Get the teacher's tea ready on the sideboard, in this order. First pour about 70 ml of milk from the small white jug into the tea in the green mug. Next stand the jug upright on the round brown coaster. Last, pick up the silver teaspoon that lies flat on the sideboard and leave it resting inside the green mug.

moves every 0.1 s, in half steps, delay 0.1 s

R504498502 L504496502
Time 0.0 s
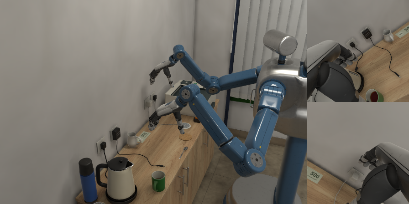C526 R509696738500600500409500542136t521485675i530648677m506649678r482650673l460647646e610711763 L513701589500600500591500458136t521515675i530352677m506351678r482350673l460353646e606709521

L504498504t500497501i500503501m500504500r500504500l500503501
L505500506501498501500t500493501i500507501m500507500r500507500l500505503
R503496500 L508504512504496502500t500490501i500510501m500510500r500510500l500507504
L511508517507492502500t500494500i500510500m500510500r500510500
L512512525510490505500t500495500i500504500m500505500r500505500l501502501
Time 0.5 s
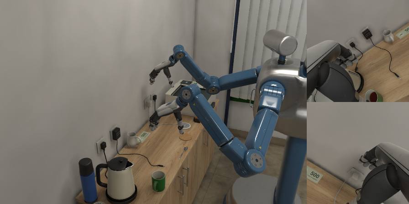C526 R509696738500600500409500542136t521485675i530648677m506649678r482650673l460647646e610710763 L514702591500600502591501460124t522506677i530361678m506360678r482359673l460359649e607711522

L512518530513488505500t500499500i500499500m500501500r500503500l500503501
L513522537514484506500t500492501i500502500m500502500l500503501
L511526541515482505500t500498500i500501500m500502500l500499500
L512530546518480508500t500496500l500500501
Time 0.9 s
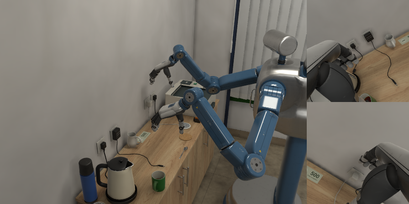C526 R509696738500600500409500542136t521485675i530648677m506649678r482650673l460647646e610710763 L515705596496599509594507468118t522503677i530364678m506364678r482364673l460363651e609718524

L512536549521480508500t500502500i500500499l501502501
L511542553521478508500i500501500l500502501
L508546558521478508500t500502500
L505546561521478508500
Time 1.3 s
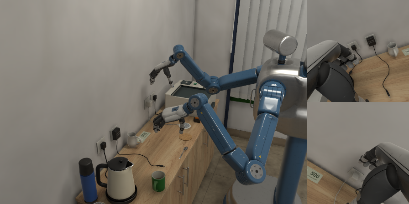C526 R509696738500600500409500542136t521485675i530648677m506649678r482650673l460647646e610710763 L516713606489597522598515484115t521502677i530365678m506365678r482364673l461365652e613732530

L505546561524476508500
L502546561524476508500
L499548561522476509500
L496548558522476509500
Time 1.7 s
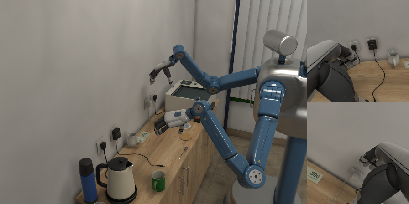C526 R509696738500600500409500542136t521485675i530648677m506649678r482650673l460647646e610710763 L516722619479592534598521504115t521502677i530366678m506365678r482364673l460363651e619747539

L494548555522476509500
L491548555522476509500
L487548556522476509500
L485548557524476508500
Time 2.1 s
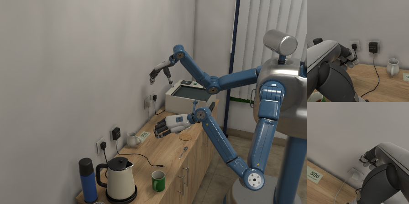C526 R509696738500600500409500542136t521485675i530648677m506649678r482650673l460647646e610710763 L513732631467584543594525524115t521502677i530366678m506365678r482364673l460363651e626762553

L485548555522476509500
L482548552522476509500
L480546552522476509500
L477546551524476508500
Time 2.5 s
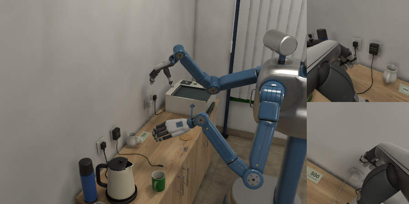C526 R509696738500600500409500542136t521485675i530648677m506649678r482650673l460647646e609710763 L509741642454574549587525543115t521502677i530366678m506365678r482364673l460363651e635775573

L474548549522474509500e545540614
L473550547522474509500e537528593
L471550546522474509500e523516563
L469546543522474509500e506508541
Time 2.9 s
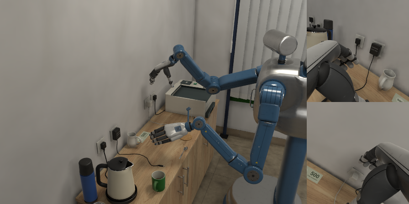C526 R509696738500600500409500542136t521485675i530648677m506649678r482650673l460647646e609710763 L502751652442563551576521561115t521502677i530366678m506365678r482364673l460363651e643783594

R503498500 L466540540522476509500e490504534
L465534538522476509500e482504536
L468532536521476508500e481504542
L469530534521478508500e478502544
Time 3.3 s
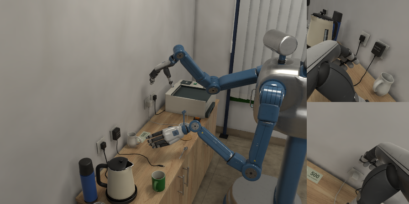C526 R509696738500600500409500542136t521485675i530648677m506649678r482650673l460647646e609710763 L494760661428549549562514577115t521502677i530366678m506365678r482364673l460363651e643785604

L469526531520480506500e474498540
L469522529517482506500e466496531
L472516523515484505500e461492520
L477514516513486505500e461492511
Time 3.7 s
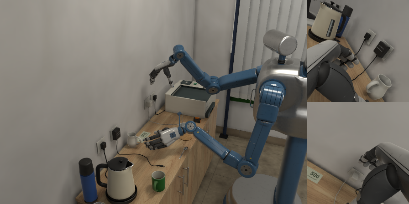C526 R509696738500600500409500542136t521485675i530648677m506649678r482650673l460647646e609710763 L487764667420540545551506586115t521502677i530366678m506365678r482364673l460363651e639785609

L480508511511488503500e467492511
L487506509507492502500e471494507
L493502507504494502500e475494499
L498500504e482496495
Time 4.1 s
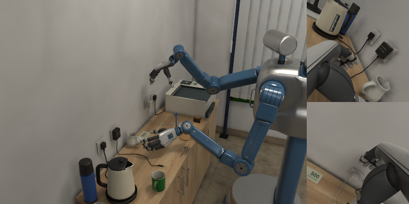C526 R509696738500600500409500542136t521485675i530648677m506649678r482650673l460647646e609710762 L482766669415535540543501590115t521502677i530366678m506365678r482364673l460363651e634783611

hold
hold
hold
hold
hold
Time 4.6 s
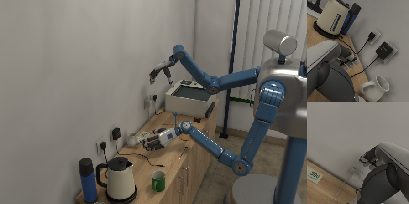C526 R509696738500600500409500542136t521485675i530648677m506649678r482650673l460647646e609710763 L482767669415534540542500591115t521502677i530366678m506365678r482364673l460363651e632783610

L504496502
L504494502
hold
L503496500
hold
Lt500501500i500499500
L499498501t500497500i500503500m500504500r500504500l501503501e489496497
L494500503t500494500m500505500r500505500l501504502e478492491
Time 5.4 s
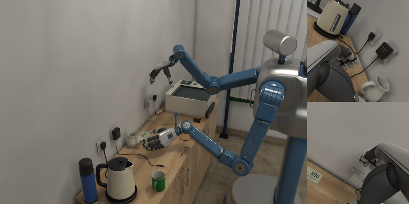C526 R509696738500600500409500542136t521485675i530648677m506649678r482650673l460647646e609710762 L482767669415534540542500591116t521502677i530365678m506365678r482364673l460363651e632783610

L486502508t500491500i500504500m500505500r500505500e464488482
L478506512t500497500i500504500m500505500r500505500e458486487
L468508513t500497500i500504500r500504500l500503501e462488503
L466510513i500504500e467490514
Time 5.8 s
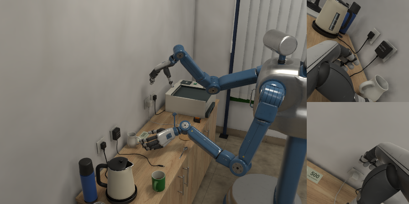C526 R509696738500600500409500542136t521485675i530648677m506649678r482650673l460647646e609710762 L479768671414534539542500591103t522495677i530370678m506372678r482370673l462369654e627781607

L464510514t500497500i500501500l499500500e468490521
L464508517t500490500i500504500m500503500e467490523
L463508518t500501500i500499500m500501500
L461506517t500503500i500500499
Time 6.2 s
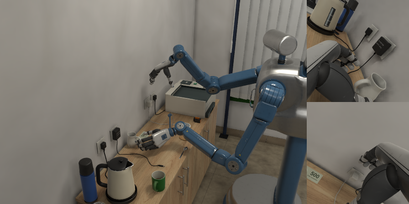C526 R509696738500600500409500542136t521485675i530648677m506649678r482650673l460647646e610710763 L471770673415534540542500591095t522491677i530374678m506374678r482373673l461373655e621779610

L464504514i500499500m500499500
L467502514
L470502517e460482513
L467506517e454478507
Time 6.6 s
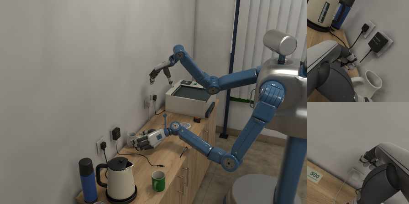C526 R509696738500600500409500542136t521485675i530648677m506649678r482650673l460647646e609710763 L463772677415534540542500591098t521493677i530374678m506374678r482373673l461373655e615777615

L468504513e460480510
L473502515e464482509
L480496511e466484504
L487496507e474486505
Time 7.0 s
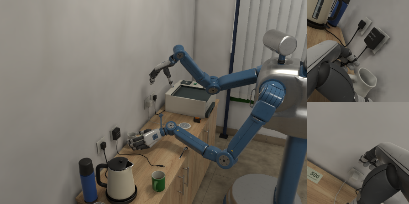C526 R509696738500600500409500542136t521485675i530648677m506649678r482650673l460647646e609710763 L456774680415534540542500591098t521493677i530374678m506374678r482373673l461373655e608774616

L494496505
hold
hold
hold
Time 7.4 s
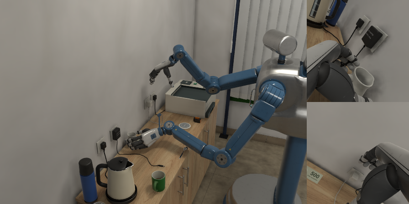C526 R509696738500600500409500542136t521485675i530648677m506649678r482650673l460647646e610710763 L454774681415534539542500591098t521493677i530374678m506374678r482373673l461373655e605772616

Lt500499500i500501500m500502500r500502500l499500500
L503496503t500497500i500504500m500505500r500505500l500503500
L504496504r500505500
Lt500497500i500504500m500505500r500505500
Lt500497500i500504500m500505500r500505500l499496498
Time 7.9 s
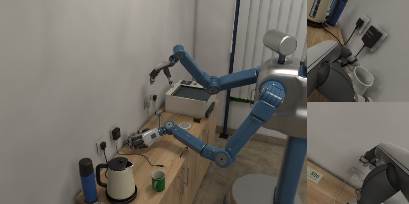C526 R509696738500600500409500542136t521485675i530648677m506649678r482650673l460647646e610710763 L454774681415534539542500591091t522491677i530377678m506379678r482378673l462381657e605772616

Lt500497500i500504500m500505500r500505500
Lt500497500i500504500m500505500r500505500l498490497
Lt500496500i500504500m500505500r500505500
Lt500496500i500505500m500505500r500505500
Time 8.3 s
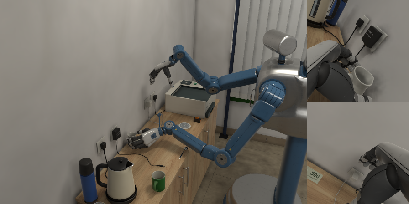C526 R509696738500600500409500542136t521485675i530648677m506649678r482650673l460647646e610710763 L454774681415534540542500591081t522487677i529383678m506386678r483385673l462377656e605772616

Lt500496500i500505500m500505500r500505500
Lt500496500i500505500m500505500r500505500
Lt500496500i500505500m500505500r500505500
Lt500496500i500505500m499500500r499500500
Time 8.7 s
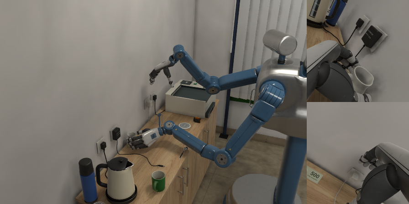C526 R509696738500600500409500542136t521485675i530648677m506649678r482650673l460647646e610710763 L454774681415534539542500591071t522482677i529389678m506391678r483390673l461376656e605772616

L503498503t500496500i500505500m500499500r500499500
Lt500496500i500506500m500499500
Lt500495500i500506500
Lt500495500i500506500
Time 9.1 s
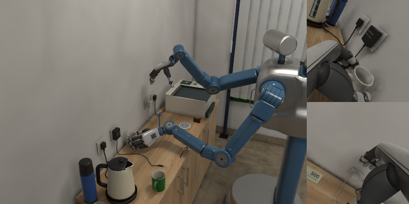C526 R509696738500600500409500542136t521485675i530648677m506649678r482650673l460647646e609710763 L454774681415534539542500591063t522477677i529396678m506391678r482389673l461376656e605772616

Lt500495500i500501500
Lt499496500
Lt500496499i500505499m500502499
Lt501487498i500511498m500505499r500502500l499497499
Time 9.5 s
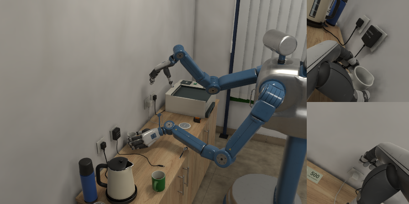C526 R509696738500600500409500542136t521485675i530648677m506649678r482650673l460647646e610710763 L454774681415534540542500591058t522473677i529397678m506391678r483389673l461376656e605772616

L503494500t502477495i500516497m500507498r500503500
Lt502474494i500516496m500508498r500504500
L503490500t502473494i499517496
L503484500r500504499
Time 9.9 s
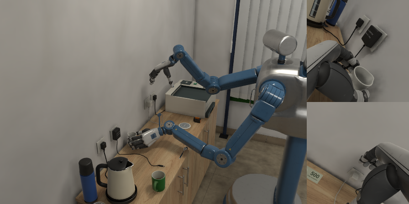C526 R509696738500600500409500542136t521485675i530648677m506649678r482650673l460647646e610710763 L454774681415534539542500591054t522471676i530399678m506393677r482391673l461376656e605772616

L503478500
L503474500
L504470499
L506468497
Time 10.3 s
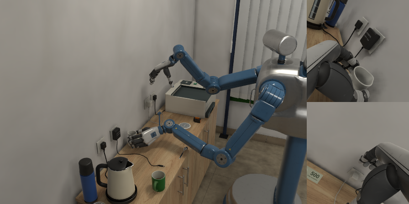C526 R509696738500600500409500542136t521485675i530648677m506649678r482650673l460647646e610710763 L454770681415534540542500591054t522471676i529400678m506393677r482391672l461376656e605772616

L509466495
L512464495e492496494
L514462492e493496490
L517462489e498498489
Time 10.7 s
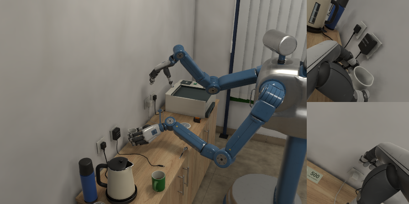C526 R509696738500600500409500542136t521485675i530648677m506649678r482650673l460647646e609710763 L456764680415534540542500591054t522471676i529400678m506393677r482391672l461376656e605772616

L523462484e502502485
L525460480500502500500
L526460476
L527460473501504501500
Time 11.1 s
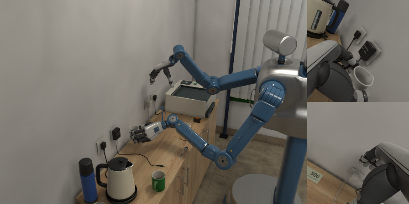C526 R509696738500600500409500542136t521485675i530648677m506649678r482650673l460647646e609710763 L460757677415535540543500590054t522471676i529400678m506393677r482391672l461376656e606773612

L529464470501504501500
L530464464499506501500
L533464462500506500500e510498449
L536466456500506500500e512496442
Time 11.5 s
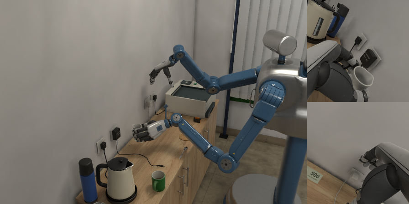C526 R509696738500600500409500542136t521485675i530648677m506649678r482650673l460647646e609710763 L466751670416534543546500589054t522471676i529400678m506393677r482391672l461376656e609774605

L537468455500508500500
L536472453499510501500
L536472450499510501500
L537474446500510500500e520490427
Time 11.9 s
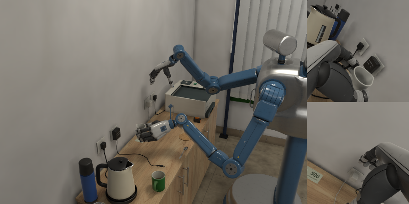C526 R509696738500600500409500542136t521485675i530648677m506649678r482650673l460647646e610710763 L473745661419534547550500586054t522471676i529400678m506393677r482391672l461376656e612773592

L537474446500510500500e521486423
L536478445500510500500e524482420
L536482442500510500500e529480419
L536484439500510500500e532476413
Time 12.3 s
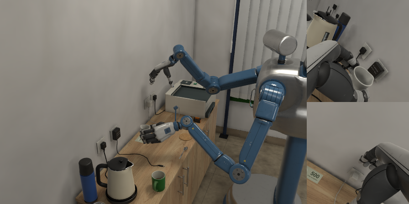C526 R509696738500600500409500542136t521485675i530648677m506649678r482650673l460647646e610710763 L480741650423535553556500583054t522471676i529400678m506393677r482391672l461376656e618771577

L534484436499512501500e535470411
L531484433499512501500e536462409
L529484432500512500500e537458408
L532486432500512500500e542454410
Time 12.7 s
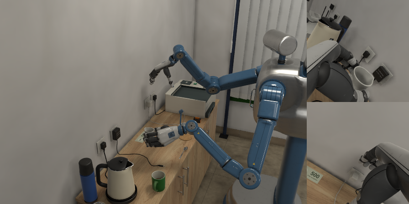C526 R509696738500600500409500542136t521485675i530648677m506649678r482650673l460647646e610710763 L487739637427534559563500578054t522471676i529400678m506393677r482391672l461376656e626765559

L532488432500512500500e546450411
L530492429499512501500e549444414
L528492427500512500500e548442420
L528494430500512500500e549440427
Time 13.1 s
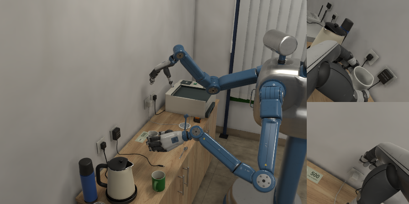C526 R509696738500600500409500542136t521485675i530648677m506649678r482650673l460647646e610710763 L493738624433534565570500572054t522471676i529400678m506393677r482391672l461376656e636755540

L528492430500510500500e549438433
L525492427499510501500e549434435
L523492424499510501500
L521494426499510499500
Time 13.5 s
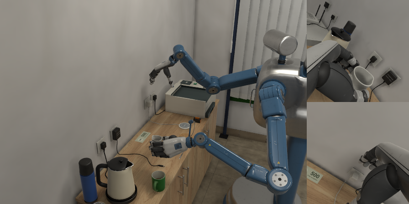C526 R509696738500600500409500542136t521485675i530648677m506649678r482650673l460647646e610710763 L498737609438534571575500566054t522471676i529400678m506393677r482391672l461376656e648742525

L521496429497510497500
L518498431494510497500
L515498434490510495500
L514494441486508491500e503404453
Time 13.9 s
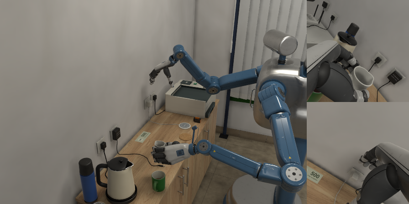C526 R509696738500600500409500542136t521485675i530648677m506649678r482650673l460647646e610710763 L502737595444537575580500560054t522471676i529400678m506393677r482391672l461376656e657727514

L509494445483508488500e497414462
L506498445481508488500e493424471
L505500446479506486500e490432477
L505502449479506486500e489444483
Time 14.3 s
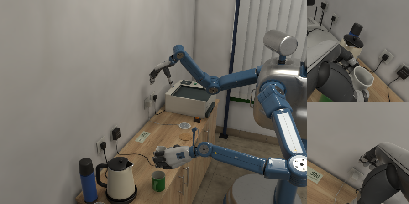C526 R509696738500600500409500542136t521485675i530648677m506649678r482650673l460647646e610710763 L504738583452549573584500555054t522471676i529400678m506393677r482391672l461376656e659709506

L505502455481506488500e489460488
L506504459482504489500e492476494
L507502461483504491500e493490498
L509502462485504492500e499504501
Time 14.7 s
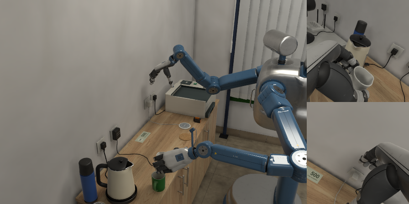C526 R509696738500600500409500542136t521485675i530648677m506649678r482650673l460647646e610710763 L505741574459562567585500552054t522471676i529400678m506393677r482391672l461376656e659701504

L509502462486502494500e501514504
L508502465490500495500e501522507
L505502468493500495500e501524507
L505502473494502497500e500520506
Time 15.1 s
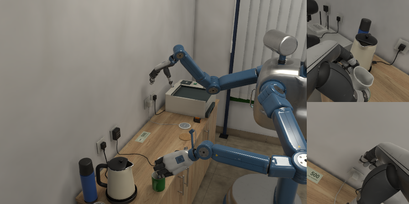C526 R509696738500600500409500542136t521485675i530648677m506649678r482650673l460647646e610711763 L506743565464569562586500551054t522471676i529400678m506393677r482391672l461376656e661705505

L504500480e500518506
L505500482e500518506
L506498486e501520507
L506498492e497522508
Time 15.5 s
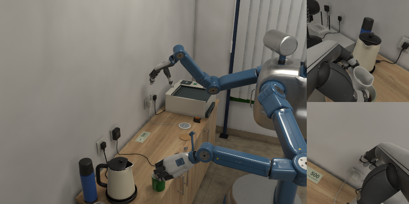C526 R509696738500600500409500542136t521485675i530648677m506649678r482650673l460647646e610711763 L506744561465570562587500550054t522471676i529400678m506393677r482391672l461376656e662709506

L504496496e495516507
Le494508503
hold
hold
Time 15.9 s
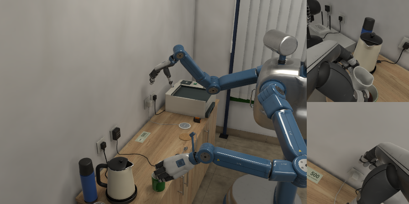C526 R509696738500600500409500542136t521485675i530648677m506649678r482650673l460647646e610711763 L507744560465570562587500550054t522471676i529400678m506393677r482391672l461376656e663712507

L503496500497500500500e489506502
L501500501496500498500e488514505
L501504504494500497500e483518508
L501504504493500495500e480516508
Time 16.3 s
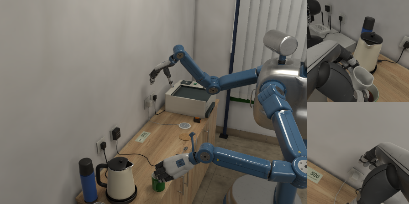C526 R509696738500600500409500542136t521485675i530648677m506649678r482650673l460647646e610711763 L506745560465572560587500550054t522471676i529400678m506393677r482391672l461376656e663713508

L503504503489500494500e480512505
L503506503486500494500e479510503
L501508504486500494500
L500508506486500494500e473504503
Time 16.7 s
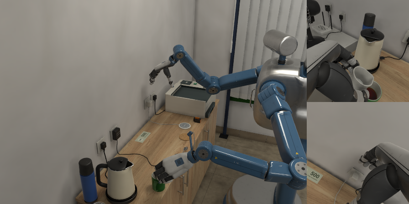C526 R509696738500600500409500542136t521485675i530648677m506649678r482650673l460647646e610711763 L506748560468578554586500550054t522471676i529400678m506393677r482391672l461375656e659717509

L500508506486500494500
L501510504485498492500
L503508503486498491500
L501504504486500491500
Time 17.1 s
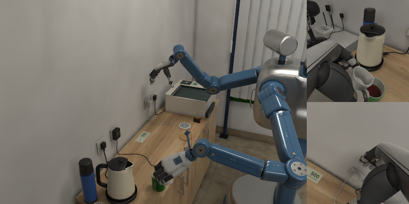C526 R509696738500600500409500542136t521485675i530648677m506649678r482650673l460647646e610710763 L506751561472584547586501551054t522471676i529400678m506393677r482391672l461375656e656716509

L500506506485500492500
L501506507485500492500
L500506506485500492500
L500504506485500492500
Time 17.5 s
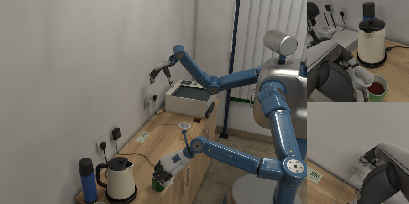C526 R509696738500600500409500542136t521485675i530648677m506649678r482650673l460647646e610710763 L506753561476589539586501551054t522471676i529399678m506393677r482392672l461375656e651713508

L500504506485500492500
L500502506485500492500i500517496m500506499r500502500
L498500504488500492500
L498500504488500492500
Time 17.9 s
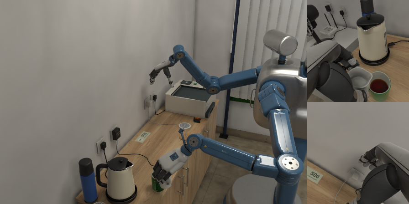C526 R509696738500600500409500542136t521485675i530648677m506649678r482650673l460647646e610710763 L506755562481594529586501551052t521470676i529400678m506394677r482395672l461375656e645708507

L500500506489500494500r500502500
L500498506490500495500
L500498506492500497500
Lr500502500
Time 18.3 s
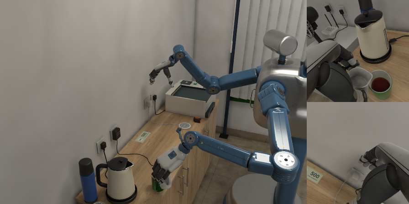C526 R509696738500600500409500542136t521485675i530648677m506649678r482650673l460647646e610710763 L505756562485596523586501551052t521470676i530400678m506394678r483397672l461375656e640704507

hold
hold
hold
hold
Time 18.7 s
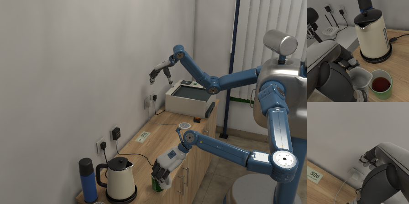C526 R509696738500600500409500542136t521485675i530648677m506649678r482650673l460647646e610710763 L505756562485597521586502551052t521470676i530400678m506394678r483398672l461375656e638703507

Lt504475494r500502500
hold
hold
hold
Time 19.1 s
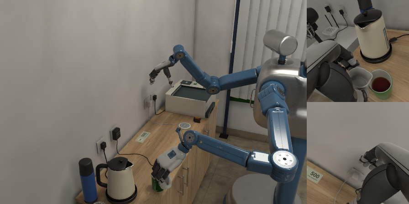C526 R509696738500600500409500542136t521485675i530648677m506649678r482650673l460647646e610710763 L505756562485597521586502551052t522470676i530399678m506394678r482399672l461375656e638703507

hold
hold
Le491502503
Le495520507
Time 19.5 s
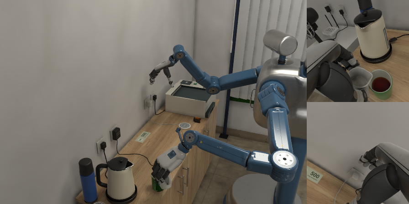C526 R509696738500600500409500542136t521485675i530648677m506649678r482650673l460647646e610710763 L505756562485597521586502551052t522470676i530399678m506394678r482399672l461375656e638703507

Le495534513
Le495538515
Le495540515
Le494540517
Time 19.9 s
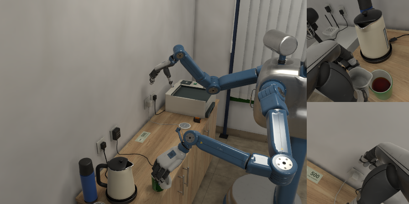C526 R509696738500600500409500542136t521485675i530648677m506649678r482650673l460647646e610710763 L505756562485597521586502551052t522470676i530399678m506394678r482399672l461375656e639709508

Le495542518
Le495542521
L501496501500500500500e493544522
Le492544524
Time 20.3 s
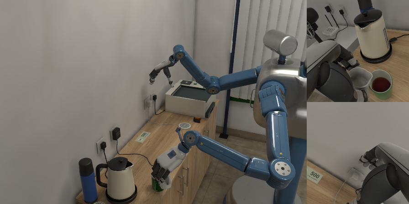C526 R509696738500600500409500542136t521485675i530648677m506649678r482650673l460647646e610710763 L505756562485597521586502551052t522470676i530399678m506394678r482399672l461375656e639718512

Le493546525
L504494502e493546528
Lm500506499r500502500e493546528
Le492544529
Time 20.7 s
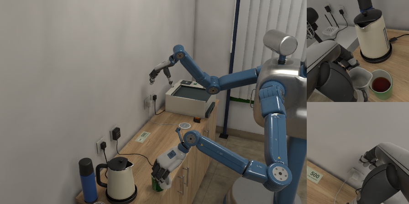C526 R509696738500600500409500542136t521485675i530648677m506649678r482650673l460647646e610710763 L505756562486597521586501551052t522470676i530399678m506394678r482399672l461375656e639728517

Le489544532
L501494501e489538529
L501490501e489522518
L501484501t503475495r500503499e486502505
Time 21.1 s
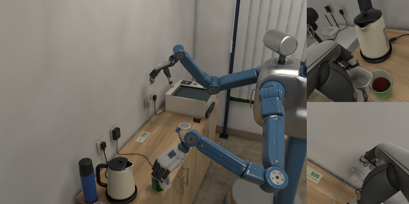C526 R509696738500600500409500542136t521485675i530648677m506649678r482650673l460647646e610710763 L505756562486597521586501551052t522470676i530399678m506394678r482400672l461375656e639737523

L504476502e487492498
L504468502e486488494
L507460502
L506454503500500500500
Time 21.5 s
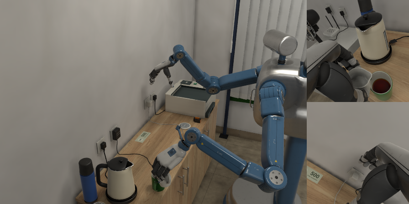C526 R509696738500600500409500542136t521485675i530648677m506649678r482650673l460647646e610710763 L505752562485597521586502551051t522470676i530399678m506394678r482402671l461375656e637737524

L504450507501498501500
L504448513503496503500
L506450519507494505500
L508454526508494506500
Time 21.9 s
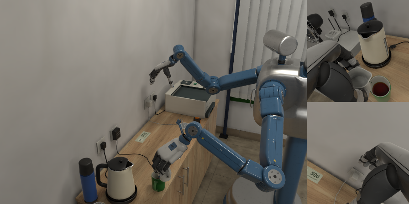C526 R509696738500600500409500542136t521485675i530648677m506649678r482650673l460647646e610710763 L505743564483596523585502553051t522470676i530399678m506394678r482402671l461375656e635735523

L506458533510492507500
L504460540510490507500e480500508
L502462547511488509500e478504509
L504468551512488510500e481512515
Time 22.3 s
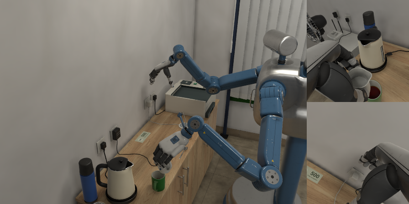C526 R509696738500600500409500542136t521485675i530648677m506649678r482650673l460647646e610710763 L506735571476593528581503559051t522470676i530399678m506394678r482402671l461375655e632736525

L506476557514488512500e485520519
L508482561514488512500
L507488567514488512500
L507494570514488512500
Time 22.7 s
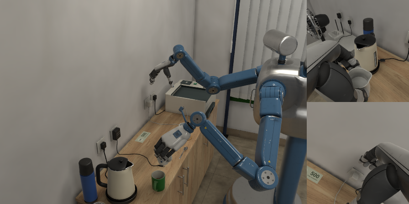C526 R509696738500600500409500542136t521485675i530648677m506649678r482650673l460647646e610710763 L506731583466588534575504566051t522470676i530399678m506394678r482402671l461375655e629740529

L507498572514488512500
L506500574515488510500e480530535
L503504577514490509500e476528536
L500504579511492509500e470526541
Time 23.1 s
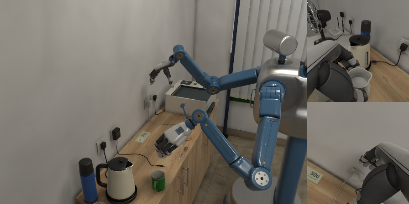C526 R509696738500600500409500542136t521485675i530648677m506649678r482650673l460647646e610710763 L505731598456581538568503573051t522470676i530399678m506394678r482402671l461375655e626746536

L500508582510492507500e466528545
L500508585508494506500e463526548
L498514586507498505500e463526551
L498518586e464524552
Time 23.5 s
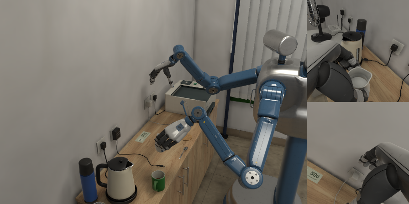C526 R509696738500600500409500542136t521485675i530648677m506649678r482650673l460647646e610710763 L504734615449576540564502577051t522470676i530399678m506394678r482403671l461375655e620752544

L501524584503500500500e467524553
L503526579e473524553
L501532578e478524553
L499536575e481526553
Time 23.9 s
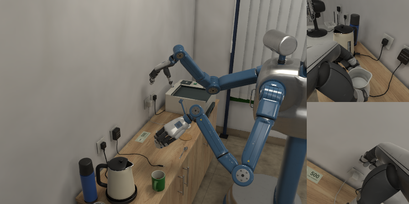C526 R509696738500600500409500542136t521485675i530648677m506649678r482650673l460647646e610710763 L504739631449575541563501578051t522470676i530399678m506394678r482402671l461375655e613757555

L499536572e484524553
L500536568e490524551
L500538562e495522545
L502540555e500520541
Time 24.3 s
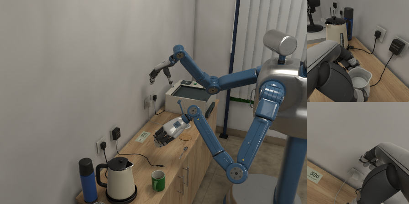C526 R509696738500600500409500542136t521485675i530648677m506649678r482650673l460647646e610710763 L503749647449575541563501577051t522470676i530399678m506394678r482403671l461375655e610763568

L502540547t502476494r500501501e503518533
L501538540e506516527
L500538530e508514523
L501536524r500502500e508512517
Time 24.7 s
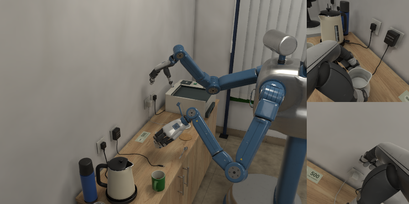C526 R509696738500600500409500542136t521485675i530648677m506649678r482650673l460647646e610710763 L502757655449575541563501577051t522470676i530399678m506394678r482403672l461375655e611765572

L501532516e510510510
L502528511e510508507
L504522507e508506506
L504516504e506504503
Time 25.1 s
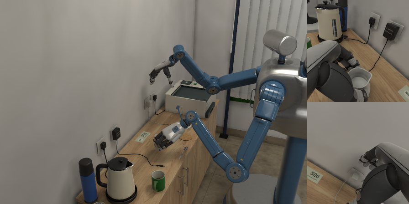C526 R509696738500600500409500542136t521485675i530648677m506649678r482650673l460647646e610710763 L502764658449575542564500577051t522470676i530400678m506394678r482403672l461375655e613768574

L504510502e504502502
L506506500e501502501
Le500502503
L504496502499500501500
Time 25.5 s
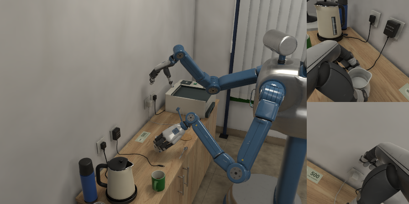C526 R509696738500600500409500542136t521485675i530648677m506649678r482650673l460647646e610710763 L502767658449575542563500577051t522470676i530400678m506394678r482403672l461375655e615768574

hold
hold
L503498500
L503500500499500499500
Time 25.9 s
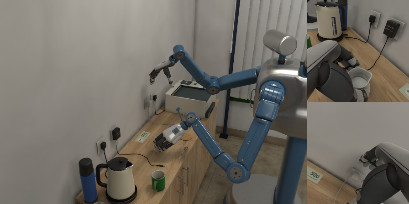C526 R509696738500600500409500542136t521485675i530648677m506649678r482650673l460647646e609710763 L502767659449575541563501577051t522470676i530400678m506394678r482403672l461375655e615769574

L501502501496500496500
L501500501495500491500
L501502501493500490500
L501502504492502488500
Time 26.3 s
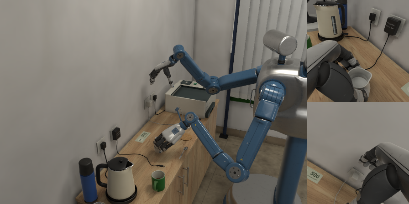C526 R509696738500600500409500542136t521485675i530648677m506649678r482650673l460647646e609710763 L502769658452578539563500577051t522470676i530400678m506394678r482403672l461375655e614768575

L501502504492502488500
L501502504492502491500
L500504503496500496500
L499504501
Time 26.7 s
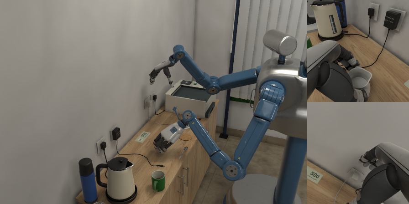C526 R509696738500600500409500542136t521485675i530648677m506649678r482650673l460647646e610710763 L502770659458583535564500577051t522470676i530400678m506394678r482403672l461375655e610768578

L500502500
L501500501
hold
hold
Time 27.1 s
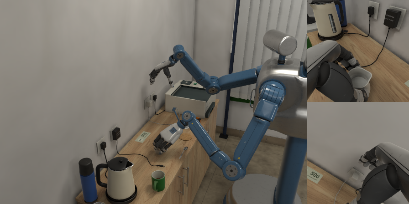C526 R509696738500600500409500542136t521485675i530648677m506649678r482650673l460647646e610710763 L502772659458584535564500577051t522470676i530400678m506394678r482403672l461375655e610768579

hold
L503496500t501482496i499513497m500504499r500502499l500499500
Lt500494499i500504499m500501500r500501500
Lt500501500i500499500m500499500r500499500
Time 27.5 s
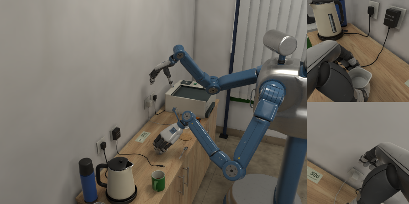C526 R509696738500600500409500542136t521485675i530648677m506649678r482650673l460647646e610710763 L501772659458584535564500577052t522470676i529399678m506394678r482404672l461374655e610768579

hold
Li500499500m500499500r500498500l500499500
Lt501500500m500499500r500498500
Lt500502500i500497500m500497500r500496500l500497499
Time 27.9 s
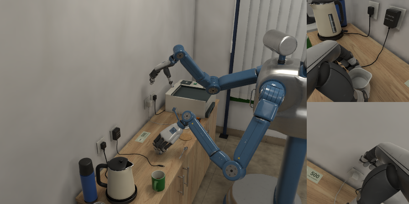C526 R509696738500600500409500542136t521485675i530648677m506649678r482650673l460647646e610710763 L501772659458583535564500577056t522472676i530397678m506393678r482401672l461374655e610768579

Lt500507500i500491500m500494500r500492500l500493497
Lt499510500i500488500m500491500r500485500l500489496
Lt499511500i500488500m500490500r500484500l500490496
Lt500510500i500490500m500489500r500485500l499487494
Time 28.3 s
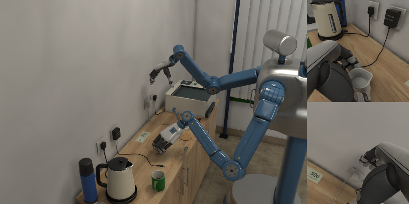C526 R509696738500600500409500542136t521485675i530648677m506649678r482650673l460647646e609710763 L502772659458584535564500577073t521480677i530387678m505385678r482389672l461367653e610768579

Lt500510500i500490500m500489500r500488500l499490495
Lt500508500i500492500r500491500l499492496
Lm500497500l499495497
Lm500501500
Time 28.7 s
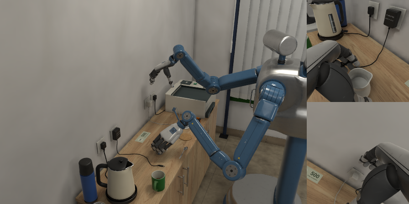C526 R509696738500600500409500542136t521485675i530648677m506649678r482650673l460647646e609710763 L502772659458584535564500577098t521492677i530374678m505372678r482373673l460356647e610768579

Ll500501500
Ll500501501
hold
Ll501503502
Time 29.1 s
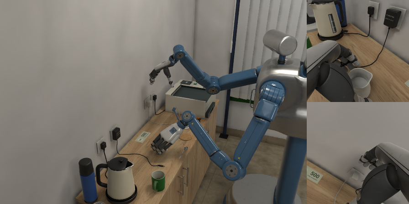C526 R509696738500600500409500542136t521485675i530648677m506649678r482650673l460647646e609710763 L502772659458584535564500577098t521493677i530374678m505374678r482373672l460356647e610768579

hold
Ll500502501
Ll500501501
Ll500501501
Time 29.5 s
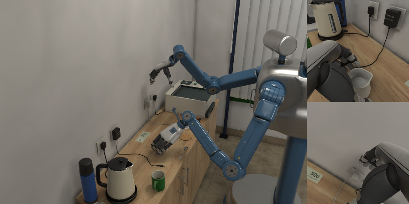C526 R509696738500600500409500542136t521485675i530648677m506649678r482650673l460647646e609710763 L502772659458584535564500577098t521493677i530374678m505374678r482373672l461359649e610768579

Ll500502501
Ll500502501
Ll500502501
Ll500502501
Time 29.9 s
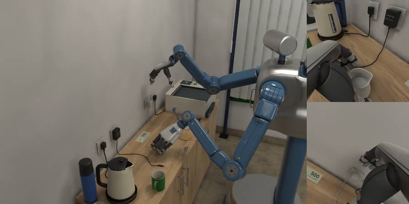C526 R509696738500600500409500542136t521485675i530648677m506649678r482650673l460647646e609710763 L502772659458584535564500577098t521493677i530374678m505374678r482373672l461361650e610768579

Ll500502501
L503498500l500502501e496496496
L503502500501502501500l500502501
L503508500503502503500l500502501
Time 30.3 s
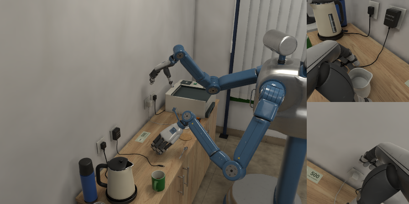C526 R509696738500600500409500542136t521485675i530648677m506649678r482650673l460647646e609710763 L502772659458583535564500577098t521493677i530374678m505374678r482373672l461364651e610768578

L506514500505504506500l500502501
L506516500507504507500l500502501
L506516500507506507500l500502501
L504518499507506507500l500503501
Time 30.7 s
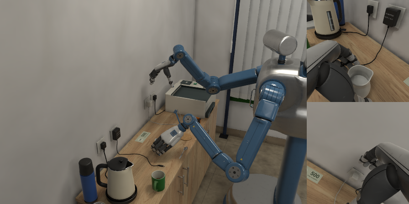C526 R509696738500600500409500542136t521485675i530648677m506649678r482650673l460647646e610710763 L502776660456580540567499574098t521493677i530374678m505374678r482373672l460367653e614768574

L503520497505504509500
L504520496505504509500l500502501
L506520497505504506500
L506516497505504506500e516498479
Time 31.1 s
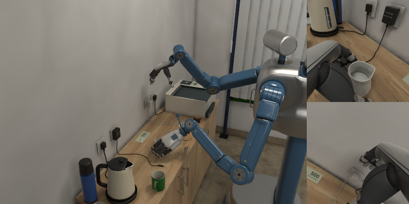C526 R509696738500600500409500542136t521485675i530648677m506649678r482650673l460647646e610710763 L502779659454577544569500572098t521493677i530374678m505374678r482373672l460370654e619769571

L506512497504504504500
L504506499503502503500
hold
hold
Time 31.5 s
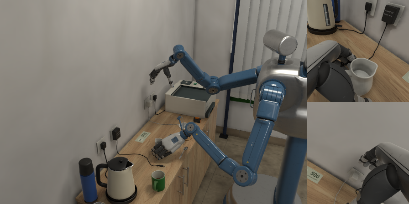C526 R509696738500600500409500542136t521485675i530648677m506649678r482650673l460647646e610710763 L502782659453574547571500571098t521493677i530374678m505374678r482373672l461370654e622768567

hold
Lt503478500i500514500m500511500
Lt503475502i503508502m499506503
Lt502479502i504506502m498506503
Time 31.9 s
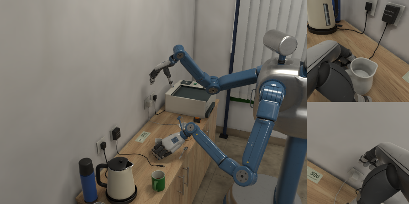C526 R509696738500600500409500542136t521485675i530648677m506649678r482650673l460647646e610710763 L503782659453574547571500571079t523481677i530382679m505380678r482373672l461370654e622768567

Lt501480500i502506502m499507503
Lt501473496i501506501m499507502
Lt500473496i500506501m500507502
Lt499472495i500506501m500507502
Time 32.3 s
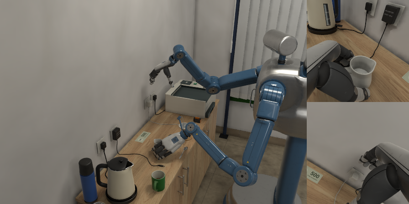C526 R509696738500600500409500542136t521485675i530648677m506649678r482650673l460647646e610710763 L503782659453574547571500571065t524467679i534381681m503382683r482373672l461370654e622768567

Lt498472495i500506501
Lt497472494m500511500
Lt497473494i499509501
Li499511501
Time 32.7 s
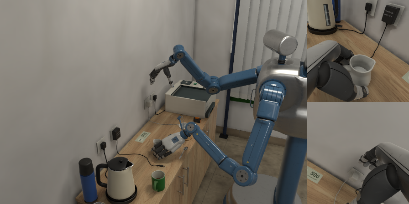C526 R509696738500600500409500542136t521485675i530648677m506649678r482650673l460647646e610710763 L503782659453574547571500571064t522463679i535376682m503378685r482373672l461370654e622768567

hold
hold
hold
hold
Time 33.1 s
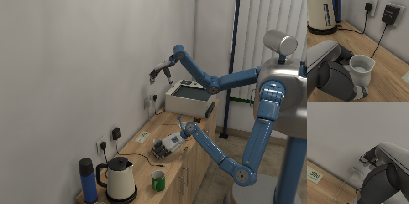C526 R509696738500600500409500542136t521485675i530648677m506649678r482650673l460647646e609710763 L503781659453574547571500571064t521463679i534377682m503378685r482373672l461370654e622768567

hold
hold
hold
hold
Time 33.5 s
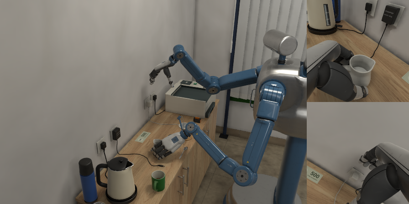C526 R509696738500600500409500542136t521485675i530648677m506649678r482650673l460647646e609710763 L503781659453574547571500571064t521463679i534377682m503378685r482373672l461370654e622768567

hold
hold
hold
hold
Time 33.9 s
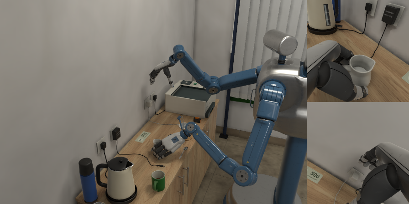C526 R509696738500600500409500542136t521485675i530648677m506649678r482650673l460647646e609710763 L503781659453574547571500571064t521463679i534377682m503378685r482373672l461370654e622768567

L501496499
L501490499
L501482499
L500476500
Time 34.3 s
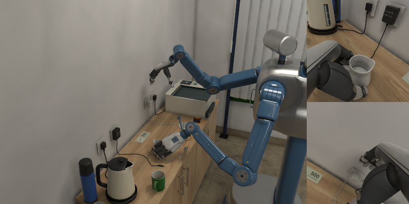C526 R509696738500600500409500542136t521485675i530648677m506649678r482650673l460647646e609710763 L503781659453575547570500571064t519462679i534377682m502377686r482373672l461370654e622768567

L500472500
L499474499
L501476499
L501482499
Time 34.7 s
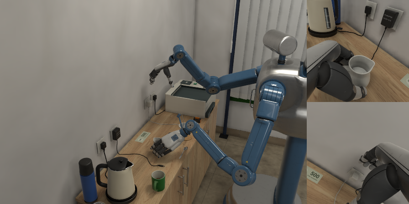C526 R509696738500600500409500542136t521485675i530648677m506649678r482650673l460647646e609710763 L502777658453575547571500571064t517462679i534377682m502376686r482373672l461370654e620768568

L503488500
hold
hold
hold
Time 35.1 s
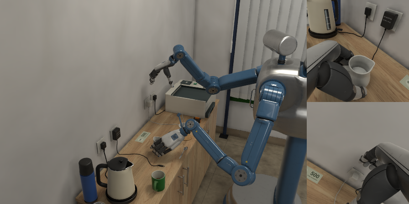C526 R509696738500600500409500542136t521485675i530648677m506649678r482650673l460647646e610710763 L502776658453575547571500571064t517462679i534377682m502376686r482373672l461370654e620768568

L501492501
L501488501
L504482499
L504478496e489492497
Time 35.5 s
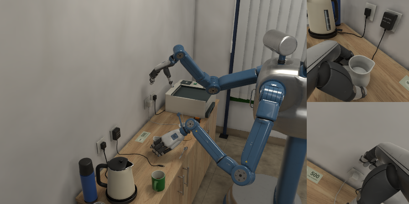C526 R509696738500600500409500542136t521485675i530648677m506649678r482650673l460647646e610710763 L502775658453574547571500571064t517462679i534377682m502376686r482373672l461370654e619768568

L503472494e486490494
L503468494
L505464490
L505460487500502500500
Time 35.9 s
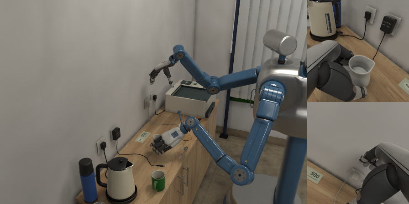C526 R509696738500600500409500542136t521485675i530648677m506649678r482650673l460647646e610710763 L502770657453574547571500571064t517462679i534377682m502376686r482373672l461370654e618766567

L502456479
L501456475e484482480
L501454472499502501500
L503456468499504501500
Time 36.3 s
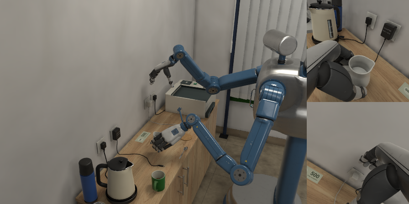C526 R509696738500600500409500542136t521485675i530648677m506649678r482650673l460647646e610710763 L502762653453574548571499570064t517462679i534377682m502376686r482373672l461370654e616764564

L506460465
L506462459500504500500
L506464454e504474458
L506464448499504501500e508468449
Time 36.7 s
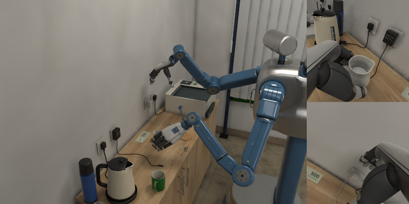C526 R509696738500600500409500542136t521485675i530648677m506649678r482650673l460647646e610710763 L503755645455574549573499568064t517462679i534377682m502376686r482373672l461370654e616760557

L509468445499504501500e513468450
L509472445500504500500e519470450
L509474442500504500500e522470450
L508476438499504501500e526468449
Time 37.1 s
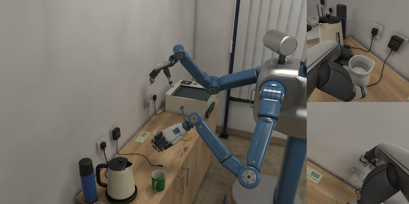C526 R509696738500600500409500542136t521485675i530648677m506649678r482650673l460647646e610710763 L504749634456574551575499566064t517462679i534377682m502376686r482373672l461370654e619753546

L508478435499504501500
L507478434499504501500
L508482432497504500500
L507482431497504500500
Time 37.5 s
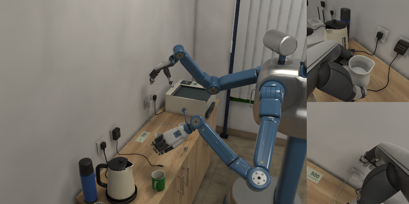C526 R509696738500600500409500542136t521485675i530648677m506649678r482650673l460647646e610710763 L505745619458575552577500563064t517462679i534377682m502376686r482373672l461370654e629746534

L511486430500504500500e548476464
L514490430500504500500e552478465
L514494430497504500500e545478469
L508494432493504498500e532476473
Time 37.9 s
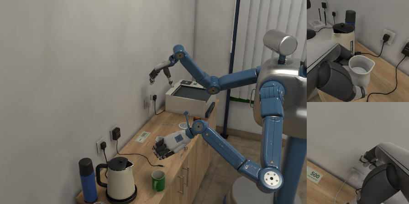C526 R509696738500600500409500542136t521485675i530648677m506649678r482650673l460647646e610710763 L507744607460575553580499561064t517462679i534377682m502376686r482373672l461370654e637742528

L504496434489502494500e515468472
L502496438485502492500
L504498439481504488500
L502498441479504486500
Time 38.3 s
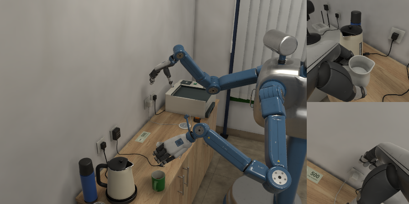C526 R509696738500600500409500542136t521485675i530648677m506649678r482650673l460647646e610710763 L508745593465580548581500558064t517462679i534377682m502376686r482373672l461370654e643736522

L504496442476504486500
L506498445474504486500e478444471
L508500447472504485500e476440471
L506502451474502483500
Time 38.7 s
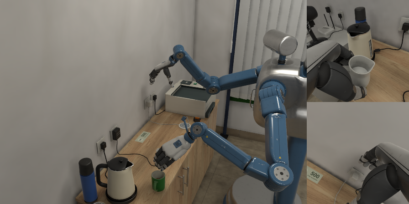C526 R509696738500600500409500542136t521485675i530648677m506649678r482650673l460647646e610710763 L509746581475590536583501556064t517462679i534377682m502376686r482373672l461370654e641727517

L506504454475502485500
L506506456476502486500
L506508459478502488500
L504508461481502491500
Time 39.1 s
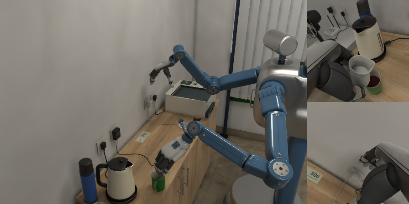C526 R509696738500600500409500542136t521485675i530648677m506649678r482650673l460647646e610710763 L510748570485597521584501554064t517462679i534377682m502376686r482373672l461370654e637719513

L503508465485502492500
L505508468488502492500e493480493
L505506473490500495500e499484493
L507504478493500498500e502490496
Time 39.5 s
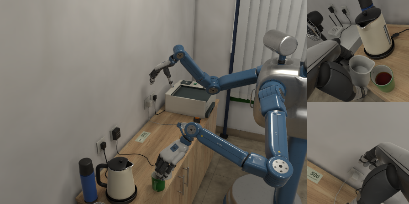C526 R509696738500600500409500542136t521485675i530648677m506649678r482650673l460647646e610710763 L511751562492599511585501553064t517462679i534377682m502376686r482373672l461370654e636715511

L506502483e503496497
L506502486
hold
L504498496
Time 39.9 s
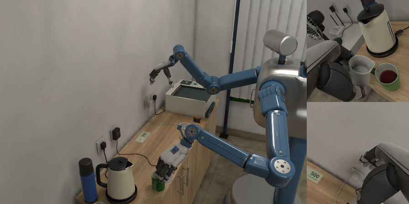C526 R509696738500600500409500542136t521485675i530648677m506649678r482650673l460647646e610711763 L511753559492599509585502553064t517462679i534377682m502376686r482373672l461370654e638714511

hold
hold
hold
L503494500499500499500
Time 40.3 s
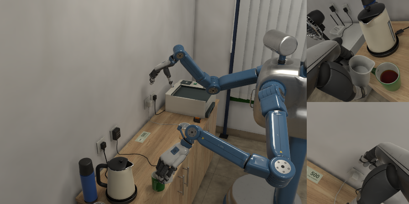C526 R509696738500600500409500542136t521485675i530648677m506649678r482650673l460647646e610710763 L512753559492599509585502553064t517462679i534377682m502376686r482373672l461370654e638715511

L503496503496500498500
L503498503496500498500
L503500503493500498500
L501502501492498497500
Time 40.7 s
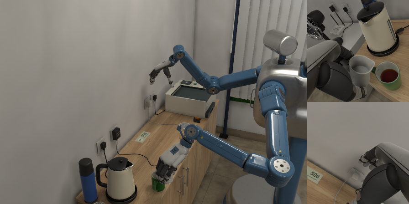C526 R509696738500600500409500542136t521485675i530648677m506649678r482650673l460647646e610710763 L512754559494600507585502553064t517462679i534377682m502376686r482373672l461370654e637713511

L501504504490498495500
L501506504489498494500
L503504506489500494500
L503504506489500494500
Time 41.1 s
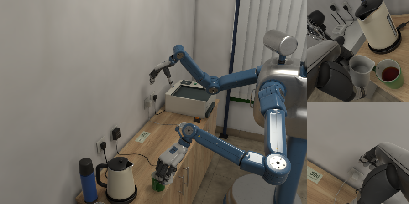C526 R509696738500600500409500542136t521485675i530648677m506649678r482650673l460647646e610710763 L512756559497600500584502554064t517462679i534377682m502376686r482373672l461370654e633709510

L501504504490498495500
L501504504490498495500
L501502504489498494500
L501500504489498494500
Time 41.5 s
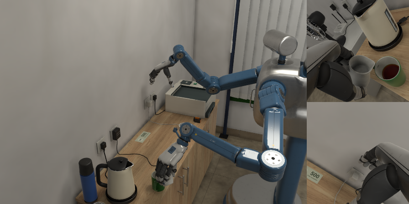C526 R509696738500600500409500542136t521485675i530648677m506649678r482650673l460647646e610710763 L512758559501600493584503555064t517462679i535377682m502376686r482373672l461370654e628704510

L501498504490500495500
L503500506490500495500
L501498504490498495500
L500498506490498495500
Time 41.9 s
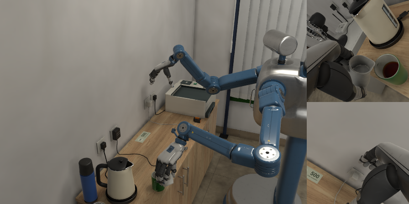C526 R509696738500600500409500542136t521485675i530648677m506649678r482650673l460647646e610710763 L512759560505599486583503555064t517462679i535377682m502376686r482373672l461370654e622697510

L500498506492500497500
L503496503494500497500
L504494502496500498500
hold
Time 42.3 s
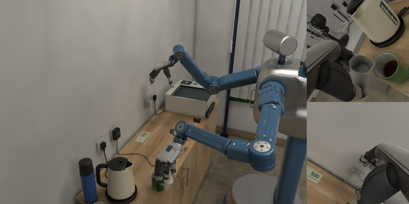C526 R509696738500600500409500542136t521485675i530648677m506649678r482650673l460647646e610710763 L511760560508598481583504556064t518462679i535377682m502376686r482373672l461370654e616690511

hold
L503494500500500500500
hold
hold
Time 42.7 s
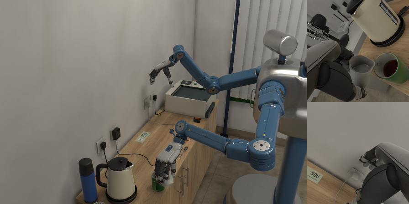C526 R509696738500600500409500542136t521485675i530648677m506649678r482650673l460647646e610710763 L511760560508598481583504556064t518462679i535377682m502376686r482373672l461370654e615689511

hold
hold
hold
hold
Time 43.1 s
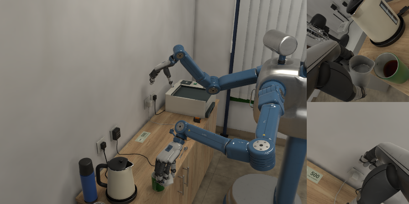C526 R509696738500600500409500542136t521485675i530648677m506649678r482650673l460647646e610710763 L511760560508598481583504556064t518462679i535377682m502376686r482373672l461370654e615689511

hold
hold
hold
hold
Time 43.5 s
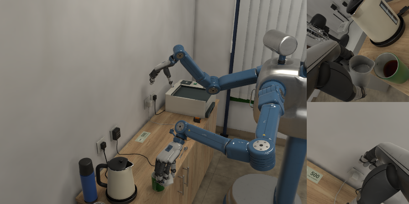C526 R509696738500600500409500542136t521485675i530648677m506649678r482650673l460647646e610710763 L511760560508598481583504556064t518462679i535377682m502376686r482373672l461370654e615689511

hold
L503494500497500500500
hold
L501494501496500498500
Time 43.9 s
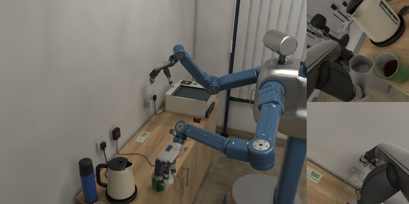C526 R509696738500600500409500542136t521485675i530648677m506649678r482650673l460647646e610710763 L511760560509598480583504556064t518462679i535377682m502376686r482373672l461370654e615688511

hold
L503494500496500498500
L506494500496500498500
L504494502496500498500
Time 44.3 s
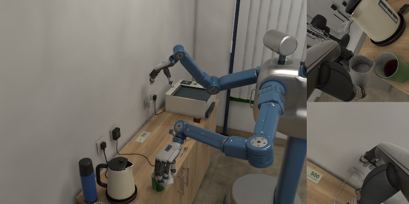C526 R509696738500600500409500542136t521485675i530648677m506649678r482650673l460647646e610710763 L511760560510597478583504556064t518462679i535377682m502376686r482373672l461370654e612685511

L504494502496500498500
L503494500494500497500
L501492501
L501494501496500498500
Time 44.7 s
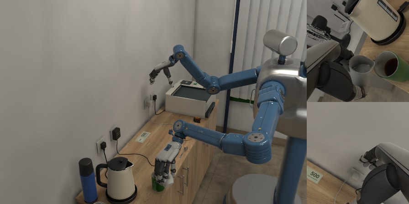C526 R509696738500600500409500542136t521485675i530648677m506649678r482650673l460647646e610710763 L511760560512596474583504556064t518462679i535377682m502376686r482373672l461370654e608679513

L504496502496500498500
L504494502494500497500
hold
L501492501496500498500
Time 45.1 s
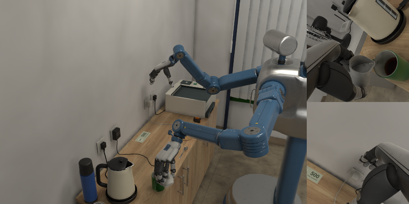C526 R509696738500600500409500542136t521485675i530648677m506649678r482650673l460647646e610710763 L511760560514595472583505556064t518462679i535377682m502376686r482373672l461370654e605673514

L504496502496500498500
L504494502496500498500
L506494503496500498500
L504492502
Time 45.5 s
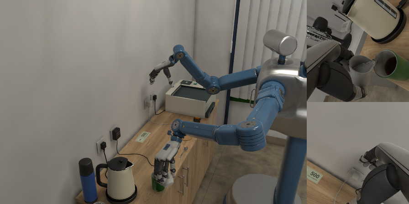C526 R509696738500600500409500542136t521485675i530648677m506649678r482650673l460647646e610710763 L511760560515594470583505556064t518462679i535377682m502376686r482373672l461370654e602667516

L501492501499500499500
L501492499499500499500
hold
hold
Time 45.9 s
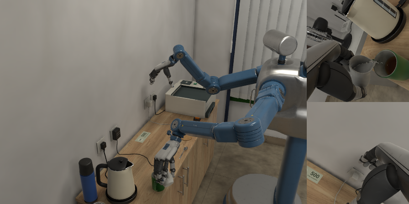C526 R509696738500600500409500542136t521485675i530648677m506649678r482650673l460647646e610710763 L511760560516593468583504556064t518462679i535377682m503376686r482373672l461370654e600663517

L503494500
hold
hold
hold
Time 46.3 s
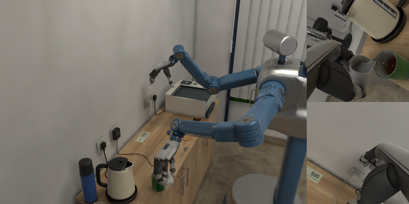C526 R509696738500600500409500542136t521485675i530648677m506649678r482650673l460647646e610710763 L511760560516593468583504556064t518462679i535377682m503376686r482373672l461370654e599663518

hold
hold
hold
hold
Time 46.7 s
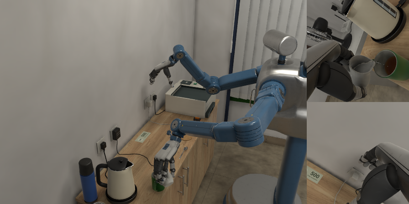C526 R509696738500600500409500542136t521485675i530648677m506649678r482650673l460647646e610710763 L511760560516593468583504556064t518462679i535377682m503376686r482373672l461370654e599663517

hold
hold
hold
hold
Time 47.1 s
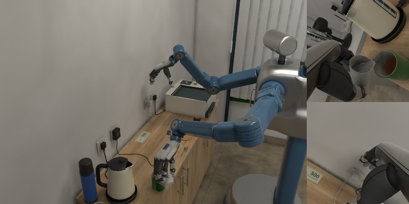C526 R509696738500600500409500542136t521485675i530648677m506649678r482650673l460647646e610710763 L511760560516593468583504556064t518462679i535377682m503376686r482373672l461370654e599663517

L506492500
hold
hold
L504494499
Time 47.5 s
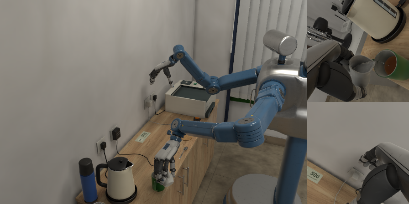C526 R509696738500600500409500542136t521485675i530648677m506649678r482650673l460647646e610710763 L511759560516593468583504556064t518462679i535377682m503376686r482373672l461370654e600663517

hold
hold
hold
hold
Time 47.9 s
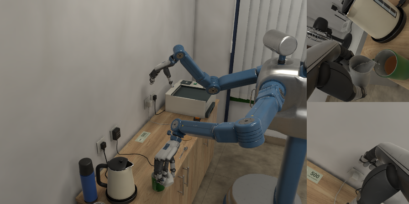C526 R509696738500600500409500542136t521485675i530648677m506649678r482650673l460647646e610710763 L511760560516593468583504556064t518462679i535377682m503376686r482373672l461370654e600664517

hold
hold
hold
hold
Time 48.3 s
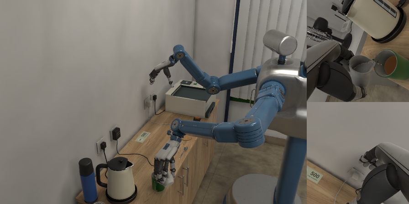C526 R509696738500600500409500542136t521485675i530648677m506649678r482650673l460647646e610710763 L511759560516593468583504556064t518462679i535377682m503376686r482373672l461370654e600664517

hold
hold
hold
hold
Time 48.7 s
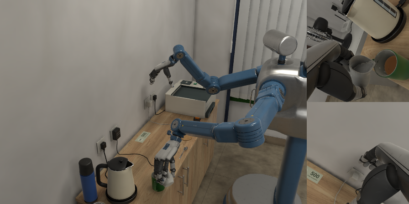C526 R509696738500600500409500542136t521485675i530648677m506649678r482650673l460647646e610710763 L511759560516593468583504556064t518462679i535377682m503376686r482373672l461370654e600664517

hold
hold
hold
hold
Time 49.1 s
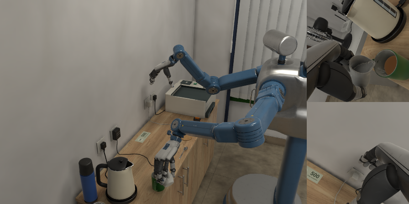C526 R509696738500600500409500542136t521485675i530648677m506649678r482650673l460647646e610710763 L511759560516593468583504556064t518462679i535377682m503376686r482373672l461370654e600664517

hold
hold
hold
hold
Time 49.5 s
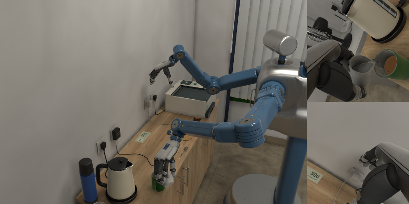C526 R509696738500600500409500542136t521485675i530648677m506649678r482650673l460647646e610710763 L511759560516593468583504556064t518462679i535377682m503376686r482373672l461370654e600664517

hold
hold
hold
hold
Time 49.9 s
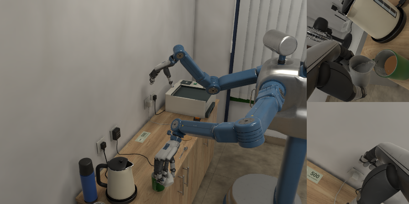C526 R509696738500600500409500542136t521485675i530648677m506649678r482650673l460647646e610710763 L511759560516593468583504556064t518462679i535377682m503376686r482373672l461370654e600664517

hold
hold
hold
hold
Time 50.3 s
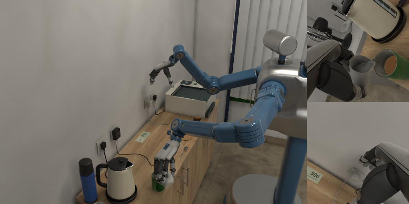C526 R509696738500600500409500542136t521485675i530648677m506649678r482650673l460647646e610710763 L511759560516593468583504556064t518462679i535377682m503376686r482373672l461370654e600664517

hold
hold
hold
hold
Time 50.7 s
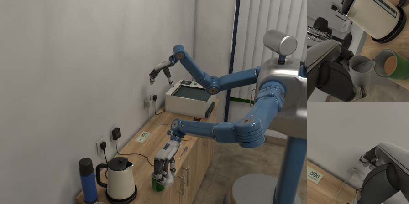C526 R509696738500600500409500542136t521485675i530648677m506649678r482650673l460647646e610710763 L511759560516593468583504556064t518462679i535377682m503376686r482373672l461370654e600664517

hold
hold
hold
hold
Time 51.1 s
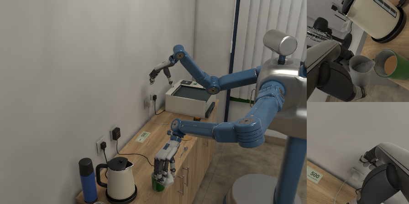C526 R509696738500600500409500542136t521485675i530648677m506649678r482650673l460647646e610710763 L511759560516593468583504556064t518462679i535377682m503376686r482373672l461370654e600664517

hold
hold
hold
hold
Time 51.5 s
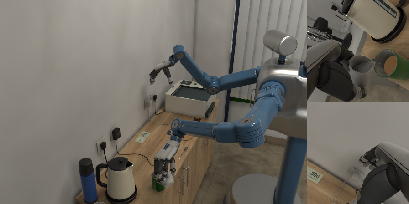C526 R509696738500600500409500542136t521485675i530648677m506649678r482650673l460647646e610710763 L511759560516593468583504556064t518462679i535377682m503376686r482373672l461370654e600664517

L501492501497500500500
L500490506
L500490508496500498500
L500490508496500498500
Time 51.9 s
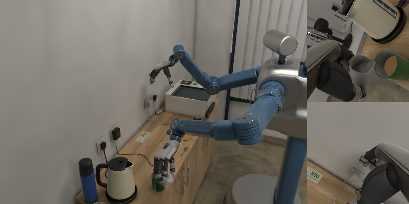C526 R509696738500600500409500542136t521485675i530648677m506649678r482650673l460647646e610710763 L511759561516593467583505556064t518462679i535377682m503376686r482373672l461370654e598661518

L497490508496500498500
L497490508494500497500
L498490507494500497500
L500490508496500498500
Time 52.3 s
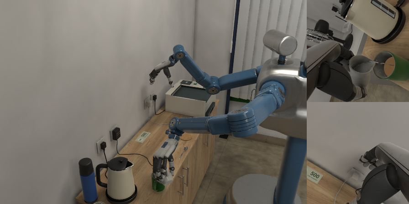C526 R509696738500600500409500542136t521485675i530648677m506649678r482650673l460647646e610710763 L510758562519591464583505555064t518462679i535377682m503376686r482373672l461370654e593654523

L501492507496500498500
L503492503496500498500
L503494500494500497500
L503494500
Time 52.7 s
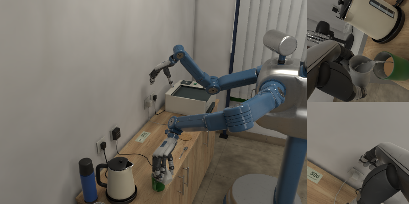C526 R509696738500600500409500542136t521485675i530648677m506649678r482650673l460647646e610710763 L510758563520590461583505555064t518462679i535377682m503376686r482373672l461370654e589650527

L503494503496500498500
L503496503496500498500
L503496503496502498500
L501496501496500498500
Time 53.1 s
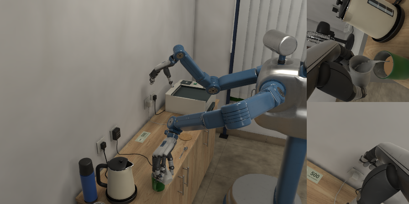C526 R509696738500600500409500542136t521485675i530648677m506649678r482650673l460647646e610710763 L510758563522589459583505555064t518462679i535377682m503376686r482373672l461370654e587648529

L503494500497500500500
hold
hold
hold
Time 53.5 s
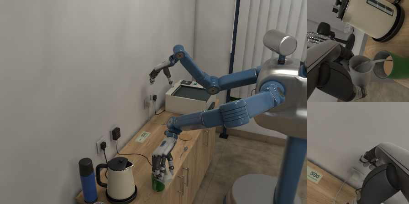C526 R509696738500600500409500542136t521485675i530648677m506649678r482650673l460647646e610710763 L510758563522588458583505555064t518462679i535377682m503376686r482373672l461370654e586647530

hold
hold
hold
hold
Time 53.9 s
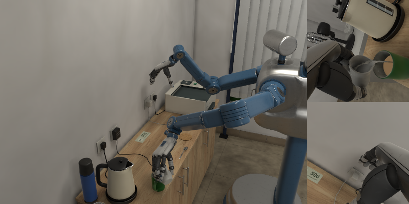C526 R509696738500600500409500542136t521485675i530648677m506649678r482650673l460647646e610710763 L510758563522588458583505555064t518462679i535377682m503376686r482373672l461370654e586647530

hold
hold
hold
hold
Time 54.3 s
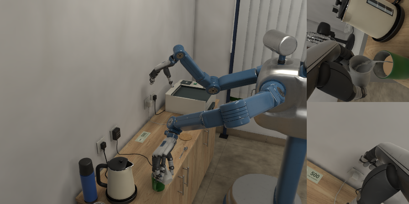C526 R509696738500600500409500542136t521485675i530648677m506649678r482650673l460647646e610710763 L510758563522588458583505555064t518462679i535377682m503376686r482373672l461370654e586647530

hold
hold
L501494501497500500500
L500496503496500498500
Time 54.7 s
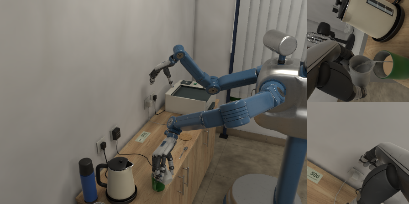C526 R509696738500600500409500542136t521485675i530648677m506649678r482650673l460647646e610710763 L510758563522588458583505555064t518462679i535377682m503376686r482373672l461370654e586647530

L500494503496500498500
L501494504496500498500
hold
hold
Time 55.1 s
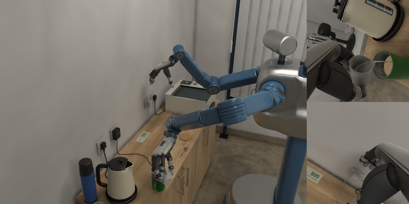C526 R509696738500600500409500542136t521485675i530648677m506649678r482650673l460647646e610710763 L509758563523586455583506555064t518462679i535377682m503376686r482373672l461370654e584645532

hold
hold
hold
hold
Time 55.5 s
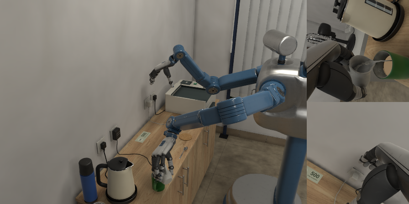C526 R509696738500600500409500542136t521485675i530648677m506649678r482650673l460647646e610710763 L509758563523586455583506555064t518462679i535377682m503376686r482373672l461370654e583645533

hold
hold
hold
hold
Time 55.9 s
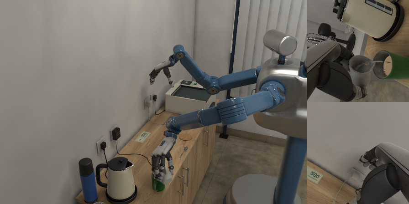C526 R509696738500600500409500542136t521485675i530648677m506649678r482650673l460647646e610710763 L509758563523586455583506555064t518462679i535377682m503376686r482373672l461370654e583645533

hold
hold
hold
L503494500499500499500
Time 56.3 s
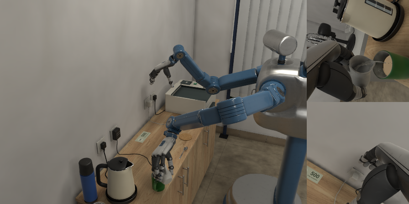C526 R509696738500600500409500542136t521485675i530648677m506649678r482650673l460647646e610710763 L509758563523586455583506555064t518462679i535377682m503376686r482373672l461370654e583645533

L503494500496500498500
L501494501494500497500
hold
L500492503497500500500
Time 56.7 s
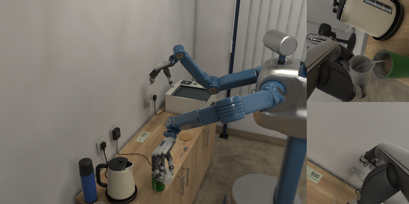C526 R509696738500600500409500542136t521485675i530648677m506649678r482650673l460647646e610710763 L509758563525585453584506555064t518462679i535377682m503376686r482373672l461370654e582644535

hold
L503494500
hold
hold
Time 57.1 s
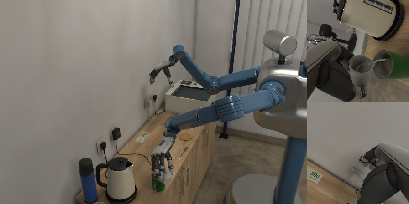C526 R509696738500600500409500542136t521485675i530648677m506649678r482650673l460647646e610710763 L509758563525584452584506555064t518462679i535377682m503376686r482373672l461370654e581644536

hold
hold
hold
hold
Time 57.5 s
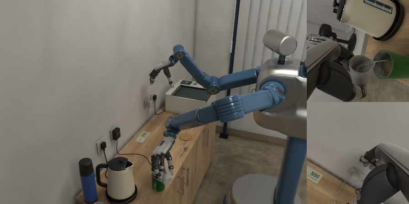C526 R509696738500600500409500542136t521485675i530648677m506649678r482650673l460647646e610710763 L509758563525584453584506555064t518462679i535377682m503376686r482373672l461370654e581644535

hold
hold
hold
hold
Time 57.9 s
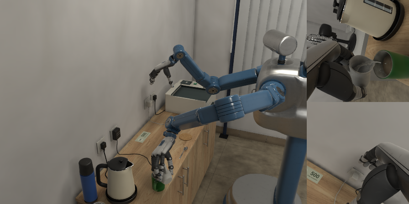C526 R509696738500600500409500542136t521485675i530648677m506649678r482650673l460647646e610710763 L509758563525584453584506555064t518462679i535377682m503376686r482373672l461370654e581644535

hold
hold
hold
L503494503499500499500
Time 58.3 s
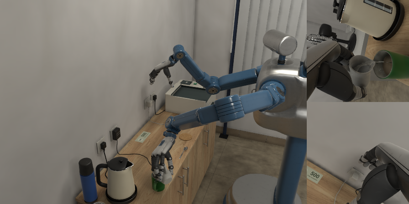C526 R509696738500600500409500542136t521485675i530648677m506649678r482650673l460647646e610710763 L509758563525584453584506555064t518462679i535377682m503376686r482373672l461370654e581644535

hold
L501492504497500500500
L503494503497500500500
L503494503497500500500
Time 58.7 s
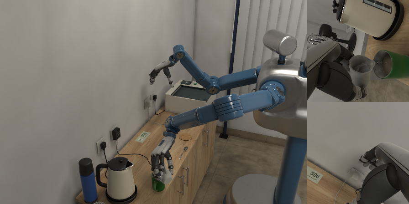C526 R509696738500600500409500542136t521485675i530648677m506649678r482650673l460647646e610710763 L509757563526584452584506555064t518462679i535377682m503376686r482373672l461370654e580643536

hold
hold
hold
hold
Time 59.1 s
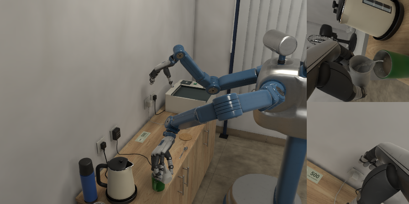C526 R509696738500600500409500542136t521485675i530648677m506649678r482650673l460647646e610710763 L509757564526583451584506555064t518462679i535377682m503376686r482373672l461370654e579643537

hold
hold
hold
hold
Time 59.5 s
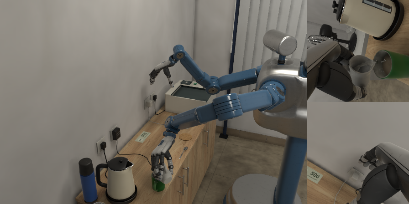C526 R509696738500600500409500542136t521485675i530648677m506649678r482650673l460647646e610710763 L509757564526583451584506555064t518462679i535377682m503376686r482373672l461370654e579643537

hold
hold
hold
hold
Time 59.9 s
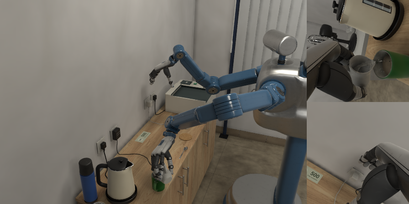C526 R509696738500600500409500542136t521485675i530648677m506649678r482650673l460647646e610710763 L509757564526583451584506555064t518462679i535377682m503376686r482373672l461370654e579643537

hold
L503496497506500503500
L504496496511500506500
L509496492517500509500
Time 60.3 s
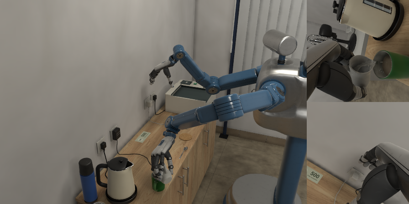C526 R509696738500600500409500542136t521485675i530648677m506649678r482650673l460647646e610710763 L509757563525585453584506555064t518462679i535377682m503376686r482373672l461370654e580643536

L510494490521500514500
L510494490522500515500
L509492492522500515500
L507492496521500514500
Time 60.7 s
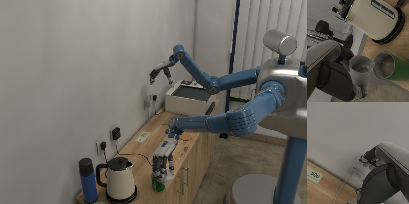C526 R509696738500600500409500542136t521485675i530648677m506649678r482650673l460647646e610710763 L510758562517592466583505555064t518462679i535377682m503376686r482373672l461370654e592653524

L507492496519500512500
L506490497519500512500e565620464
L507486496521500511500e566612474
L507482490522500512500e569606483
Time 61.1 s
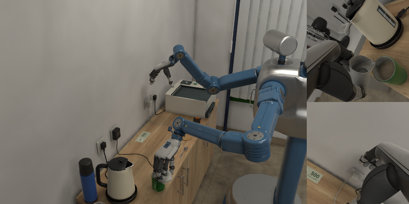C526 R509696738500600500409500542136t521485675i530648677m506649678r482650673l460647646e610711763 L510757563509598480583504556064t518462679i535377682m503376686r482373672l461370654e608678513

L507478493524500514500e567608493
L505480493521500514500e558590498
L503482497517498512500
R503498503 L501486499511498509500
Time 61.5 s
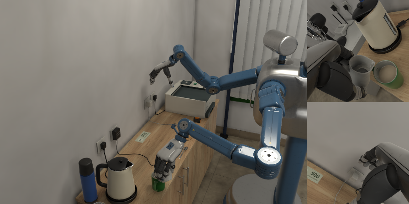C526 R509695738500600500409500542136t521485675i530648677m506649678r482650673l460647646e610710763 L510754562500600495583502556064t518462679i535377682m503376686r482373672l461370654e623701510

hold
hold
hold
hold
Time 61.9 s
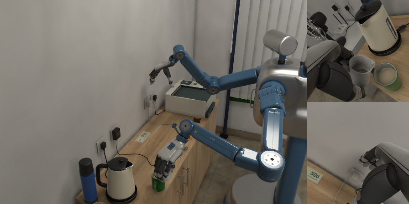C526 R509696738500600500409500542136t521485675i530648677m506649678r482650673l460647646e610710763 L510753562498600499582502557064t518462679i535377682m503376686r482373672l461370654e626706511

hold
L503496503
hold
hold
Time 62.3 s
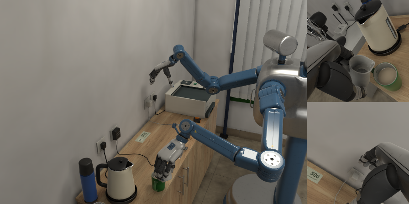C526 R509696738500600500409500542136t521485675i530648677m506649678r482650673l460647646e610710763 L510753562498600499582502557064t518462679i535377682m503376686r482373672l461370654e626705511

R503498500
hold
hold
hold
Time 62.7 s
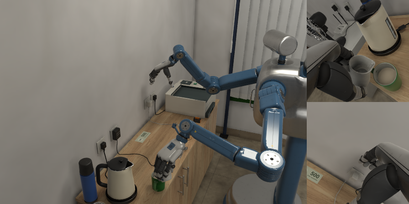C526 R509696738500600500409500542136t521485675i530648677m506649678r482650673l460647646e610710763 L510753562498600499582502557064t518462679i535377682m503376686r482373672l461370654e626705511

L504496502499500499500
L504498502494500497500
L501500501492500497500
L501502501490500495500
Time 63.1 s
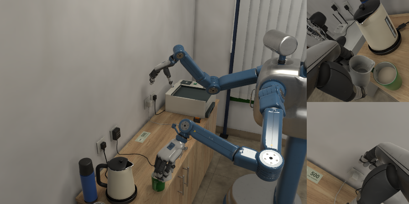C526 R509696738500600500409500542136t521485675i530648677m506649678r482650673l460647646e610710763 L510753562499600497582502557064t518462679i535377682m503376686r482373672l461370654e625704511

L503504503490500495500
L503502506489500494500
L504504507488502492500
L501504507485502492500
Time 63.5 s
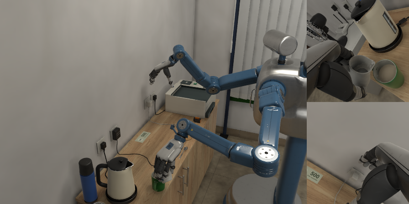C526 R509696738500600500409500542136t521485675i530648677m506649678r482650673l460647646e610710763 L510755563504599490582503557064t518462679i535377682m503376686r482373672l461370654e620698511

L503506506483500491500
L501502504483500491500
L501500501483500491500
R504496502 L501498501483500491500e422346539
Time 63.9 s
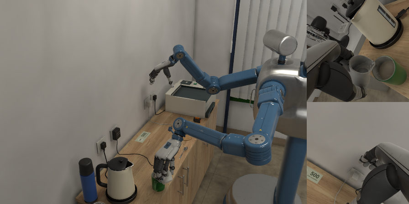C526 R508696738500600500409500542136t521485675i530648677m506649678r482650673l460647646e610710763 L510757563510597478583504556064t518462679i535377682m503376686r482373672l461370654e610682512

L501498504483500491500e419356554
L501496507482500489500
L500496508482500489500
L500494506483500491500
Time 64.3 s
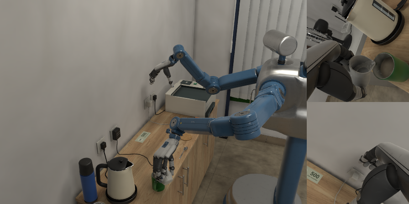C526 R509695738500600500409500542136t521485675i530648677m506649678r482650673l460647646e609710763 L510758563517593466583505556064t518462679i535377682m503376686r482373672l461370654e596656521

L501494507483500491500
L500494506485500492500
L500494506485500492500
L500494506488500492500
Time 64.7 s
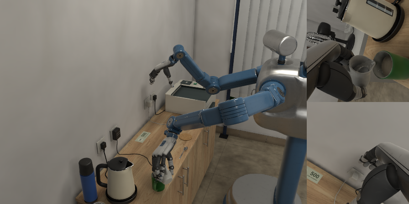C526 R509696738500600500409500542136t521485675i530648677m506649678r482650673l460647646e610710763 L509758563523587456583506555064t518462679i535377682m503376686r482373672l461370654e585645532

L500492506489502494500
L500494503490502495500
L500494503492500497500
L501494504494500497500
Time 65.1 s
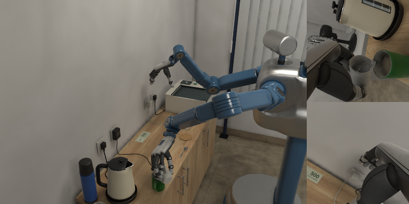C526 R509696738500600500409500542136t521485675i530648677m506649678r482650673l460647646e610710763 L509757564526582450584506554064t518462679i535377682m503376686r482373672l461370654e579641539

hold
hold
hold
L503496500
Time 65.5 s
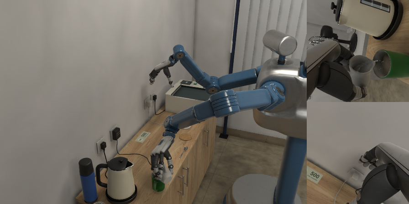C526 R509696738500600500409500542136t521485675i530648677m506649678r482650673l460647646e610710763 L509757564527581448584506554064t518462679i535377682m503376686r482373672l461370654e577640541

hold
hold
hold
hold
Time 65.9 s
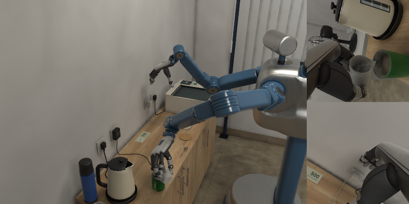C526 R509696738500600500409500542136t521485675i530648677m506649678r482650673l460647646e610710763 L509757564527581448584506554064t518462679i535377682m503376686r482373672l461370654e577641541

hold
hold
hold
hold
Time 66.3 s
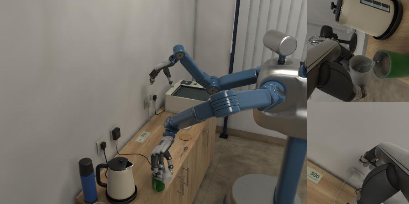C526 R509696738500600500409500542136t521485675i530648677m506649678r482650673l460647646e610710763 L509757564527581448584506554064t518462679i535377682m503376686r482373672l461370654e577641541

hold
hold
hold
hold
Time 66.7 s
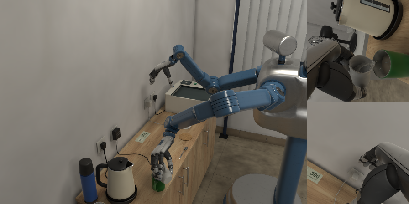C526 R509696738500600500409500542136t521485675i530648677m506649678r482650673l460647646e610710763 L509757564527581448584506554064t518462679i535377682m503376686r482373672l461370654e577641541

hold
hold
hold
hold
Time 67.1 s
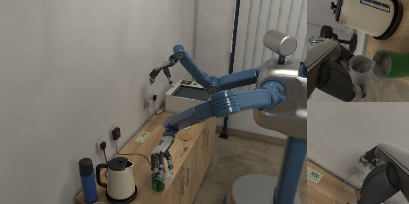C526 R509696738500600500409500542136t521485675i530648677m506649678r482650673l460647646e610710763 L509757564527581448584506554064t518462679i535377682m503376686r482373672l461370654e577641541

hold
L504496499503500503500
L507496496508500506500
L509496492518500511500
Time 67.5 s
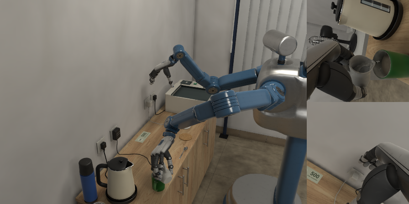C526 R508696738500600500409500542136t521485675i530648677m506649678r482650673l460647646e610710763 L509758564526583450584506554064t518462679i535377682m503376686r482373672l461370654e579642538

L509496489524500514500e558554427
L509496489525498515500e567570422
L509496489525498515500
L506492492522500515500
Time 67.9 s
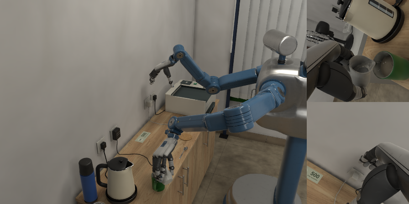C526 R509695738500600500409500542136t521485675i530648677m506649678r482650673l460647646e610710763 L510758563519591463583505555064t518462679i535377682m503376686r482373672l461370654e590651526

L506490495519500512500
L506490497519500512500
L506488497519500512500
L509488495519500512500e565608478
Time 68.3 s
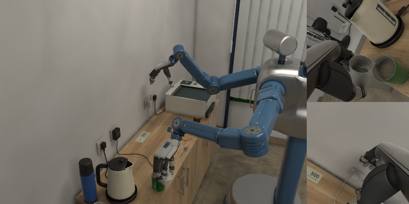C526 R509696738500600500409500542136t521485675i530648677m506649678r482650673l460647646e610710763 L510757563510597479583504556064t518462679i535377682m503376686r482373672l461370654e610681512

L507484493519500512500e560586485
R504498502 L509480495522500512500e561590492
L506480497521500514500e554586499
L504480499517500512500
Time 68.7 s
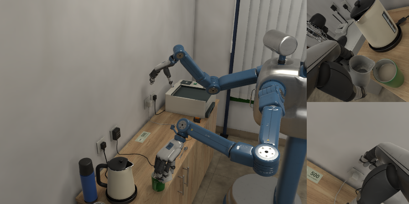C526 R509696738500600500409500542136t521485675i530648677m506649678r482650673l460647646e610711763 L510755562502600493583502556064t518462679i535377682m503376686r482373672l461370654e620696510

L503486500510500507500
hold
hold
hold
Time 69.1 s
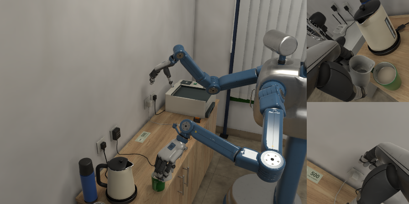C526 R509696738500600500409500542136t521485675i530648677m506649678r482650673l460647646e610711763 L510753562498600499583502556064t518462679i535377682m503376686r482373672l461370654e627705511

hold
hold
L504494502
hold
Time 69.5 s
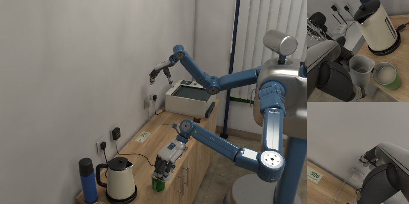C526 R509696738500600500409500542136t521485675i530648677m506649678r482650673l460647646e610711763 L510753562498600499583502556064t518462679i535377682m503376686r482373672l461370654e626705511

L503496500
L503494500
hold
L503490503
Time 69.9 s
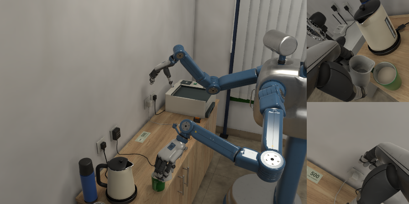C526 R509696738500600500409500542136t521485675i530648677m506649678r482650673l460647646e610711763 L510753562498600499583502556064t518462679i535377682m503376686r482373672l461370654e626705511

L501486504
L498482507501500501500
L497480508
L498480510503500503500
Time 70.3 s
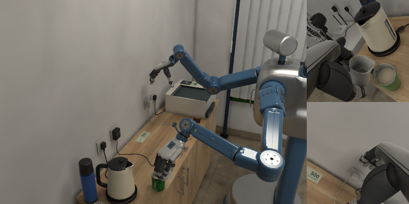C526 R509696738500600500409500542136t521485675i530648677m506649678r482650673l460647646e610711763 L509751563498600499583502556064t518462679i535377682m503376686r482373672l461370654e626705511

L498478513504500502500
L499476517507500505500
L498472521508500506500
L499474525511500506500
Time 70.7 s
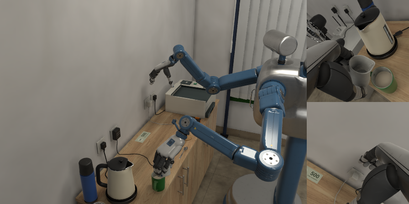C526 R509696738500600500409500542136t521485675i530648677m506649678r482650673l460647646e610711763 L508748566496600503583502556064t518462679i535377682m503376686r482373672l461370654e625705511

L499474528512500508500
L502476534517500509500
L501478540519500512500e505518506
L501482545521500514500
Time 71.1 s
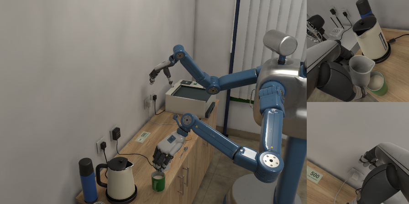C526 R509696738500600500409500542136t521485675i530648677m506649678r482650673l460647646e610711763 L507743573490599513582501557064t518462679i535377682m503376686r482373672l461370654e625708512

L504486551521500514500
L506488557524500514500
L506490560525500515500
L506492563525500515500e509536513
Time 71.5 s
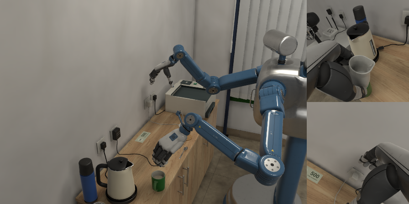C526 R509696738500600500409500542136t521485675i530648677m506649678r482650673l460647646e610710763 L507741584481594528582500557064t518462679i535377682m502376686r482373672l461370654e627714514

L506496565525500515500
L507500567524500514500
L512506568524500514500
L516508573522500512500
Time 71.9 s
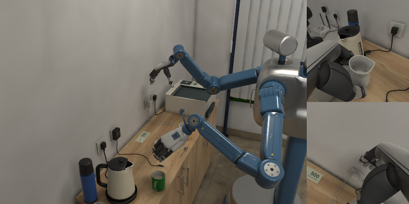C526 R509696738500600500409500542136t521485675i530648677m506649678r482650673l460647646e610710763 L507741598473586542582498557064t518462679i534377682m502376686r482373672l461370654e630722517

L520508577521500511500e505544526
L521508581517500509500e495538527
L521510584514502509500e488538531
L521510590511502506500e476540536
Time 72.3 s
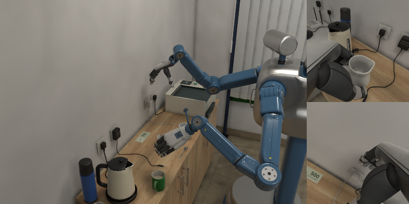C526 R509696738500600500409500542136t521485675i530648677m506649678r482650673l460647646e610710763 L510743615466578553582497557064t517462679i534377682m502376686r482373672l461370654e631731522

L522512594507500505500e464540541
L526512596506500503500e460540548
L529516593e460542551
L529514593e460544559
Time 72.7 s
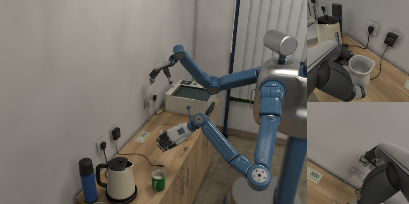C526 R509696738500600500409500542136t521485675i530648677m506649678r482650673l460647646e610710763 L514746634464574556582497557064t517462679i534377682m502376686r482373672l461370654e625740530

L532514599e456550571
L533514600e460554578
L537520596e470554580
L539522592e480552578
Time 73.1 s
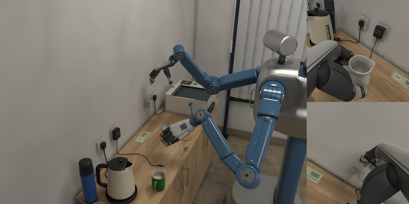C526 R509696738500600500409500542136t521485675i530648677m506649678r482650673l460647646e610710763 L520750653464574556582497557064t517462679i534377682m502376686r482373672l461370654e617750544

L543522591e486550579
L545522589e491548579
L546522585e496544578
L546522582501504499500e499540575
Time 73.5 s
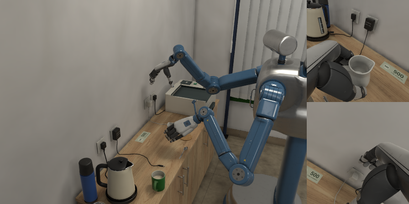C526 R509696738500600500409500542136t521485675i530648677m506649678r482650673l460647646e610710763 L528755672464574557582497557064t517462679i534377682m502376686r482373672l461370654e614760560

L548524581e502536572
L547524577e506534571
L548526573e512530566
L548528567e513528559
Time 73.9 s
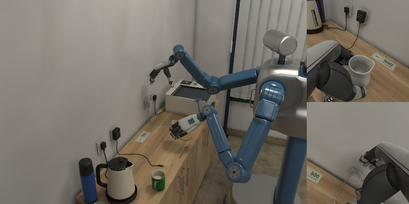C526 R509696738500600500409500542136t521485675i530648677m506649678r482650673l460647646e609710763 L537761688465574557583496556064t517462679i534377682m502376686r482373672l461370654e615769574

L546526561500500500500e515524554
L545524554e517522547
L544522547e517518539
L541522538e517516530
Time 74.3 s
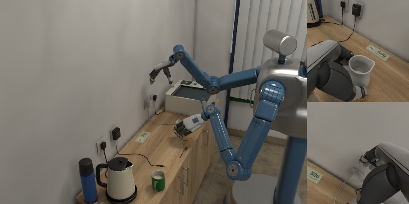C526 R509696738500600500409500542136t521485675i530648677m506649678r482650673l460647646e609710762 L545767700465574557583497556064t517462679i534377682m502376686r482373672l461370654e618774585

L536520532e517512525
L530518527e513510520
L526516522e512508516
L521516516e509506513
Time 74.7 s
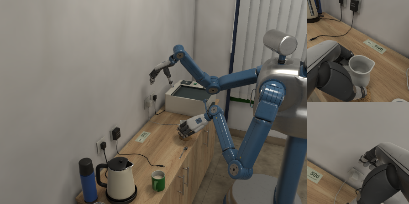C526 R509696738500600500409500542136t521485675i530648677m506649678r482650673l460647646e609710762 L553772707465574557583496556064t517462679i534377682m502376686r482373672l461370654e623777591

L517512512e510504507
L517510509e505504506
L512508508e504502504
L508504506e501502504
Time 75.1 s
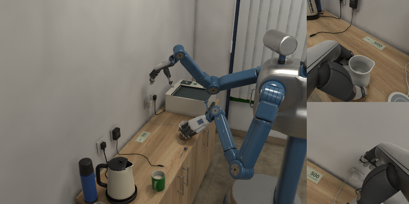C526 R509696738500600500409500542136t521485675i530648677m506649678r482650673l460647646e609710762 L555775709465574557583496556064t517462679i534377682m502376686r482373672l461370654e625778592

L506500503e501500504
Le498500504
L503498500
hold
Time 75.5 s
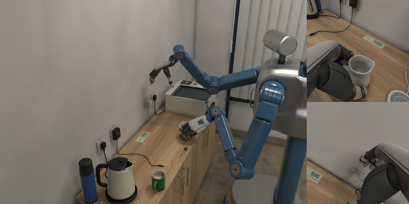C526 R509696738500600500409500542136t521485675i530648677m506649678r482650673l460647646e609710762 L556776709465574557583496556064t517462679i534377682m502376686r482373672l461370654e626778592

hold
hold
hold
hold
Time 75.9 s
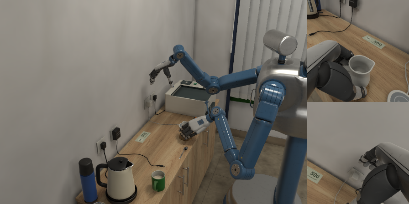C526 R509696738500600500409500542136t521485675i530648677m506649678r482650673l460647646e609710762 L556776709465574557583496556064t517462679i534377682m502376686r482373672l461370654e626778592

L503498500
L503500500
L501504501
L503506503
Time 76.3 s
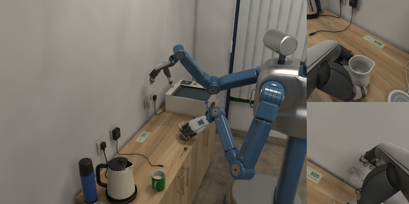C526 R509696738500600500409500542136t521485675i530648677m506649678r482650673l460647646e609710762 L555776709465574557583496556064t517462679i534377682m502376686r482373672l461370654e626779592

L503508503499498501500
L503506500
L504506499
L504506499
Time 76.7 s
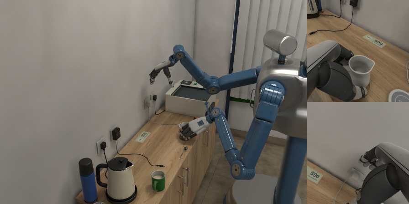C526 R509696738500600500409500542136t521485675i530648677m506649678r482650673l460647646e609710762 L555778709464574556583497556064t517462679i534377682m502376686r482373672l461370654e627779592

L504504499
L503502500
L503500500
hold
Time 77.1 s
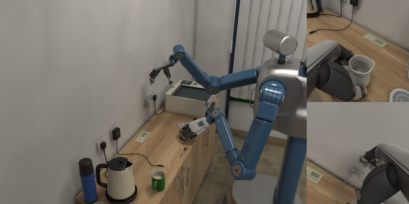C526 R509696738500600500409500542136t521485675i530648677m506649678r482650673l460647646e609710762 L556779709464574557583497556064t517462679i535377682m502376686r482373672l461370654e627779591

hold
Lt496518499i499504501m499485500r500489499l500490496
Lt494527499i498506501m500485500
Lt495527499i497506501m500485499r500491500l500491496
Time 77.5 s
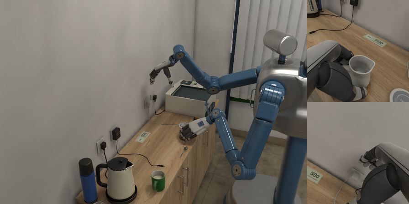C526 R509696738500600500409500542136t521485675i530648677m506649678r482650673l460647646e609710762 L556780709464574556582497556073t516468679i534378683m502370686r482366672l460364652e627779591

L504500502t496527496i497505500m500487498r500495501
Lt497522495i498502500m500494499r500496501
Lt497515497i500498500m500498500r500495500
Lt499506499i502497500
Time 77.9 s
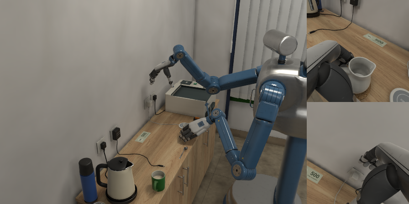C526 R509696738500600500409500542136t521485675i530648677m506649678r482650673l460647646e609710762 L556780709464574556583497556113t510503674i531382683m502355684r482358673l460359649e628779591

Lt500499500i502491499m500501499
Lt501494501i500485498m502495497
Lt501493501i498485497
Lt502494501i497485496m502494496
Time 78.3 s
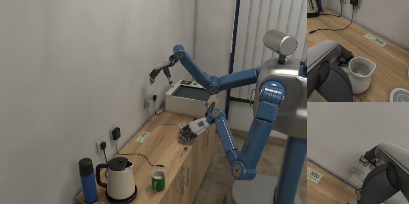C526 R509696738500600500409500542136t521485675i530648677m506649678r482650673l460647646e609710762 L556780709464574556583497556120t510502675i533368682m503354683r482355672l460359649e628779591

Lt501496501i498492498m501496497
Li499493499m501498498
L501496501i500493498m501502498
L501494501i500493498
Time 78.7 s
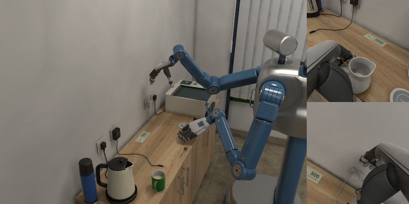C526 R509696738500600500409500542136t521485675i530648677m506649678r482650673l460647646e609710762 L556780709464574556582497556121t511497676i530360680m505349679r482355672l460359649e628779591

L503490500m500502499
L503486497m500501500e489496500
L503480497
L503474494
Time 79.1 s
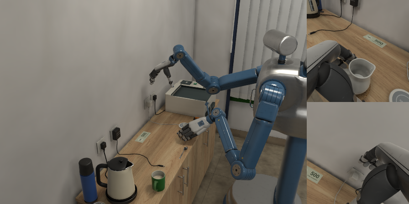C526 R509696738500600500409500542136t521485675i530648677m506649678r482650673l460647646e609710762 L556778709464574556582497556123t511497676i530353678m505352678r482355672l460359649e627779591

L503470494
L503466494
L503464494e483496505
L503462492e481496504
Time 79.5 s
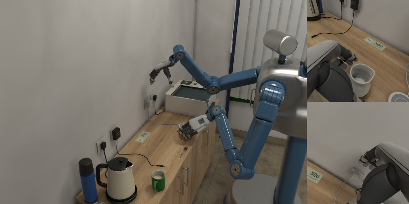C526 R509696738500600500409500542136t521485675i530648677m506649678r482650673l460647646e609710762 L556771707464574557583497556123t511497676i530353678m505353678r482355672l460359649e625778593

L502462490e483496505
L502462490e484498506
L500462489
L498464486
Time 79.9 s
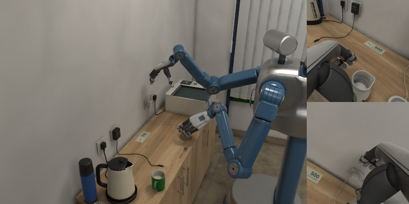C526 R509696738500600500409500542136t521485675i530648677m506649678r482650673l460647646e609710762 L556765705464574556582497556123t511497676i530353678m505353678r482355672l460359649e622778593

L496464484500502500500
L498466483497504500500
L499468482494508500500
L496472481493510501500e467482482
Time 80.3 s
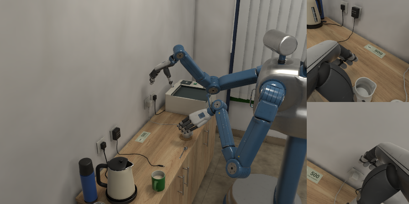C526 R509696738500600500409500542136t521485675i530648677m506649678r482650673l460647646e609710762 L555758701466575556584497554123t511497676i530353678m505353678r482355672l460359649e619776593

L495474480490514501500
L494474479487516501500
L494476479486518499500
L492480480486522499500
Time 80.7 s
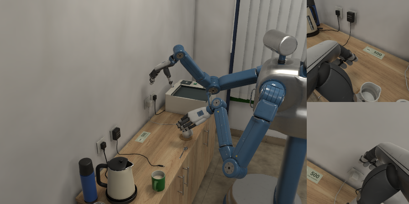C526 R509696738500600500409500542136t521485675i530648677m506649678r482650673l460647646e609710762 L554754697471579554589501546123t511497676i530353678m505353678r482355672l460359649e613773588

L488482478483524499500
L488484475482526501500
L488486475480526499500
L490490474479528501500
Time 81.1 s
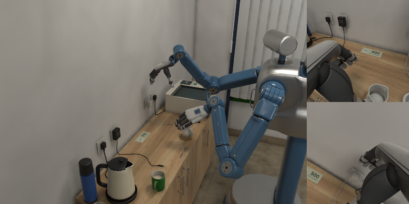C526 R509696738500600500409500542136t521485675i530648677m506649678r482650673l460647646e609710762 L552751692480585548595506530123t511497676i530353678m505353678r482355672l460359649e606767581

L488492473479528501500e461452449
L487492471479528501500
L486494470479530501500
L487500468479530501500
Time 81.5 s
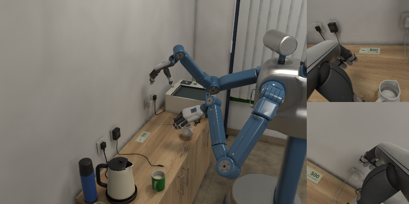C526 R509696738500600500409500542136t521485675i530648677m506649678r482650673l460647646e609710763 L550750686488592537599509510123t511497676i530353678m505353678r482355672l460359649e598757571

L486502467479530501500
L487504466480528499500
L489506464480528499500
L490510460480526499500
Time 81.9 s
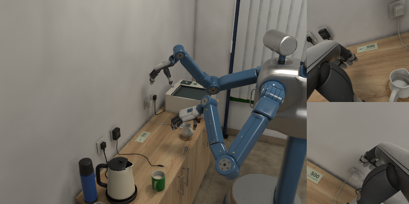C526 R509696738500600500409500542136t521485675i530648677m506649678r482650673l460647646e610710763 L547752679495597525599508487123t511497676i530353678m505353678r482355672l460359649e594747561

L487510460482526501500
L487512460482524501500
L486516458483522499500
L487518457486520499500
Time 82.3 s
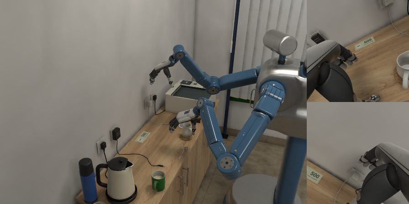C526 R509696738500600500409500542136t521485675i530648677m506649678r482650673l460647646e610710763 L544755670499599511595505468123t511497676i530353678m506353678r482355672l460359649e593738550

L488520454489516500500
L488520454490514501500e515454451
L489520456493510501500e516456452
L489518459496508501500
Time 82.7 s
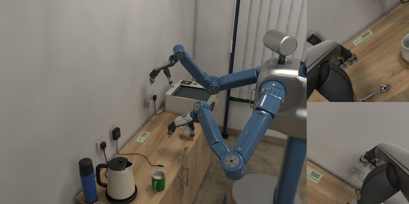C526 R509696738500600500409500542136t521485675i530648677m506649678r482650673l460647646e610710763 L541760659500600502590501456123t511497676i530353678m506353678r482355672l460359649e596726538

L490518460497506500500
L490514466497504500500
L495512472
L497508479499500501500
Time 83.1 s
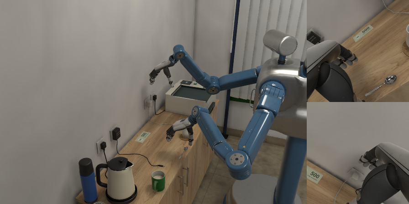C526 R509696738500600500409500542136t521485675i530648677m506649678r482650673l460647646e610710763 L539763652501600501588500453123t511497676i530353678m506353678r482355672l460359649e598720532

L498506483
L500504489
L502502493
hold
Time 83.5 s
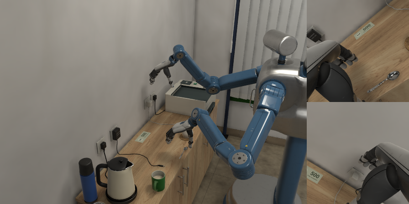C526 R509696738500600500409500542136t521485675i530648677m506649678r482650673l460647646e610710763 L538765649500600500588500453123t511497676i530353678m506353678r482355672l460359649e601717528

hold
hold
Li499500500m500502500
Lt502504501i497499500m500521499r500512501l500503501
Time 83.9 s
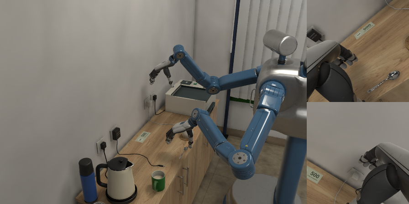C526 R509696738500600500409500542136t521485675i530648677m506649678r482650673l460647646e610710763 L538765649500600500588500453123t511497676i530353678m506353678r482355672l460359649e601717528

Lt506511500i494499499m500557481r500544493l503529507
Lt509515500i493499499m502575449r503581458l508569492
Lt508513499i495498499m503556434r504569434l510580455
Lt505508499m503524452r504534436l505547435
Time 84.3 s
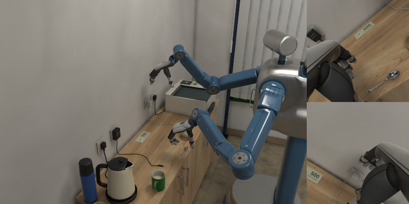C526 R509696738500600500409500542136t521485675i530648677m506649678r482650673l460647646e610710763 L538765649500600500589500453098t520513676i522353677m508433627r485438630l468433637e601717528

Ll501513450
Lm500501494l500499481
Lm500500498r500499496l501499493
Lt500497501i500503501l501499496
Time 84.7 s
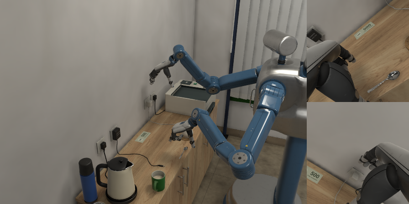C526 R509696738500600500409500542136t521485675i530648677m506649678r482650673l460647646e610710763 L538765649500600500588500453099t522516675i522352676m509438606r486444596l469446588e601717528

Lt500493502i500506502
Lt500490501i500509501
Lt500489501i500510501
Lt499490500i499509500
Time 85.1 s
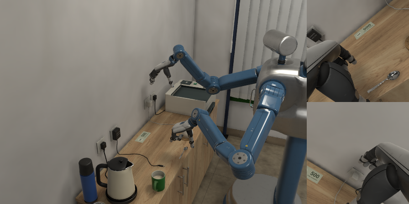C526 R509696738500600500409500542136t521485675i530648677m506649678r482650673l460647646e610710763 L538765649500600500588500453085t522506677i522361678m509438605r486443594l470445585e601717528

Lt499490500i499509500
Lt500491500i500510500
Lt500491500i500510500
Lt500491500i500510500
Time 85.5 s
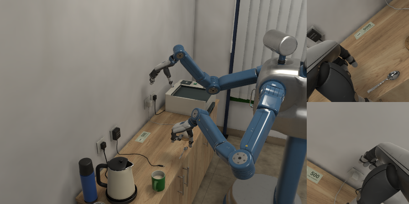C526 R509696738500600500409500542136t521485675i530648677m506649678r482650673l460647646e610710763 L538765649500600500588500453067t521494677i521374678m509438605r486443594l470445585e601717528

Lt500491500i500510500
Lt500492500i500510496
Lt500492498i500510490
Lt500492493i501510484
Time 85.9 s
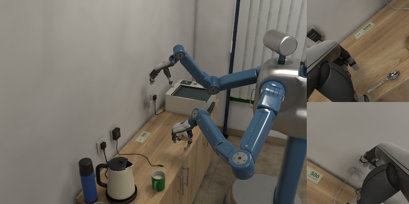C526 R509696738500600500409500542136t521485675i530648677m506649678r482650673l460647646e610710763 L538765649500600500588500453048t521483677i521388676m509438605r486443594l470445585e601717528

Lt500491486i502509483
Lt501492484i502509489
Lt500497492i501509496
L501500501t501497491i501509499
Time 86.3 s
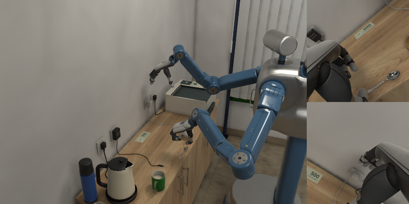C526 R509696738500600500409500542136t521485675i530648677m506649678r482650673l460647646e610710763 L538765649500600500588500453029t522471661i524403657m509438605r486443594l470445585e601717528

L503502503t502494494i501505500
L503504503t502491495i501505500
L504504502t501490499
L503504500t501492500
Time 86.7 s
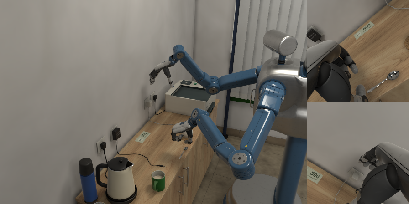C526 R509696738500600500409500542136t521485675i530648677m506649678r482650673l460647646e610710763 L538766649500600500588500453018t524463655i525409657m509438605r486443594l470445585e601717528

L503506500t501497500
L503508500t500499500
L504510502t500498500
L503508500t500500499i500502499r500500499
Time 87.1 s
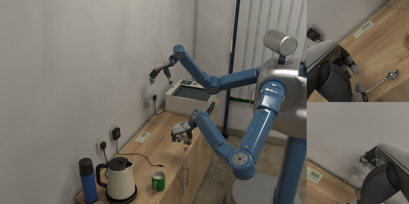C526 R509696738500600500409500542136t521485675i530648677m506649678r482650673l460647646e610710763 L538768649500600500588500453012t524458655i525411657m509438605r486443594l470445585e601718528

L503508500t500497498i500505498m500500497r500500497l500499498
L501508501t499500500i500501500m500499500r499500500l500499500
L503510503t500497500i500502500m500499500r500500499l500500499
L503508503t500499501i500498501m500500502r500500501l501501501
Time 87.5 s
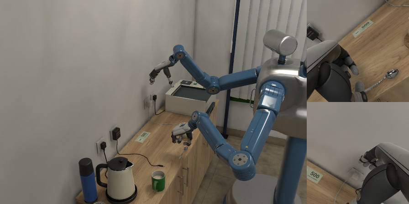C526 R509696738500600500409500542136t521485675i530648677m506649678r482650673l460647646e610710763 L538770649500600500588500453009t524456654i525413656m509438604r486443593l469444584e602719529

L504508502r500500501
L503508500
L503508500
L501510501
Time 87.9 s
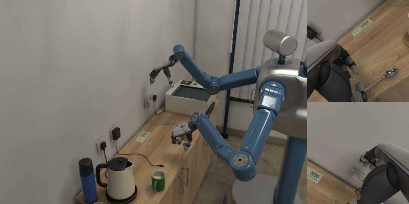C526 R509696738500600500409500542136t521485675i530648677m506649678r482650673l460647646e610710763 L538772649500600500588500453009t524455655i525412657m509438605r486443594l470445585e602720529

L501510501
L501510501
L503510503
L503512503
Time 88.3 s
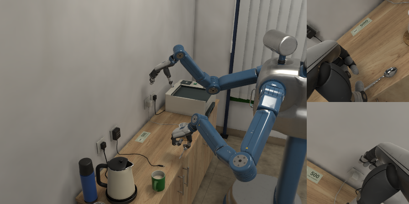C526 R509696738500600500409500542136t521485675i530648677m506649678r482650673l460647646e610710763 L538775649500600500588500453009t524455655i525412657m509438605r486443594l470445585e603721529

L504510502
L503508500
L503508500
L503510500
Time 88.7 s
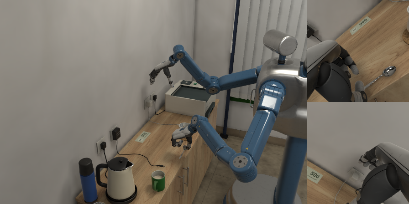C526 R509696738500600500409500542136t521485675i530648677m506649678r482650673l460647646e610710763 L538777650500600500588500453009t524455655i525412657m509438605r486443594l470445585e604722529

L503510500
L504510502
L504508502
L504508502
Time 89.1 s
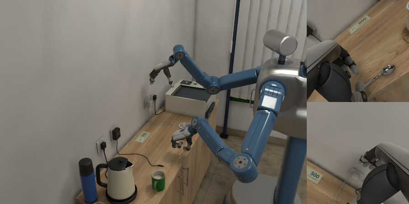C526 R509696738500600500409500542136t521485675i530648677m506649678r482650673l460647646e610710763 L539780650500600500588500453009t524455655i525412657m509438605r486443594l470445585e604723530

L503508500
L503510500
L503510500
L501508501
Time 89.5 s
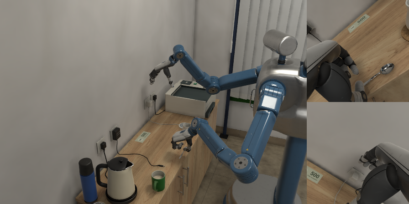C526 R509696738500600500409500542136t521485675i530648677m506649678r482650673l460647646e610710763 L539782650500600500588500453009t524455655i525412657m509438605r486443594l470445585e605724530

L501508501
L501506501
L503506500
L503504500
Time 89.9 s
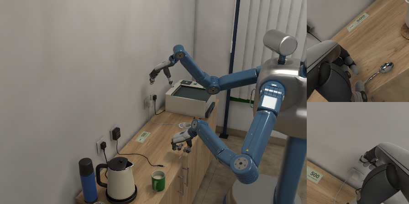C526 R509696738500600500409500542136t521485675i530648677m506649678r482650673l460647646e610710763 L539784650500600500588500453009t524455655i525412657m509438605r486443594l470445585e606725530

L503504500
hold
L501500499
hold
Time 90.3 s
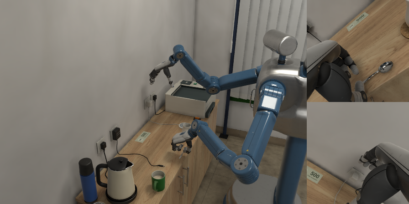C526 R509696738500600500409500542136t521485675i530648677m506649678r482650673l460647646e610710763 L539785650500600500588500453009t524455655i525412657m509438605r486443594l470445585e606726530

hold
hold
L503502500
L503506500
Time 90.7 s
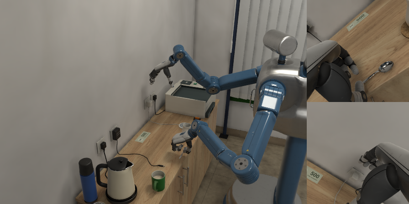C526 R509696738500600500409500542136t521485675i530648677m506649678r482650673l460647646e610710763 L539786649500600500588500453009t524455655i525412657m509438605r486443594l470445585e606726530

L503512500
L503514500
L504516499
L504514499
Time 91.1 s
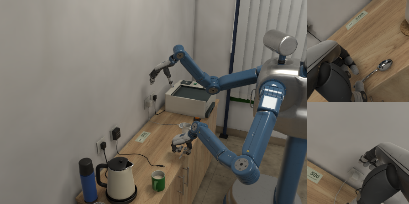C526 R509696738500600500409500542136t521485675i530648677m506649678r482650673l460647646e610710763 L539789649500600500588500453009t524455655i525412657m509438605r486443594l470445585e607727530

L503514497
L500512497
L500510497
L501506499
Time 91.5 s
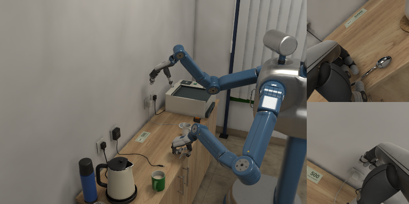C526 R509696738500600500409500542136t521485675i530648677m506649678r482650673l460647646e610710763 L539792649500600500588500453009t524455655i525412657m509438605r486443594l470445585e608727530

L501504501
L501504501
L501504501
hold
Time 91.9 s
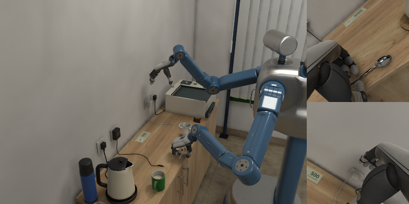C526 R509696738500600500409500542136t521485675i530648677m506649678r482650673l460647646e610710763 L538793649500600500588500453009t524455655i525412657m509438605r486443594l470445585e608728530

hold
L503498500
hold
hold
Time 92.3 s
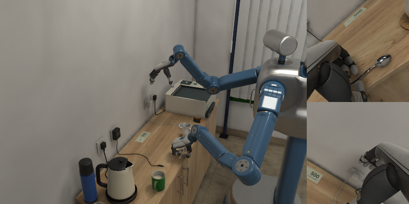C526 R509696738500600500409500542136t521485675i530648677m506649678r482650673l460647646e610710763 L538794649500600500588500453009t524455655i525411657m509438605r486443594l470445585e608728530

hold
Li499500500
L501500499
hold
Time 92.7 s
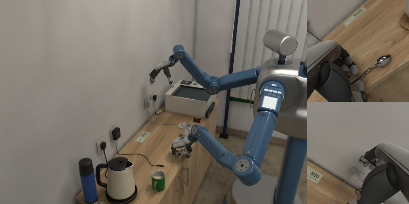C526 R509696738500600500409500542136t521485675i530648677m506649678r482650673l460647646e610710763 L538794649500600500588500453009t524455655i525412657m509438605r486443594l470445585e608728530

hold
hold
L501500501
L501502501
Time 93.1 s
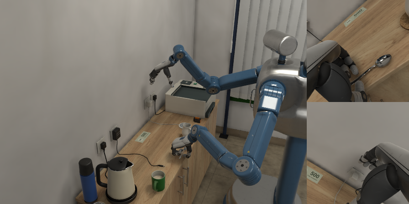C526 R509696738500600500409500542136t521485675i530648677m506649678r482650673l460647646e610710763 L538794649500600500588500453009t524455655i525412656m509438605r486443594l470445585e608728530

Li499499500
L504502502
Li499498501
hold
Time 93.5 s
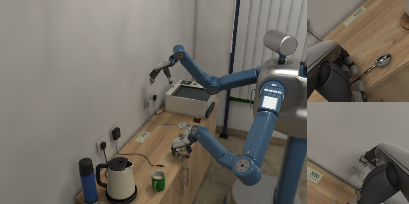C526 R509696738500600500409500542136t521485675i530648677m506649678r482650673l460647646e610710763 L538794649500600500588500453008t524455654i525412655m509438605r486443594l470445585e608728530

hold
Lt500497500i500502501
Lt500495500i500503501
Li500504501
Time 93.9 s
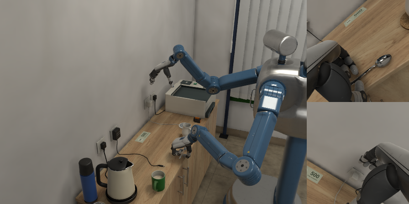C526 R509696738500600500409500542136t521485675i530648677m506649678r482650673l460647646e610710763 L538794649500600500588500453007t524453654i525413656m509438605r486443594l470445585e609728530

Lt500497500i500504501
L503502500t500498500i500504501
Lt500498500i500504501
Lt500497500i500504501
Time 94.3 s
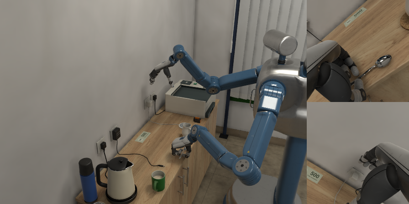C526 R509696738500600500409500542136t521485675i530648677m506649678r482650673l460647646e610710763 L538794649500600500588500453000t524449655i526417656m509439605r486443594l470445585e608728530

Lt500497500i500504501
Lt500496500i500504501
Lt500496500i500504501
Lt500496500i500504501
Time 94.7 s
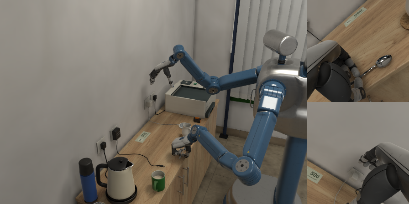C526 R509696738500600500409500542136t521485675i530648677m506649678r482650673l460647646e610710763 L538794649500600500588500453000t524446655i526422656m509439605r486443594l470445585e608728530

Lt500500499i500501499r500500499
Lt501498498i501503498m500500496r500500496l500499497
Lm500501495l501500496
Lt500497498m500500495r500500496l501499496
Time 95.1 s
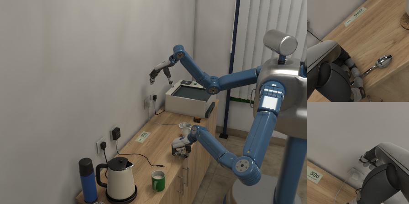C526 R509696738500600500409500542136t521485675i530648677m506649678r482650673l460647646e610710763 L538794649500600500588500453000t525445654i527423656m509438603r486443591l470444583e608728530

Lt500497499m500500495r500500496l501499496
Lm500500495r500500496
Lm500500496r500499496l500499497
Lm500500496r500499496l500499497
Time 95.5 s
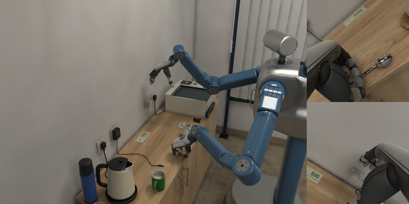C526 R509696738500600500409500542136t521485675i530648677m506649678r482650673l460647646e610710763 L538794649500600500588500453000t524445654i527423656m509439596r486443586l470443578e608728530

hold
Li500503499m500499497r500499498l500499498
hold
L504498502m500498499r499498498l500499499
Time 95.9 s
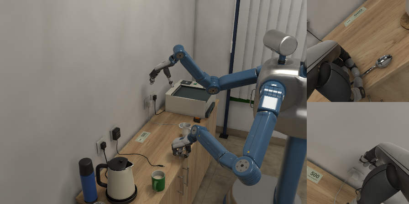C526 R509696738500600500409500542136t521485675i530648677m506649678r482650673l460647646e610710763 L538794649500600500588500453000t524445654i526423656m509438592r486442583l469442575e608728530

L504492502
L503486500
L503480500
L503478500
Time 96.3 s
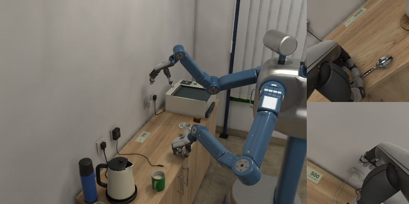C526 R509696738500600500409500542136t521485675i530648677m506649678r482650673l460647646e610710763 L538793649500600500588500453000t524445654i526423656m509437591r486440582l469441574e608728530

L503478500
L503478500t501497499
L503478500
L501484501
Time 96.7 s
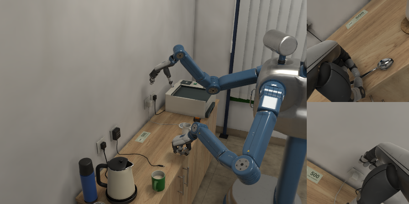C526 R509696738500600500409500542136t521485675i530648677m506649678r482650673l460647646e610710763 L539789649500600500588500453000t525444654i526424656m509437591r486440582l469441574e607726529

hold
Li500503499
hold
hold
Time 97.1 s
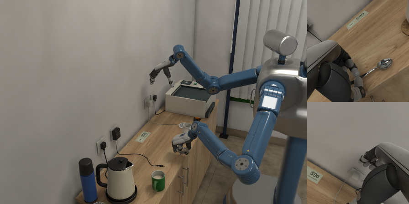C526 R509696738500600500409500542136t521485675i530648677m506649678r482650673l460647646e610710763 L538788649500600500588500453000t525444654i526424656m509437591r486440582l469441574e607726529

L503496500499500501500
hold
L504492502494500503500
L503490503493500504500
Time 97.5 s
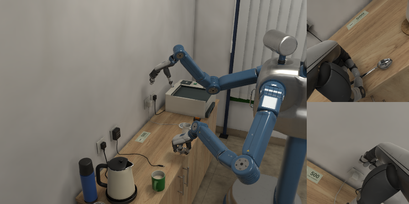C526 R509696738500600500409500542136t521485675i530648677m506649678r482650673l460647646e610710763 L538787648499600499588500453000t525444654i526424656m509437591r486440582l469441574e607726530

L501486504488500505500
L500486503487500507500
L498484504484500509500
L498484504481500509500
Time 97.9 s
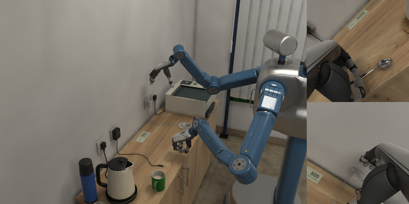C526 R509696738500600500409500542136t521485675i530648677m506649678r482650673l460647646e610710763 L538785648495600492589500454000t525444654i526424656m509437591r486440582l469441574e605728532

L497482503481500509500
L496480501481500509500
L497478500480502511500
L496476501480502511500
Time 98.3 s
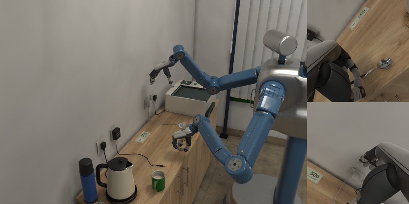C526 R509696738500600500409500542136t521485675i530648677m506649678r482650673l460647646e610710763 L536782648489597479589500454000t525444654i526424656m509437591r486440582l469441574e601732538

L496478501480500511500
L492478500480500511500
L490478498478500512500
L490480495478500509500
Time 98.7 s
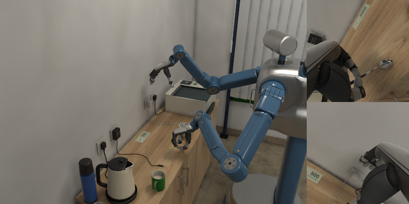C526 R509696738500600500409500542136t521485675i530648677m506649678r482650673l460647646e610710763 L534777647482592466588501453000t525444654i526424656m509437591r486440582l469441574e597735544

L489480494478500509500
L486478494480500511500
L485476492480500511500
L483472488480500511500e475494520
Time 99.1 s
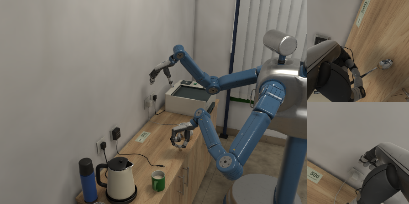C526 R509696738500600500409500542136t521485675i530648677m506649678r482650673l460647646e610710763 L531773645475585454588500453000t525444654i526424656m509437591r486440582l469441574e593736549

L479468484480500511500e474488516
L472464479478500512500e475486512
L469464472480500511500e480482505
L472464466480500511500e486478497
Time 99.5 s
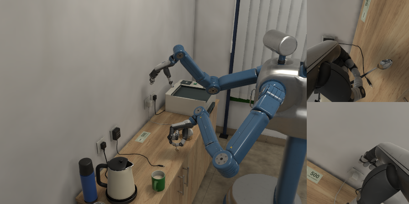C526 R509696738500600500409500542136t521485675i530648677m506649678r482650673l460647646e609710763 L525767640469575442588500453000t525444654i526424656m509437591r486440582l469441574e588734552

L475464461481500509500e489476491
L477462461484500509500e492474488
L479458457486500508500e495470480
L481454453487500507500e498462472
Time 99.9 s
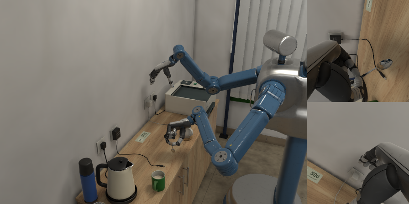C526 R509696738500600500409500542136t521485675i530648677m506649678r482650673l460647646e610710763 L519759632465566434588500453000t525444654i526424656m509437591r486440582l469441574e586729550

L479448445487500507500e500456465
L477444440488500508500e503448459
L474444434490498507500
L474448431490498507500
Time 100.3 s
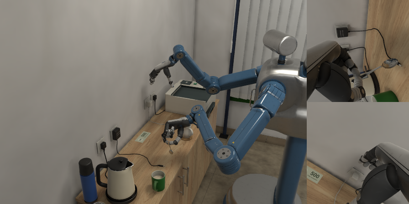C526 R509696738500600500409500542136t521485675i530648677m506649678r482650673l460647646e610710763 L514749620462558428588500453000t525444654i526424656m509437591r486440582l469441574e587720542

L473452432491500505500
L471458434493500504500
L470466438494500503500
L473476441
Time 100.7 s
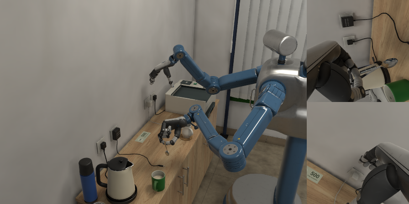C526 R509696738500600500409500542136t521485675i530648677m506649678r482650673l460647646e610710763 L508740606461553425589500453000t525444654i526424656m509437591r485440582l469441574e590708532

L475484444497500503500
L481490444
L484490444
L484490444
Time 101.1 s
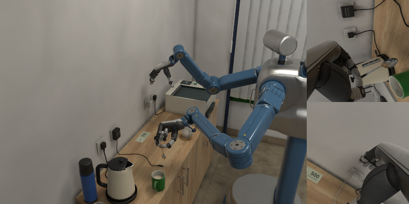C526 R509696738500600500409500542136t521485675i530648677m506649678r482650673l460647646e610710763 L503737594460551424589500454000t525444654i526424656m509437591r486440582l469441574e595697525

L484492447
L482494448499500501500
L484494450
L486494453
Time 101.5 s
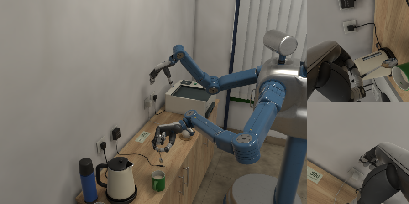C526 R509696738500600500409500542136t521485675i530648677m506649678r482650673l460647646e610710763 L499737583460550423589500454000t525444654i526424656m509437591r485440582l469441574e600686518

L489492456
L492494459
L494496462
L497496465
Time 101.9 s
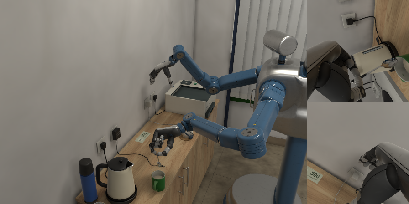C526 R509696738500600500409500542136t521485675i530648677m506649678r482650673l460647646e610711763 L496736573460550423589500454000t525444654i526424656m509437591r486440582l469441574e604674514

L500496470
L499496476
L501498486
L500498492
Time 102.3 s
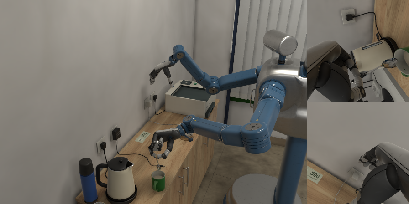C526 R509696738500600500409500542136t521485675i530648677m506649678r482650673l460647646e610711763 L495736568460550423589500454000t525444654i526424656m509437591r486440582l469441574e606668513

hold
hold
hold
hold
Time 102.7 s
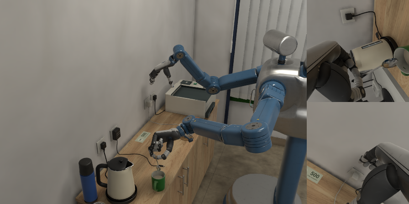C526 R509696738500600500409500542136t521485675i530648677m506649678r482650673l460647646e610711763 L495736568460550423589500454000t525444654i526424656m509437591r486440582l469441574e607667513

hold
L503494500
hold
hold
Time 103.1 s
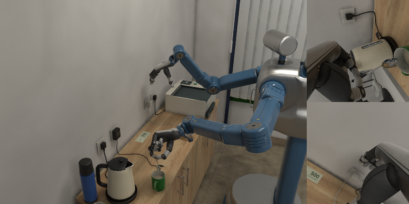C526 R509696738500600500409500542136t521485675i530648677m506649678r482650673l460647646e610710763 L495736567460550423589500454000t525444654i526424656m509437591r485440582l469441574e607667513

hold
hold
L501498501
L503502500
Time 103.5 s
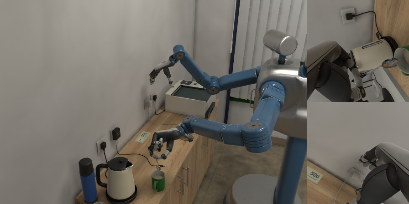C526 R509696738500600500409500542136t521485675i530648677m506649678r482650673l460647646e610710763 L495736567460550423589500454000t525444654i526424656m509437591r485440582l469441574e607667513

L503508500501500499500
L501512499
L501512499504500499500
L501516499
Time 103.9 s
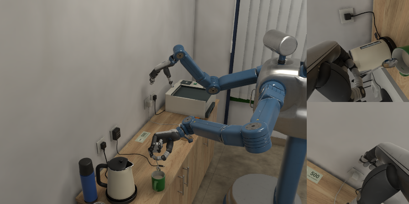C526 R509696738500600500409500542136t521485675i530648677m506649678r482650673l460647646e610710763 L495738567460551424589499454000t525444654i526424656m509437591r485440582l469441574e607668513

L500518497504502499500
L500522497504502499500
L502522496504500499500
L503524497506500497500
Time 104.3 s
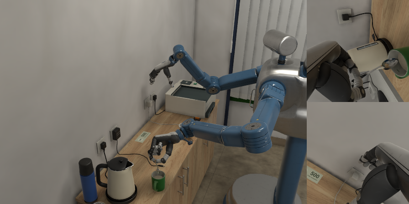C526 R509696738500600500409500542136t521485675i530648677m506649678r482650673l460647646e610710763 L494743567461554426588500453000t525444654i526424656m509437591r486440582l469441574e607668513

L503526500
L501526499504500499500
L501526499506500497500
L500522497t499498499i501503498
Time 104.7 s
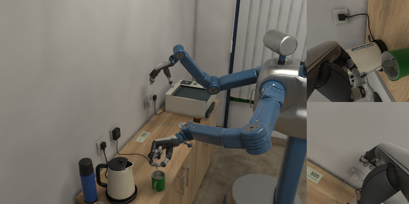C526 R509696738500600500409500542136t521485675i530648677m506649678r482650673l460647646e610711763 L494749566462557427589500454000t525444654i526424656m509437591r485440582l469441574e606669513

L501522499504500499500
L501524499504500499500
L500524497506500497500
L502524496506502497500
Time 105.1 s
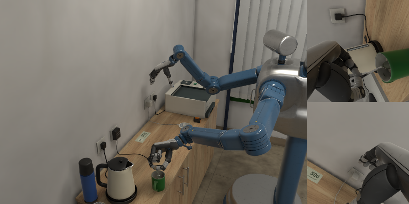C526 R509696738500600500409500542136t521485675i530648677m506649678r482650673l460647646e610711763 L494755566463560429589500454000t525444654i527424656m509436592r485440582l469441574e606671513

L503524494
L503524494504500499500
L501522499504500499500
L500516497504500499500
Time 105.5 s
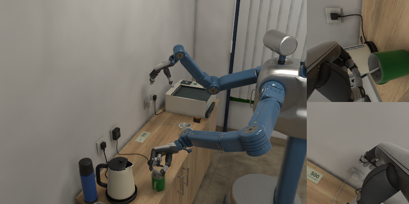C526 R509696738500600500409500542136t521485675i530648677m506649678r482650673l460647646e610711763 L494761565464562431589500453000t525444654i527424656m509436592r485440582l469441574e606672514

L501514499503500497500
L501512499503500497500
L503510500
L503506500503500500500
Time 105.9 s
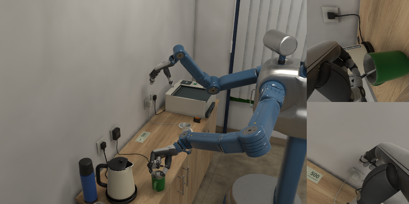C526 R509696738500600500409500542136t521485675i530648677m506649678r482650673l460647646e610711763 L493764564465564432588500453000t525444654i527424656m509436592r485440582l469441574e606673514

L503502500
hold
hold
hold
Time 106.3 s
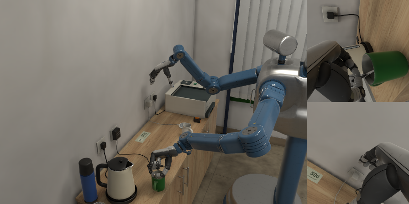C526 R509696738500600500409500542136t521485675i530648677m506649678r482650673l460647646e610711763 L494765564465565433589500453000t525444654i527424656m509436592r486440582l469441574e606673514

Lt500499499i500502499
Lt501500500i500501500
Lt500501500i500499500
hold
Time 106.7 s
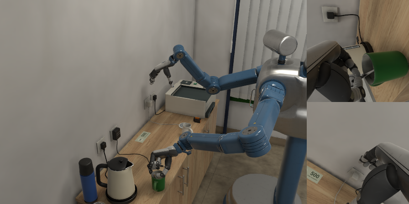C526 R509696738500600500409500542136t521485675i530648677m506649678r482650673l460647646e610711763 L494765564465565433588500453000t525445654i527424656m509436592r486440582l469441574e606673514

Lt500502500i500498500
Lt500502500i500498500
Lt500505500i499494500m500500501r500500501l500500501
Lt500508500i499491500m500501507r500501503l501503504
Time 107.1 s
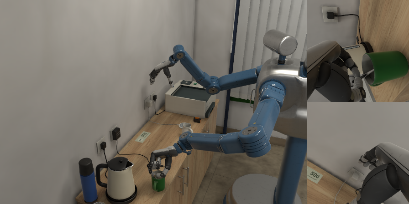C526 R509696738500600500409500542136t521485675i530648677m506649678r482650673l460647646e610711763 L494765564465565433588500453000t525447654i527421656m509436592r486440582l469441574e606673514

Lt499510500i498489500m500502510r501504505l500502504
Lt499512502i498489500m499501509r500502508
Li499492500m499500506l501502504
Lt500505500r500499505l502502504
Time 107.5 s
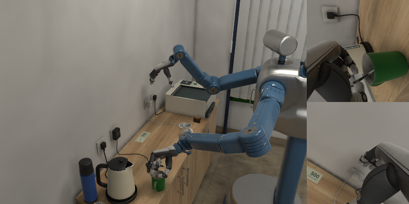C526 R509696738500600500409500542136t521485675i530648677m506649678r482650673l460647646e610711763 L494765564465565433588500453017t524461656i524406656m509438603r486443590l469444579e606673514

Lm500500502r500500503l501501504
Lr500500502
Lm500500501l500500502
Lr500500501l500500502
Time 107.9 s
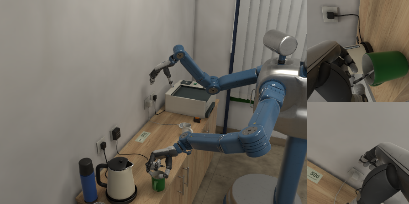C526 R509696738500600500409500542136t521485675i530648677m506649678r482650673l460647646e610711763 L494765564465565433588500453020t524463655i524405656m509438605r486443593l470445583e606673514

hold
hold
L504494502t500503500i499497500
L505490506t499506501i498493501
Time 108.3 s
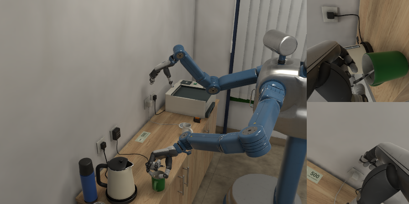C526 R509696738500600500409500542136t521485675i530648677m506649678r482650673l460647646e610711763 L494765564465565433588500453020t524463655i524405656m509438605r486443594l469445585e606673514

L507482510t497509507i498493505
L508474514t495510513i498491512
L509468516t498508516i498489518
L511464517t501508513i500489515
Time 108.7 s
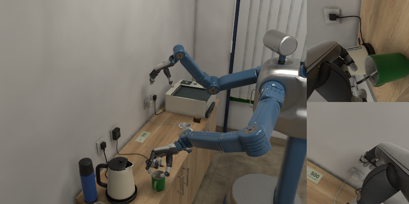C526 R509696738500600500409500542136t521485675i530648677m506649678r482650673l460647646e610711763 L495762567464565433588500453037t520474666i521393667m509438605r486443594l469445585e606672514

L511462520t502509507i500491507
L511462520t502510503i500491502
L511464520t502511501i500490500
L512464522t500513500i500489500
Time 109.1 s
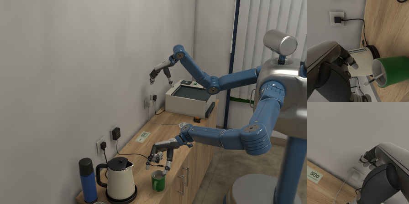C526 R509696738500600500409500542136t521485675i530648677m506649678r482650673l460647646e610710763 L496755570464565433588500453056t522486676i521379678m509438605r486443594l469445585e606670513

L515462525t499513500i500489500
L516462529t498512500i500490500
L513466532t499511500i500490500
L510470529t500510500i500490500
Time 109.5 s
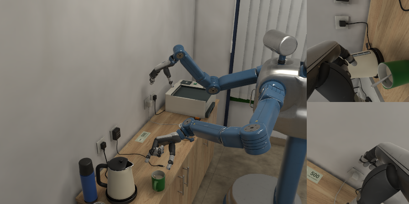C526 R509696738500600500409500542136t521485675i530648677m506649678r482650673l460647646e610710763 L499748576464565433588500453080t521502676i521364678m509438605r486443594l469445585e606670513

L509468527t500510499i500490498
L509466527t500508499i500493499
L512466530
L513466529
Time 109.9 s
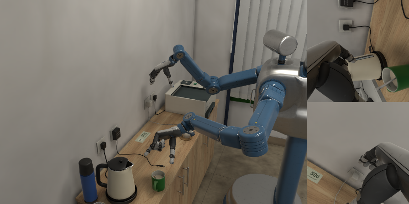C526 R509696738500600500409500542136t521485675i530648677m506649678r482650673l460647646e610710763 L500742581464565433588500453099t521515675i521352676m509438605r486443594l469445585e605673514

L513466529
L514468530
L516470532
L514468533
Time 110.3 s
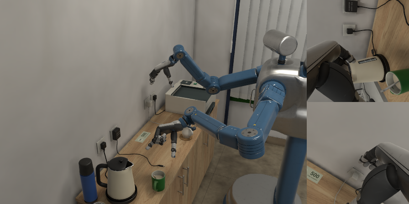C526 R509696738500600500409500542136t521485675i530648677m506649678r482650673l460647646e610710763 L502736587464565433588500453099t521516675i521353677m509438605r486443594l469445585e603677516

L514470533
L514472533
L512476530e478532518
L509480527
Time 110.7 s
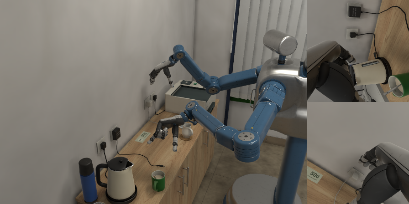C526 R509696738500600500409500542136t521485675i530648677m506649678r482650673l460647646e610710763 L505731594464565433588500453099t521516675i521353677m509438605r486443594l469445585e600683518

L508482520
L508488514
hold
hold
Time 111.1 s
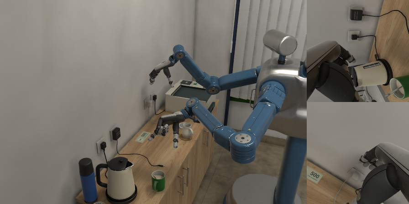C526 R509696738500600500409500542136t521485675i530648677m506649678r482650673l460647646e610710763 L506728597465565433588500453099t521516675i521353677m509438605r486443594l469445585e597686520

hold
hold
hold
hold
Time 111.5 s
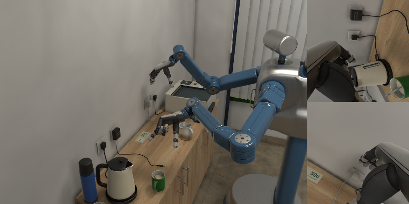C526 R509696738500600500409500542136t521485675i530648677m506649678r482650673l460647646e610710763 L506728597465565433588500453099t521516675i521353677m509438605r486443594l469445585e596687521

hold
hold
hold
hold
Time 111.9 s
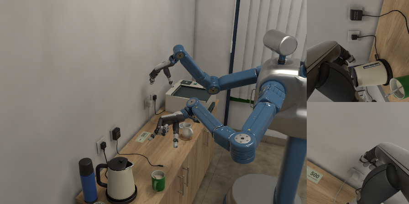C526 R509696738500600500409500542136t521485675i530648677m506649678r482650673l460647646e610710763 L506728597465565433588500453099t521516675i521353677m509438605r486443594l469445585e596687521

hold
hold
hold
hold
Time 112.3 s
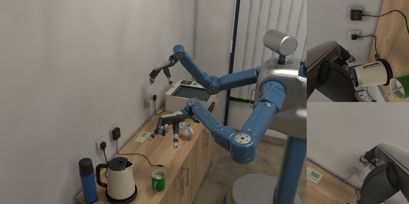C526 R509696738500600500409500542136t521485675i530648677m506649678r482650673l460647646e610710763 L506728597465565433588500453099t521516675i521353677m509438605r486443594l469445585e596687521

hold
hold
hold
hold
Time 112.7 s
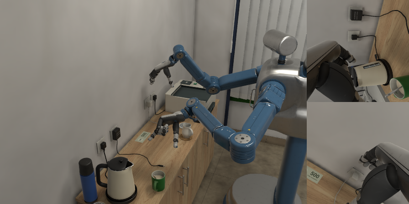C526 R509696738500600500409500542136t521485675i530648677m506649678r482650673l460647646e610710763 L506728597465565433588500453099t521516675i521353677m509438605r486443594l469445585e596687521

hold
hold
hold
hold
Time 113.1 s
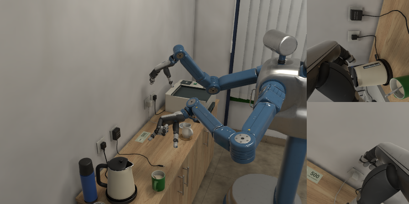C526 R509696738500600500409500542136t521485675i530648677m506649678r482650673l460647646e610710763 L506728597465565433588500453099t521516675i521353677m509438605r486443594l469445585e596687521

hold
hold
hold
hold
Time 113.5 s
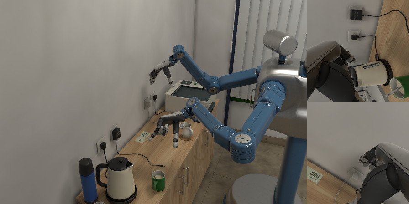C526 R509696738500600500409500542136t521485675i530648677m506649678r482650673l460647646e610710763 L506728597465565433588500453099t521516675i521353677m509438605r486443594l469445585e596687521

hold
hold
hold
hold
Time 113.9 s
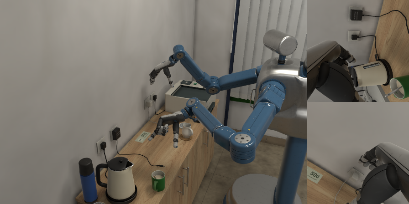C526 R509696738500600500409500542136t521485675i530648677m506649678r482650673l460647646e610710763 L506728597465565433588500453099t521516675i521353677m509438605r486443594l469445585e596687521

hold
hold
hold
hold
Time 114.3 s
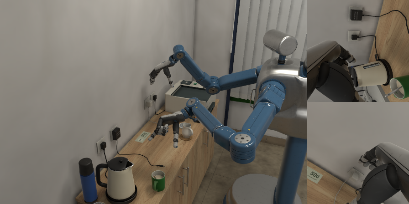C526 R509696738500600500409500542136t521485675i530648677m506649678r482650673l460647646e610710763 L506728597465565433588500453099t521516675i521353677m509438605r486443594l469445585e596687521

hold
hold
hold
hold
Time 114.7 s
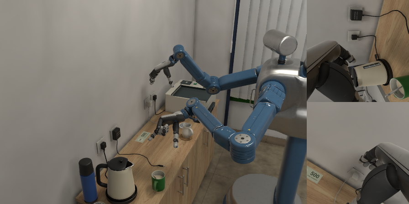C526 R509696738500600500409500542136t521485675i530648677m506649678r482650673l460647646e610710763 L506728597465565433588500453099t521516675i521353677m509438605r486443594l469445585e596687521

hold
hold
hold
hold
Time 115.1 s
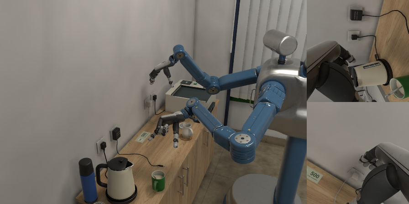C526 R509696738500600500409500542136t521485675i530648677m506649678r482650673l460647646e610710763 L506728597465565433588500453099t521516675i521353677m509438605r486443594l469445585e596687521

hold
hold
hold
hold
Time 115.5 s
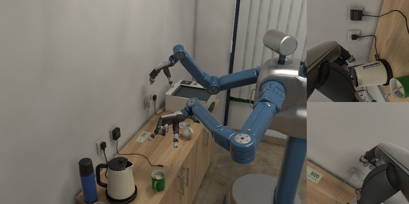C526 R509696738500600500409500542136t521485675i530648677m506649678r482650673l460647646e610710763 L506728597465565433588500453099t521516675i521353677m509438605r486443594l469445585e596687521

hold
hold
hold
hold
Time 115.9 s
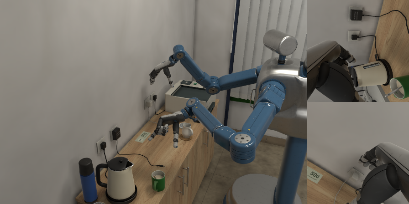C526 R509696738500600500409500542136t521485675i530648677m506649678r482650673l460647646e610710763 L506728597465565433588500453099t521516675i521353677m509438605r486443594l469445585e596687521

hold
hold
hold
hold
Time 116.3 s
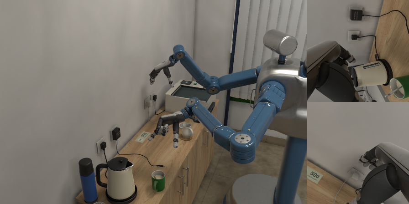C526 R509696738500600500409500542136t521485675i530648677m506649678r482650673l460647646e610710763 L506728597465565433588500453099t521516675i521353677m509438605r486443594l469445585e596687521

hold
hold
hold
hold
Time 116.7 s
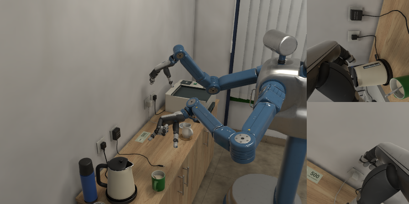C526 R509696738500600500409500542136t521485675i530648677m506649678r482650673l460647646e610710763 L506728597465565433588500453099t521516675i521353677m509438605r486443594l469445585e596687521

hold
hold
hold
hold
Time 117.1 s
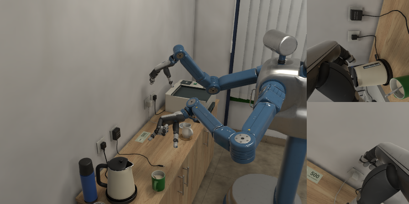C526 R509696738500600500409500542136t521485675i530648677m506649678r482650673l460647646e610710763 L506728597465565433588500453099t521516675i521353677m509438605r486443594l469445585e596687521

hold
hold
hold
hold
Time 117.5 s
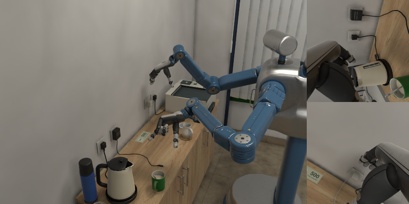C526 R509696738500600500409500542136t521485675i530648677m506649678r482650673l460647646e610710763 L506728597465565433588500453099t521516675i521353677m509438605r486443594l469445585e596687521

hold
hold
hold
hold
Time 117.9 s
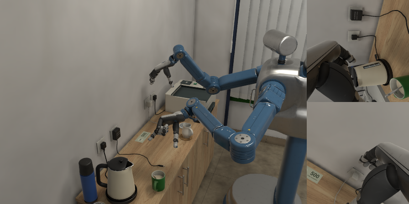C526 R509696738500600500409500542136t521485675i530648677m506649678r482650673l460647646e610710763 L506728597465565433588500453099t521516675i521353677m509438605r486443594l469445585e596687521

hold
hold
hold
hold
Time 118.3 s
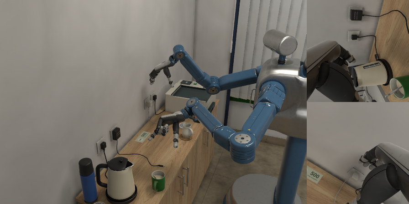C526 R509696738500600500409500542136t521485675i530648677m506649678r482650673l460647646e610710763 L506728597465565433588500453099t521516675i521353677m509438605r486443594l469445585e596687521

hold
hold
hold
hold
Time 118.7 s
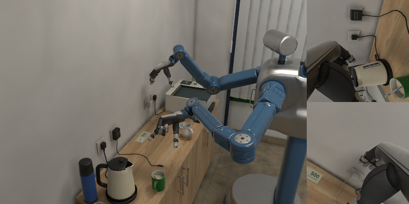C526 R509696738500600500409500542136t521485675i530648677m506649678r482650673l460647646e610710763 L506728597465565433588500453099t521516675i521353677m509438605r486443594l469445585e596687521

done
